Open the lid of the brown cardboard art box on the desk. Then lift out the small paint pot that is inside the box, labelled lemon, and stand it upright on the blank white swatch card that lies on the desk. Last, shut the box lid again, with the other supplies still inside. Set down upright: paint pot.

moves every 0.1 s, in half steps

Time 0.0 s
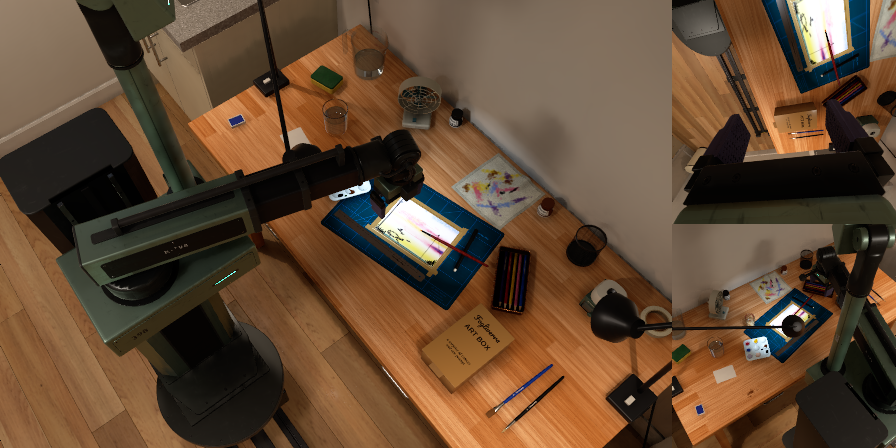C560 R521812438500600500581500559094e498763429

hold
R503500494502492498500
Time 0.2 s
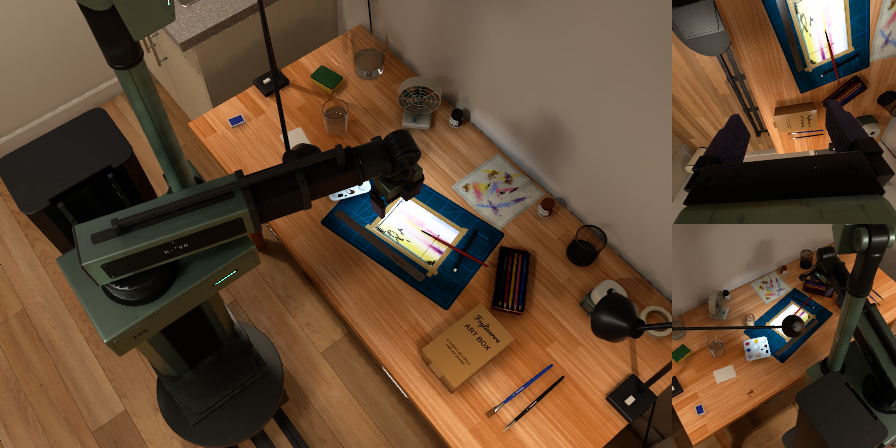C560 R521812438500600500580500560094e498763429

R509500485505480497490
R514500476507464495500
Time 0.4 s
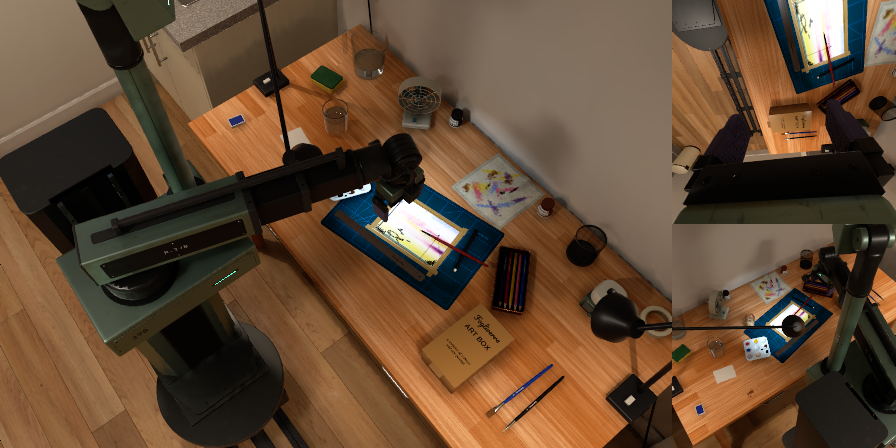C560 R522812436501600503574497568094e498763427

R520500467509450494500
R523498459512442490500
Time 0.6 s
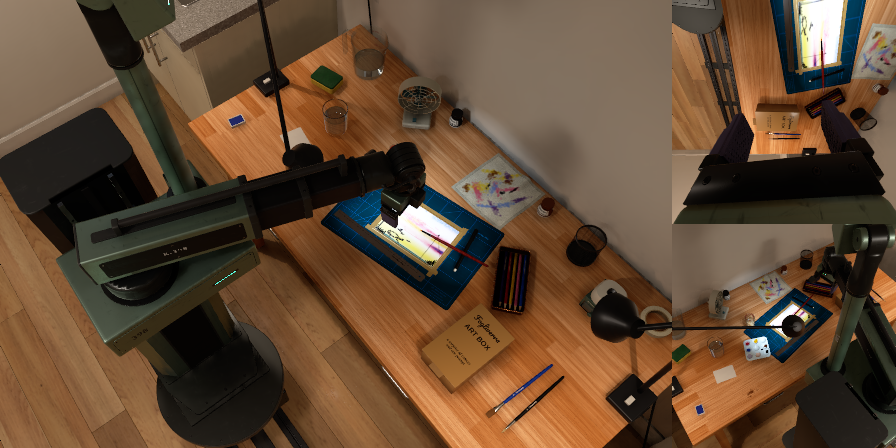C560 R525811432503600507558492581084e499763423

R524498456510440488500
R524496456509440485500
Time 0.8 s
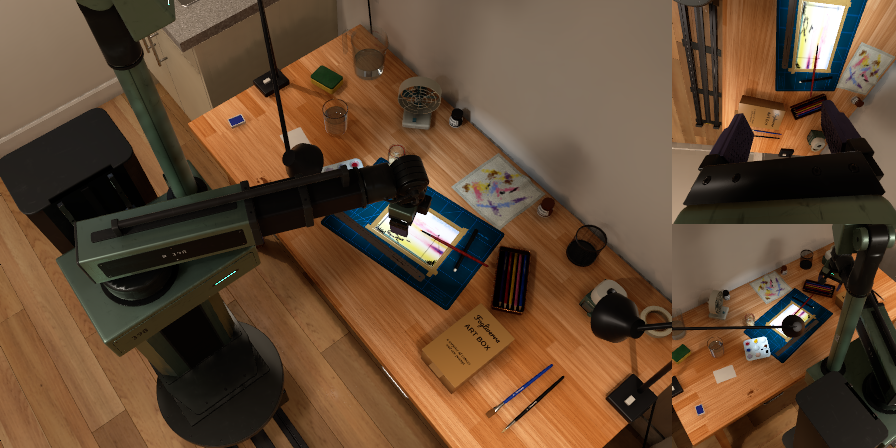C560 R527811427506599512537486592084e500763416

R524496456507440483500
R522496453506440479500
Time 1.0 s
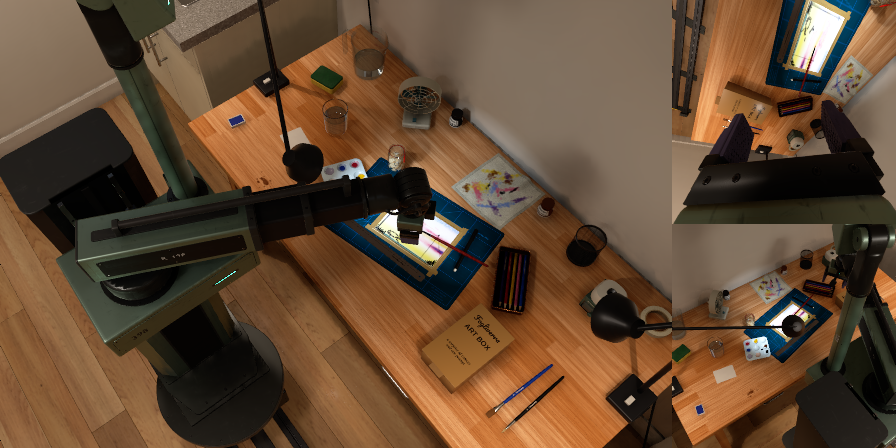C560 R530811422510598517513482597084e501763410

R523494451504442478491
R521494451502442476500
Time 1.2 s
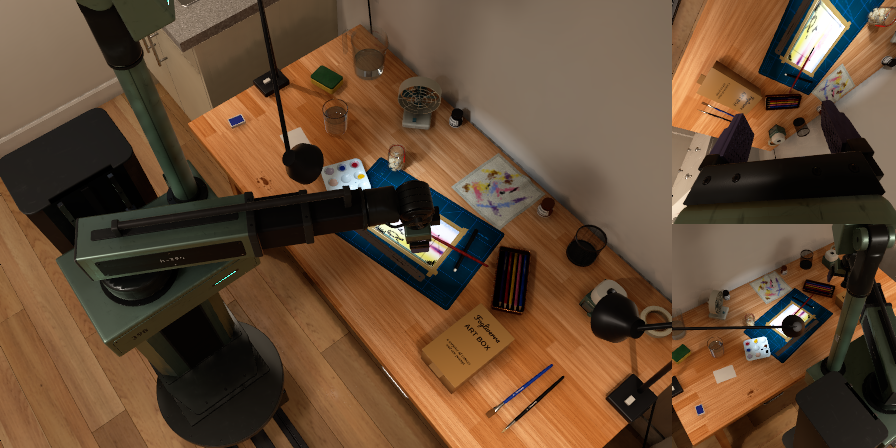C560 R533810416514597521490480597084e501763404

R521492451501442474500
R519492449499442471500
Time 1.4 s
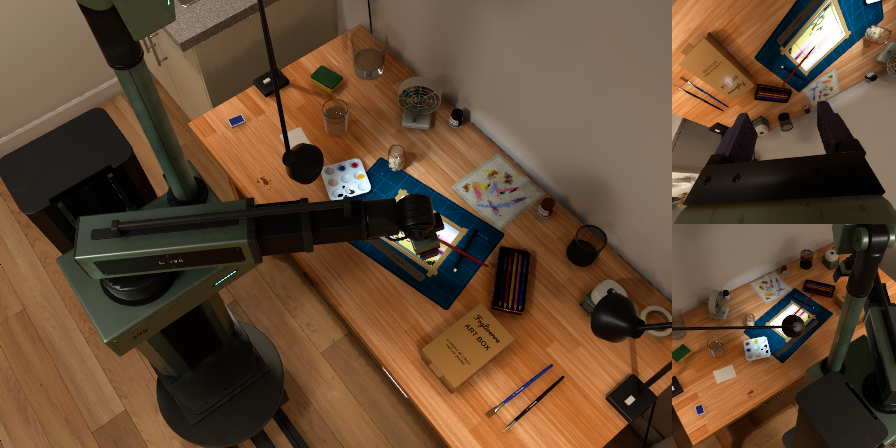C560 R535809411519595525466482592075e501763398

R519492449497444471500
R518492446495446469500
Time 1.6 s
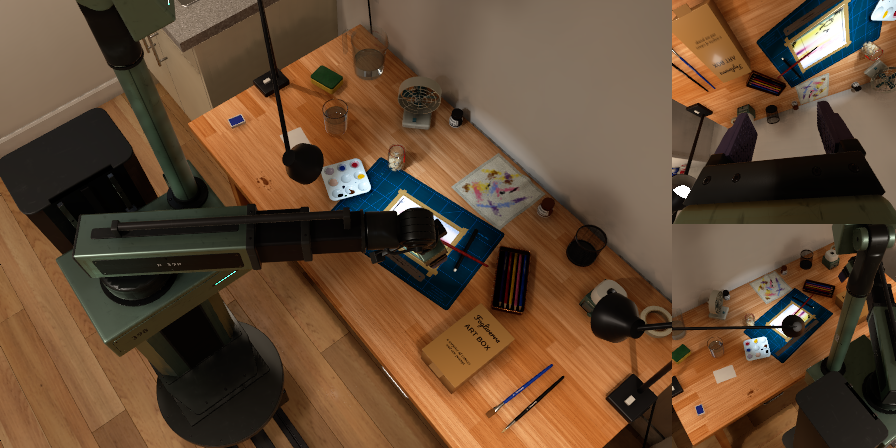C560 R537808405523593529445488583075e501763392

R518490446491446468500
R516488444490446466500
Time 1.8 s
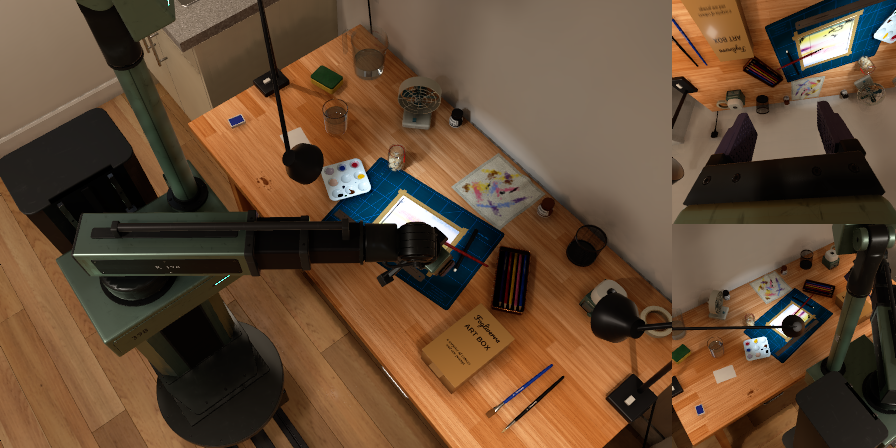C560 R539807399529591531428499570075e500763386

R514488444488448465490
R512490441484450465500
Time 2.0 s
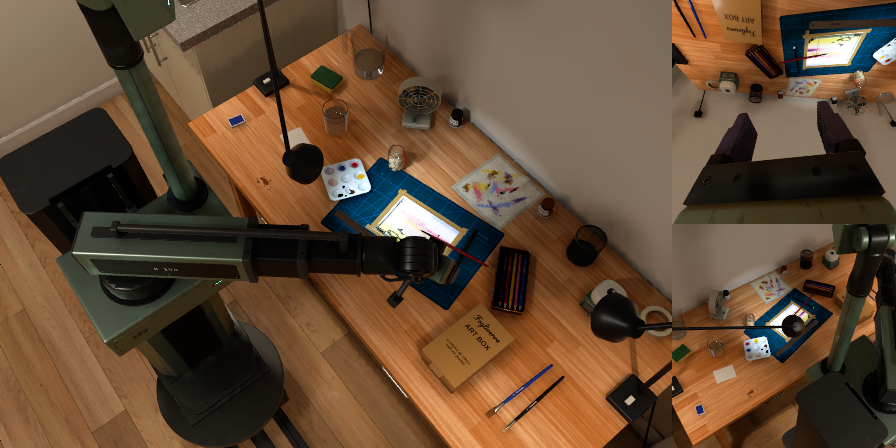C560 R540806392534588533416512554075e499763379

R512488441482452462500
R512488441480452462500
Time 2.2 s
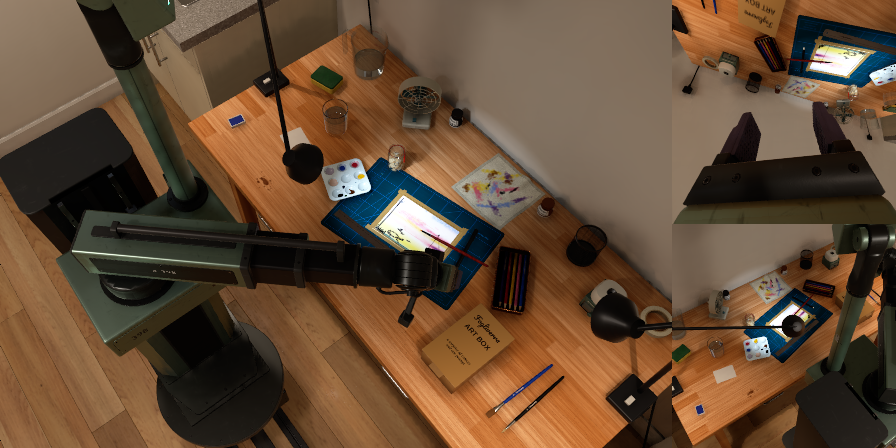C560 R542804386540585534411528536065e498763374

R511486439478454464500
R507486436474456463500
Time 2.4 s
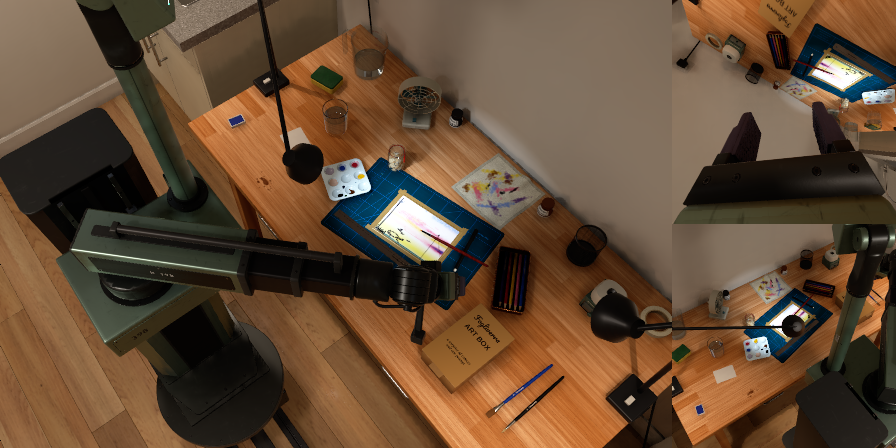C560 R543803379546582535411542517065e496763368

R505484436472456463500
R505486436470458462500
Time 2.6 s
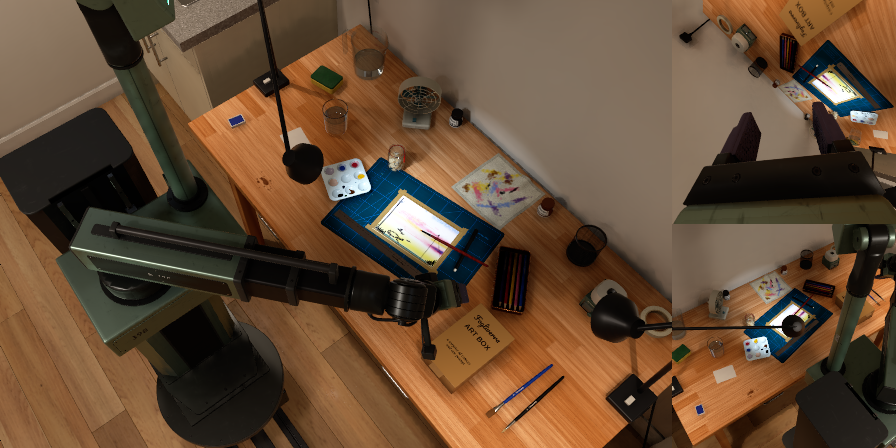C560 R543801372551579534417556497065e494763362

R503486438470462464500
R501486447473470469500
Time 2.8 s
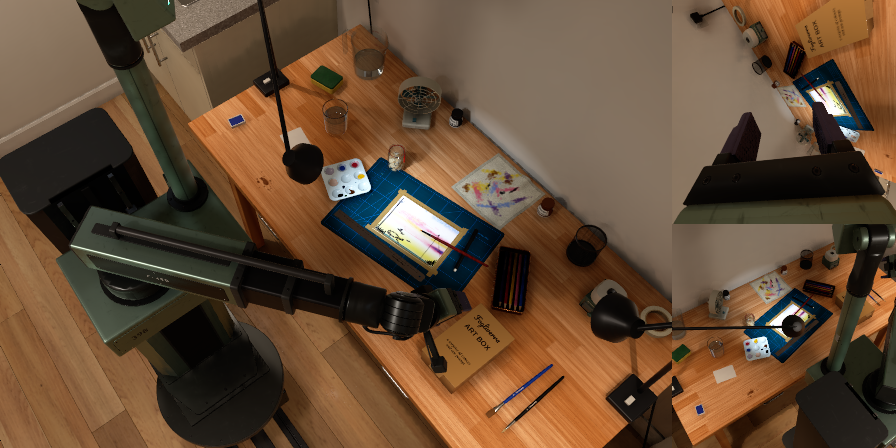C560 R543799365557575533427565479065e492763357

R501490462479478478500
R500494478488488488500
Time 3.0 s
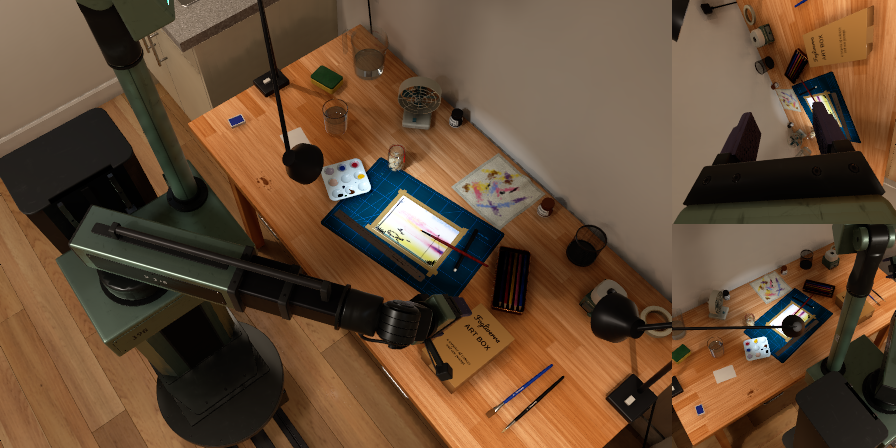C560 R544798361560573532433568470065e491763354

R499498492495496495500
hold
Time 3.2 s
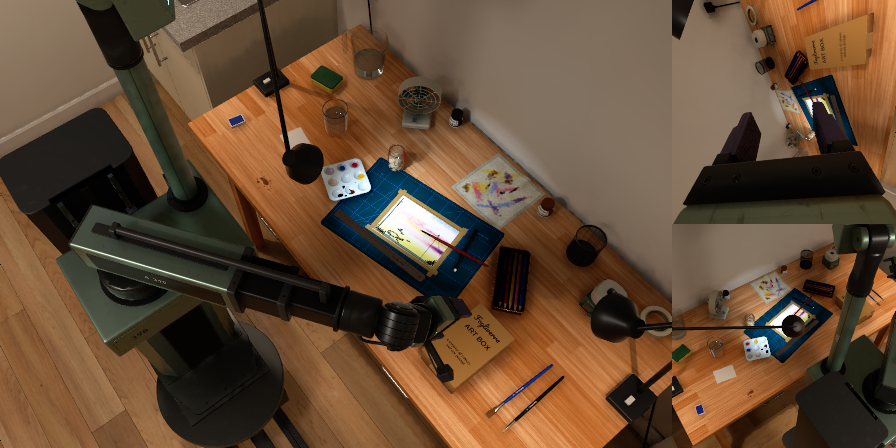C560 R543798361560573532434568468065e490763353

hold
hold
R500504500
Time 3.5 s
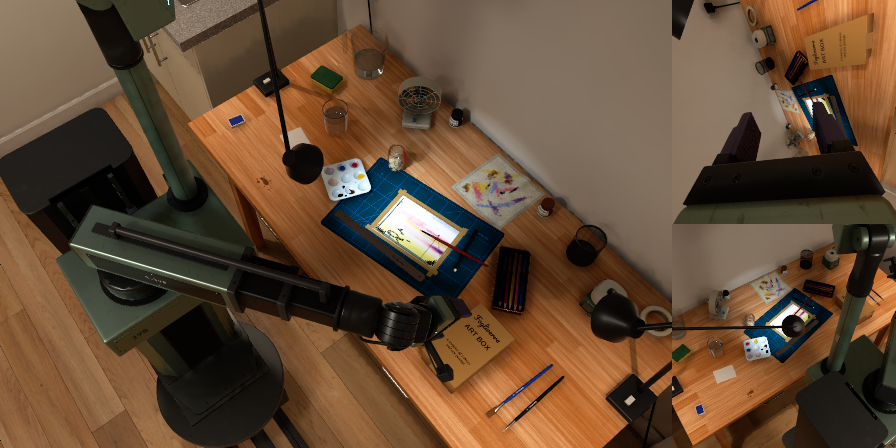C560 R543798361560573532434568468065e490763353

R500512500e500512500
R502518500e500520500
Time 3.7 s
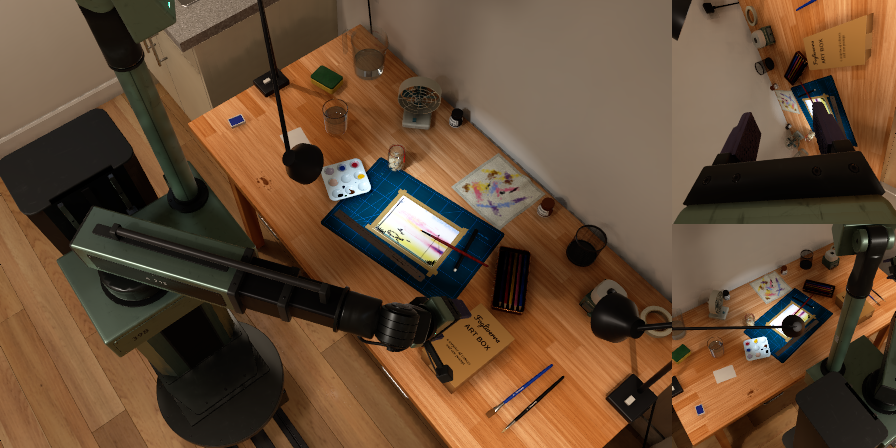C560 R543800361560573532434568468065e490764353

R502524500e500526500
R500532500e500532500
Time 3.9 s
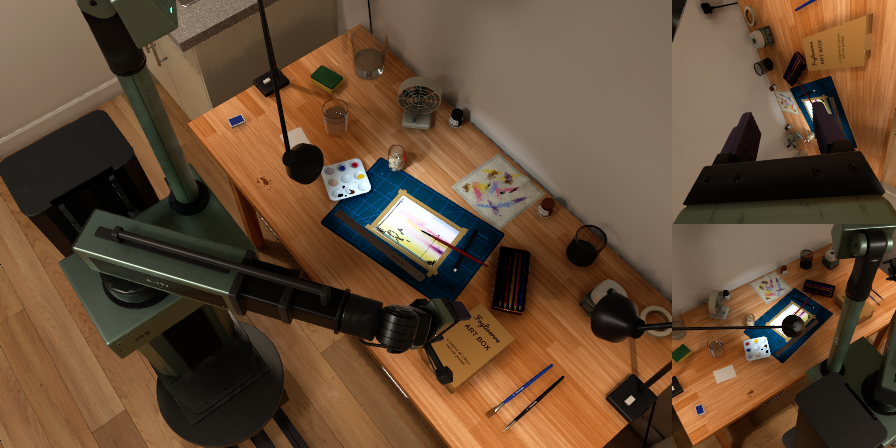C560 R544803361561573532434568468065e490766353

R500538500e498538500
R500544500e500540500
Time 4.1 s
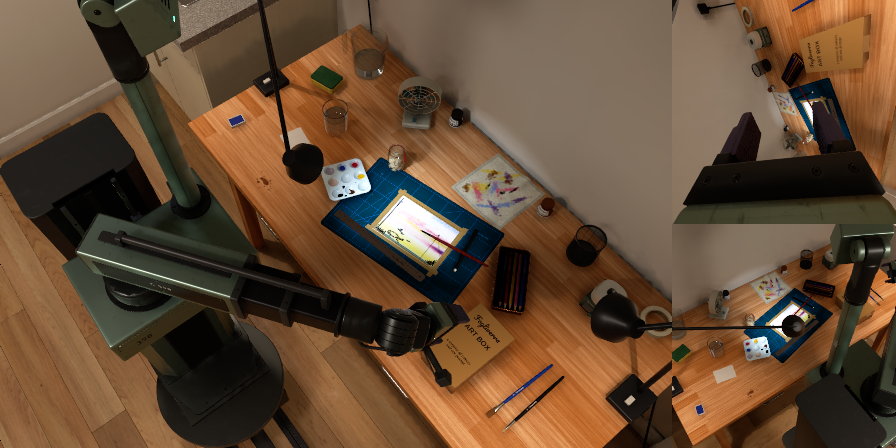C560 R544807361560573532434568468065e490771353

R500550500e502542500
R500556500e504544501
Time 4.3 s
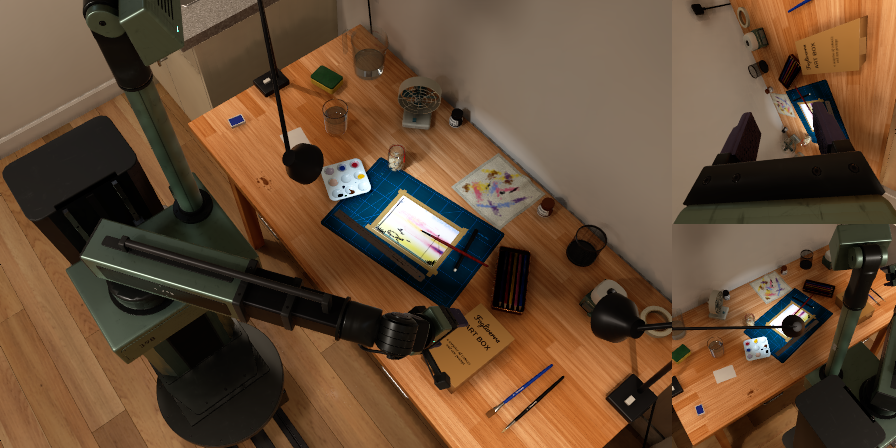C560 R544813361560574531434568468065e491775353

R500554500e502544500
R500552500e500544500
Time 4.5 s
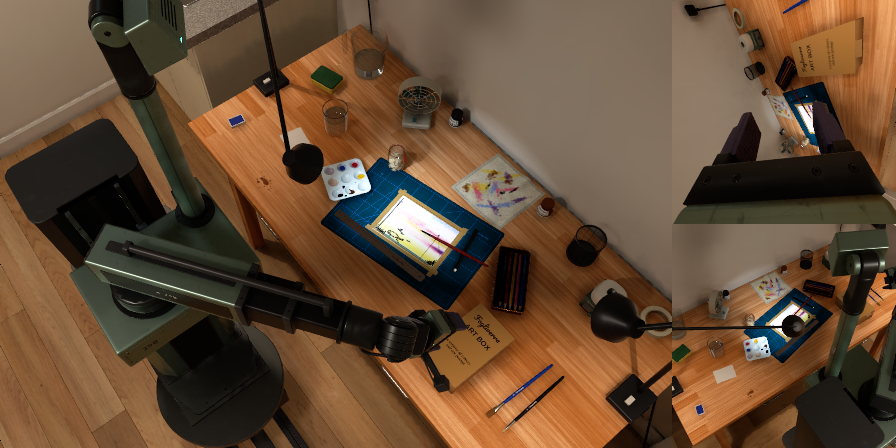C560 R544818361559574531433567468065e491781353

R500552500e500542500
R500550500e500542500
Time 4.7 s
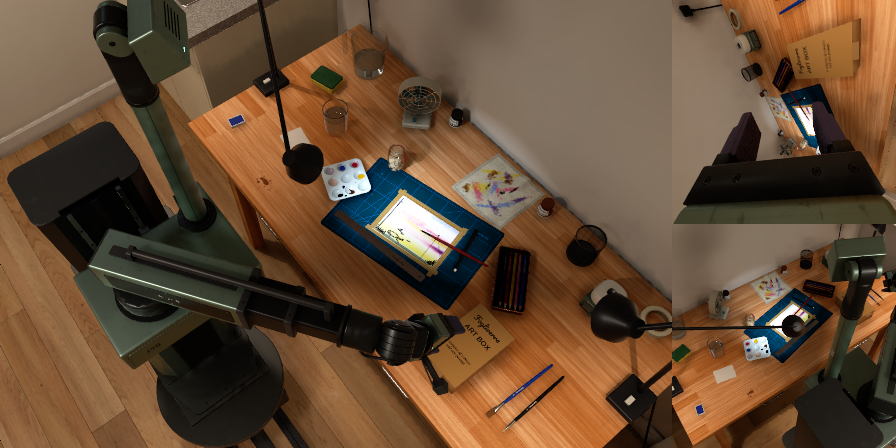C560 R544823361559574531433567468065e491785353

R500550500e498542500
R498552500e500542500
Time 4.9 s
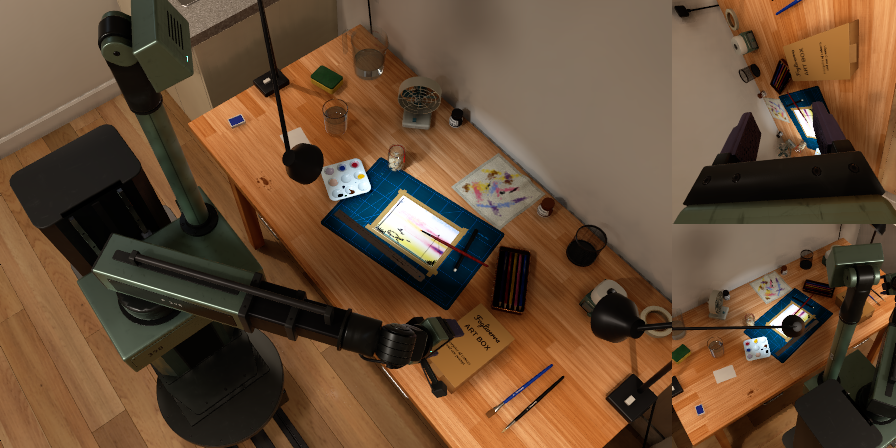C560 R544828361559574531433567468065e491790353

R500552500e500544500
R500552500e502542500
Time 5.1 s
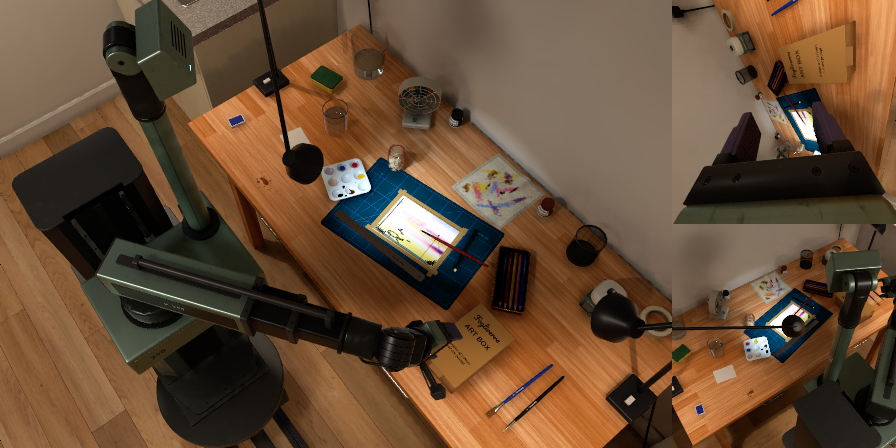C560 R544833361559574531433567468065e491795353

R500552500e502544500
R500550500e500544500
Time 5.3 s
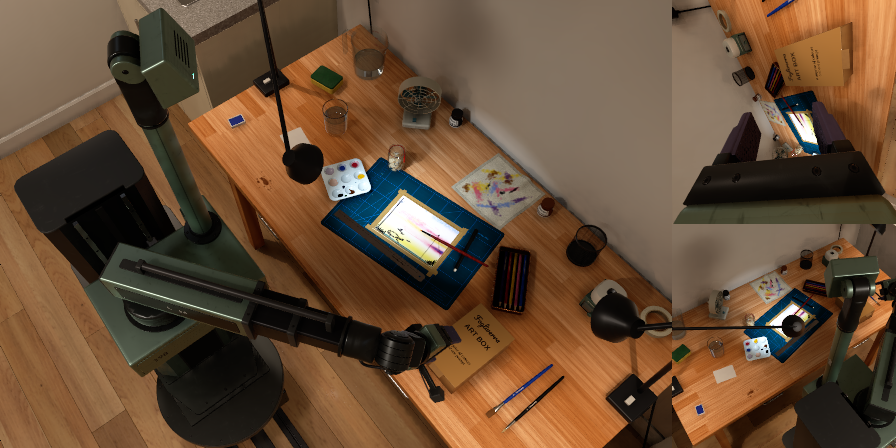C560 R544838361559574531433567468065e491800353

R500550500e500542500
R500550500e500542500
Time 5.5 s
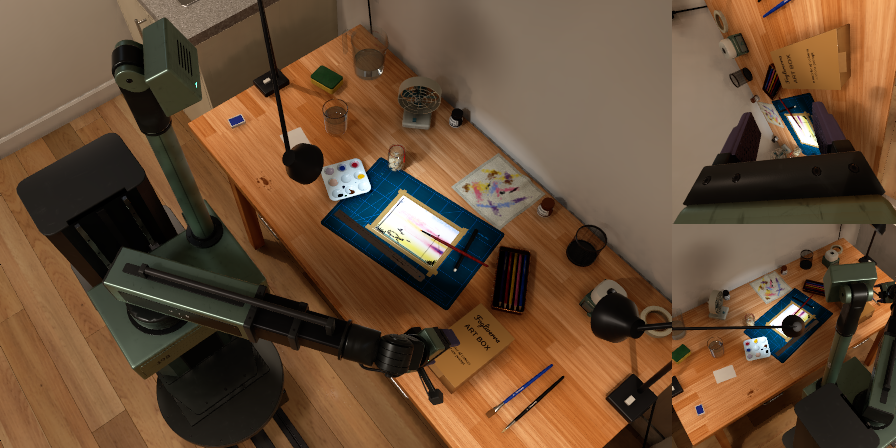C560 R544843361559574531433567468065e491805353

R500552500e500544500
R500552500e502544500
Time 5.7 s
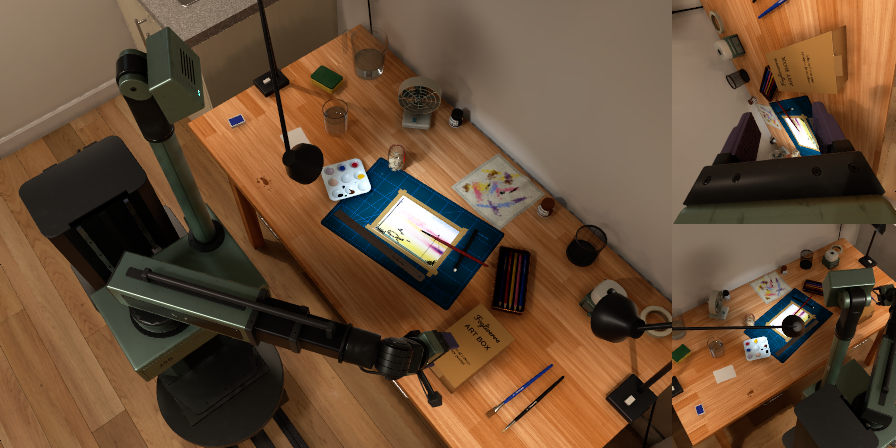C560 R544848361559574531433567468065e491810353

R500552500e500542500
R500552500e500542500
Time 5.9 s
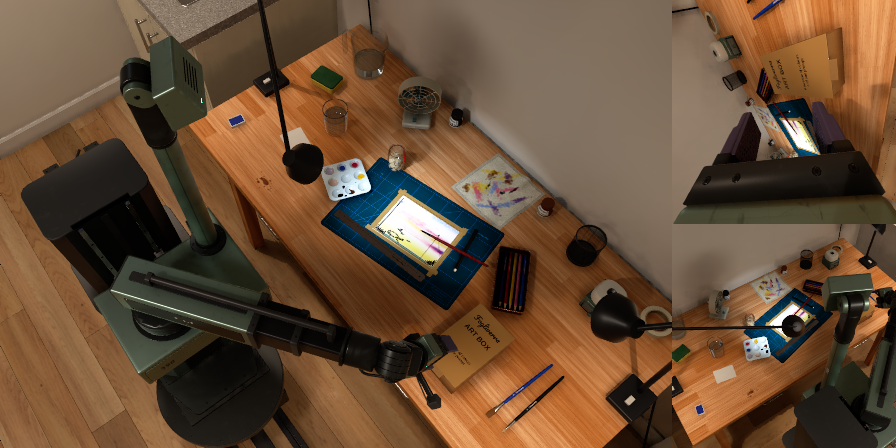C560 R544853361559574531433567468065e491815353

R500552500e500542500
R500552500e500544500
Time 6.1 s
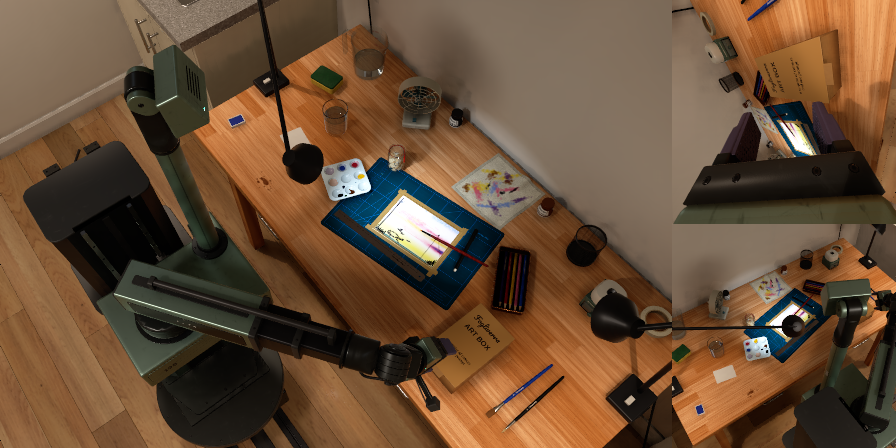C560 R544858361559574531433567468065e491820353

R500550500e500544500
R500552500e500542500
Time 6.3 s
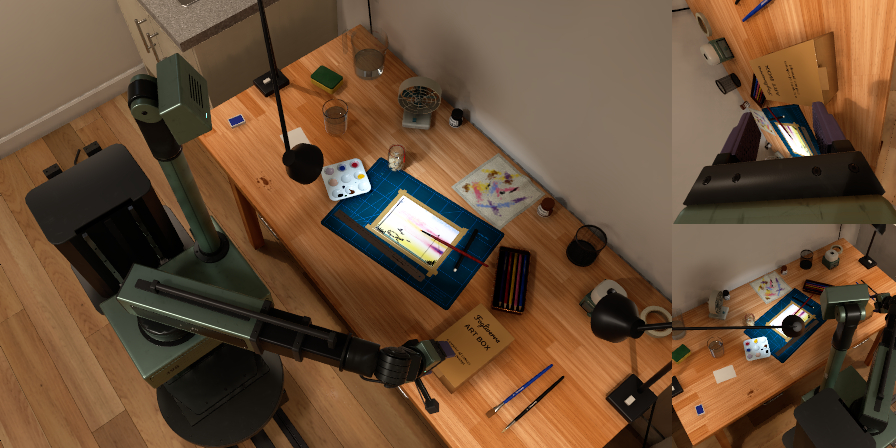C560 R544863361559574531433567468065e491825353

R500550500e500544500
R500550500e500544500
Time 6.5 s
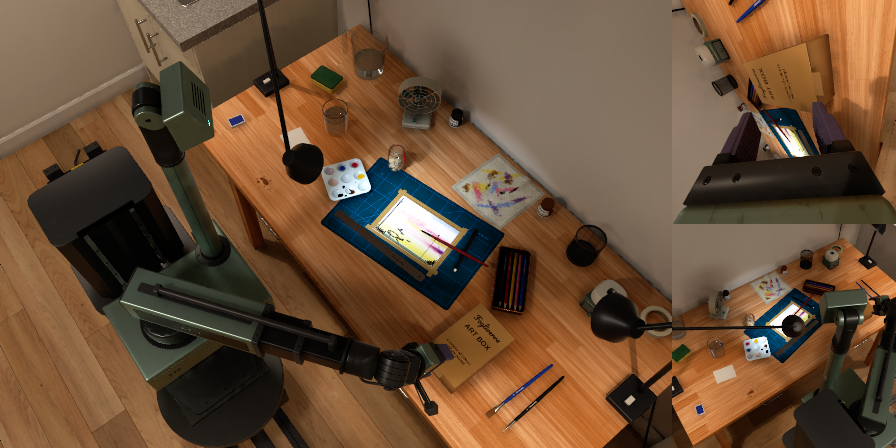C560 R544868361559574531433567468065e491830353

R500552500e500542500
R500550500e500542500
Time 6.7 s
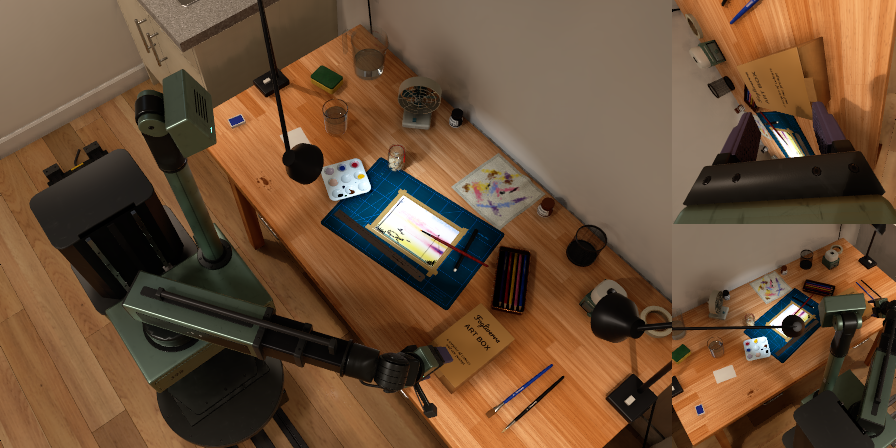C560 R544873361559574531433567468065e491835353

R500552500e500542500
R500552500e500542500
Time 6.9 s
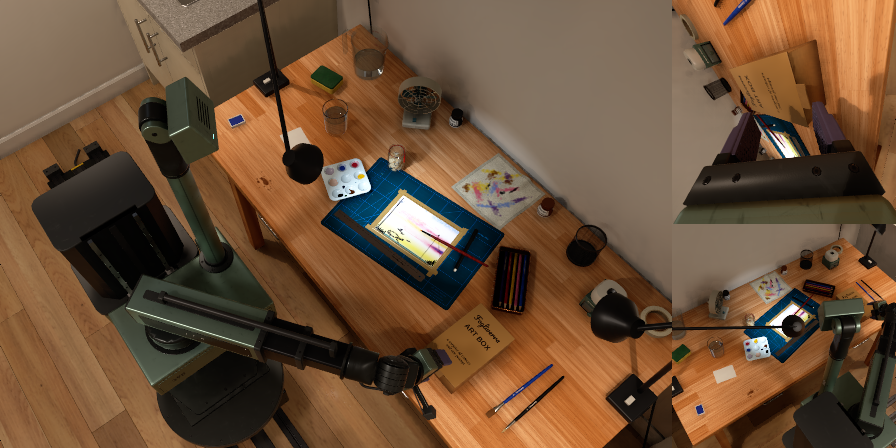C560 R544878361559574531433567468065e491840353

R500552500e500542500
R500548500e498542500
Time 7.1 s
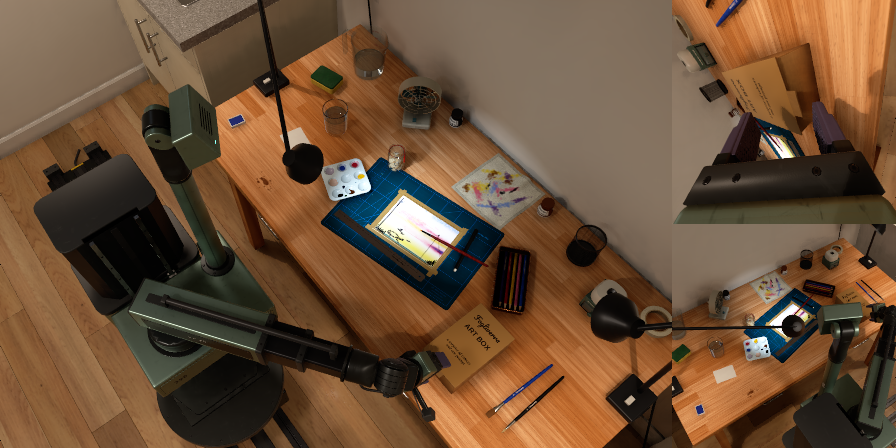C560 R544883361559574531433567468065e491845353

R500542500e496544499
R500534500e494538497
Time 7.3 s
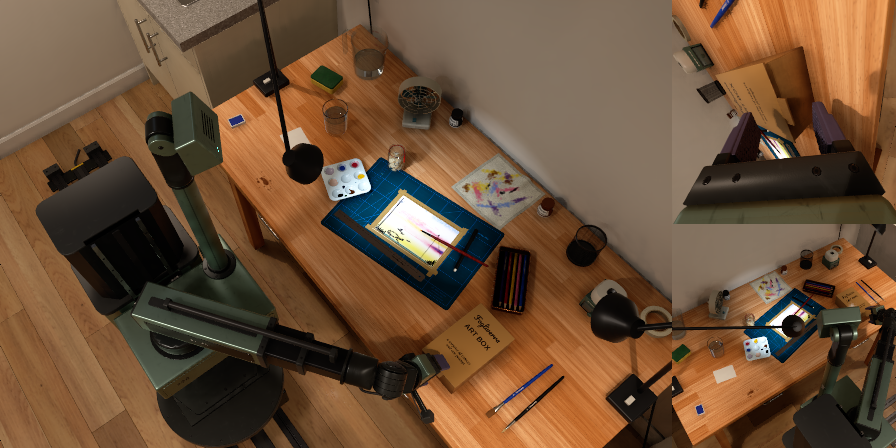C560 R544887361560573532434568468065e491850353

R500524500e498526500
R500514500e498516500
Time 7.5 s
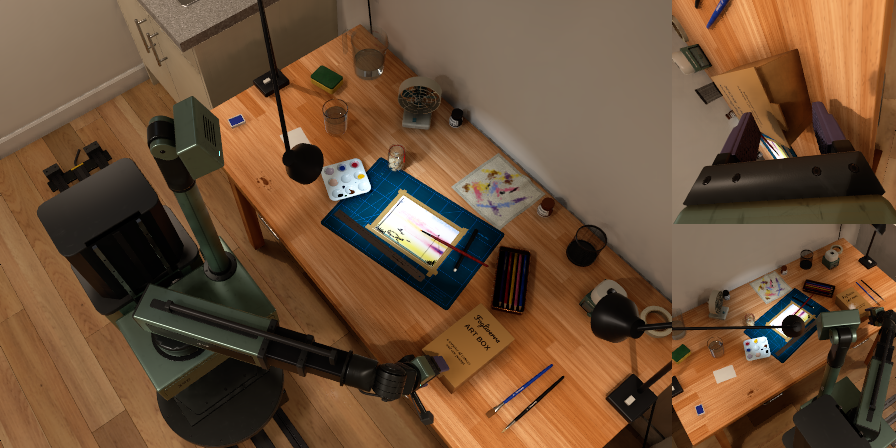C560 R544890361560573532434568468065e490854353

R500506500e498508500
R500502500e498502500
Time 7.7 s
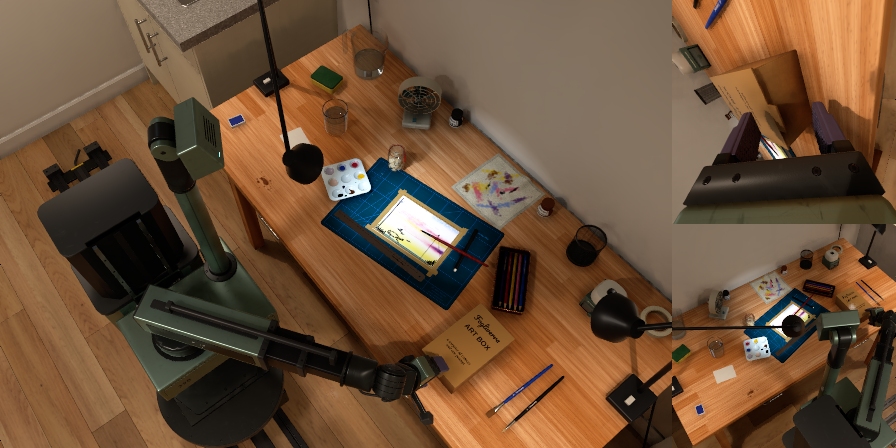C560 R544890361560573532434568468065e490854353

hold
hold
R517502507
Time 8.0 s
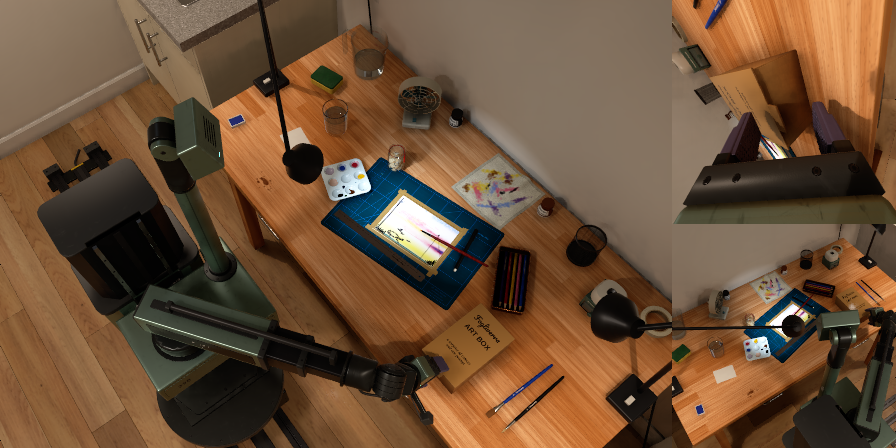C560 R544890361561573532434568468065e490854353

R534504514500500502500
R536498512500500498500
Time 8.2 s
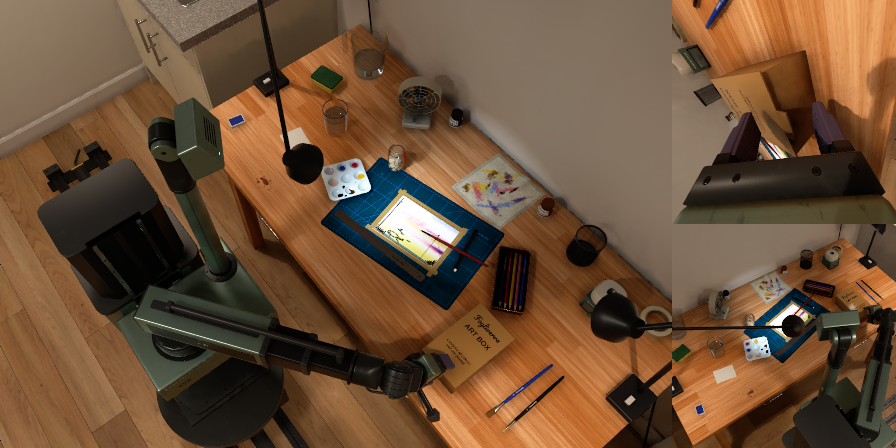C560 R548891363560573532434568468065e494855354

R525488506503500492500
R512482502506502487500
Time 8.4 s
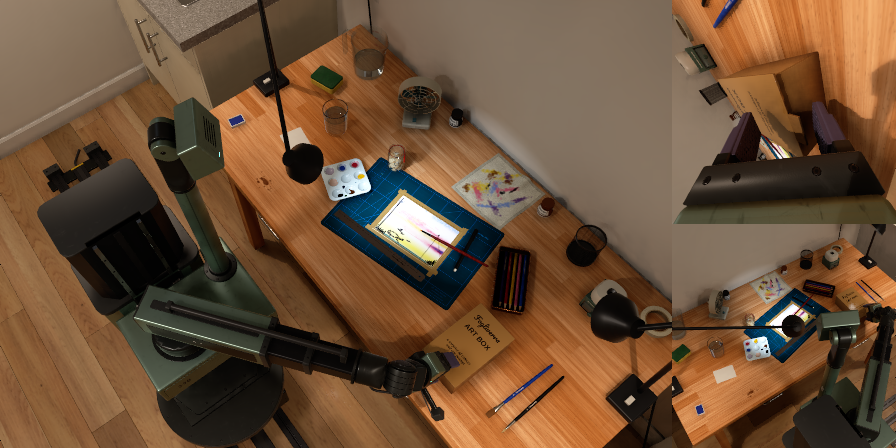C560 R551889363563571533436571470065e496855354

R502478500507506483500
R496478497505508483500
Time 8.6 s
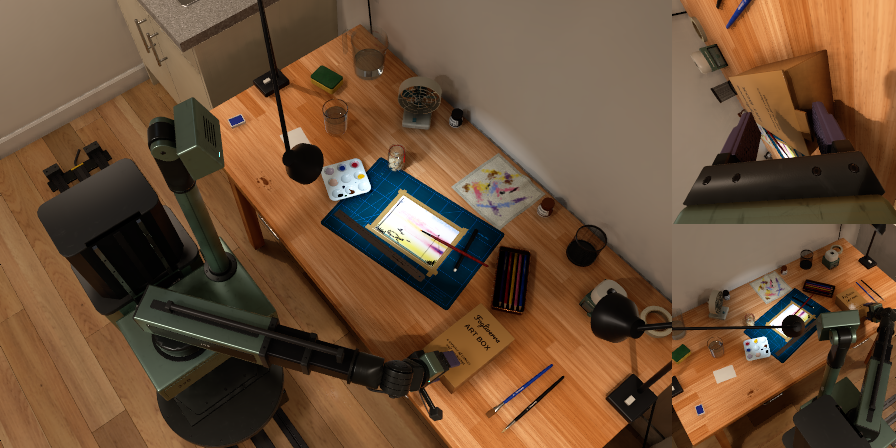C560 R551886363568566533440575473065e494854354

R496478497505508483500
R496474497505510481500
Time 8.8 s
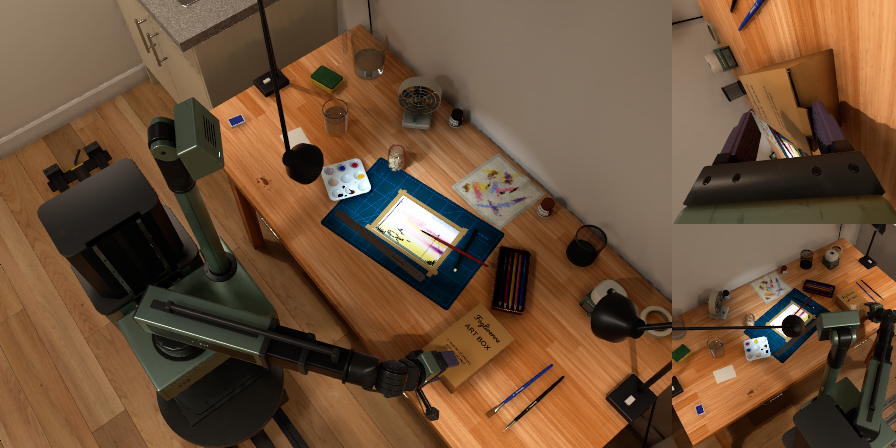C560 R550884363573560532444580476065e492854355

R496472497505514481500
R496472499503516480500
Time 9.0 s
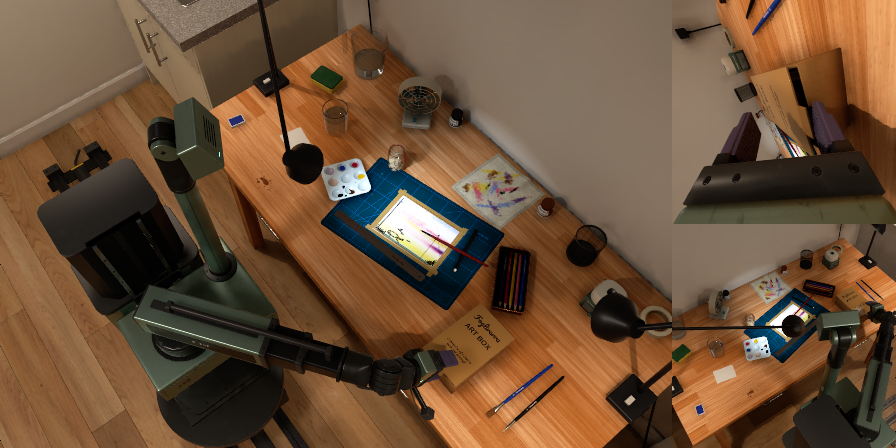C560 R550882362578556529448583480065e488854356

R497470504500520478490
R501470508498524477500
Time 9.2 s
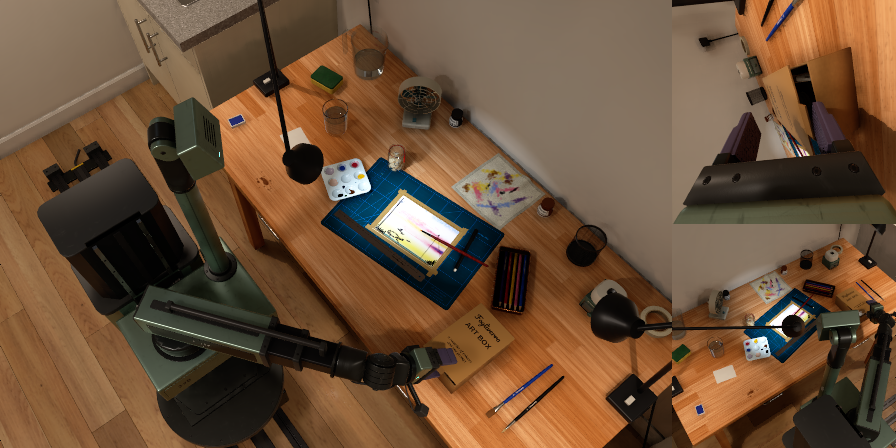C560 R550878363585548521455588484065e485854358

R504472513496526479500
R503474517491528480500
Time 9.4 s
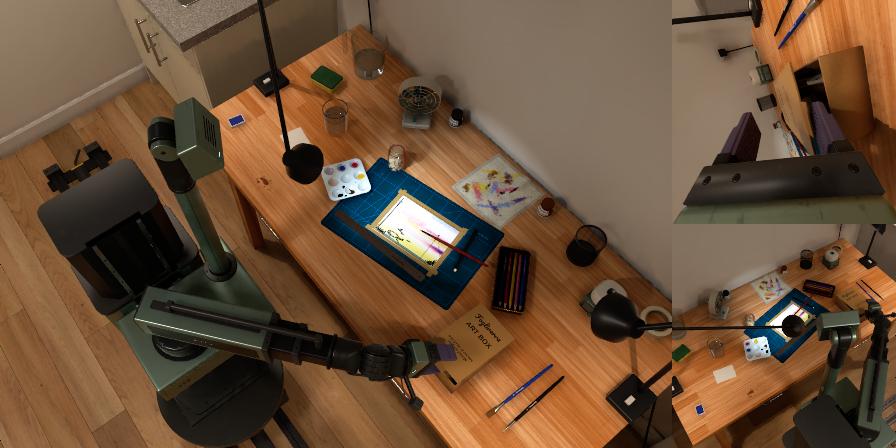C560 R550875364590542511460591487059e482854363

R503472519489528480500
R505474519489524484500
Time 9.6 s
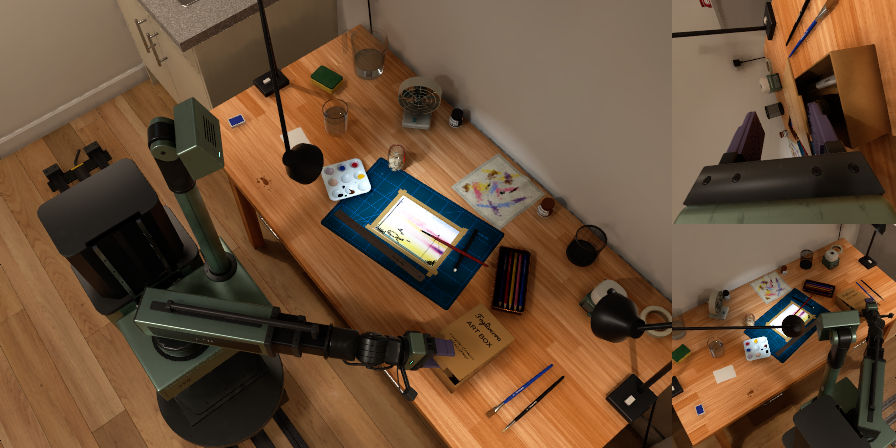C560 R550872366593536500465593487055e481854369

R505480519488520488500
R503484517490516490500
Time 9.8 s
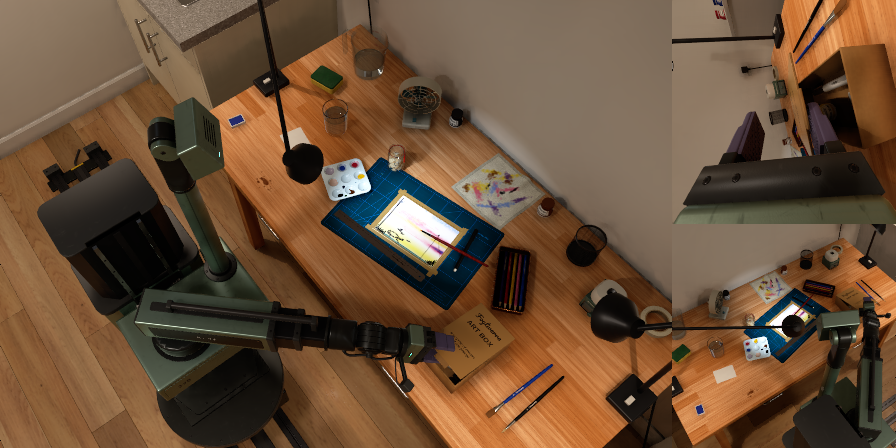C560 R551870368594533494467593485055e480854374

R503486515489512492500
R504488513489512494500
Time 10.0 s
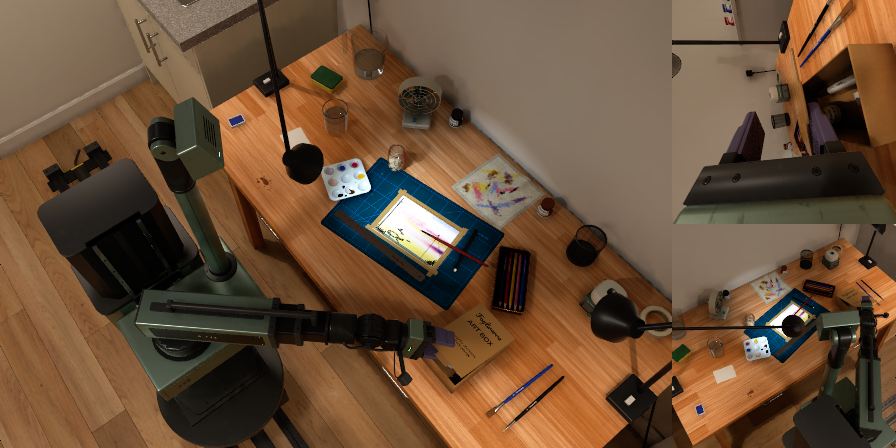C560 R551869370595529487469593482055e480854378

R504488511489512494491
R506488511489510494500
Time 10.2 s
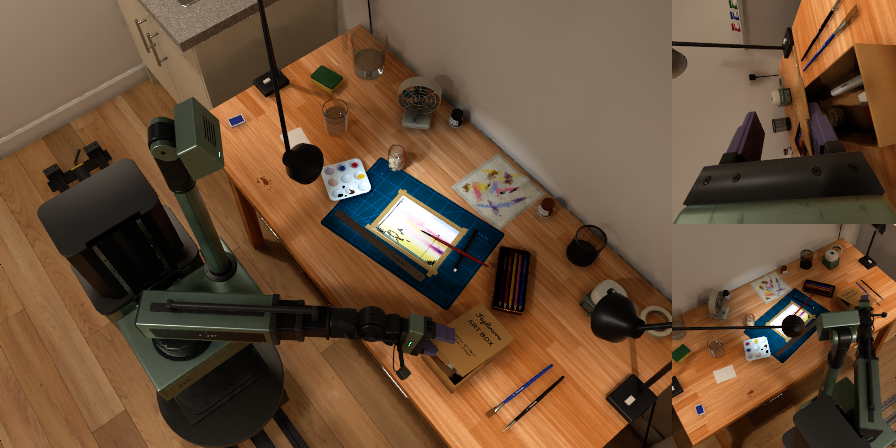C560 R552867371595526482470593480052e480854381

R506488513489510494500
R507486516487512494500
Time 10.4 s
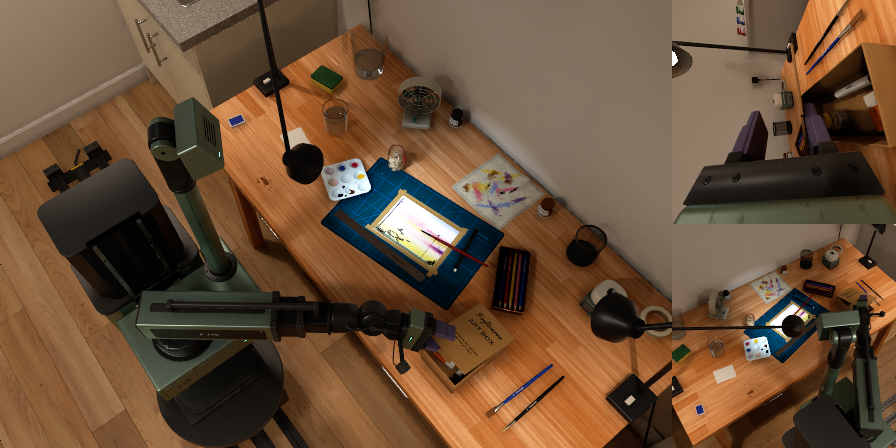C560 R552866373594523477471593477046e481854384

R509484518483514495500
R512482522476516496500
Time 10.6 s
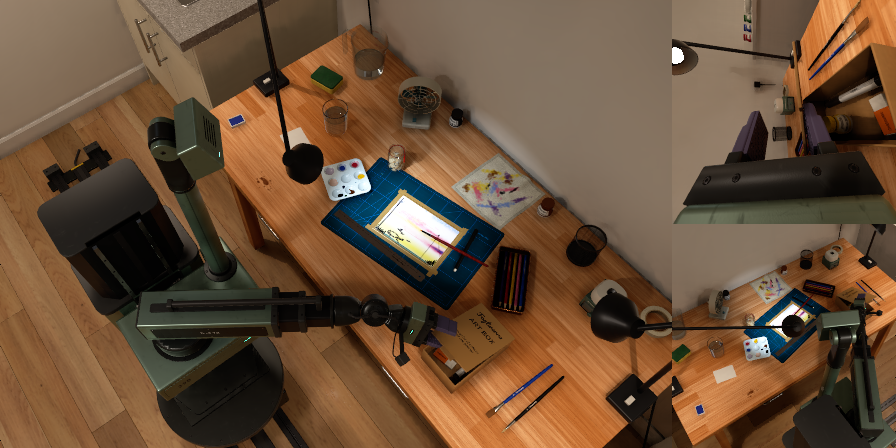C560 R554864375593520470471591471046e483854388

R518478525472518495500
R522476526468518496500
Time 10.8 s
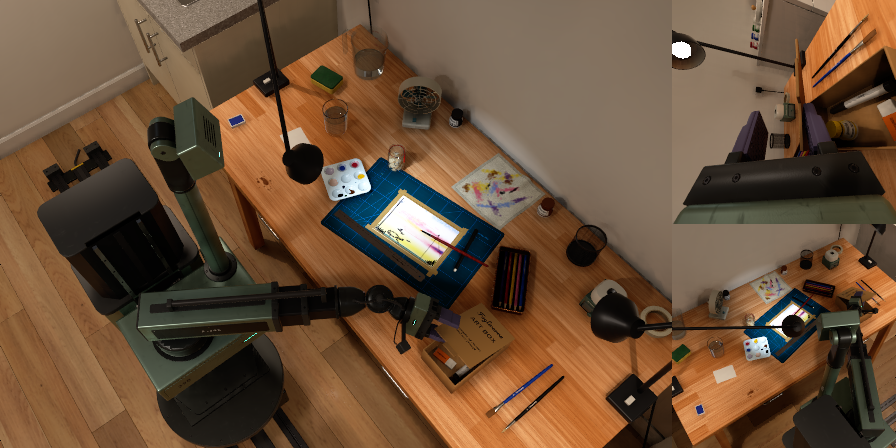C560 R556862378591515462470588463046e485854393

R524476527465518500490
R526478527465516502500
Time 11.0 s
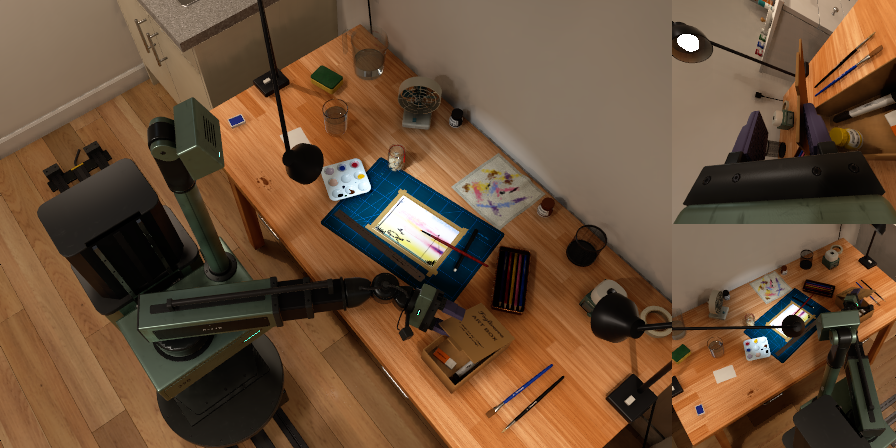C560 R558859381588510454467582454046e489854399

R530482526467514504500
R532484526466512508500
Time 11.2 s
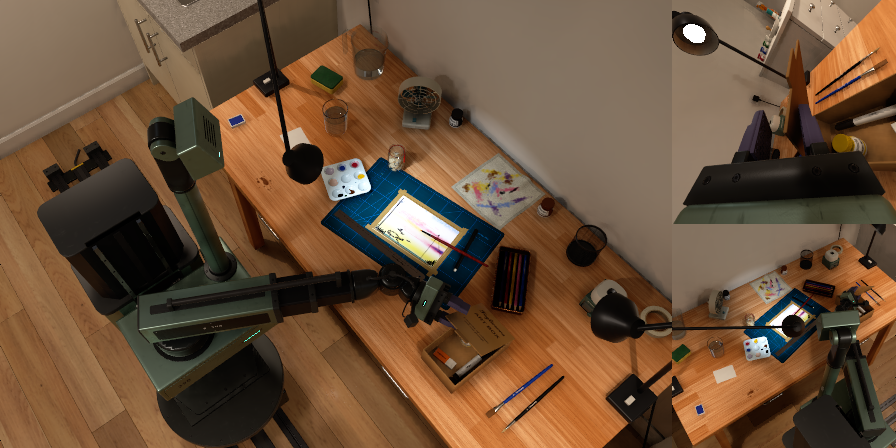C560 R562857384586506449462575446036e494854404

R532484524466512510500
R532486524467512513500
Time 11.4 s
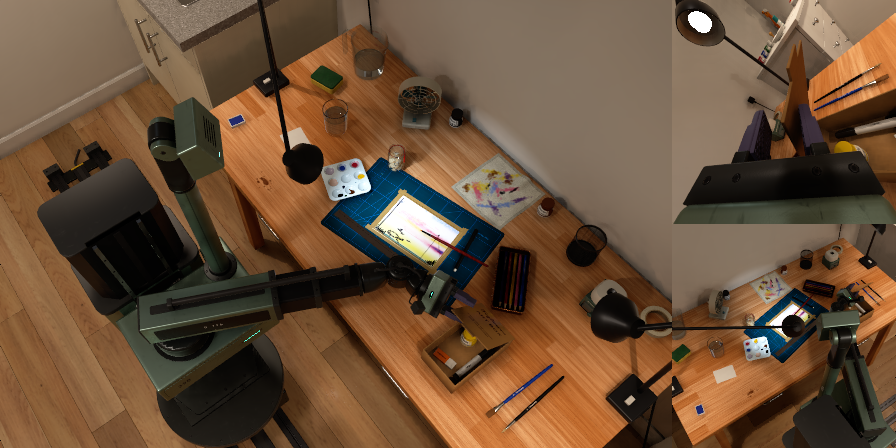C560 R565856386583503444456566438036e499854408

R532488524467512513500
R532490526469512515500
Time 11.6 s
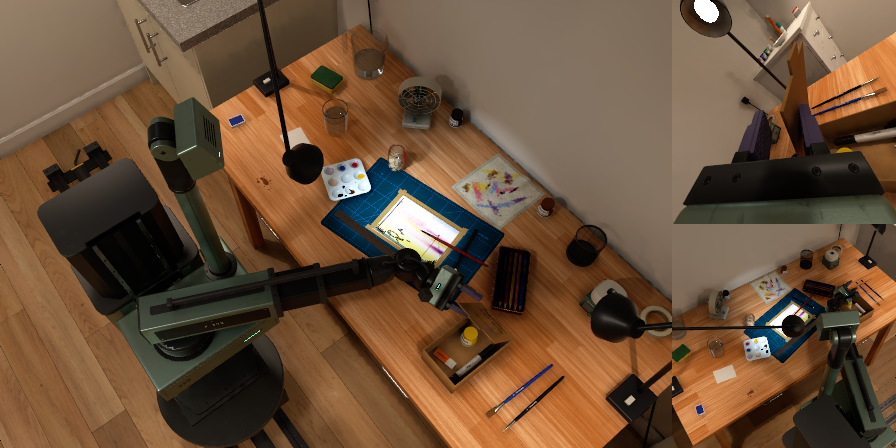C560 R569855389580500440450555433036e504854412

R534490524469512517500
R536492525471510517500
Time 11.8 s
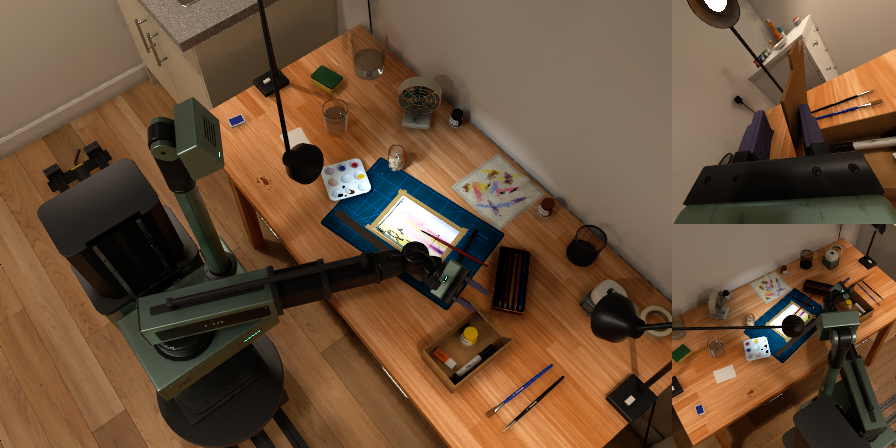C560 R573854392577498437444543430036e509854416

R536494525470510519500
R536496525472508521500
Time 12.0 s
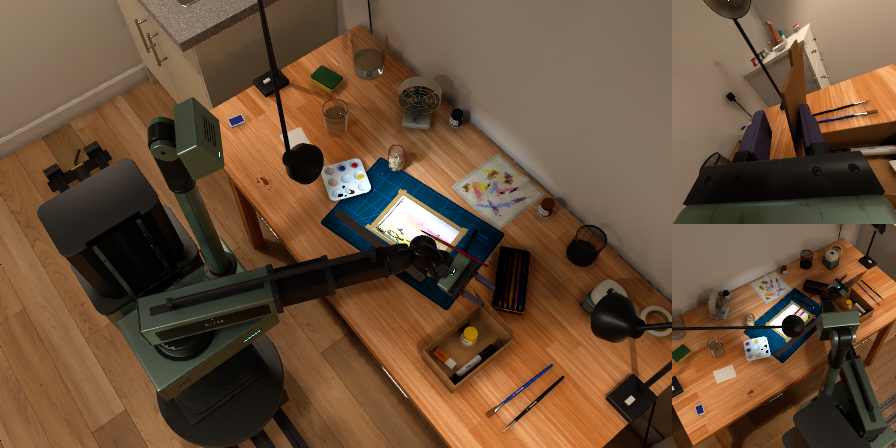C560 R577853395575497434438530428036e514854420

R538498527472506521500
R538498527472506523500
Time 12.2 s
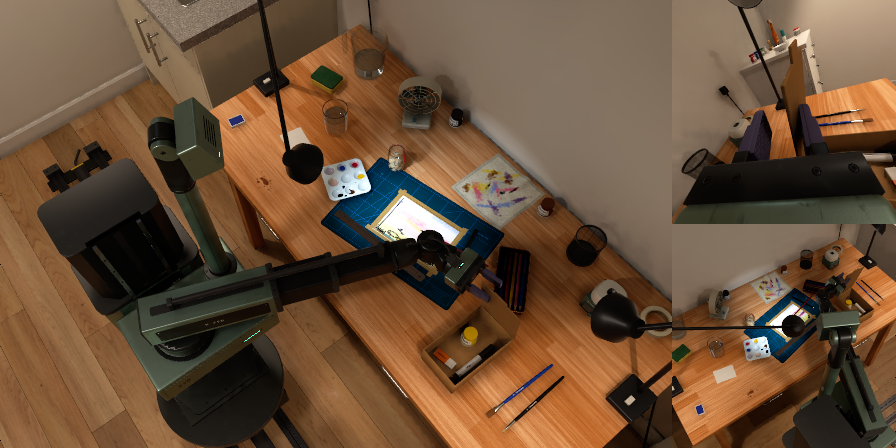C560 R581853398574496433434517427036e519854423

R538502527473506526500
R538506527475504526500
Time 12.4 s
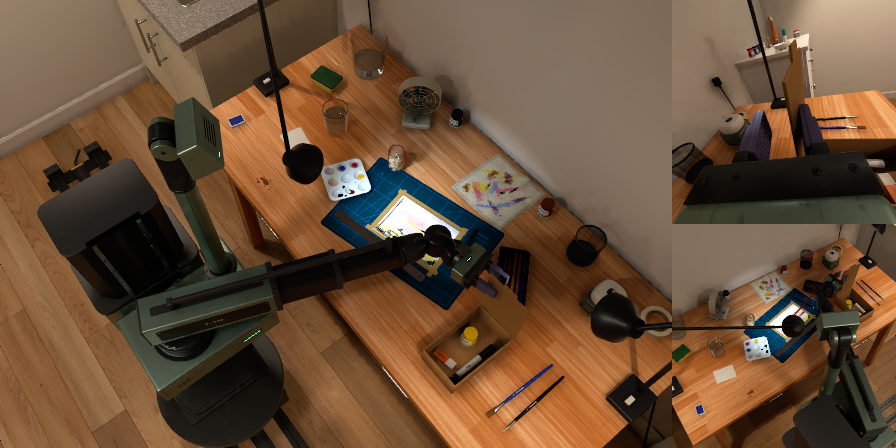C560 R585853401573497431431502427036e524854427

R538508527477504526500
R538508527477502528500
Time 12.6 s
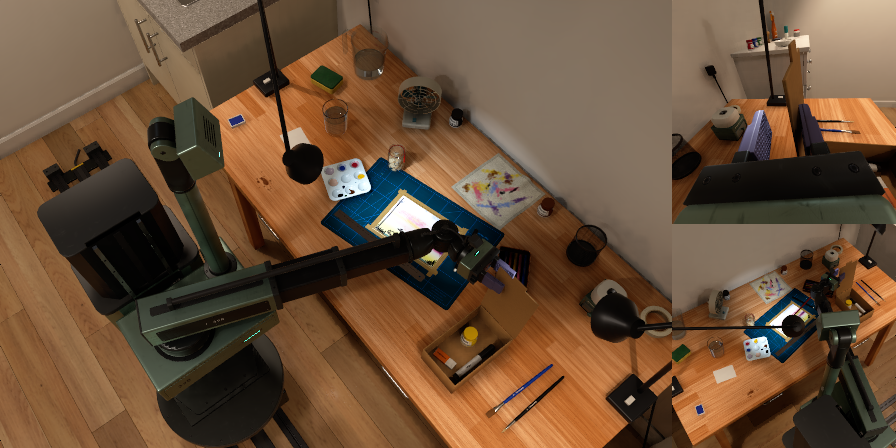C560 R589854404572499431431488429036e529854430

R535510531479502529500
R531512534479502529500
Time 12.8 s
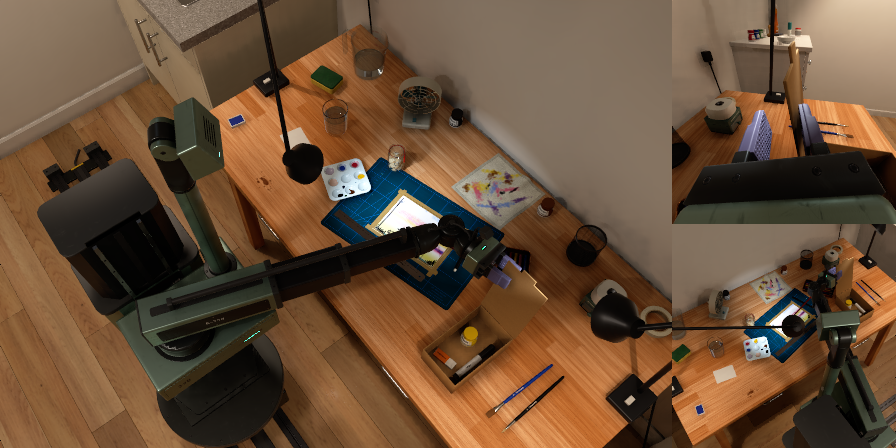C560 R593855407571501430432475431036e533854433

R523512543481502529500
R492506557487504518500
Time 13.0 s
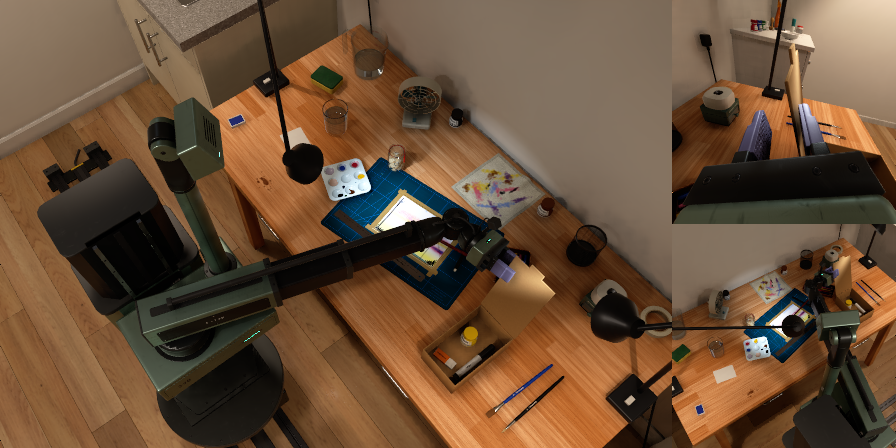C560 R595856411571503429434465433036e537854437

R460500568495502503500
R446496541508502487500
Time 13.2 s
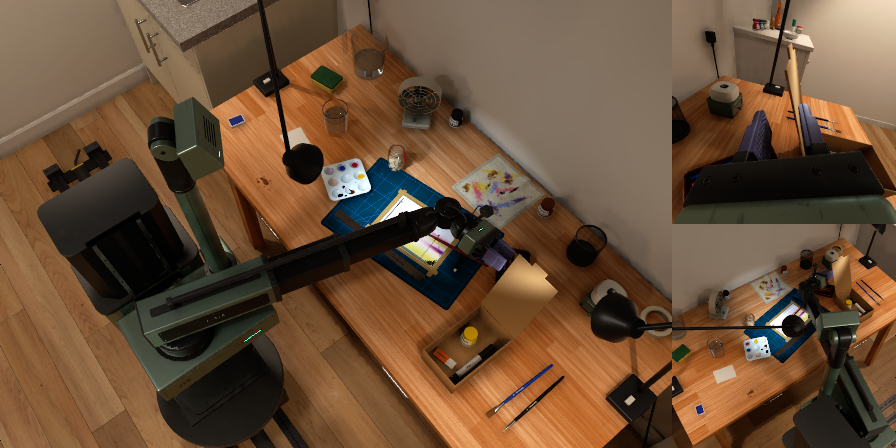C560 R589856420570503429434464434036e533854444

R448496505519504475500
R453498480525506472500
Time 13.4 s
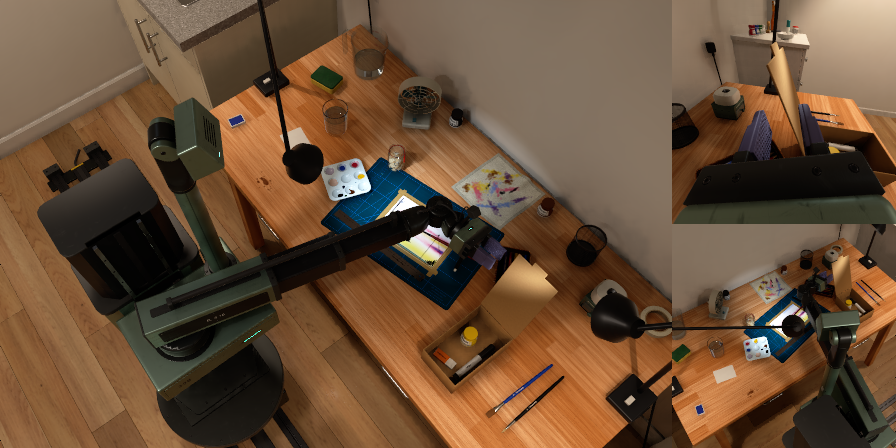C560 R583855419569501427430476433036e528855445

R459504466527506474500
R464518449529508483500
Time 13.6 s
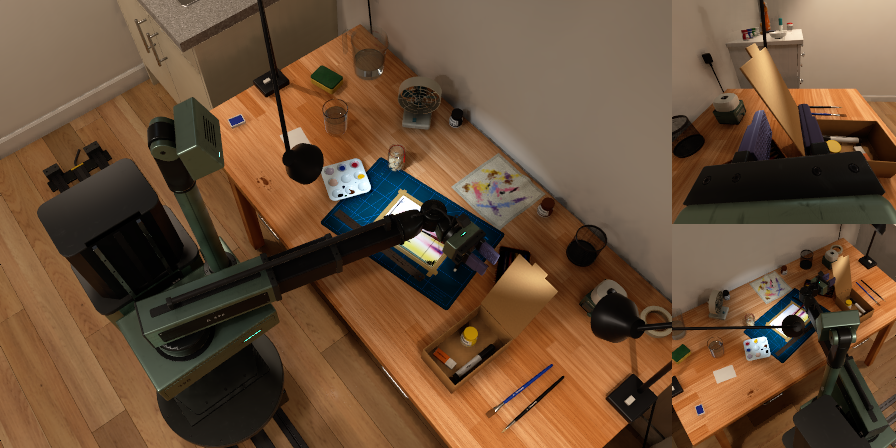C560 R579856414567504426427490433036e524854442

R469536434532510493500
R477550423532512506500
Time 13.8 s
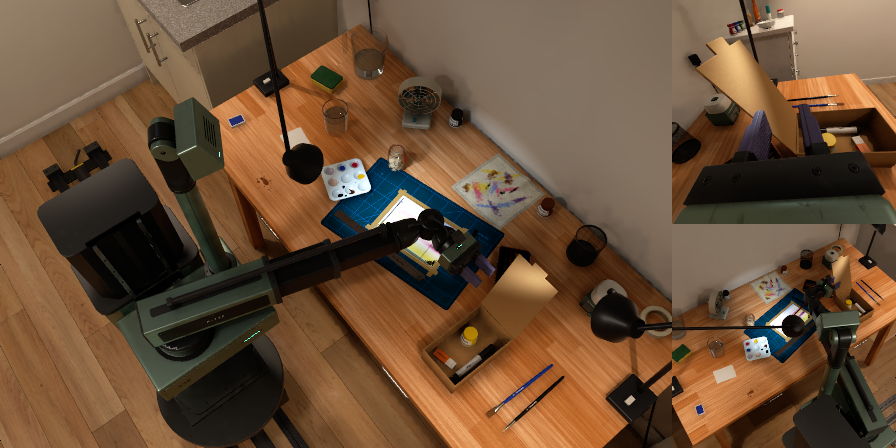C560 R576861406564512424424499435036e521855437

R484558420531512518514
R489562425528508525500
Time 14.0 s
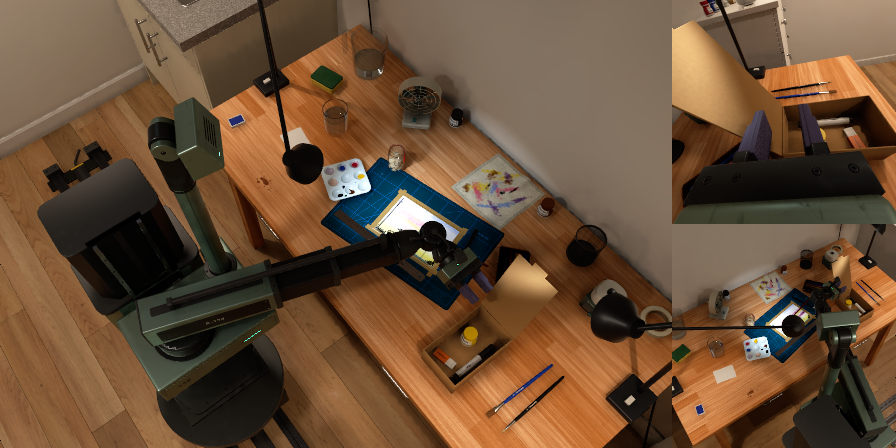C560 R575867398560525424421500438036e521855429

R490562431528504527532
R489560437528504525500
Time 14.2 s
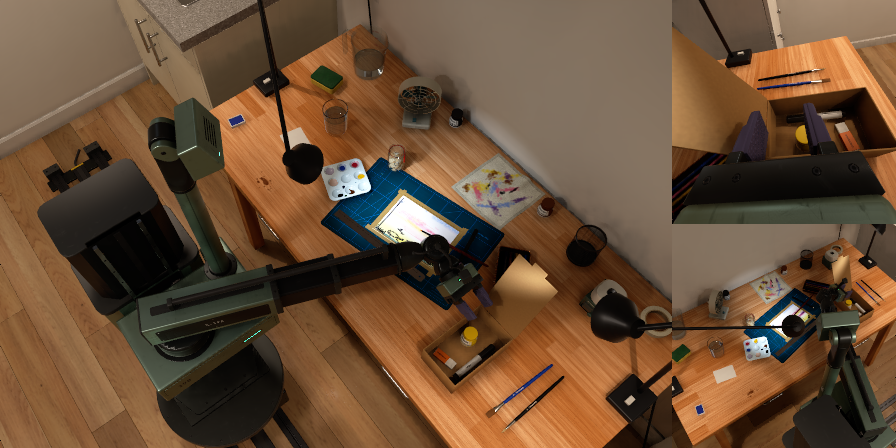C560 R573874390556539427421499439053e522855422

R486554443528504523500
R485542457524504516500
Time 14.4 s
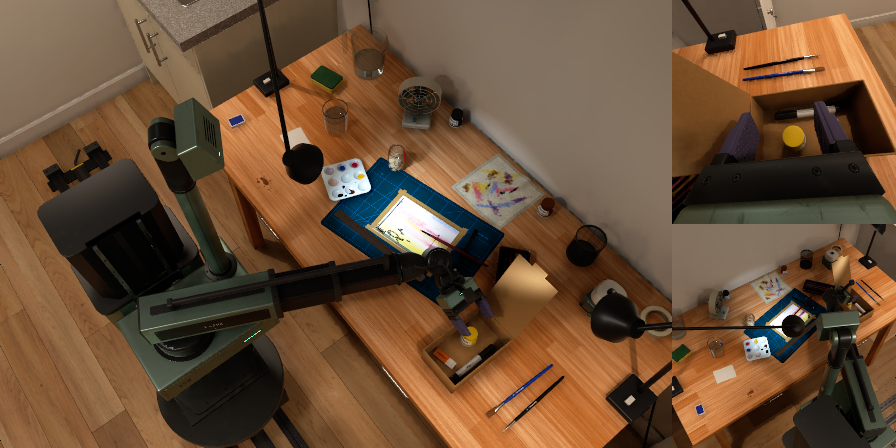C560 R572879384551550430420499440068e522855415

R487528471519502509500
R492516486511502504500
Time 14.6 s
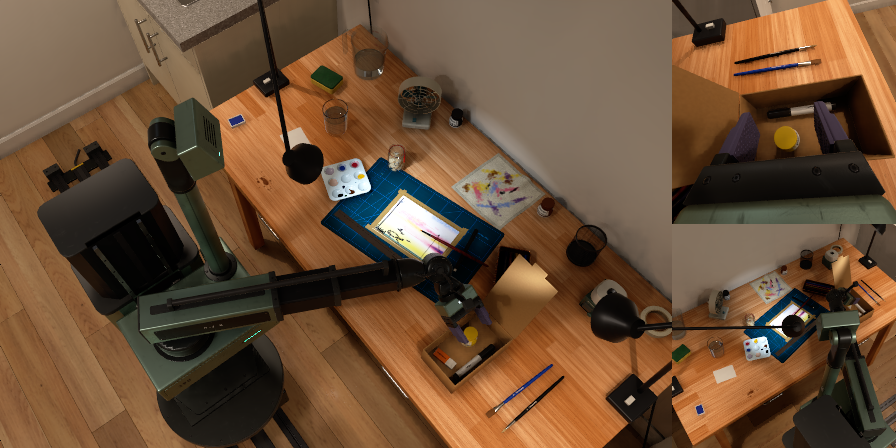C560 R571882382550555433420500440068e522855411

hold
hold
hold
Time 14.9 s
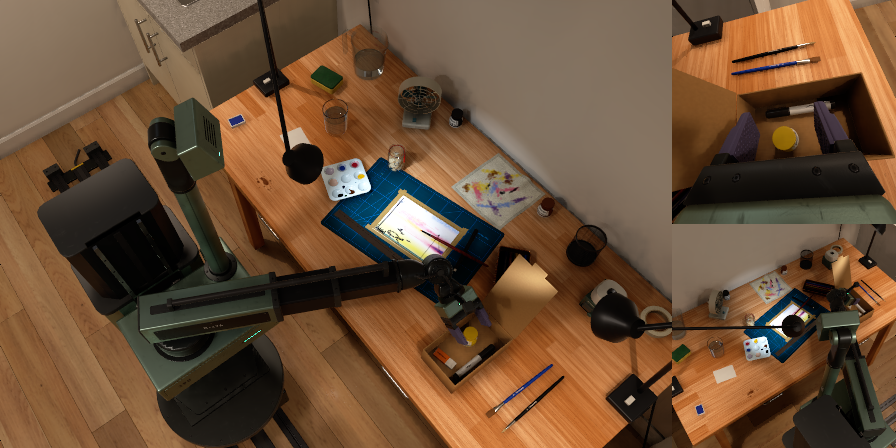C560 R571882382549556433419500441068e522855410

R503508505505500505492
R505518507510500510500
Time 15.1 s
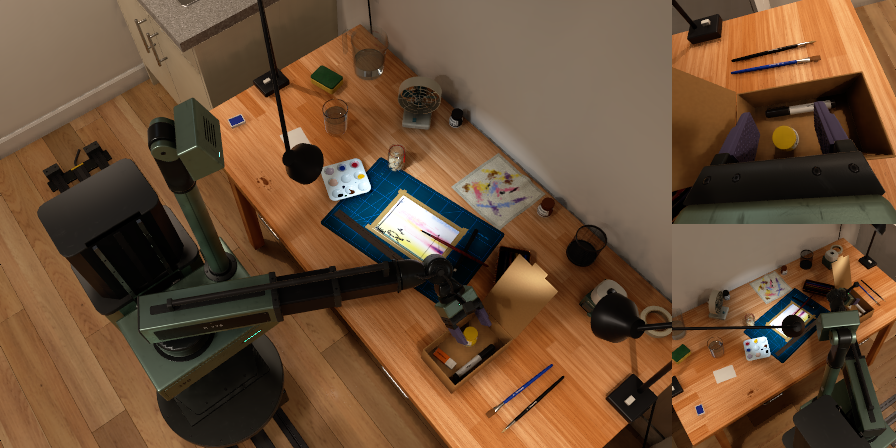C560 R571883382548557434419500441068e522855410

R506528509518500513500
R506534511524500516500
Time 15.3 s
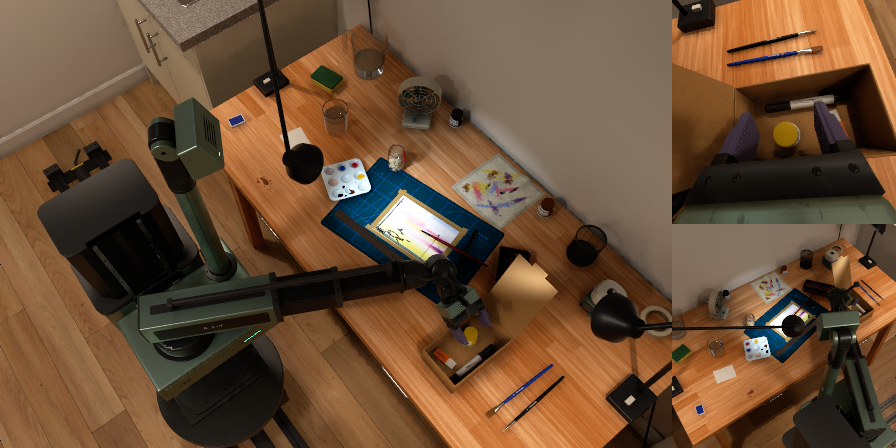C560 R571886383546563438419500441067e525855409

R505538509525500519500
R503538507525500519500
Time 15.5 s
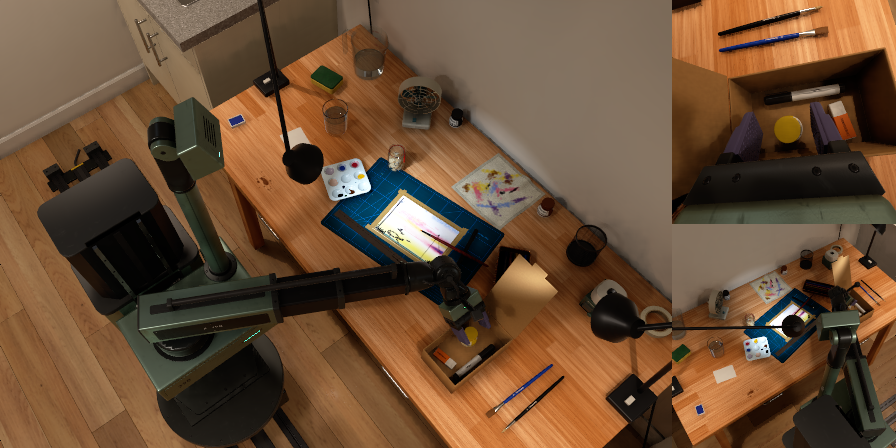C560 R572890384541572444419500441060e527854408

R502536502525500519500
R500532500525500519500
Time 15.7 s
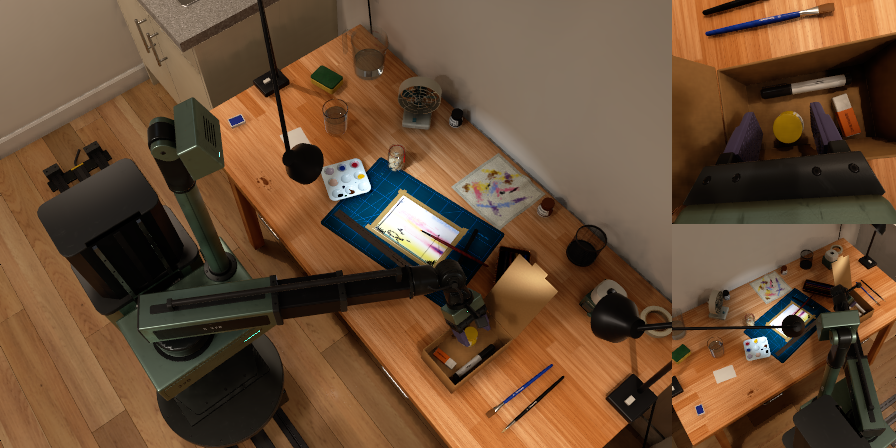C560 R572893384536580451419500441060e530855405

R500528500525500517500
R500522500522500516500
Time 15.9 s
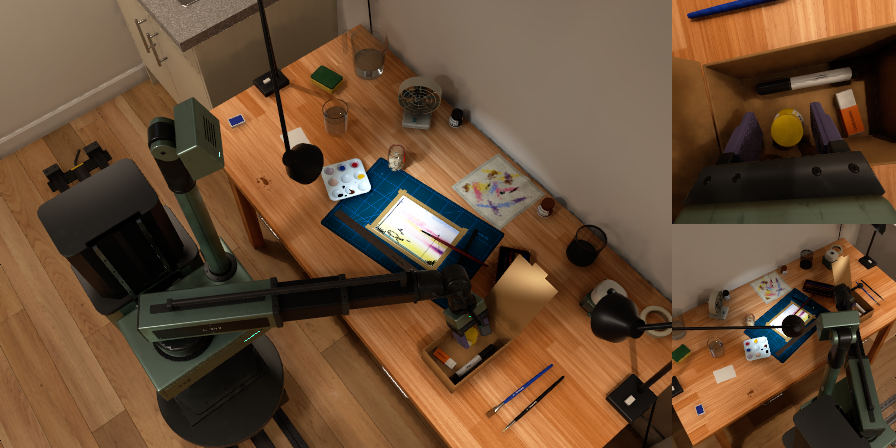C560 R572896384530586459419500441060e533855402

R500518500518498513500
R500516500516500511500
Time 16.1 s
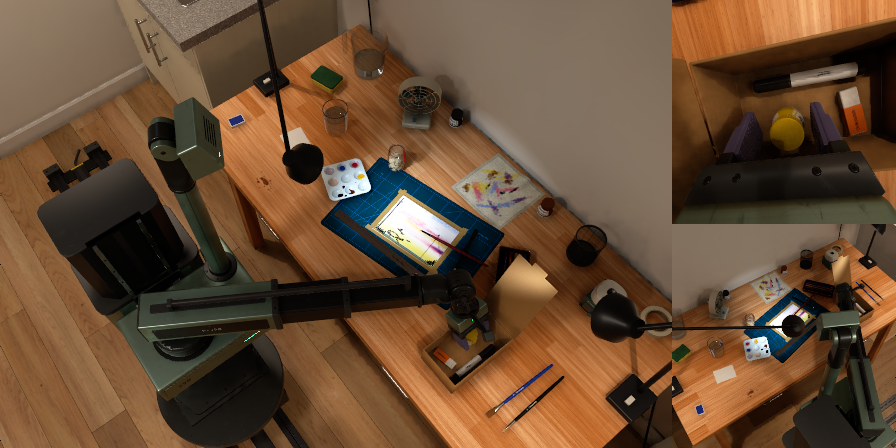C560 R572898384527589463419500441060e535855399

R500512500514500511500
R500508500511500508500
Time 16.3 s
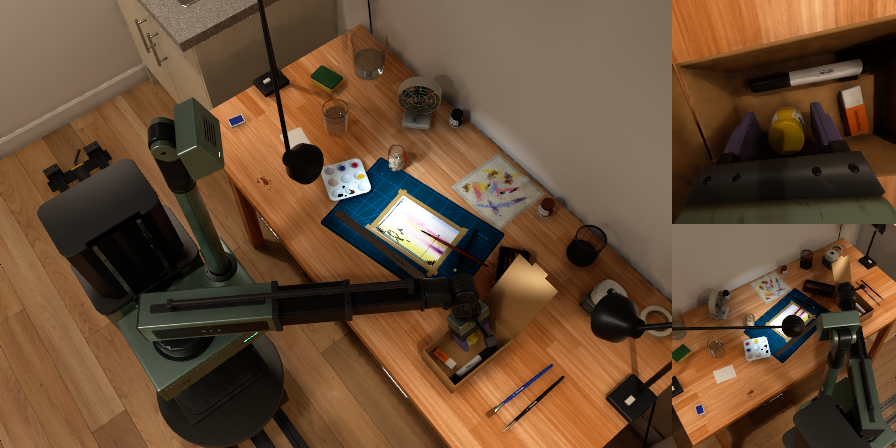C560 R572900384522593470420500441060e537855397

hold
R500502500
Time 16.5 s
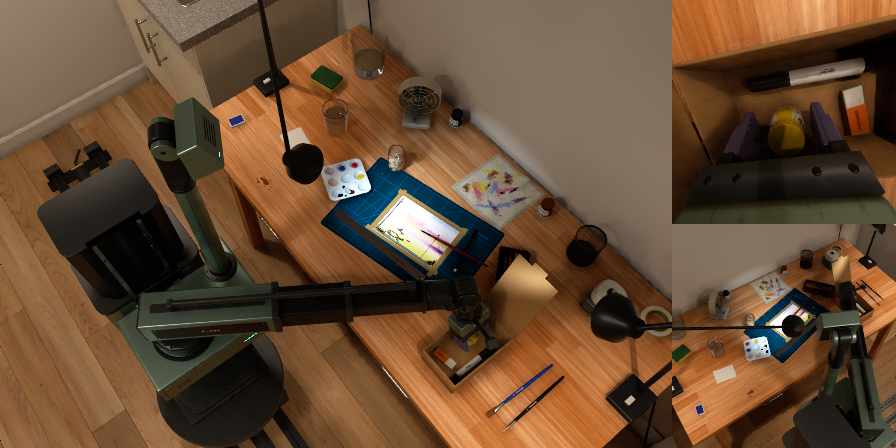C560 R572900384521594472419500441060e537855396

hold
R500500500500500500475
hold
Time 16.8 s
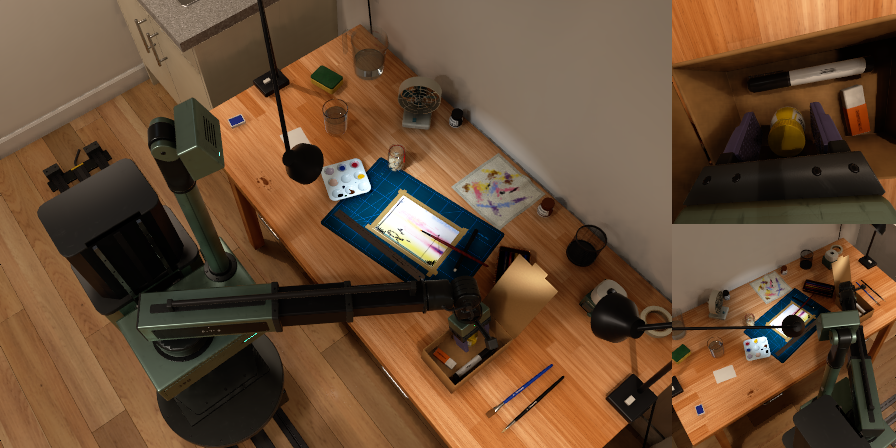C560 R572900384521594472419500441060e537855396

hold
hold
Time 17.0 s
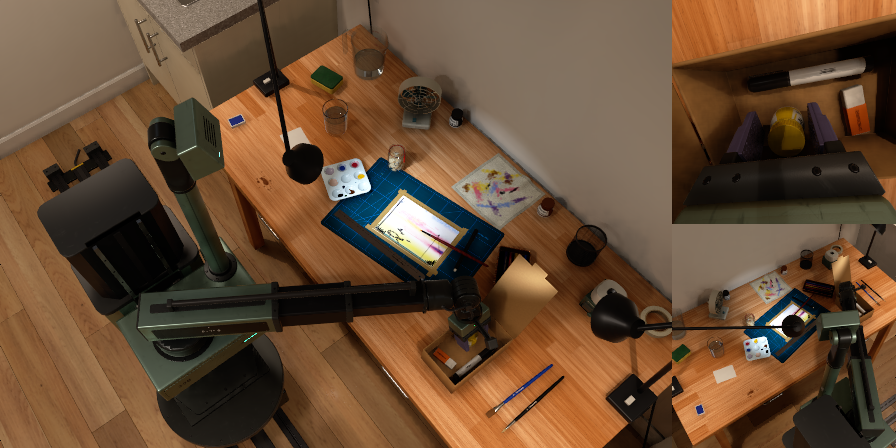C560 R572900384521594472419500441047e537855396

hold
hold
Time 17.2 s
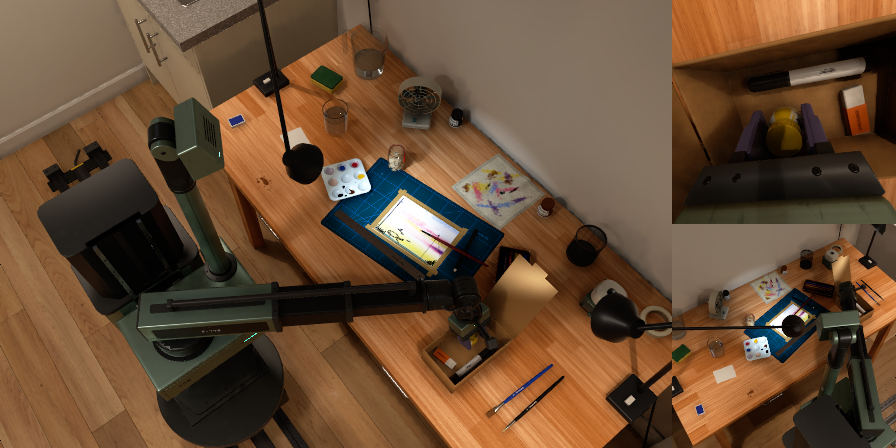C560 R572900384521594472419500441041e537855396

hold
R500500500500500500493
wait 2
R500496500
R500484500e502482498
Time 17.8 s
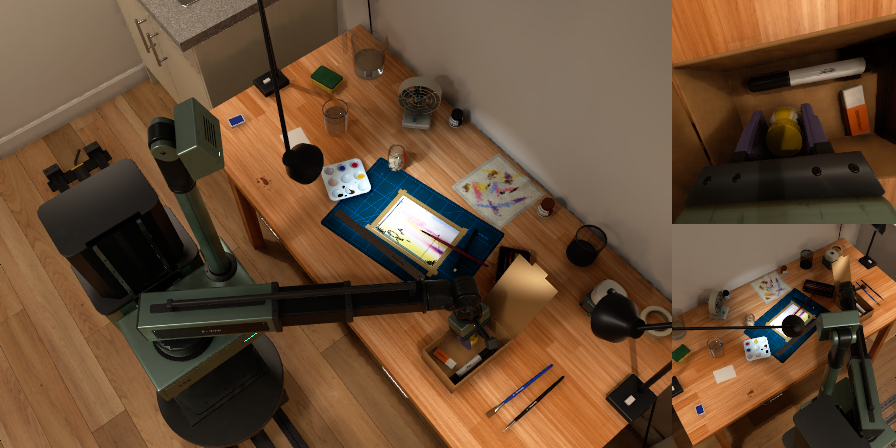C560 R572900384521594472419500441041e537854396

R500466500e500468500
R500452500e500458500
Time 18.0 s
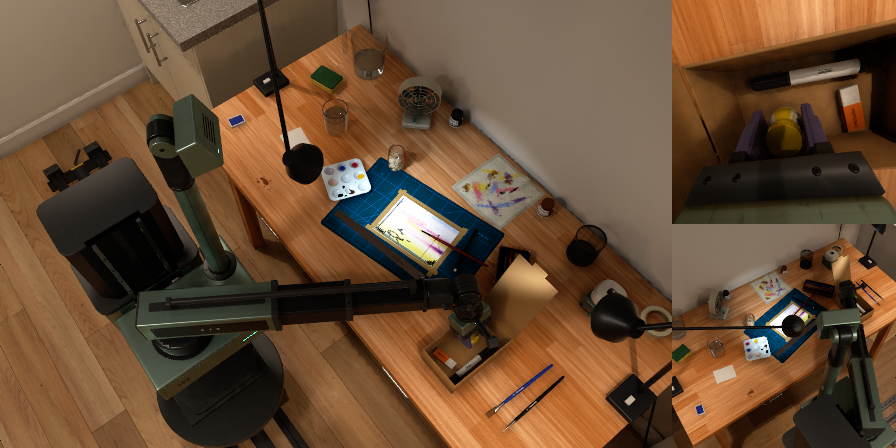C560 R572897384521594472419500441041e537851396

R500444500e497456504
R500444500e497456504
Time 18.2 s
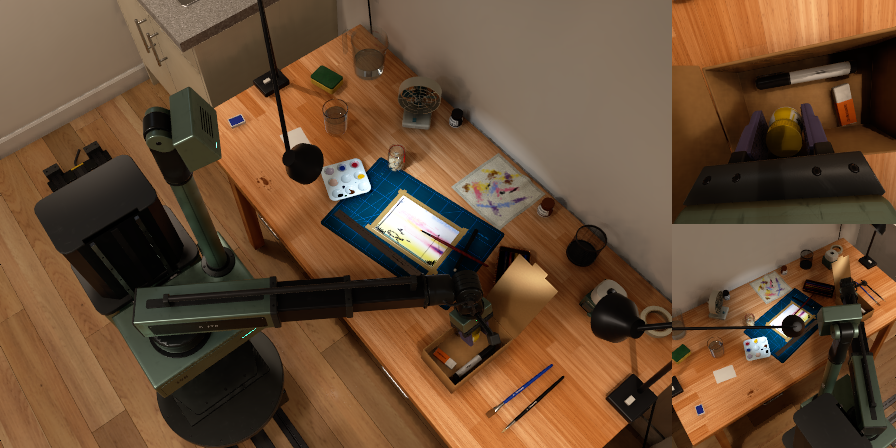C560 R572891384521594471419500441041e537846397

R500446500e500456502
R500448500e500458500
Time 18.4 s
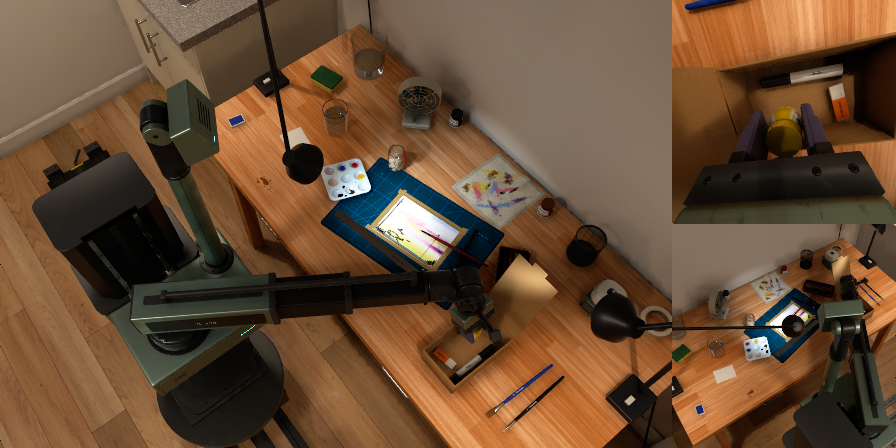C560 R572886384521593471419500441041e537841397

R500456500e503458496
R500472500e503470496
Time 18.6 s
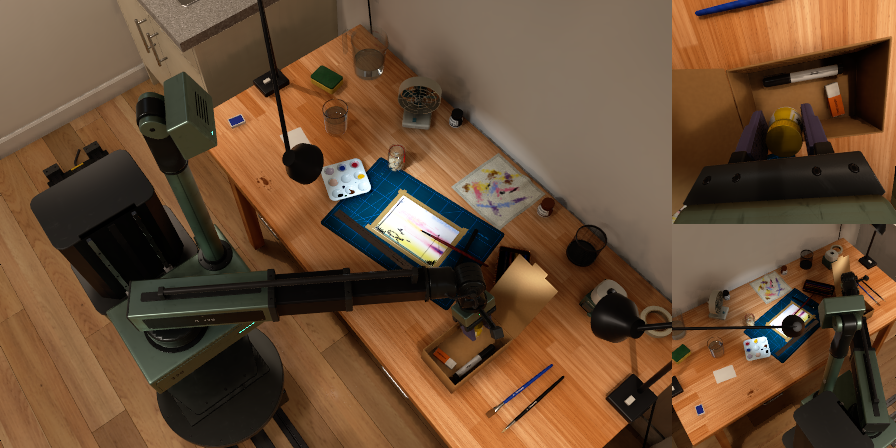C560 R572882384521594472419500441041e537836397

hold
hold
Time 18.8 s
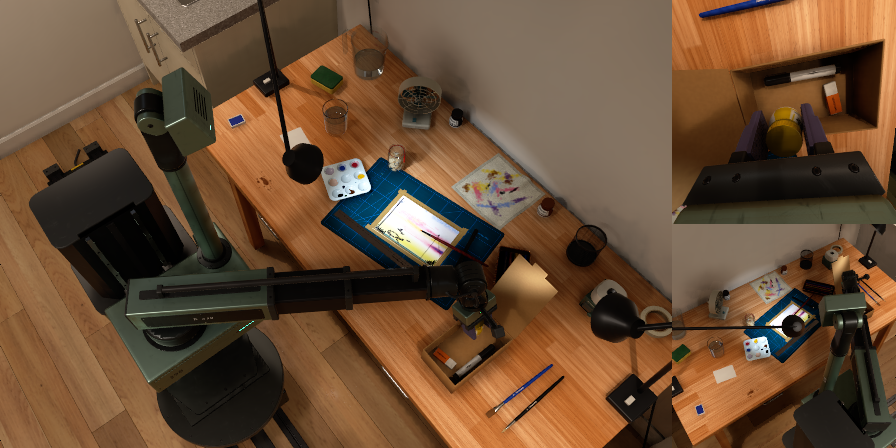C560 R572880384520594472419500441041e537834396

hold
hold
B499500500
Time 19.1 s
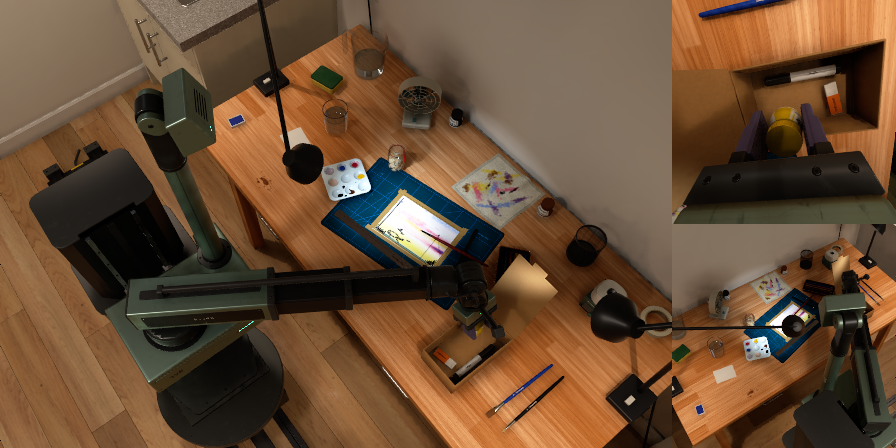C560 R572880384521594472419500441041e537835396

B491500500
B476500500
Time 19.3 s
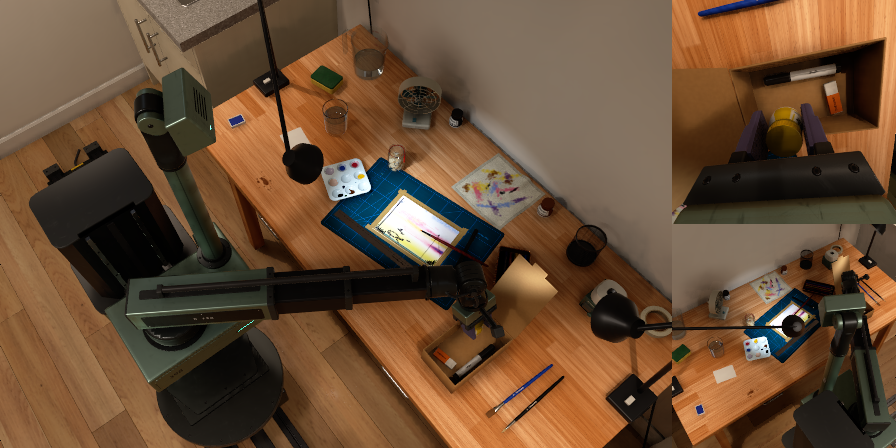C560 R572881385520594472419500441041e536835397

B461500500
B451500500
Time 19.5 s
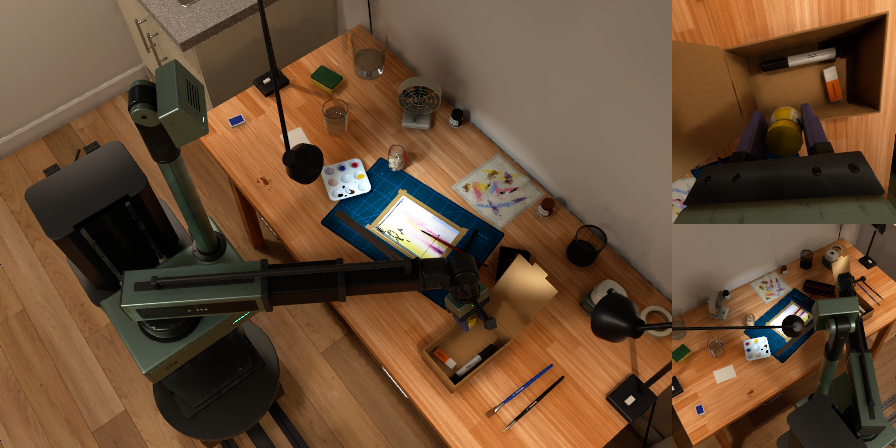C560 R567880392520594472419500441041e532835404

B448499500
B451499500
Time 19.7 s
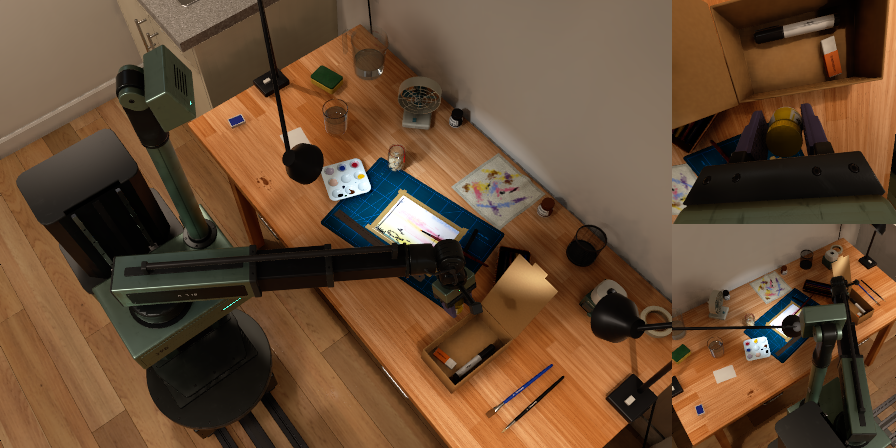C560 R561880399520594472419500441041e525835413

B461500500
B476500500
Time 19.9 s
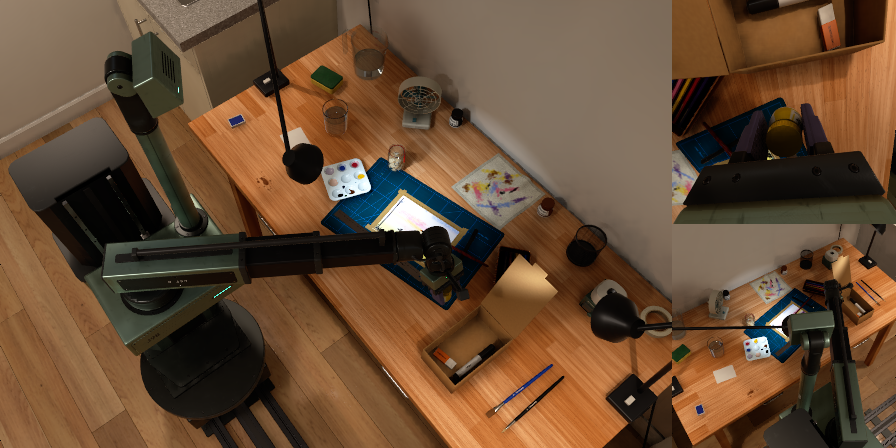C560 R554880409521594472419500441041e519835421

hold
hold
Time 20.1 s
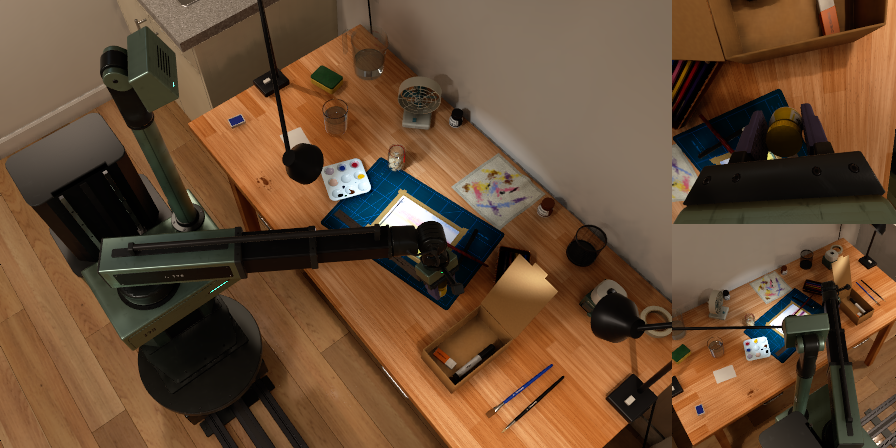C560 R552880411521594472419500441041e517835423

hold
hold
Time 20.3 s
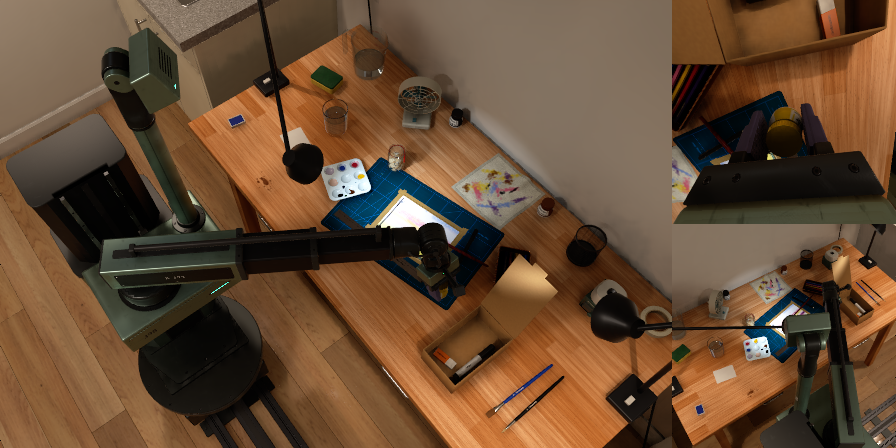C560 R553880410520594472419500441041e518835422

hold
hold
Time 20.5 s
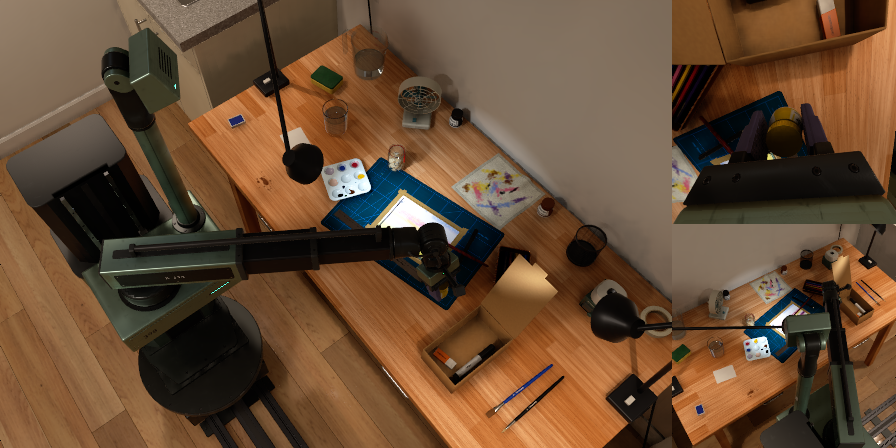C560 R553880410521594472419500441041e518835422

R500506500e500506500
R500520500e500522500
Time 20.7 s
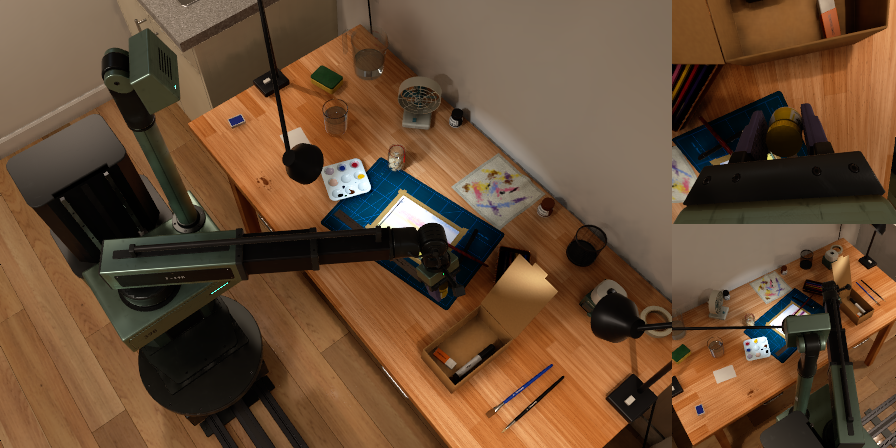C560 R553881410521594472419500441041e518835422

R500538500e500534500
R500548500e500544498
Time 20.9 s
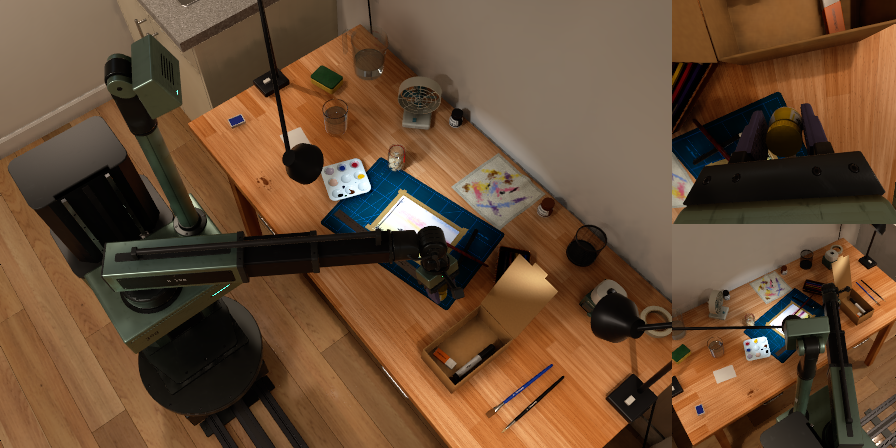C560 R553886410520594472419500441041e518839422

R500550500e500544498
R500542500e500544500
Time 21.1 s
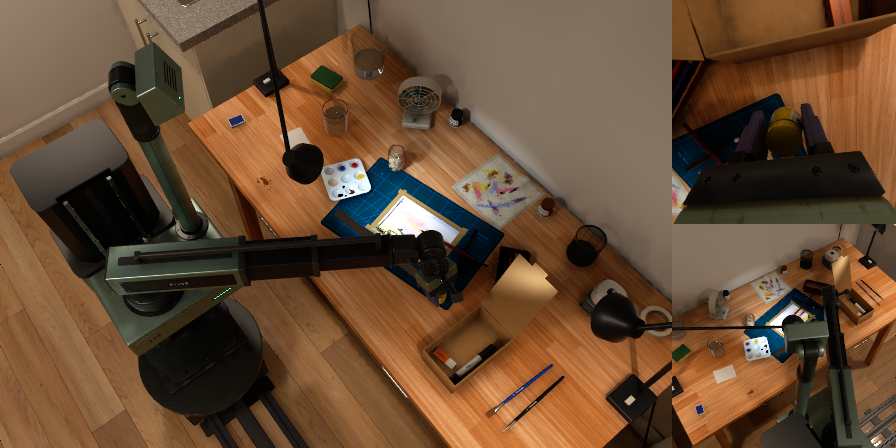C560 R553891410520594472419500441041e518844422

R500528500e500530502
hold
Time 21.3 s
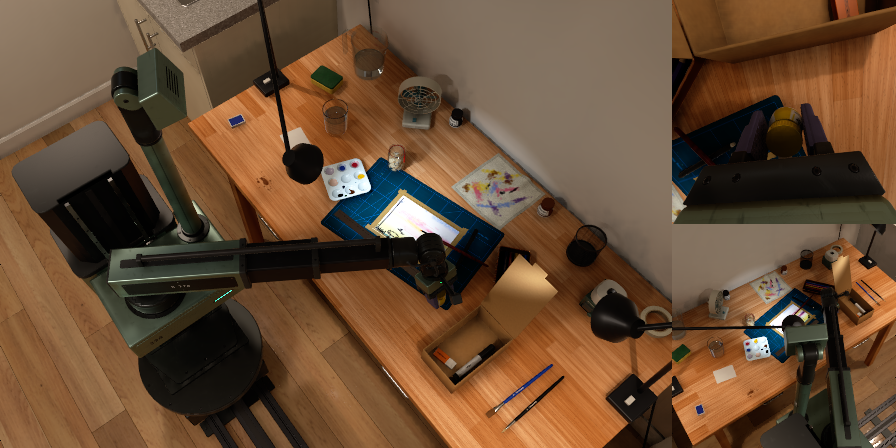C560 R553894410521594472419500441041e518848422

hold
hold
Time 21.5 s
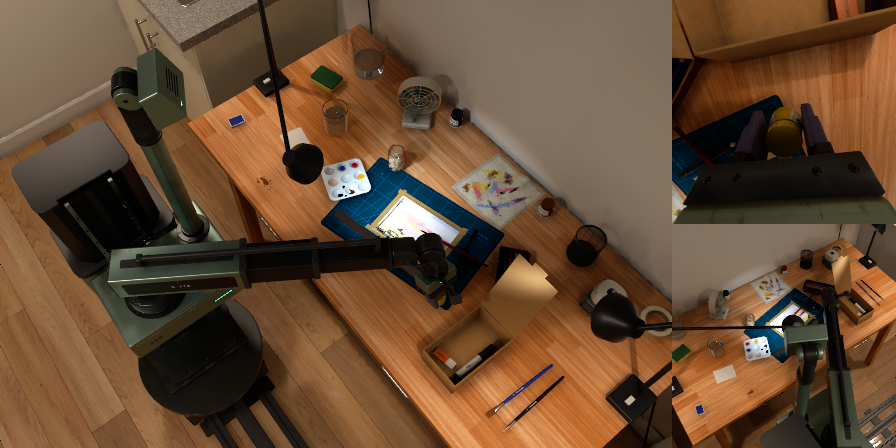C560 R553893410521594472419500441041e518848422

hold
R481500513500496500500
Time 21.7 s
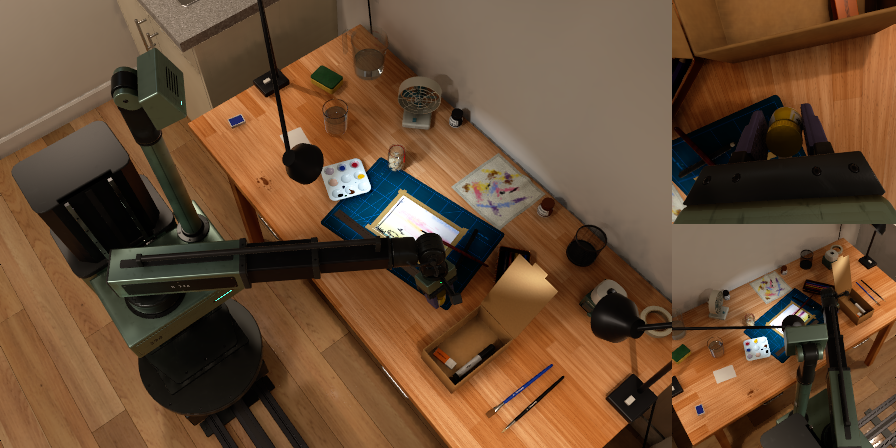C560 R552893410521594472420500440041e518848422

R462500530500490500500
R441500545500486500500
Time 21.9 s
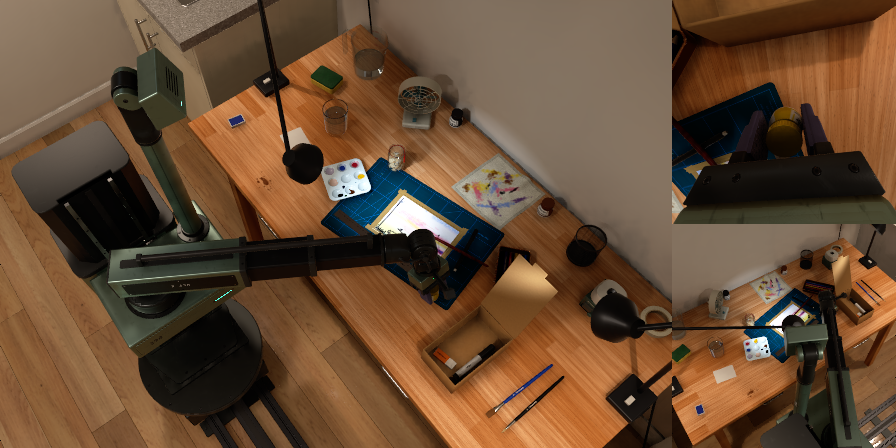C560 R549893413522594473422500438041e513848425

R427500554500482500500
R418500561500480500500
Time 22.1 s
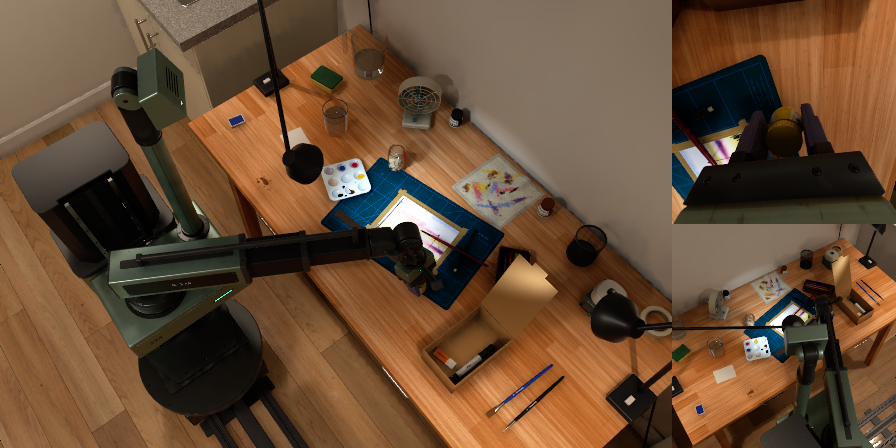C560 R538893421524594475427500431041e504848429

R416500564500478500500
R415502566502476502500
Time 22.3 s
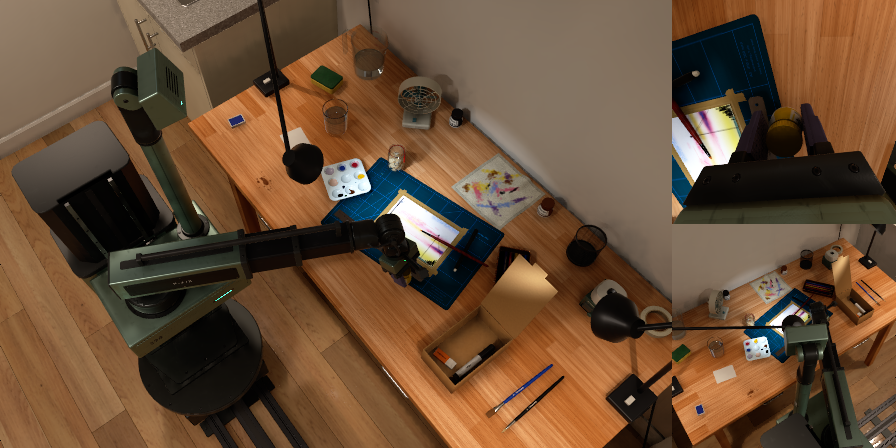C560 R529893428526594477434500425041e494848434

R415502566502474502500
R415500566500474500500
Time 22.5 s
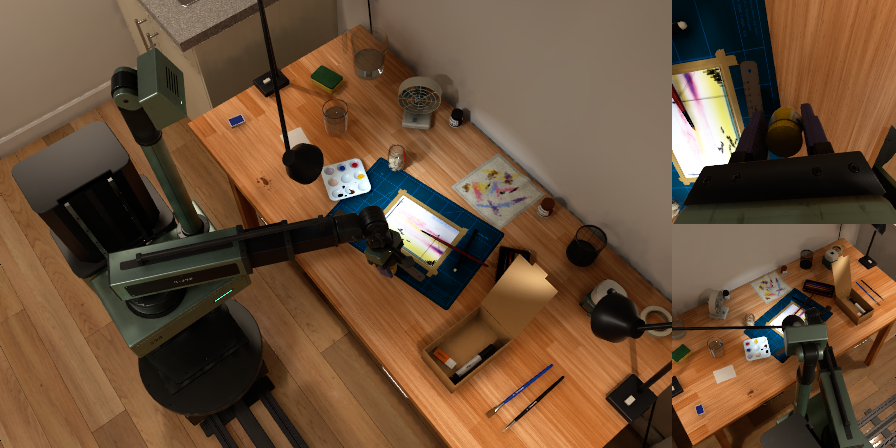C560 R520893435528594479441500419041e484848439

R417500567500474500500
R419502569502472502500
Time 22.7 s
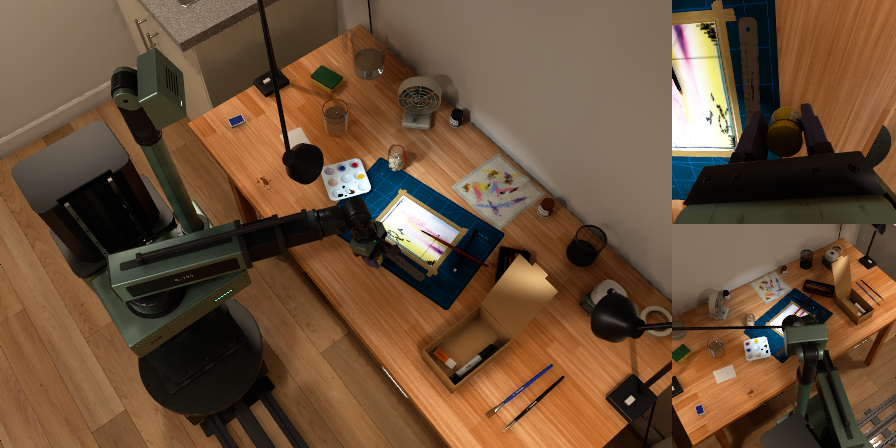C560 R510893443530594482450500413041e474848443

R422502574502470502500
R425500578502470500500
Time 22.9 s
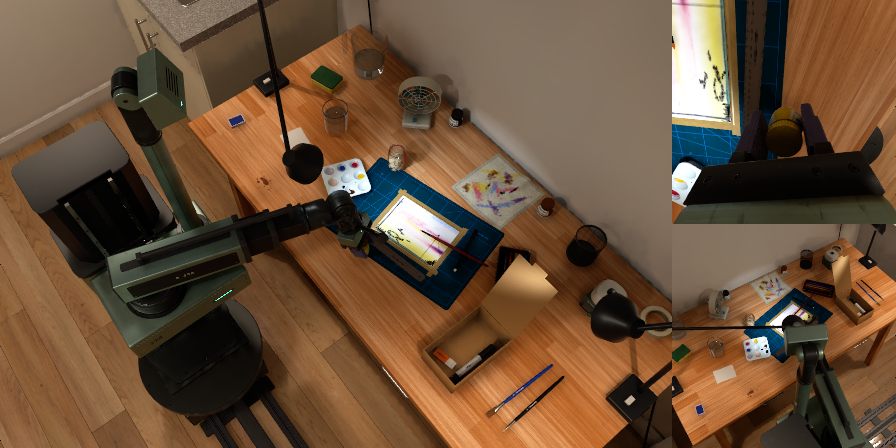C560 R502893451532594486460500408041e465848448

R429500581502468500500
R436500586502466500500
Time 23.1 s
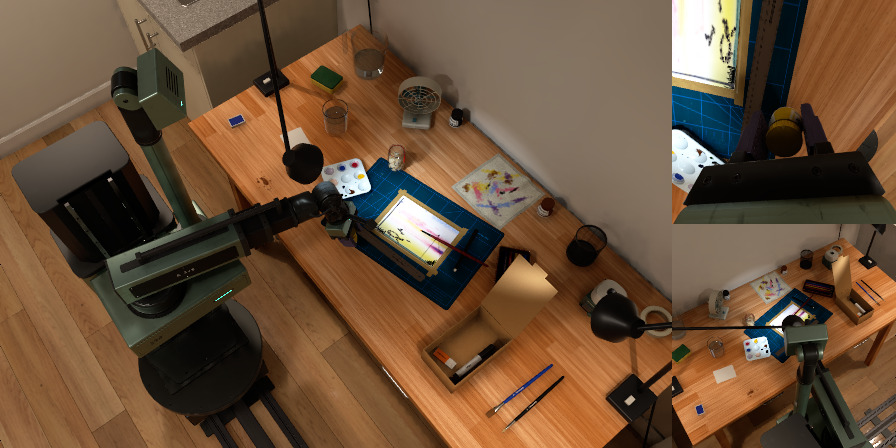C560 R494893460534594490472500404041e457848453

R443500592502466500500
R450502597500466502500
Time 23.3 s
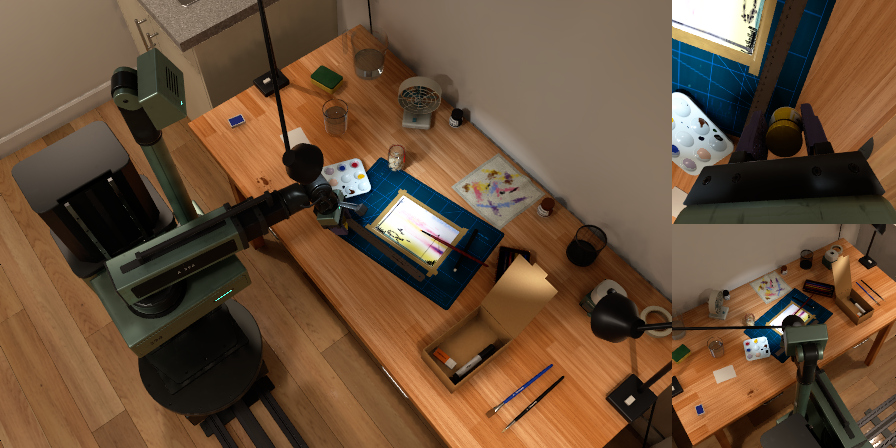C560 R488893470535594494485500401041e451848459

R454502600500466502500
R458500602502466500500
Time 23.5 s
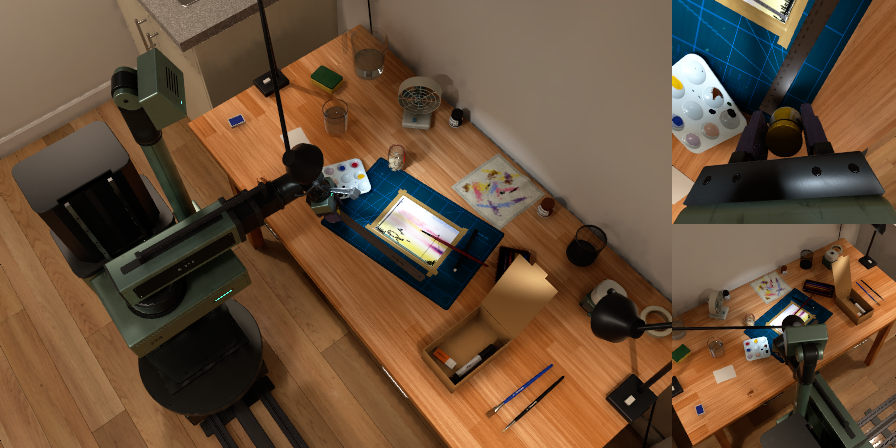C560 R483893481535594498497499400041e446848466

R460500603502468500500
R464500603502470500500
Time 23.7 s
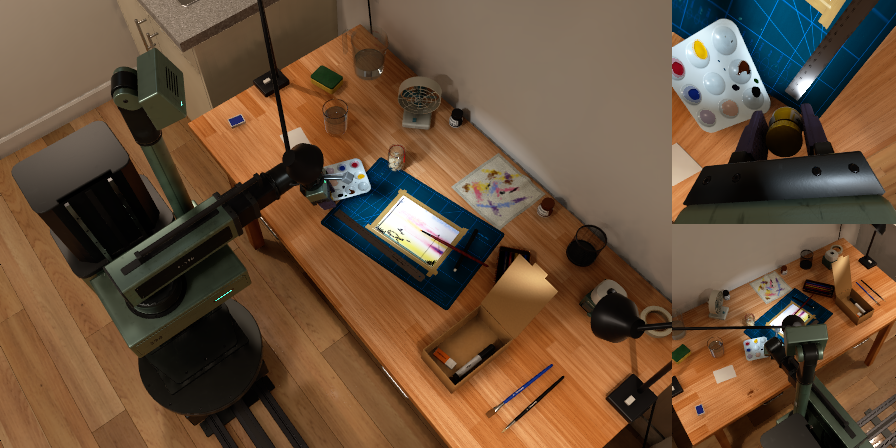C560 R478893492535594502509499400041e443848473

R463500605502470502500
R463502605502472502500
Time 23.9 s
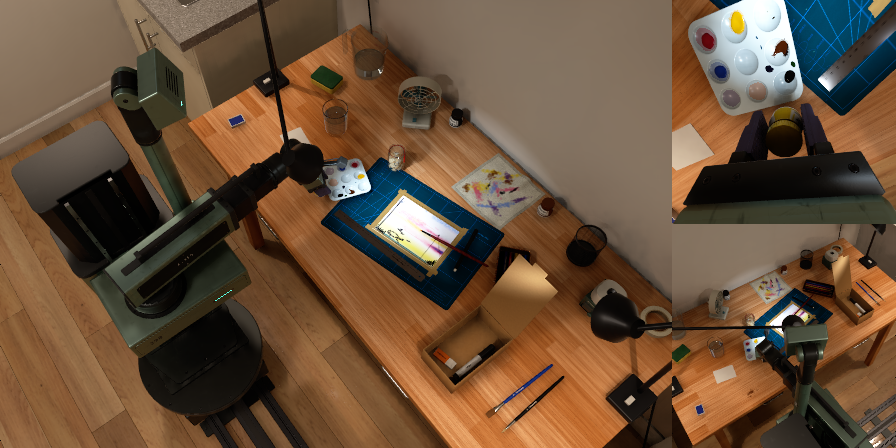C560 R474893504534594506520499402041e440848481

R464502603502474500500
R464500603502474500500
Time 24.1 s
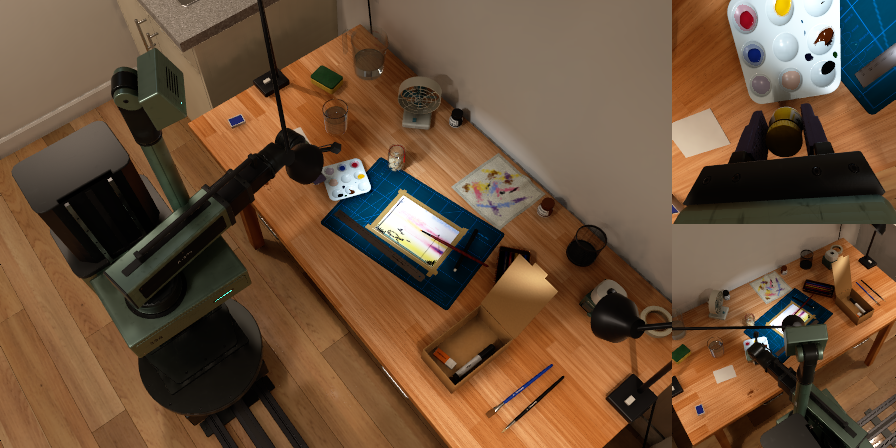C560 R470893515533594510529499404041e438848489

R463500605502476500500
R463500605502478502500
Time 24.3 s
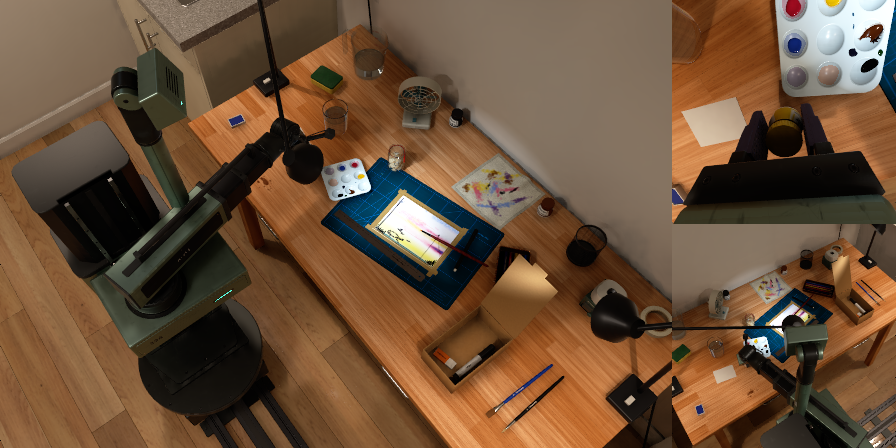C560 R467893523533594512536499407041e435848498

R461500605500478502500
R462500601500478500500
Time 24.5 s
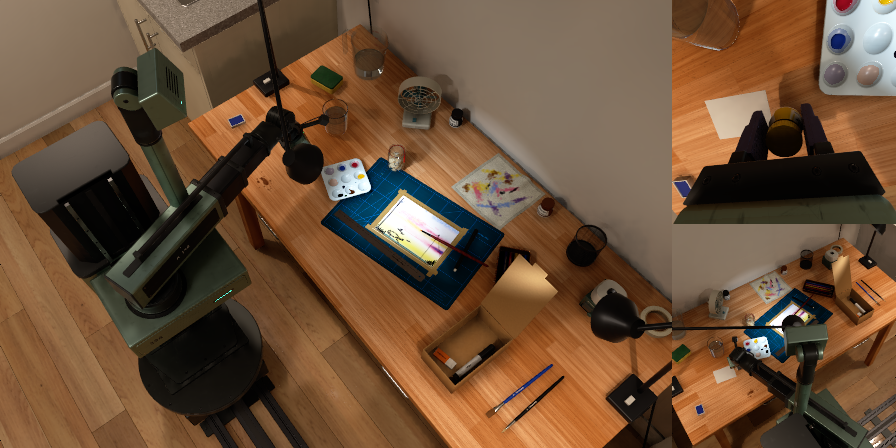C560 R461894537531594515545499411041e433848507

R465500593502480500500
R473500574502486500500
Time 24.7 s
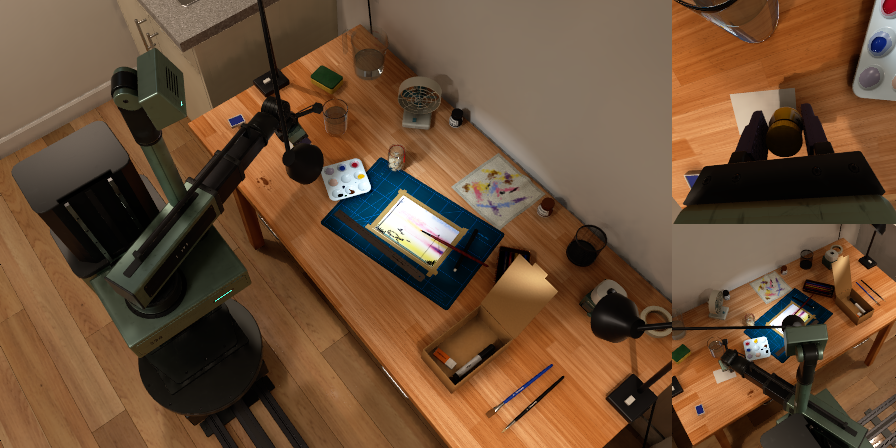C560 R458893547530594517551499414041e430848515

R480500553502490500500
R491500529
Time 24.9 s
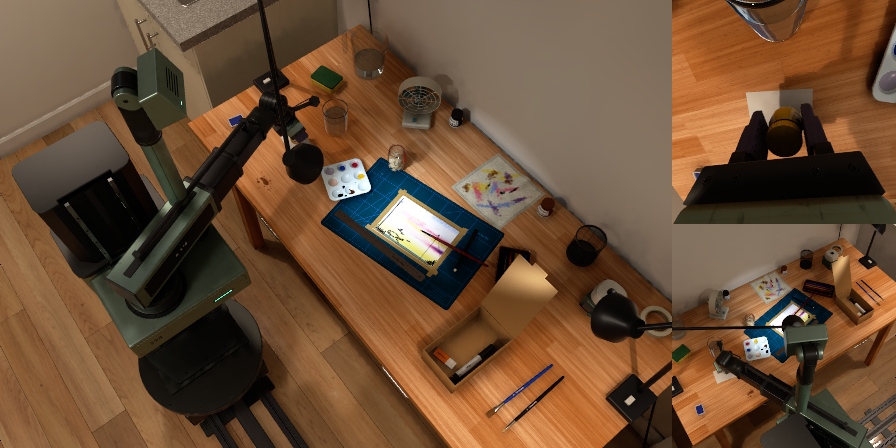C560 R456893551529594519554500416041e429848520

hold
R500500502
hold
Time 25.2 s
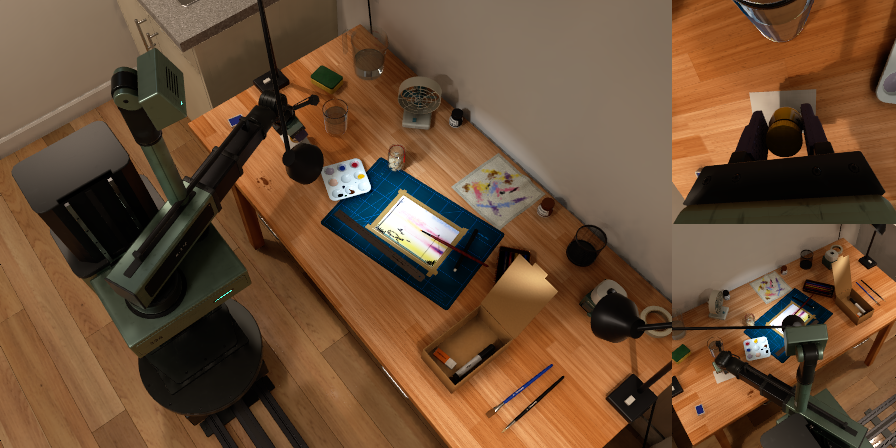C560 R456893552529594519554500416041e429848521

hold
hold
R500504500
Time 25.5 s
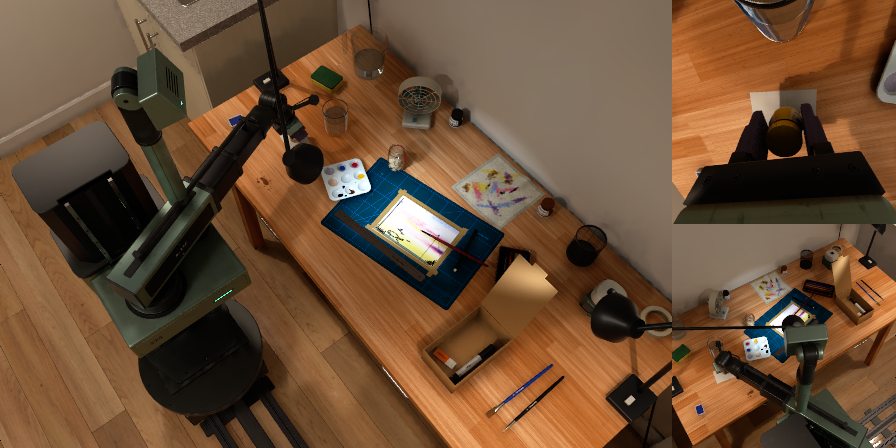C560 R456893552529594519554500416041e429848521

R500518500e502518500
R500532500e502532500
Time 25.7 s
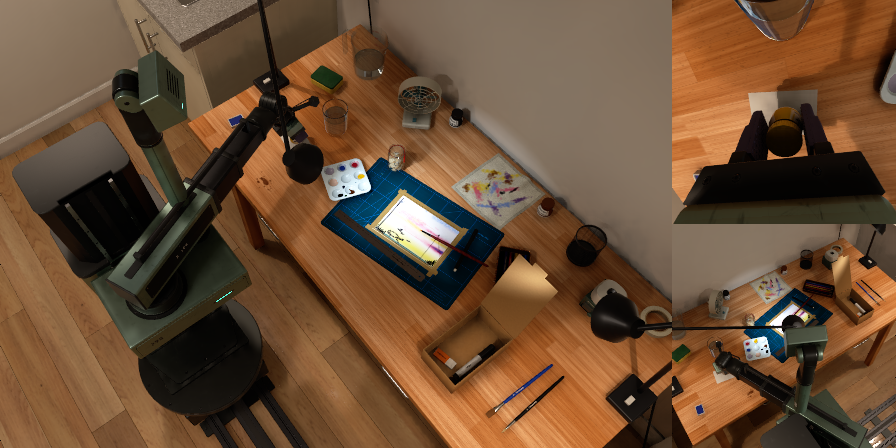C560 R456895552529594519554500416041e429849521

R500538500e502538500
R500532500e502532500
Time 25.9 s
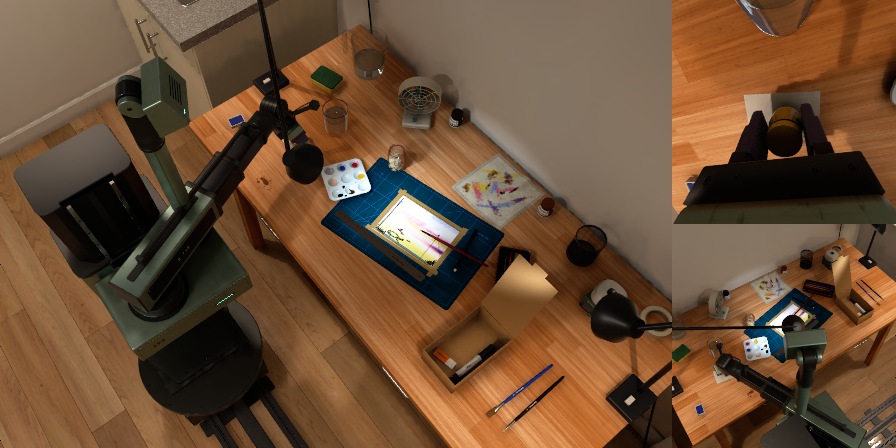C560 R456900552529594519554500416041e429854521

R500516500
hold
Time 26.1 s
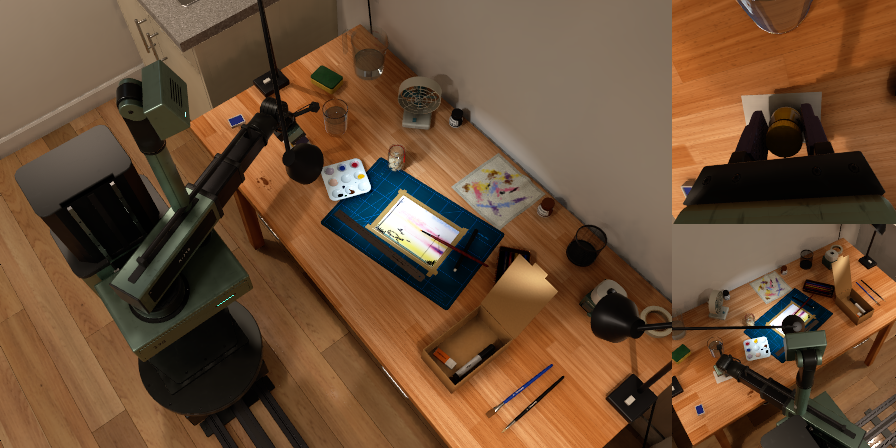C560 R456901552529594519554500416041e429856521

hold
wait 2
R500502500500500500527
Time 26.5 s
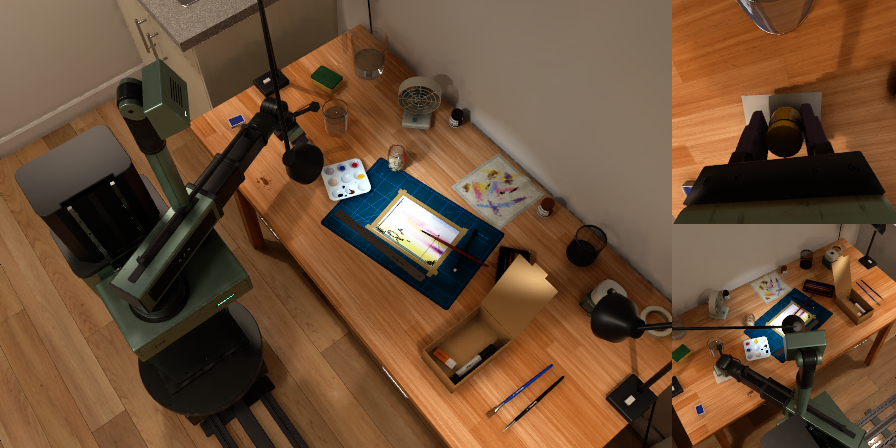C560 R456901552529594519554500416041e429855521

hold
R500500500
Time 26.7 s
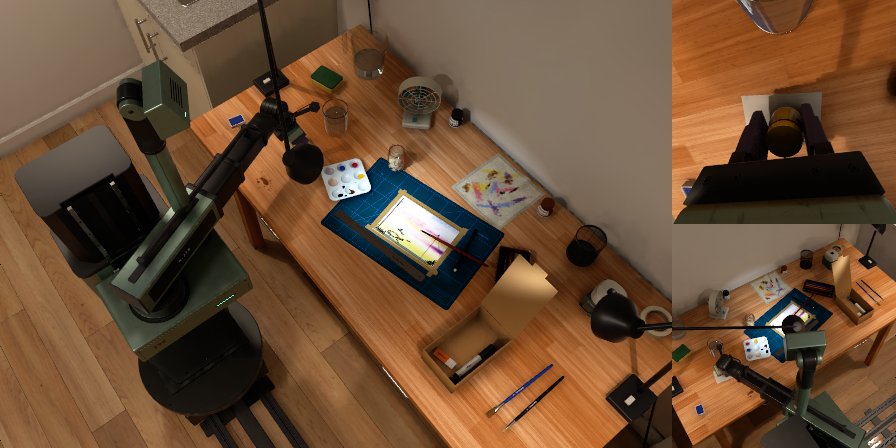C560 R456901552529594519554500416041e429856521

hold
hold
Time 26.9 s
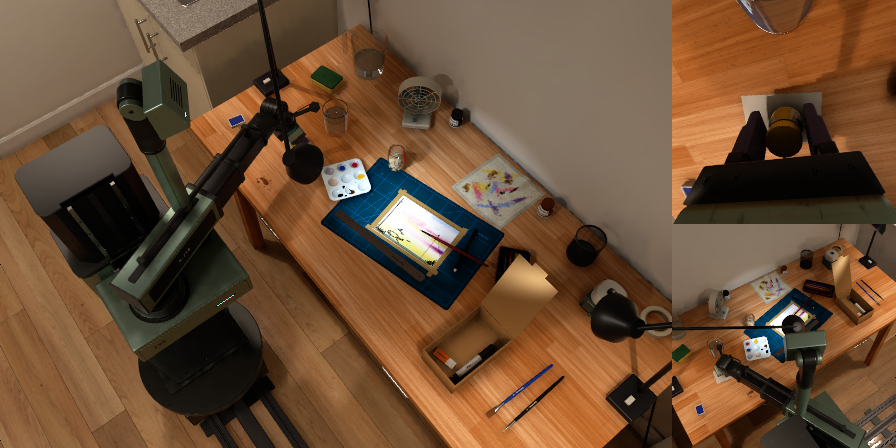C560 R456901552529594519554500416053e429856521

hold
hold
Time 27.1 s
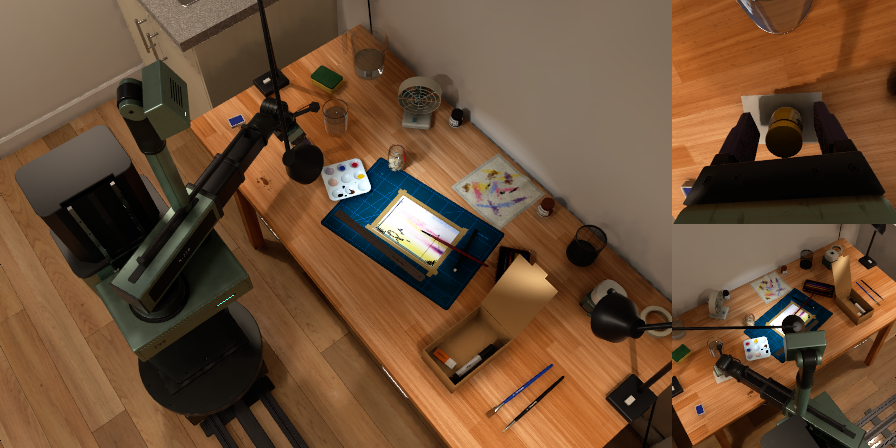C560 R456901552529594519554500416068e429856521

R504494503503500494500
R509488506508500487500
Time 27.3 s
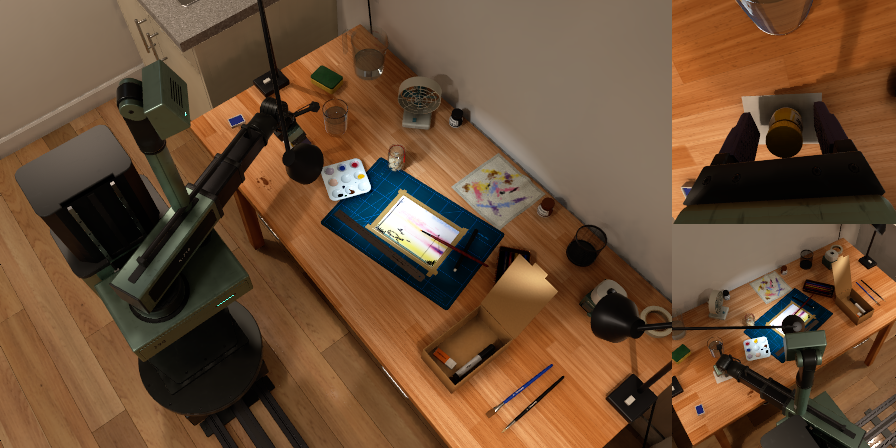C560 R456901552530594519554500416068e429856521

R513482508514500478500
R515474509517500473500
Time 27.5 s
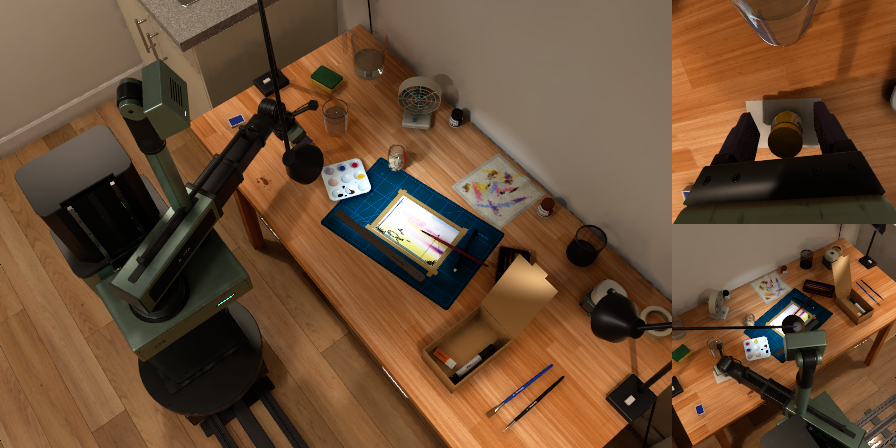C560 R457899553538589524554500416068e427856520

R515468509520500469500
R515462509522500467500
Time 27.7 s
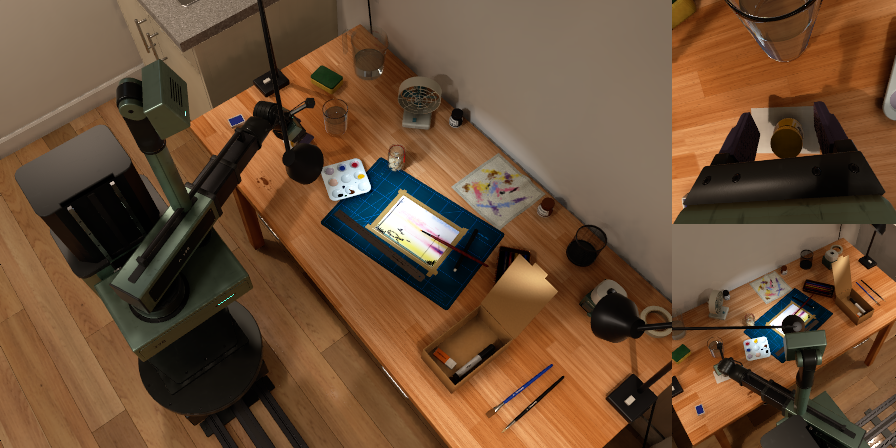C560 R459896554548583530554500416068e424855517

R511458508522500467500
R510452504520500467500
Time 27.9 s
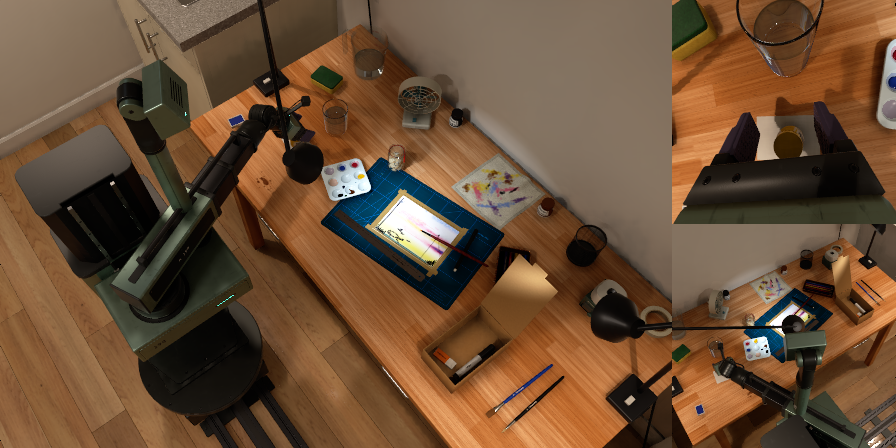C560 R461891555557573537554500416068e421856515

R514450492520502465500
R523448476518504465500
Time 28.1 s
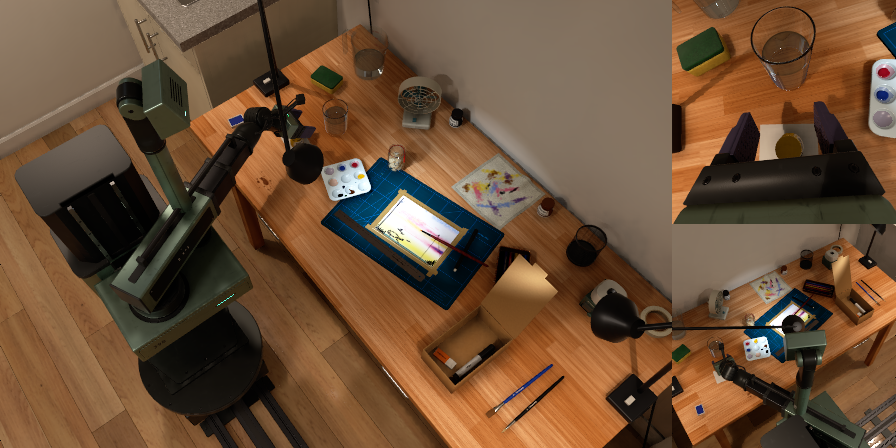C560 R462886554566563541553500415068e418855512

R540454448511510470500
R556462423505516474500
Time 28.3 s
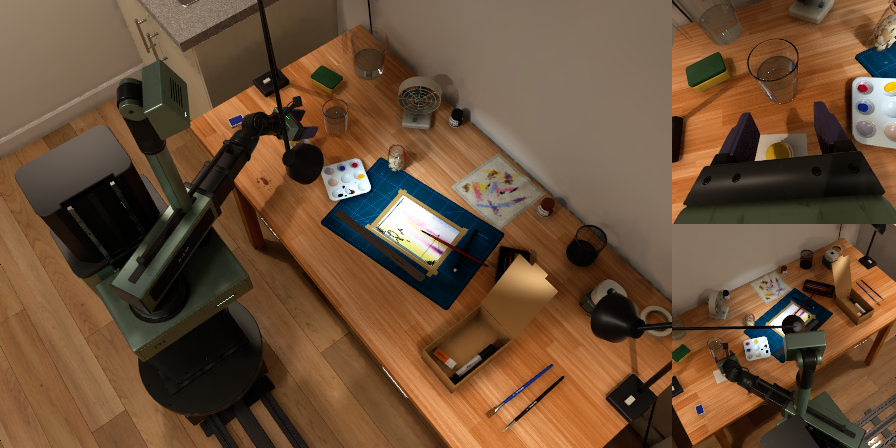C560 R466881549574553542550497414068e418856507

R565470410500520478500
R567474408498522479500
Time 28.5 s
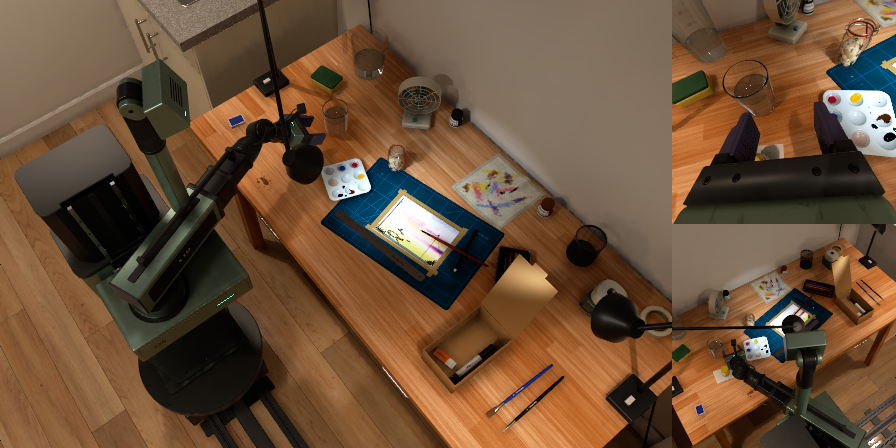C560 R471879542579548538546495411068e420855501

R569478407495524481500
R569480407493526483500
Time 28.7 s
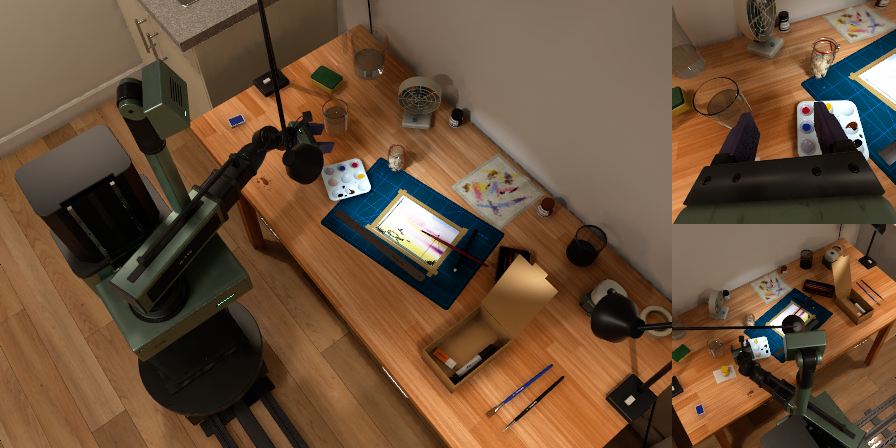C560 R480876530586541529536490407068e424856495

R569480407493526484500
R571480407492528486500
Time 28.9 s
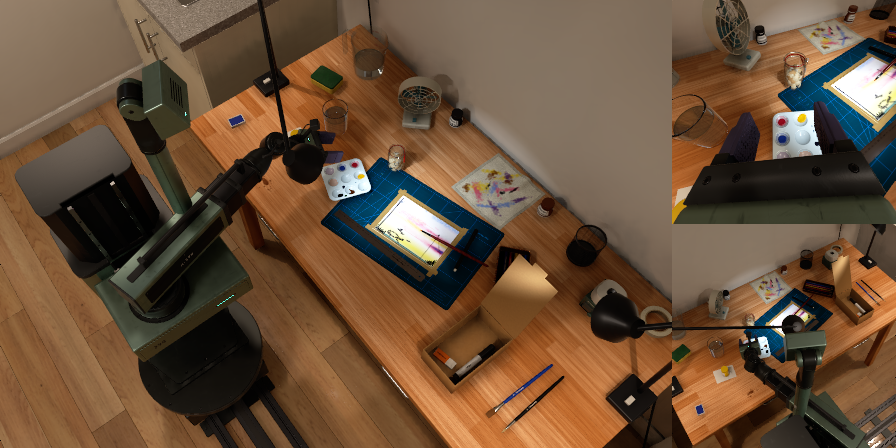C560 R488874520591537520526485405068e428856490

R573480407492528486500
R573480409490528488500
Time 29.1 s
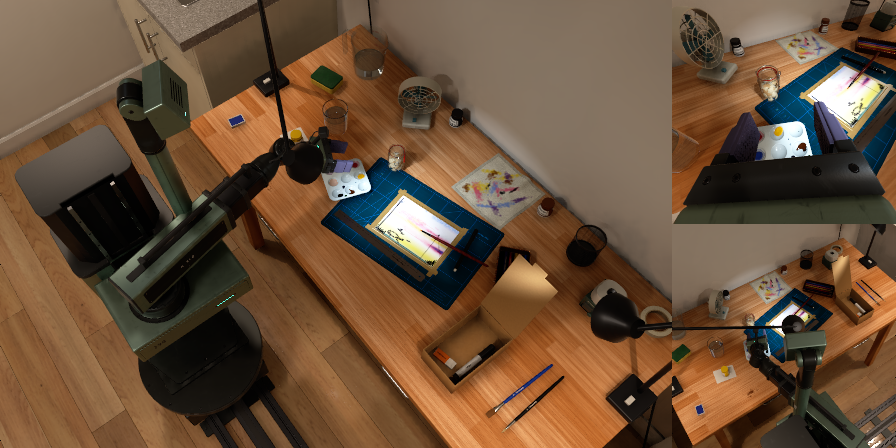C560 R496872510594533509516482403068e433856487

R573480411490528488500
R576480414490528488500
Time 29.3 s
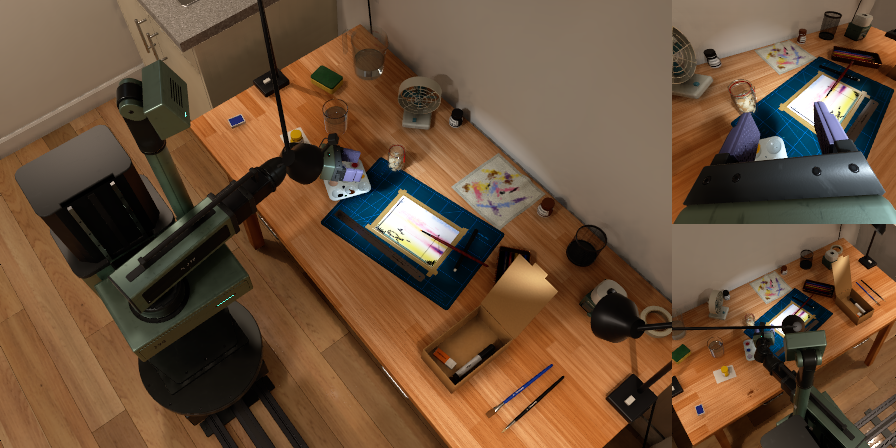C560 R504870500596529499505477403068e439856483

R578480414490528488500
R580480417492528490500
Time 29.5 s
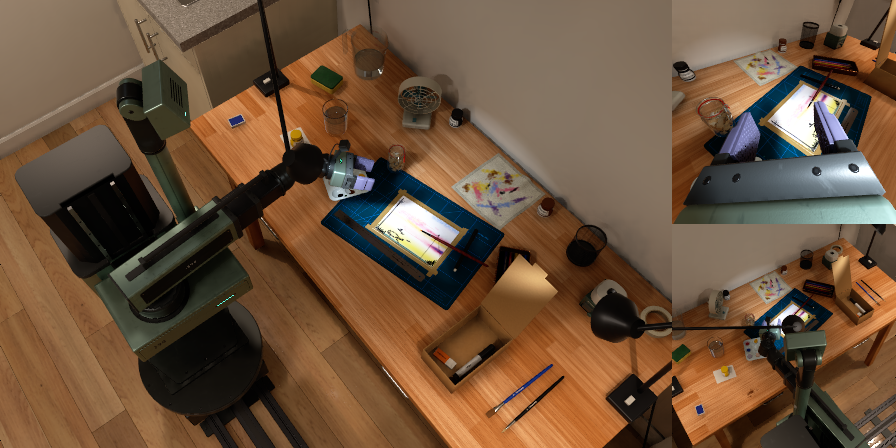C560 R513868491596525488495474404068e447856480

R581480421492528490500
R583480423492528490500
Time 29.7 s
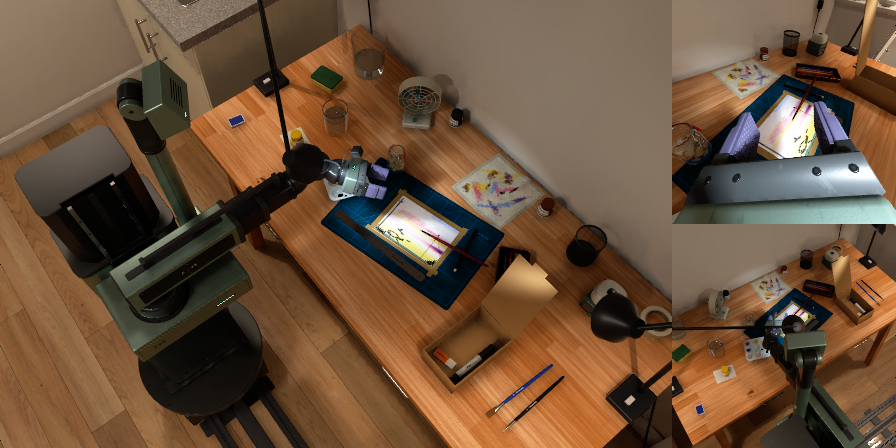C560 R522866482595521478484471406068e455856478

R585480424491528492500
R585480424491526492491
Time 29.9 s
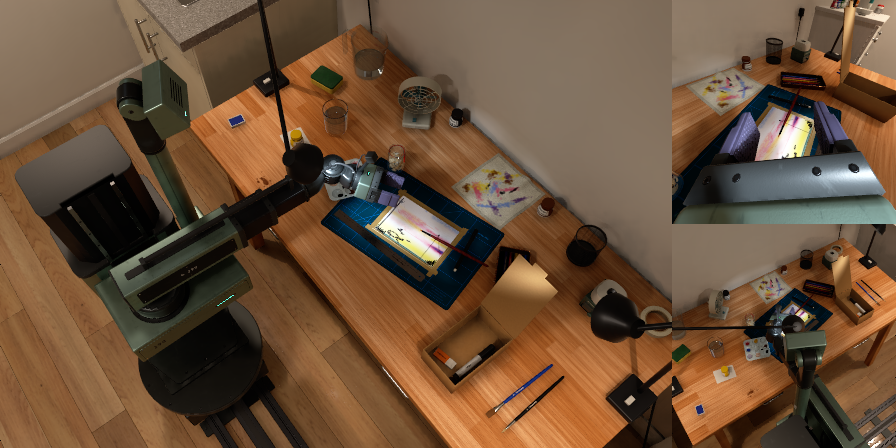C560 R531864474593517468474469409068e464855476

R584482425491524492500
R582482425491524492500
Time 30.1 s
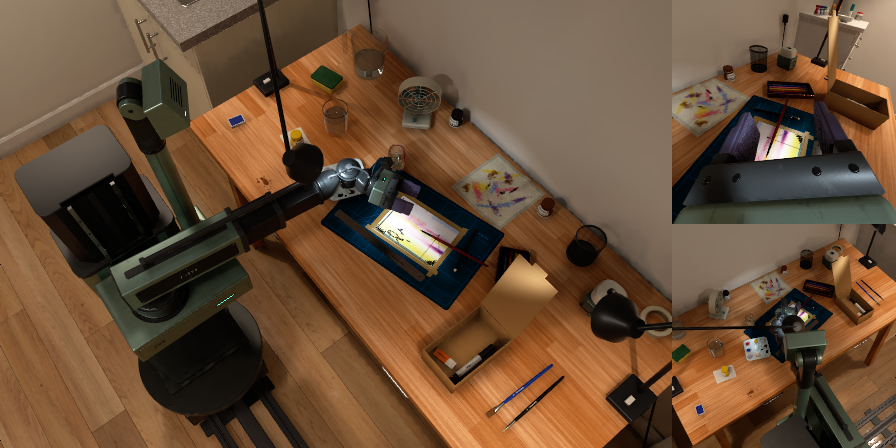C560 R540862466590514459465467412068e474855473

R582482425491524492500
R583484423491524492500
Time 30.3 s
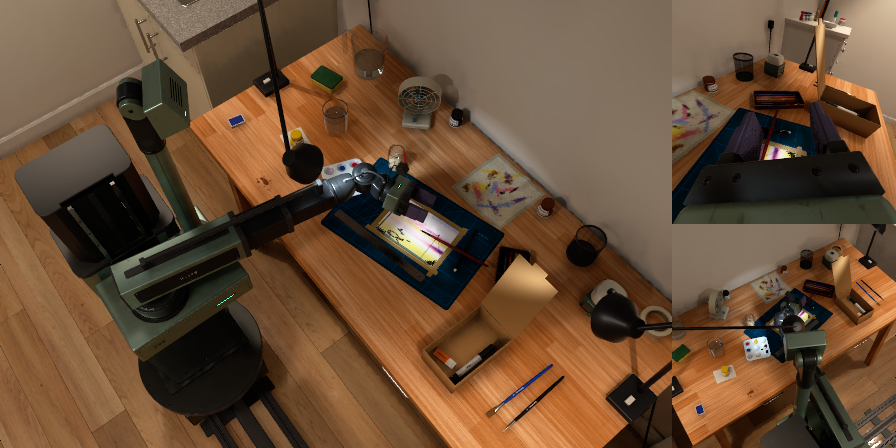C560 R549860458587510451457465417059e484855471

R581484423491522492500
R579484422491520494491
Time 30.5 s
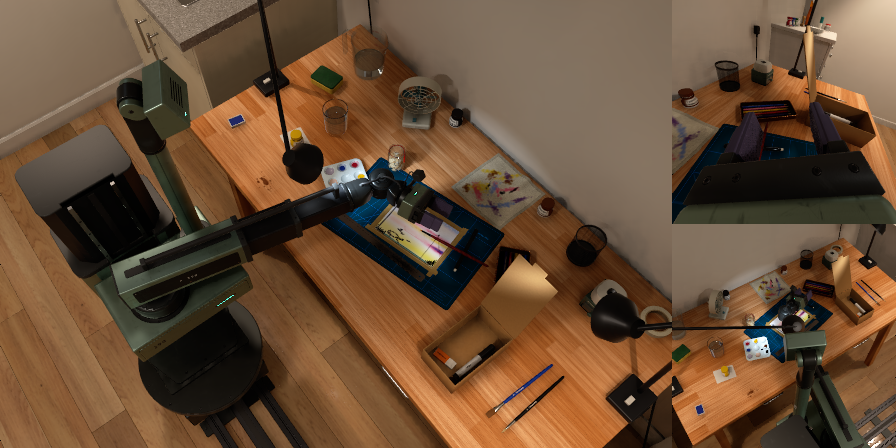C560 R556859451584507445451464421059e495856467

R579484420493520495500
R579486421493520495500
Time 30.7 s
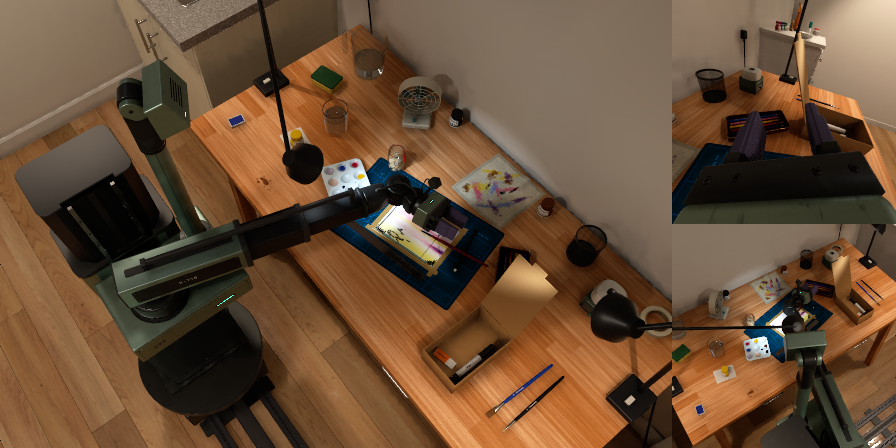C560 R567857441578503438443463427050e505856463

R575486422493518495500
R568488425494516497500
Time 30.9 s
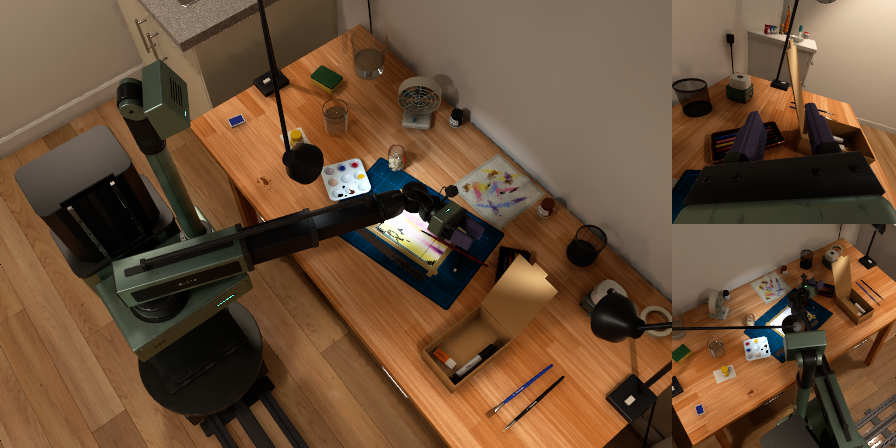C560 R575855432574500433438462432050e515856458

R554492436496510497500
R539494454496506497500
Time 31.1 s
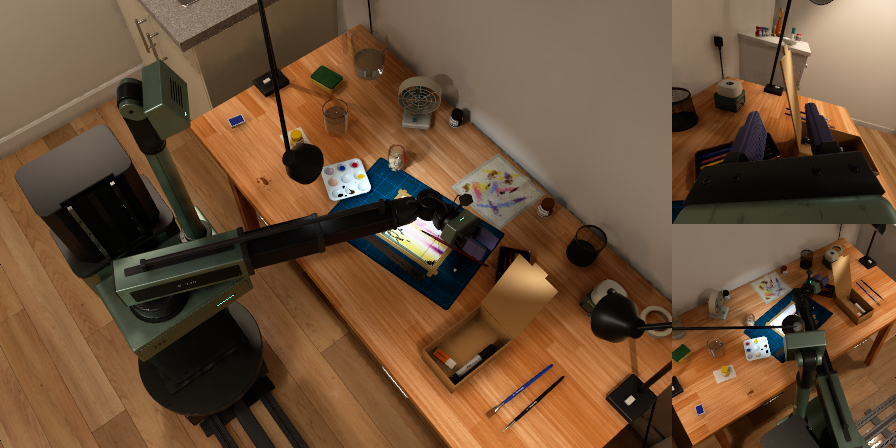C560 R581855425571498430435461435050e523856453

R521496475
hold
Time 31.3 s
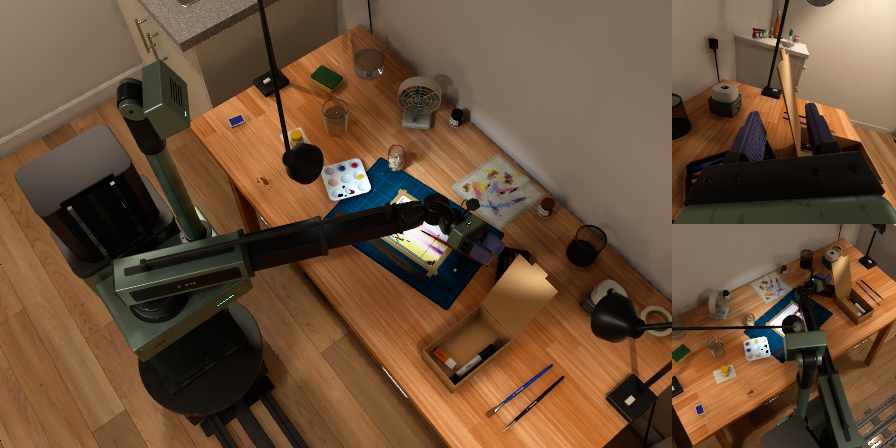C560 R584854422570497429434461436050e525856451

hold
hold
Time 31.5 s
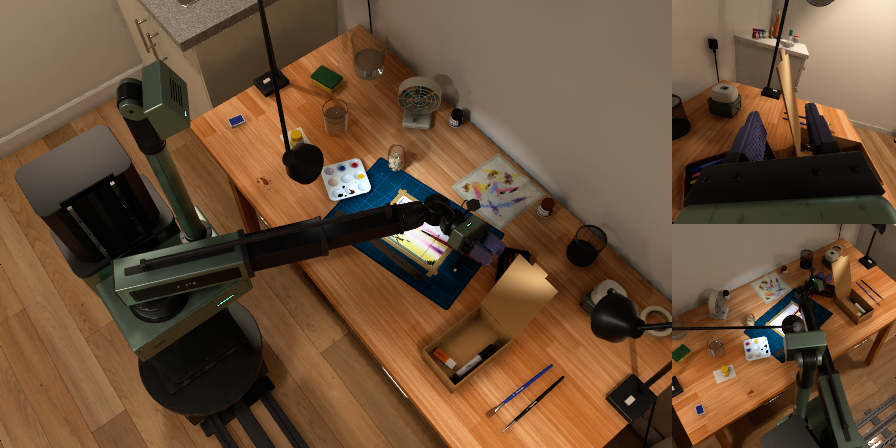C560 R584854422570497429434461436050e526856451

R513500482
R527500460500500500480
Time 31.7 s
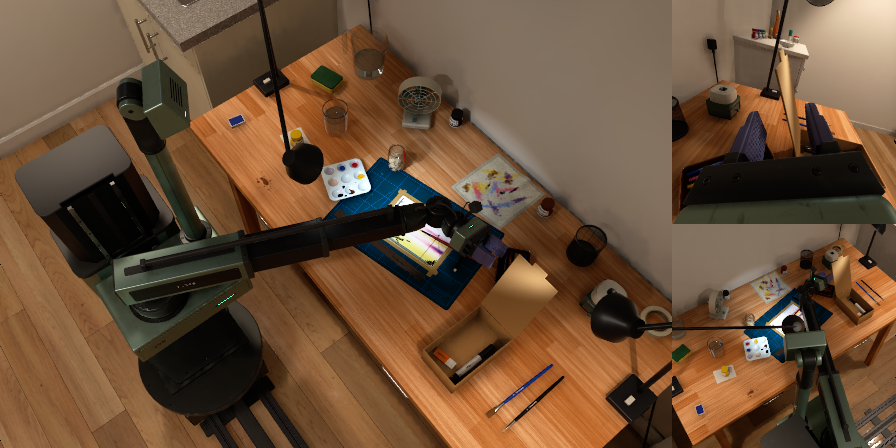C560 R586854419570497429434461436050e527856449

R533500441505498495500
R528498434510498488500
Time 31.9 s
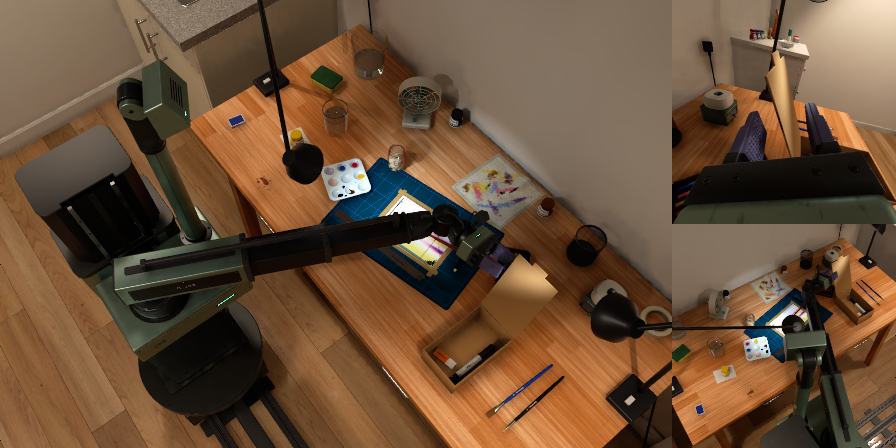C560 R589854414570497429433463435050e530856444

R508496445518496481500
R487496461523496476500
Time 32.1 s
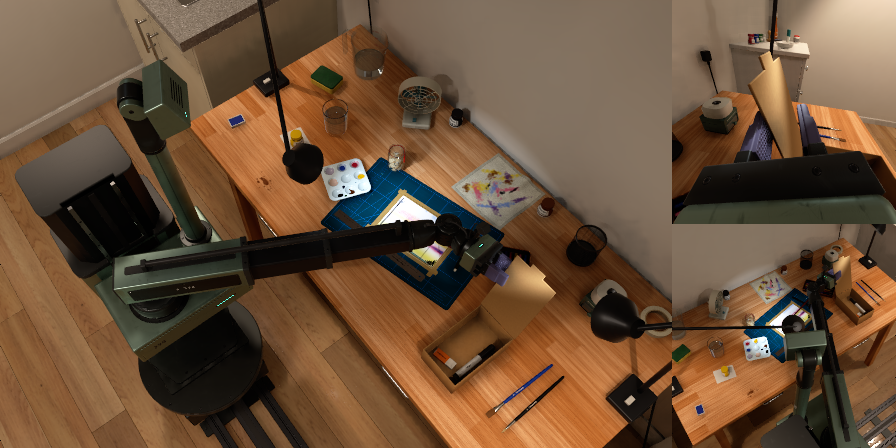C560 R590854407571496430431476431030e531856438

R475496471525496474500
R472496475525496474500
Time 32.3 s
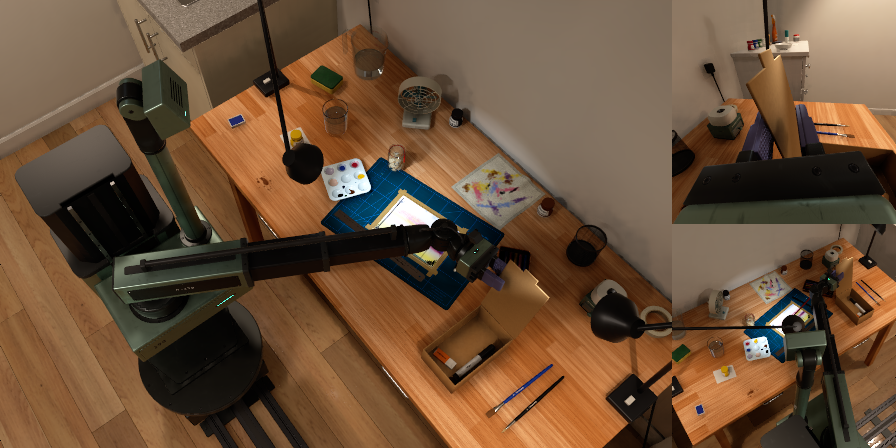C560 R587853403572496431431489429030e528856435

R468496476525496474500
R468496476525494474500
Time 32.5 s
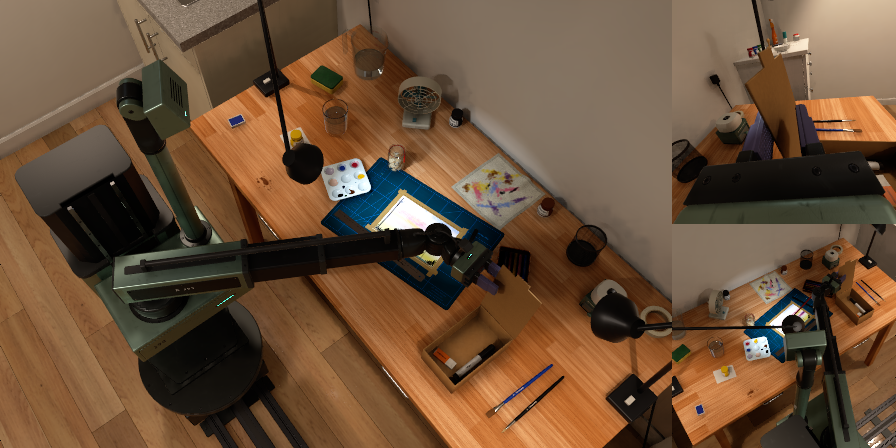C560 R583853401573495432432503427030e524856432

R466498476525494474500
R464500475527494476500
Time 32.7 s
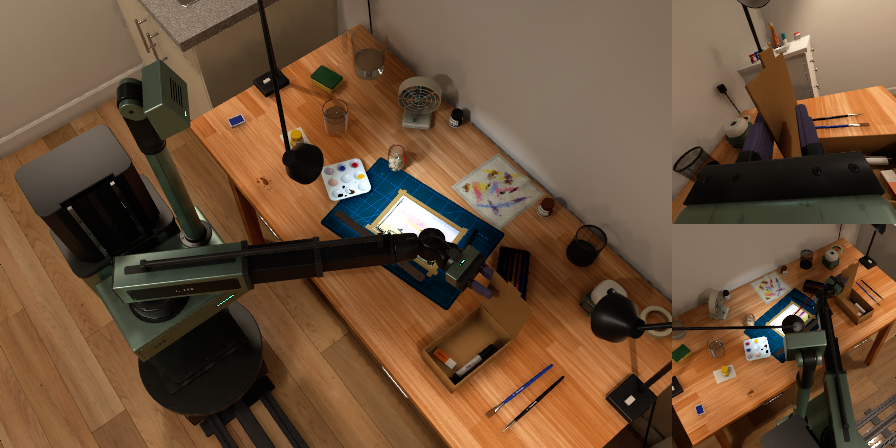C560 R579853398574494433435517426030e520856429

R464502475528492477500
R464504473528490479500
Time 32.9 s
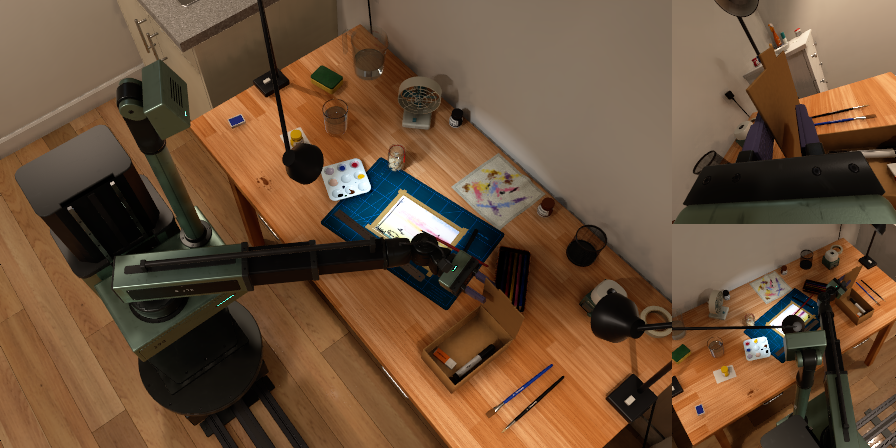C560 R575853395576495435439531427030e515856426

R466506474528490481500
R466506476529490483510
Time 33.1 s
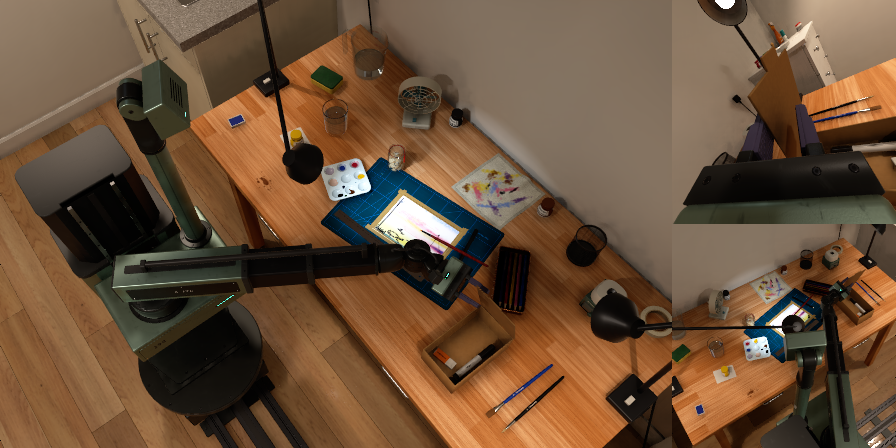C560 R572854392578496438445543429030e510856422

R465508478529490483500
R466510476531488483500
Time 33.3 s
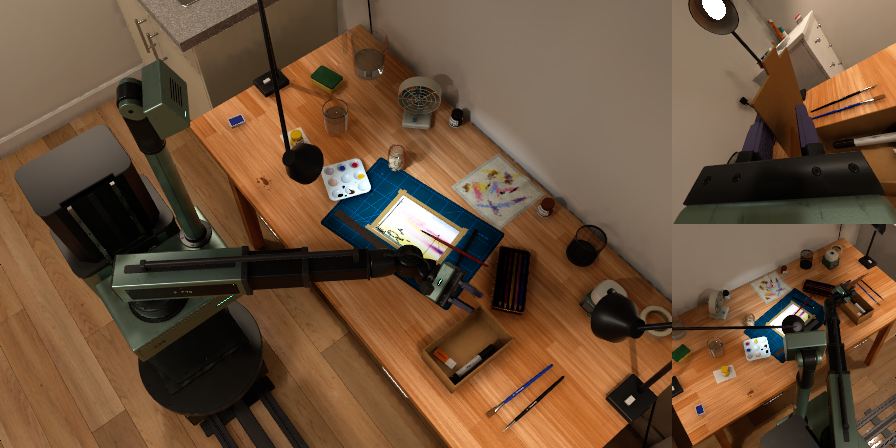C560 R569854391580498440449552431030e505855419

R470514476531488485500
R470512476531488487500
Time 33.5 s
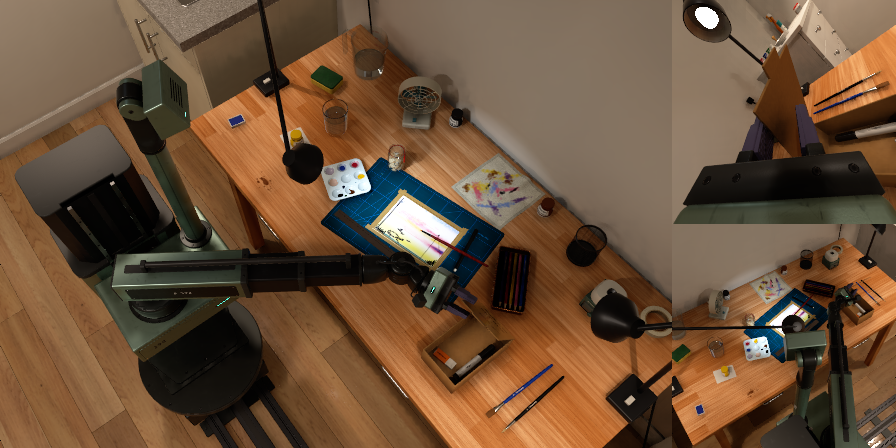C560 R564856387583501444458566438030e500856415

R470514476532488489500
R470516476532488489511
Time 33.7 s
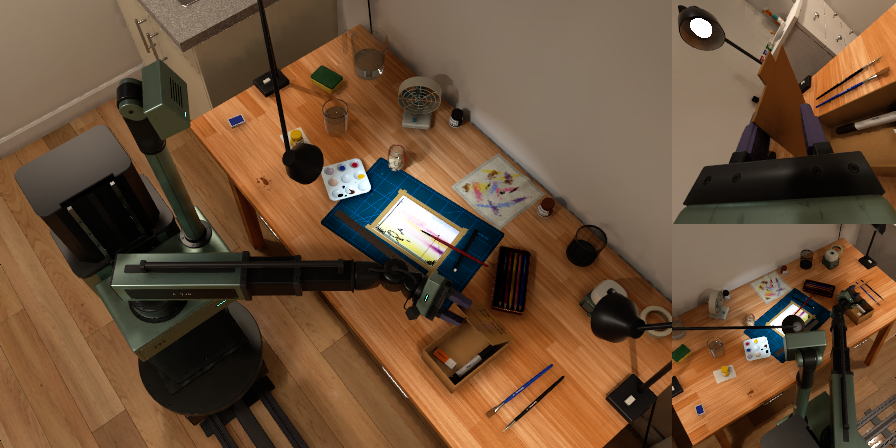C560 R561857385586504449463575445046e495856411

R472516475534486492500
R472518475533484496500
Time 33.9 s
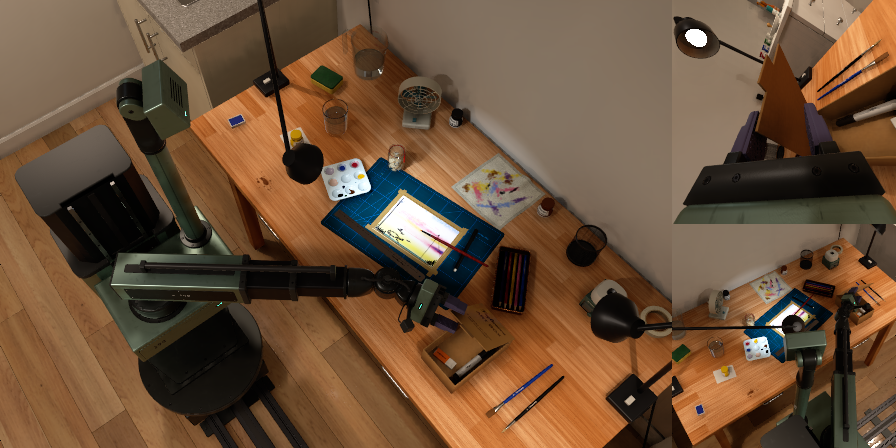C560 R558859382589508454469583453048e491856407

R474520475531484497500
R478520476529484499508
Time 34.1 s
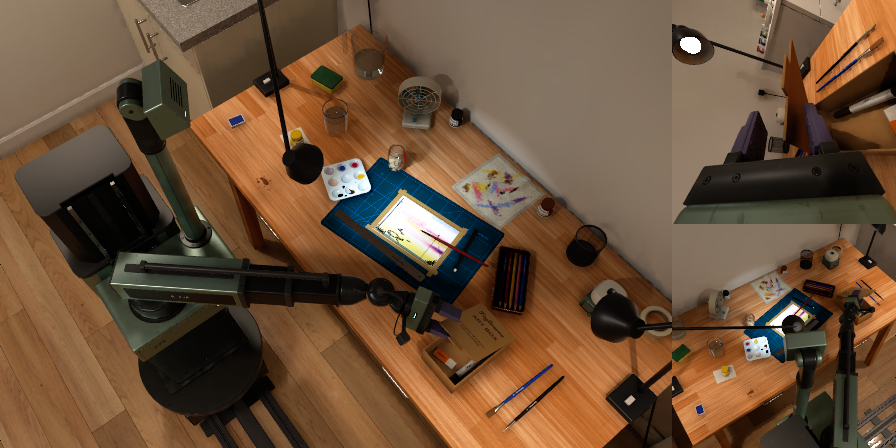C560 R555861379591512461472588461054e487856402

R483516479524486500500
R487514483520488502500
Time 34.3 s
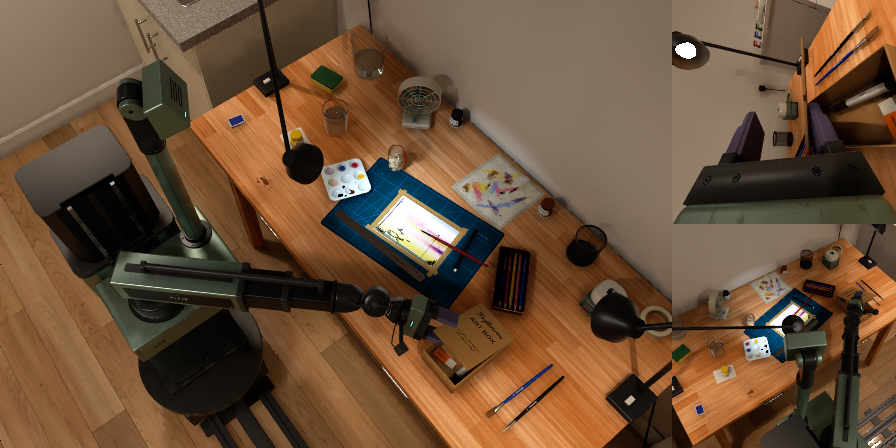C560 R554862377593514466474590466056e484856398

R492514486516490503500
R494510487511492504500
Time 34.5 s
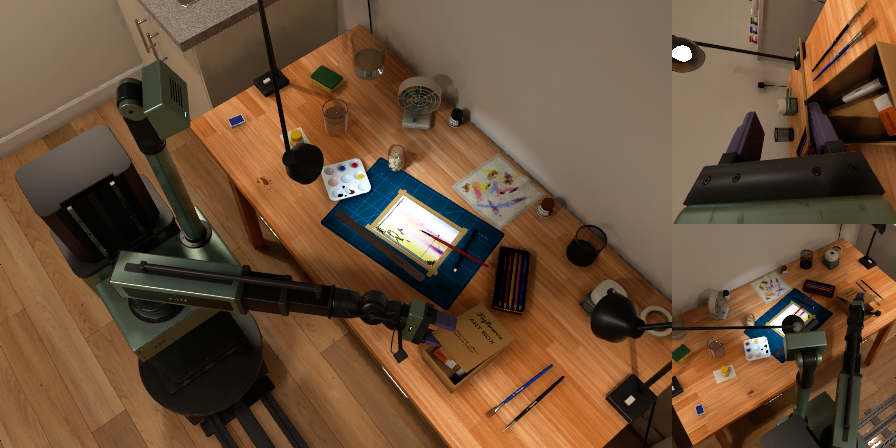C560 R553864375594517471474592472056e482856394

R494510489510492504500
R494510489511492504500
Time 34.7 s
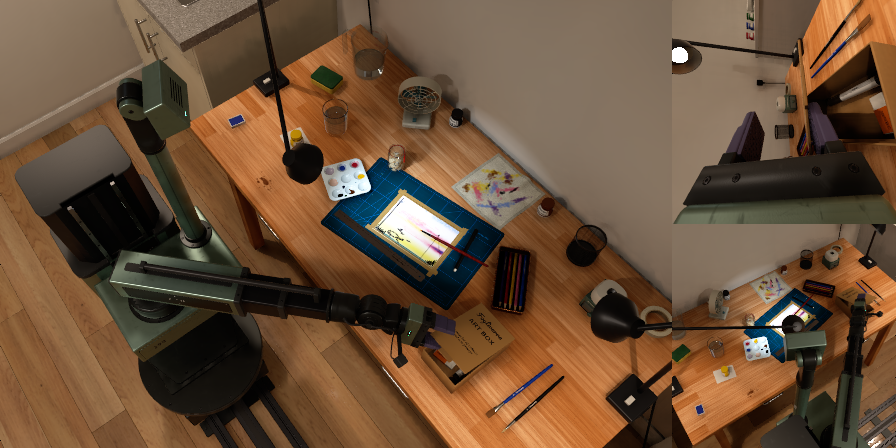C560 R552865374595519475474593474056e481856392

R495510491511492504500
R496510489510490504500
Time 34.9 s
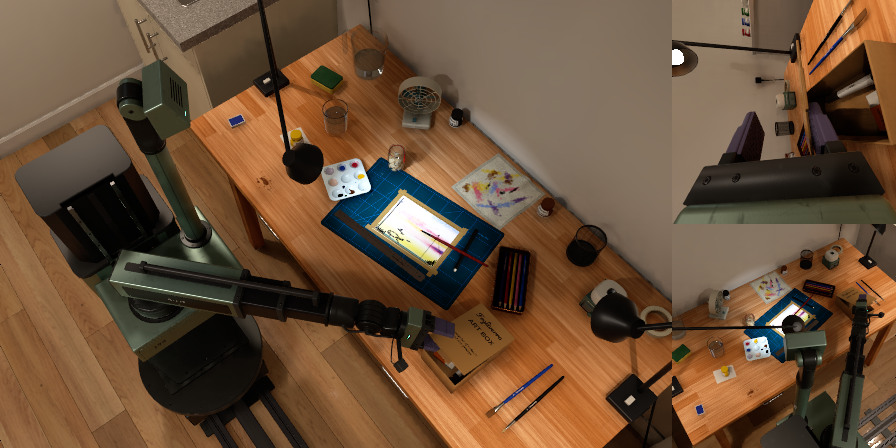C560 R551866373595522478474594478056e481856390

R494510487510490504500
R494512487511488506511
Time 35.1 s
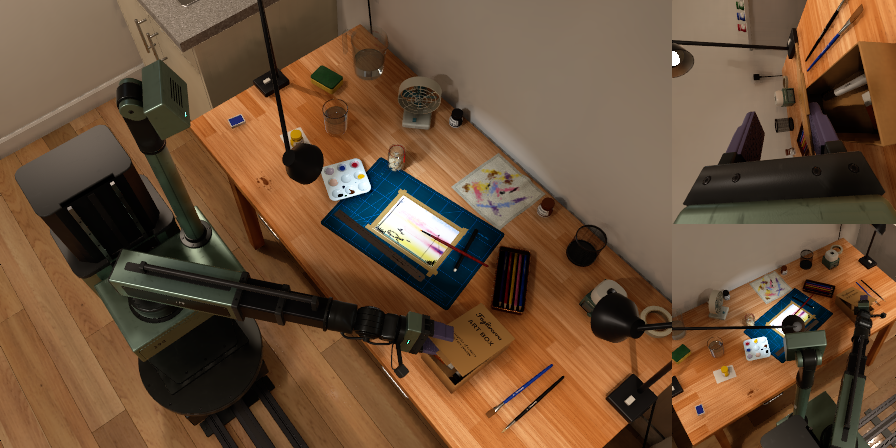C560 R551867371596524483473594480056e480856387

R493516484515484509500
R493518481517480509500
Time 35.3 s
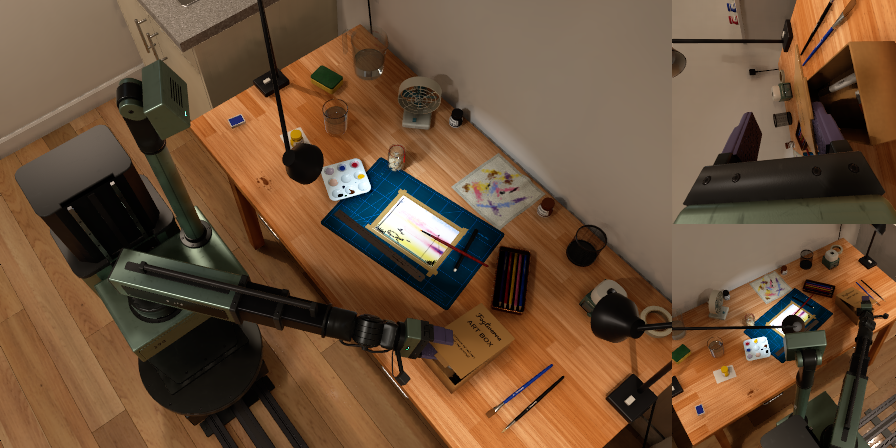C560 R550869370596528491471594484067e479856382

R494522477516476513500
R494524477516474515500
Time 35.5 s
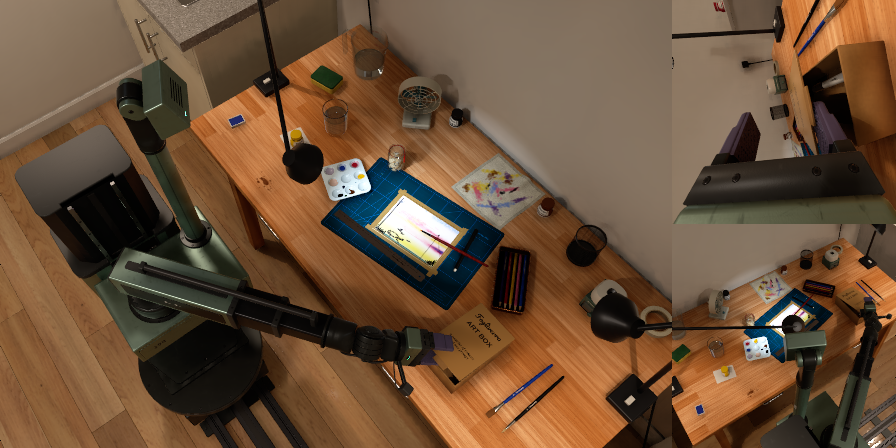C560 R550871368595531499469594486067e480856376

R495526481513474517500
R497526483509474518500
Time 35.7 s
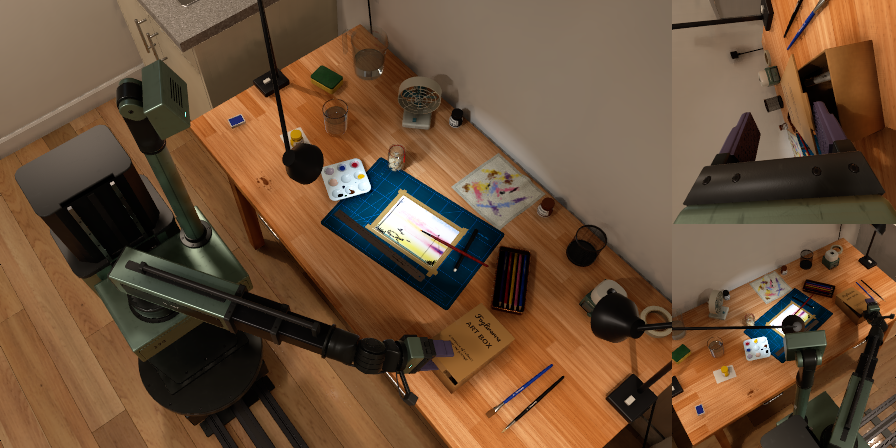C560 R549874365592538513463592487067e481856370

R498526486505474517500
R498526489503478519500
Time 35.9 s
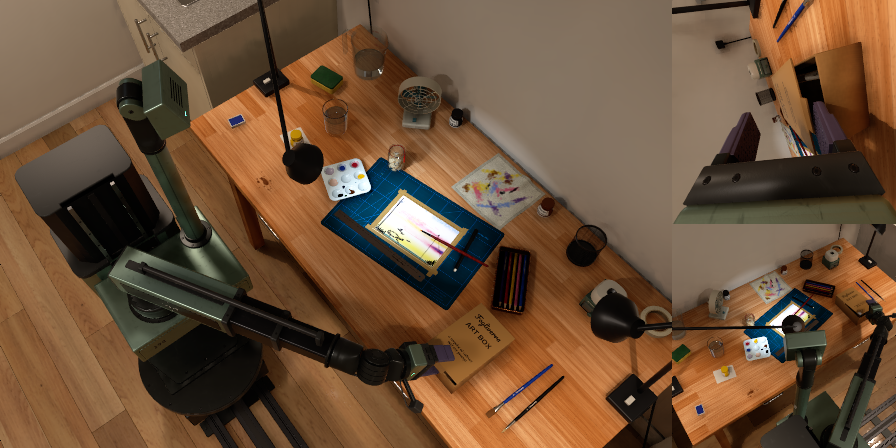C560 R549876364588542520460591486067e483856364

R499528494501482518500
R501528496498484520500
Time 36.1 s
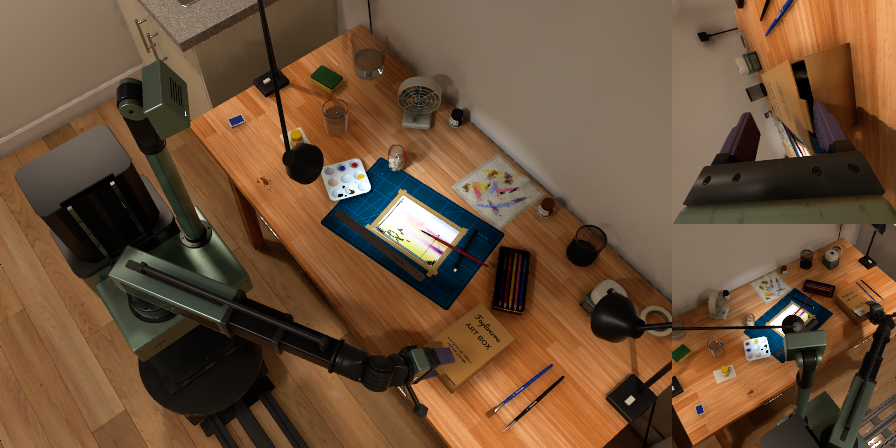C560 R549880363582550527454587482067e485856361

R503530496498486522500
R501532496496490524511
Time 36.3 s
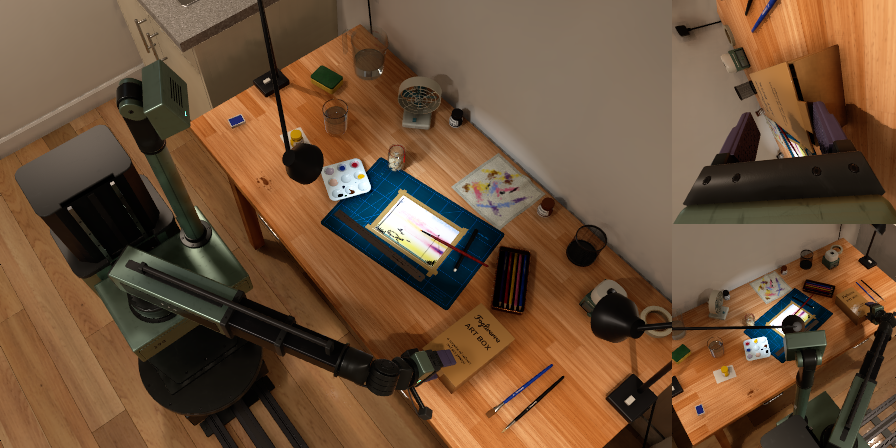C560 R549883363577556531448583479067e488856358

R490528490495490519500
R475520481495488515527
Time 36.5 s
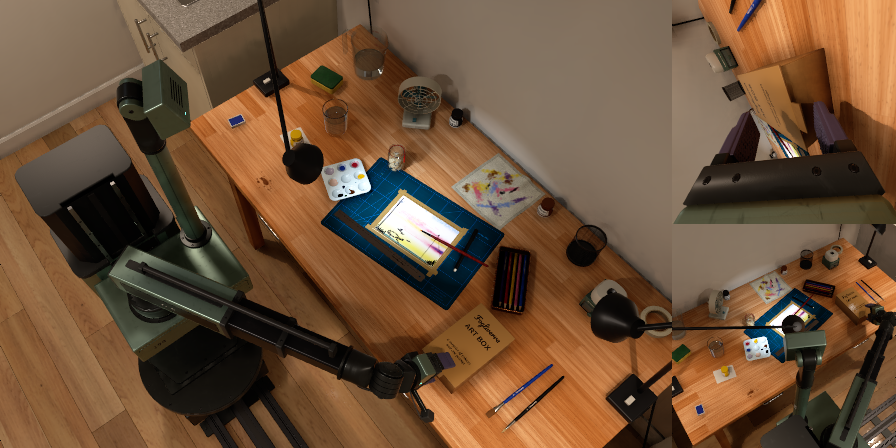C560 R547886361571562533443578475075e490856357

R453506465499492504500
R437492452503496494500
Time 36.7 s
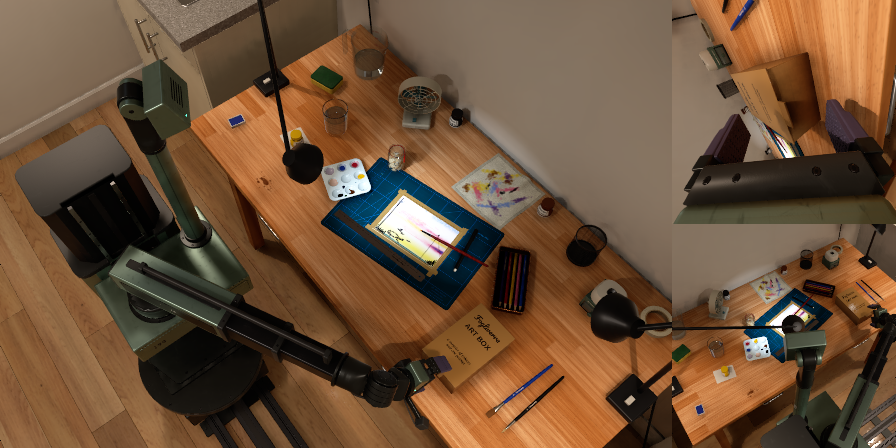C560 R541886357570562535444578474094e487856353

R441486457504498490500
R459486470504498490500
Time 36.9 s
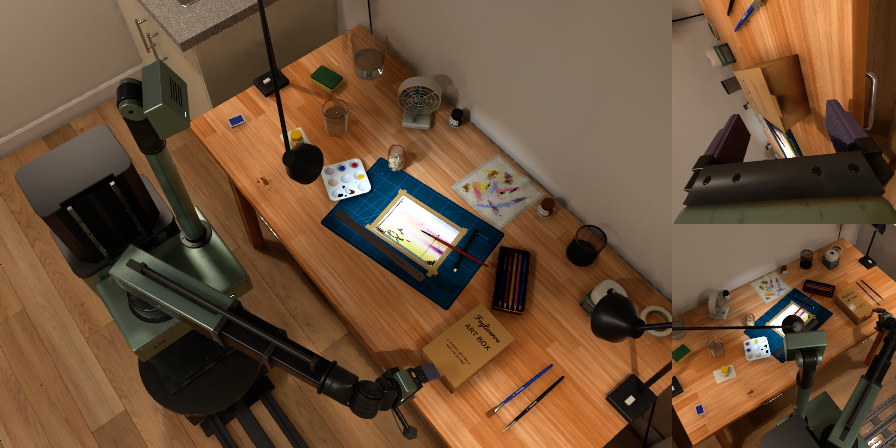C560 R535884353572559536447581475094e479856348

R478492484
hold
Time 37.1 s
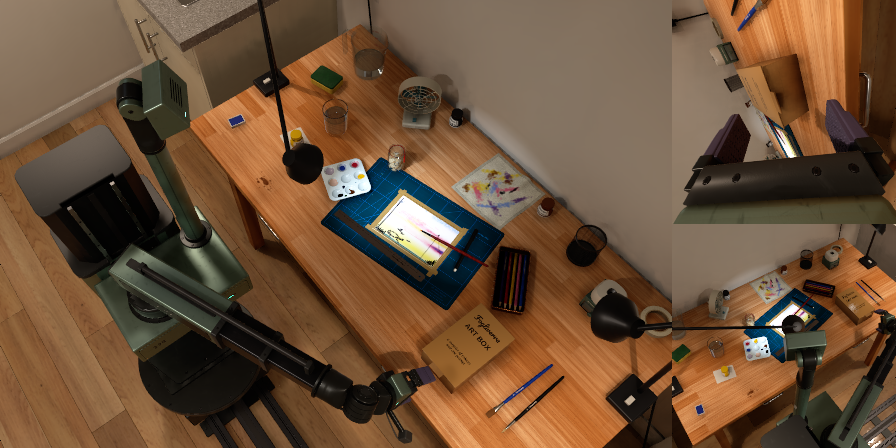C560 R533884351573558537448582475094e476856347

hold
hold
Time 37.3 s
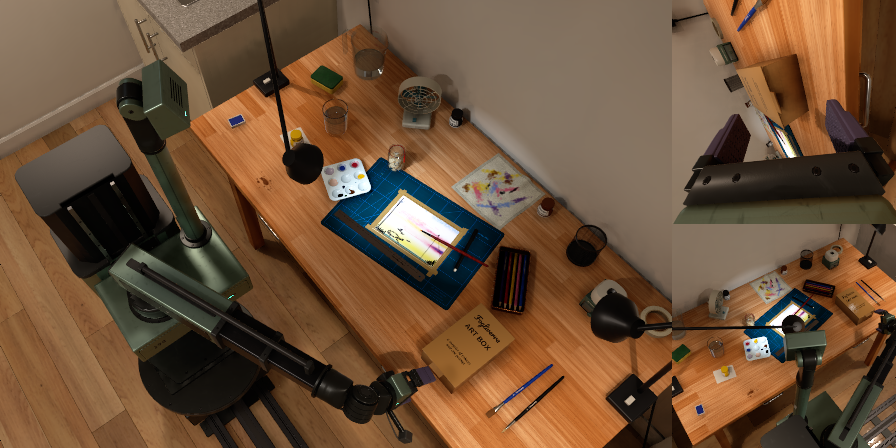C560 R533884351573558537448582475094e476856346

hold
hold
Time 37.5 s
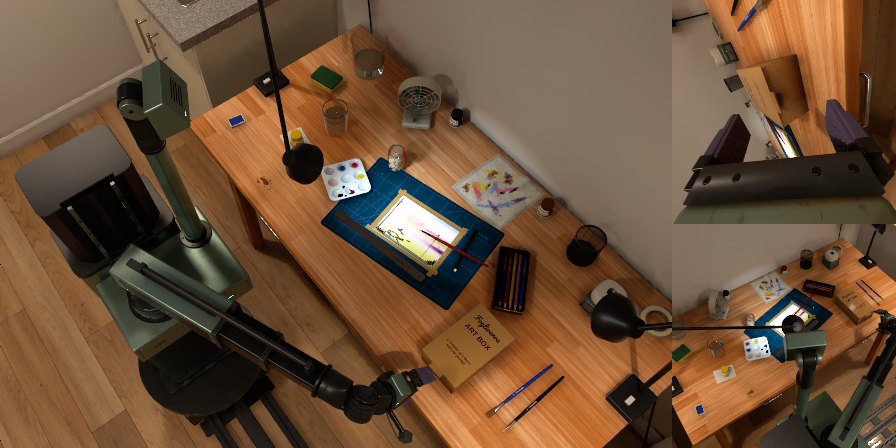C560 R533884351573558537448582475094e476856346

hold
hold
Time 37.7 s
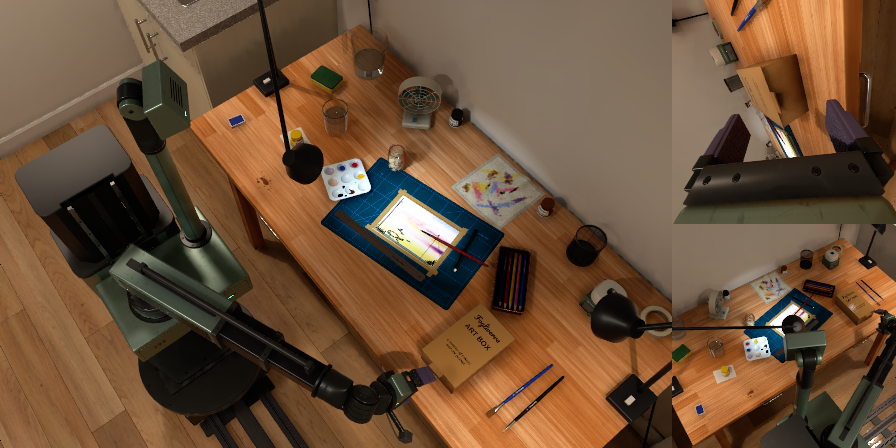C560 R533884351573558537448582475094e477856346

hold
hold
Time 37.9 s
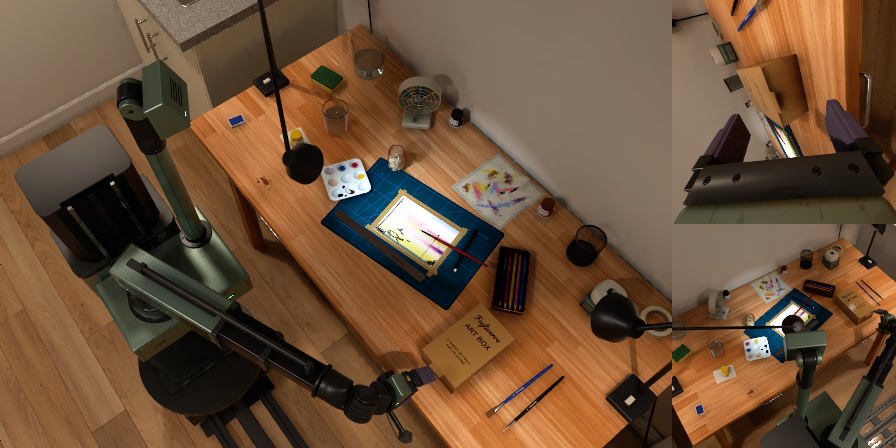C560 R533884351573558537448582475094e477856346

done
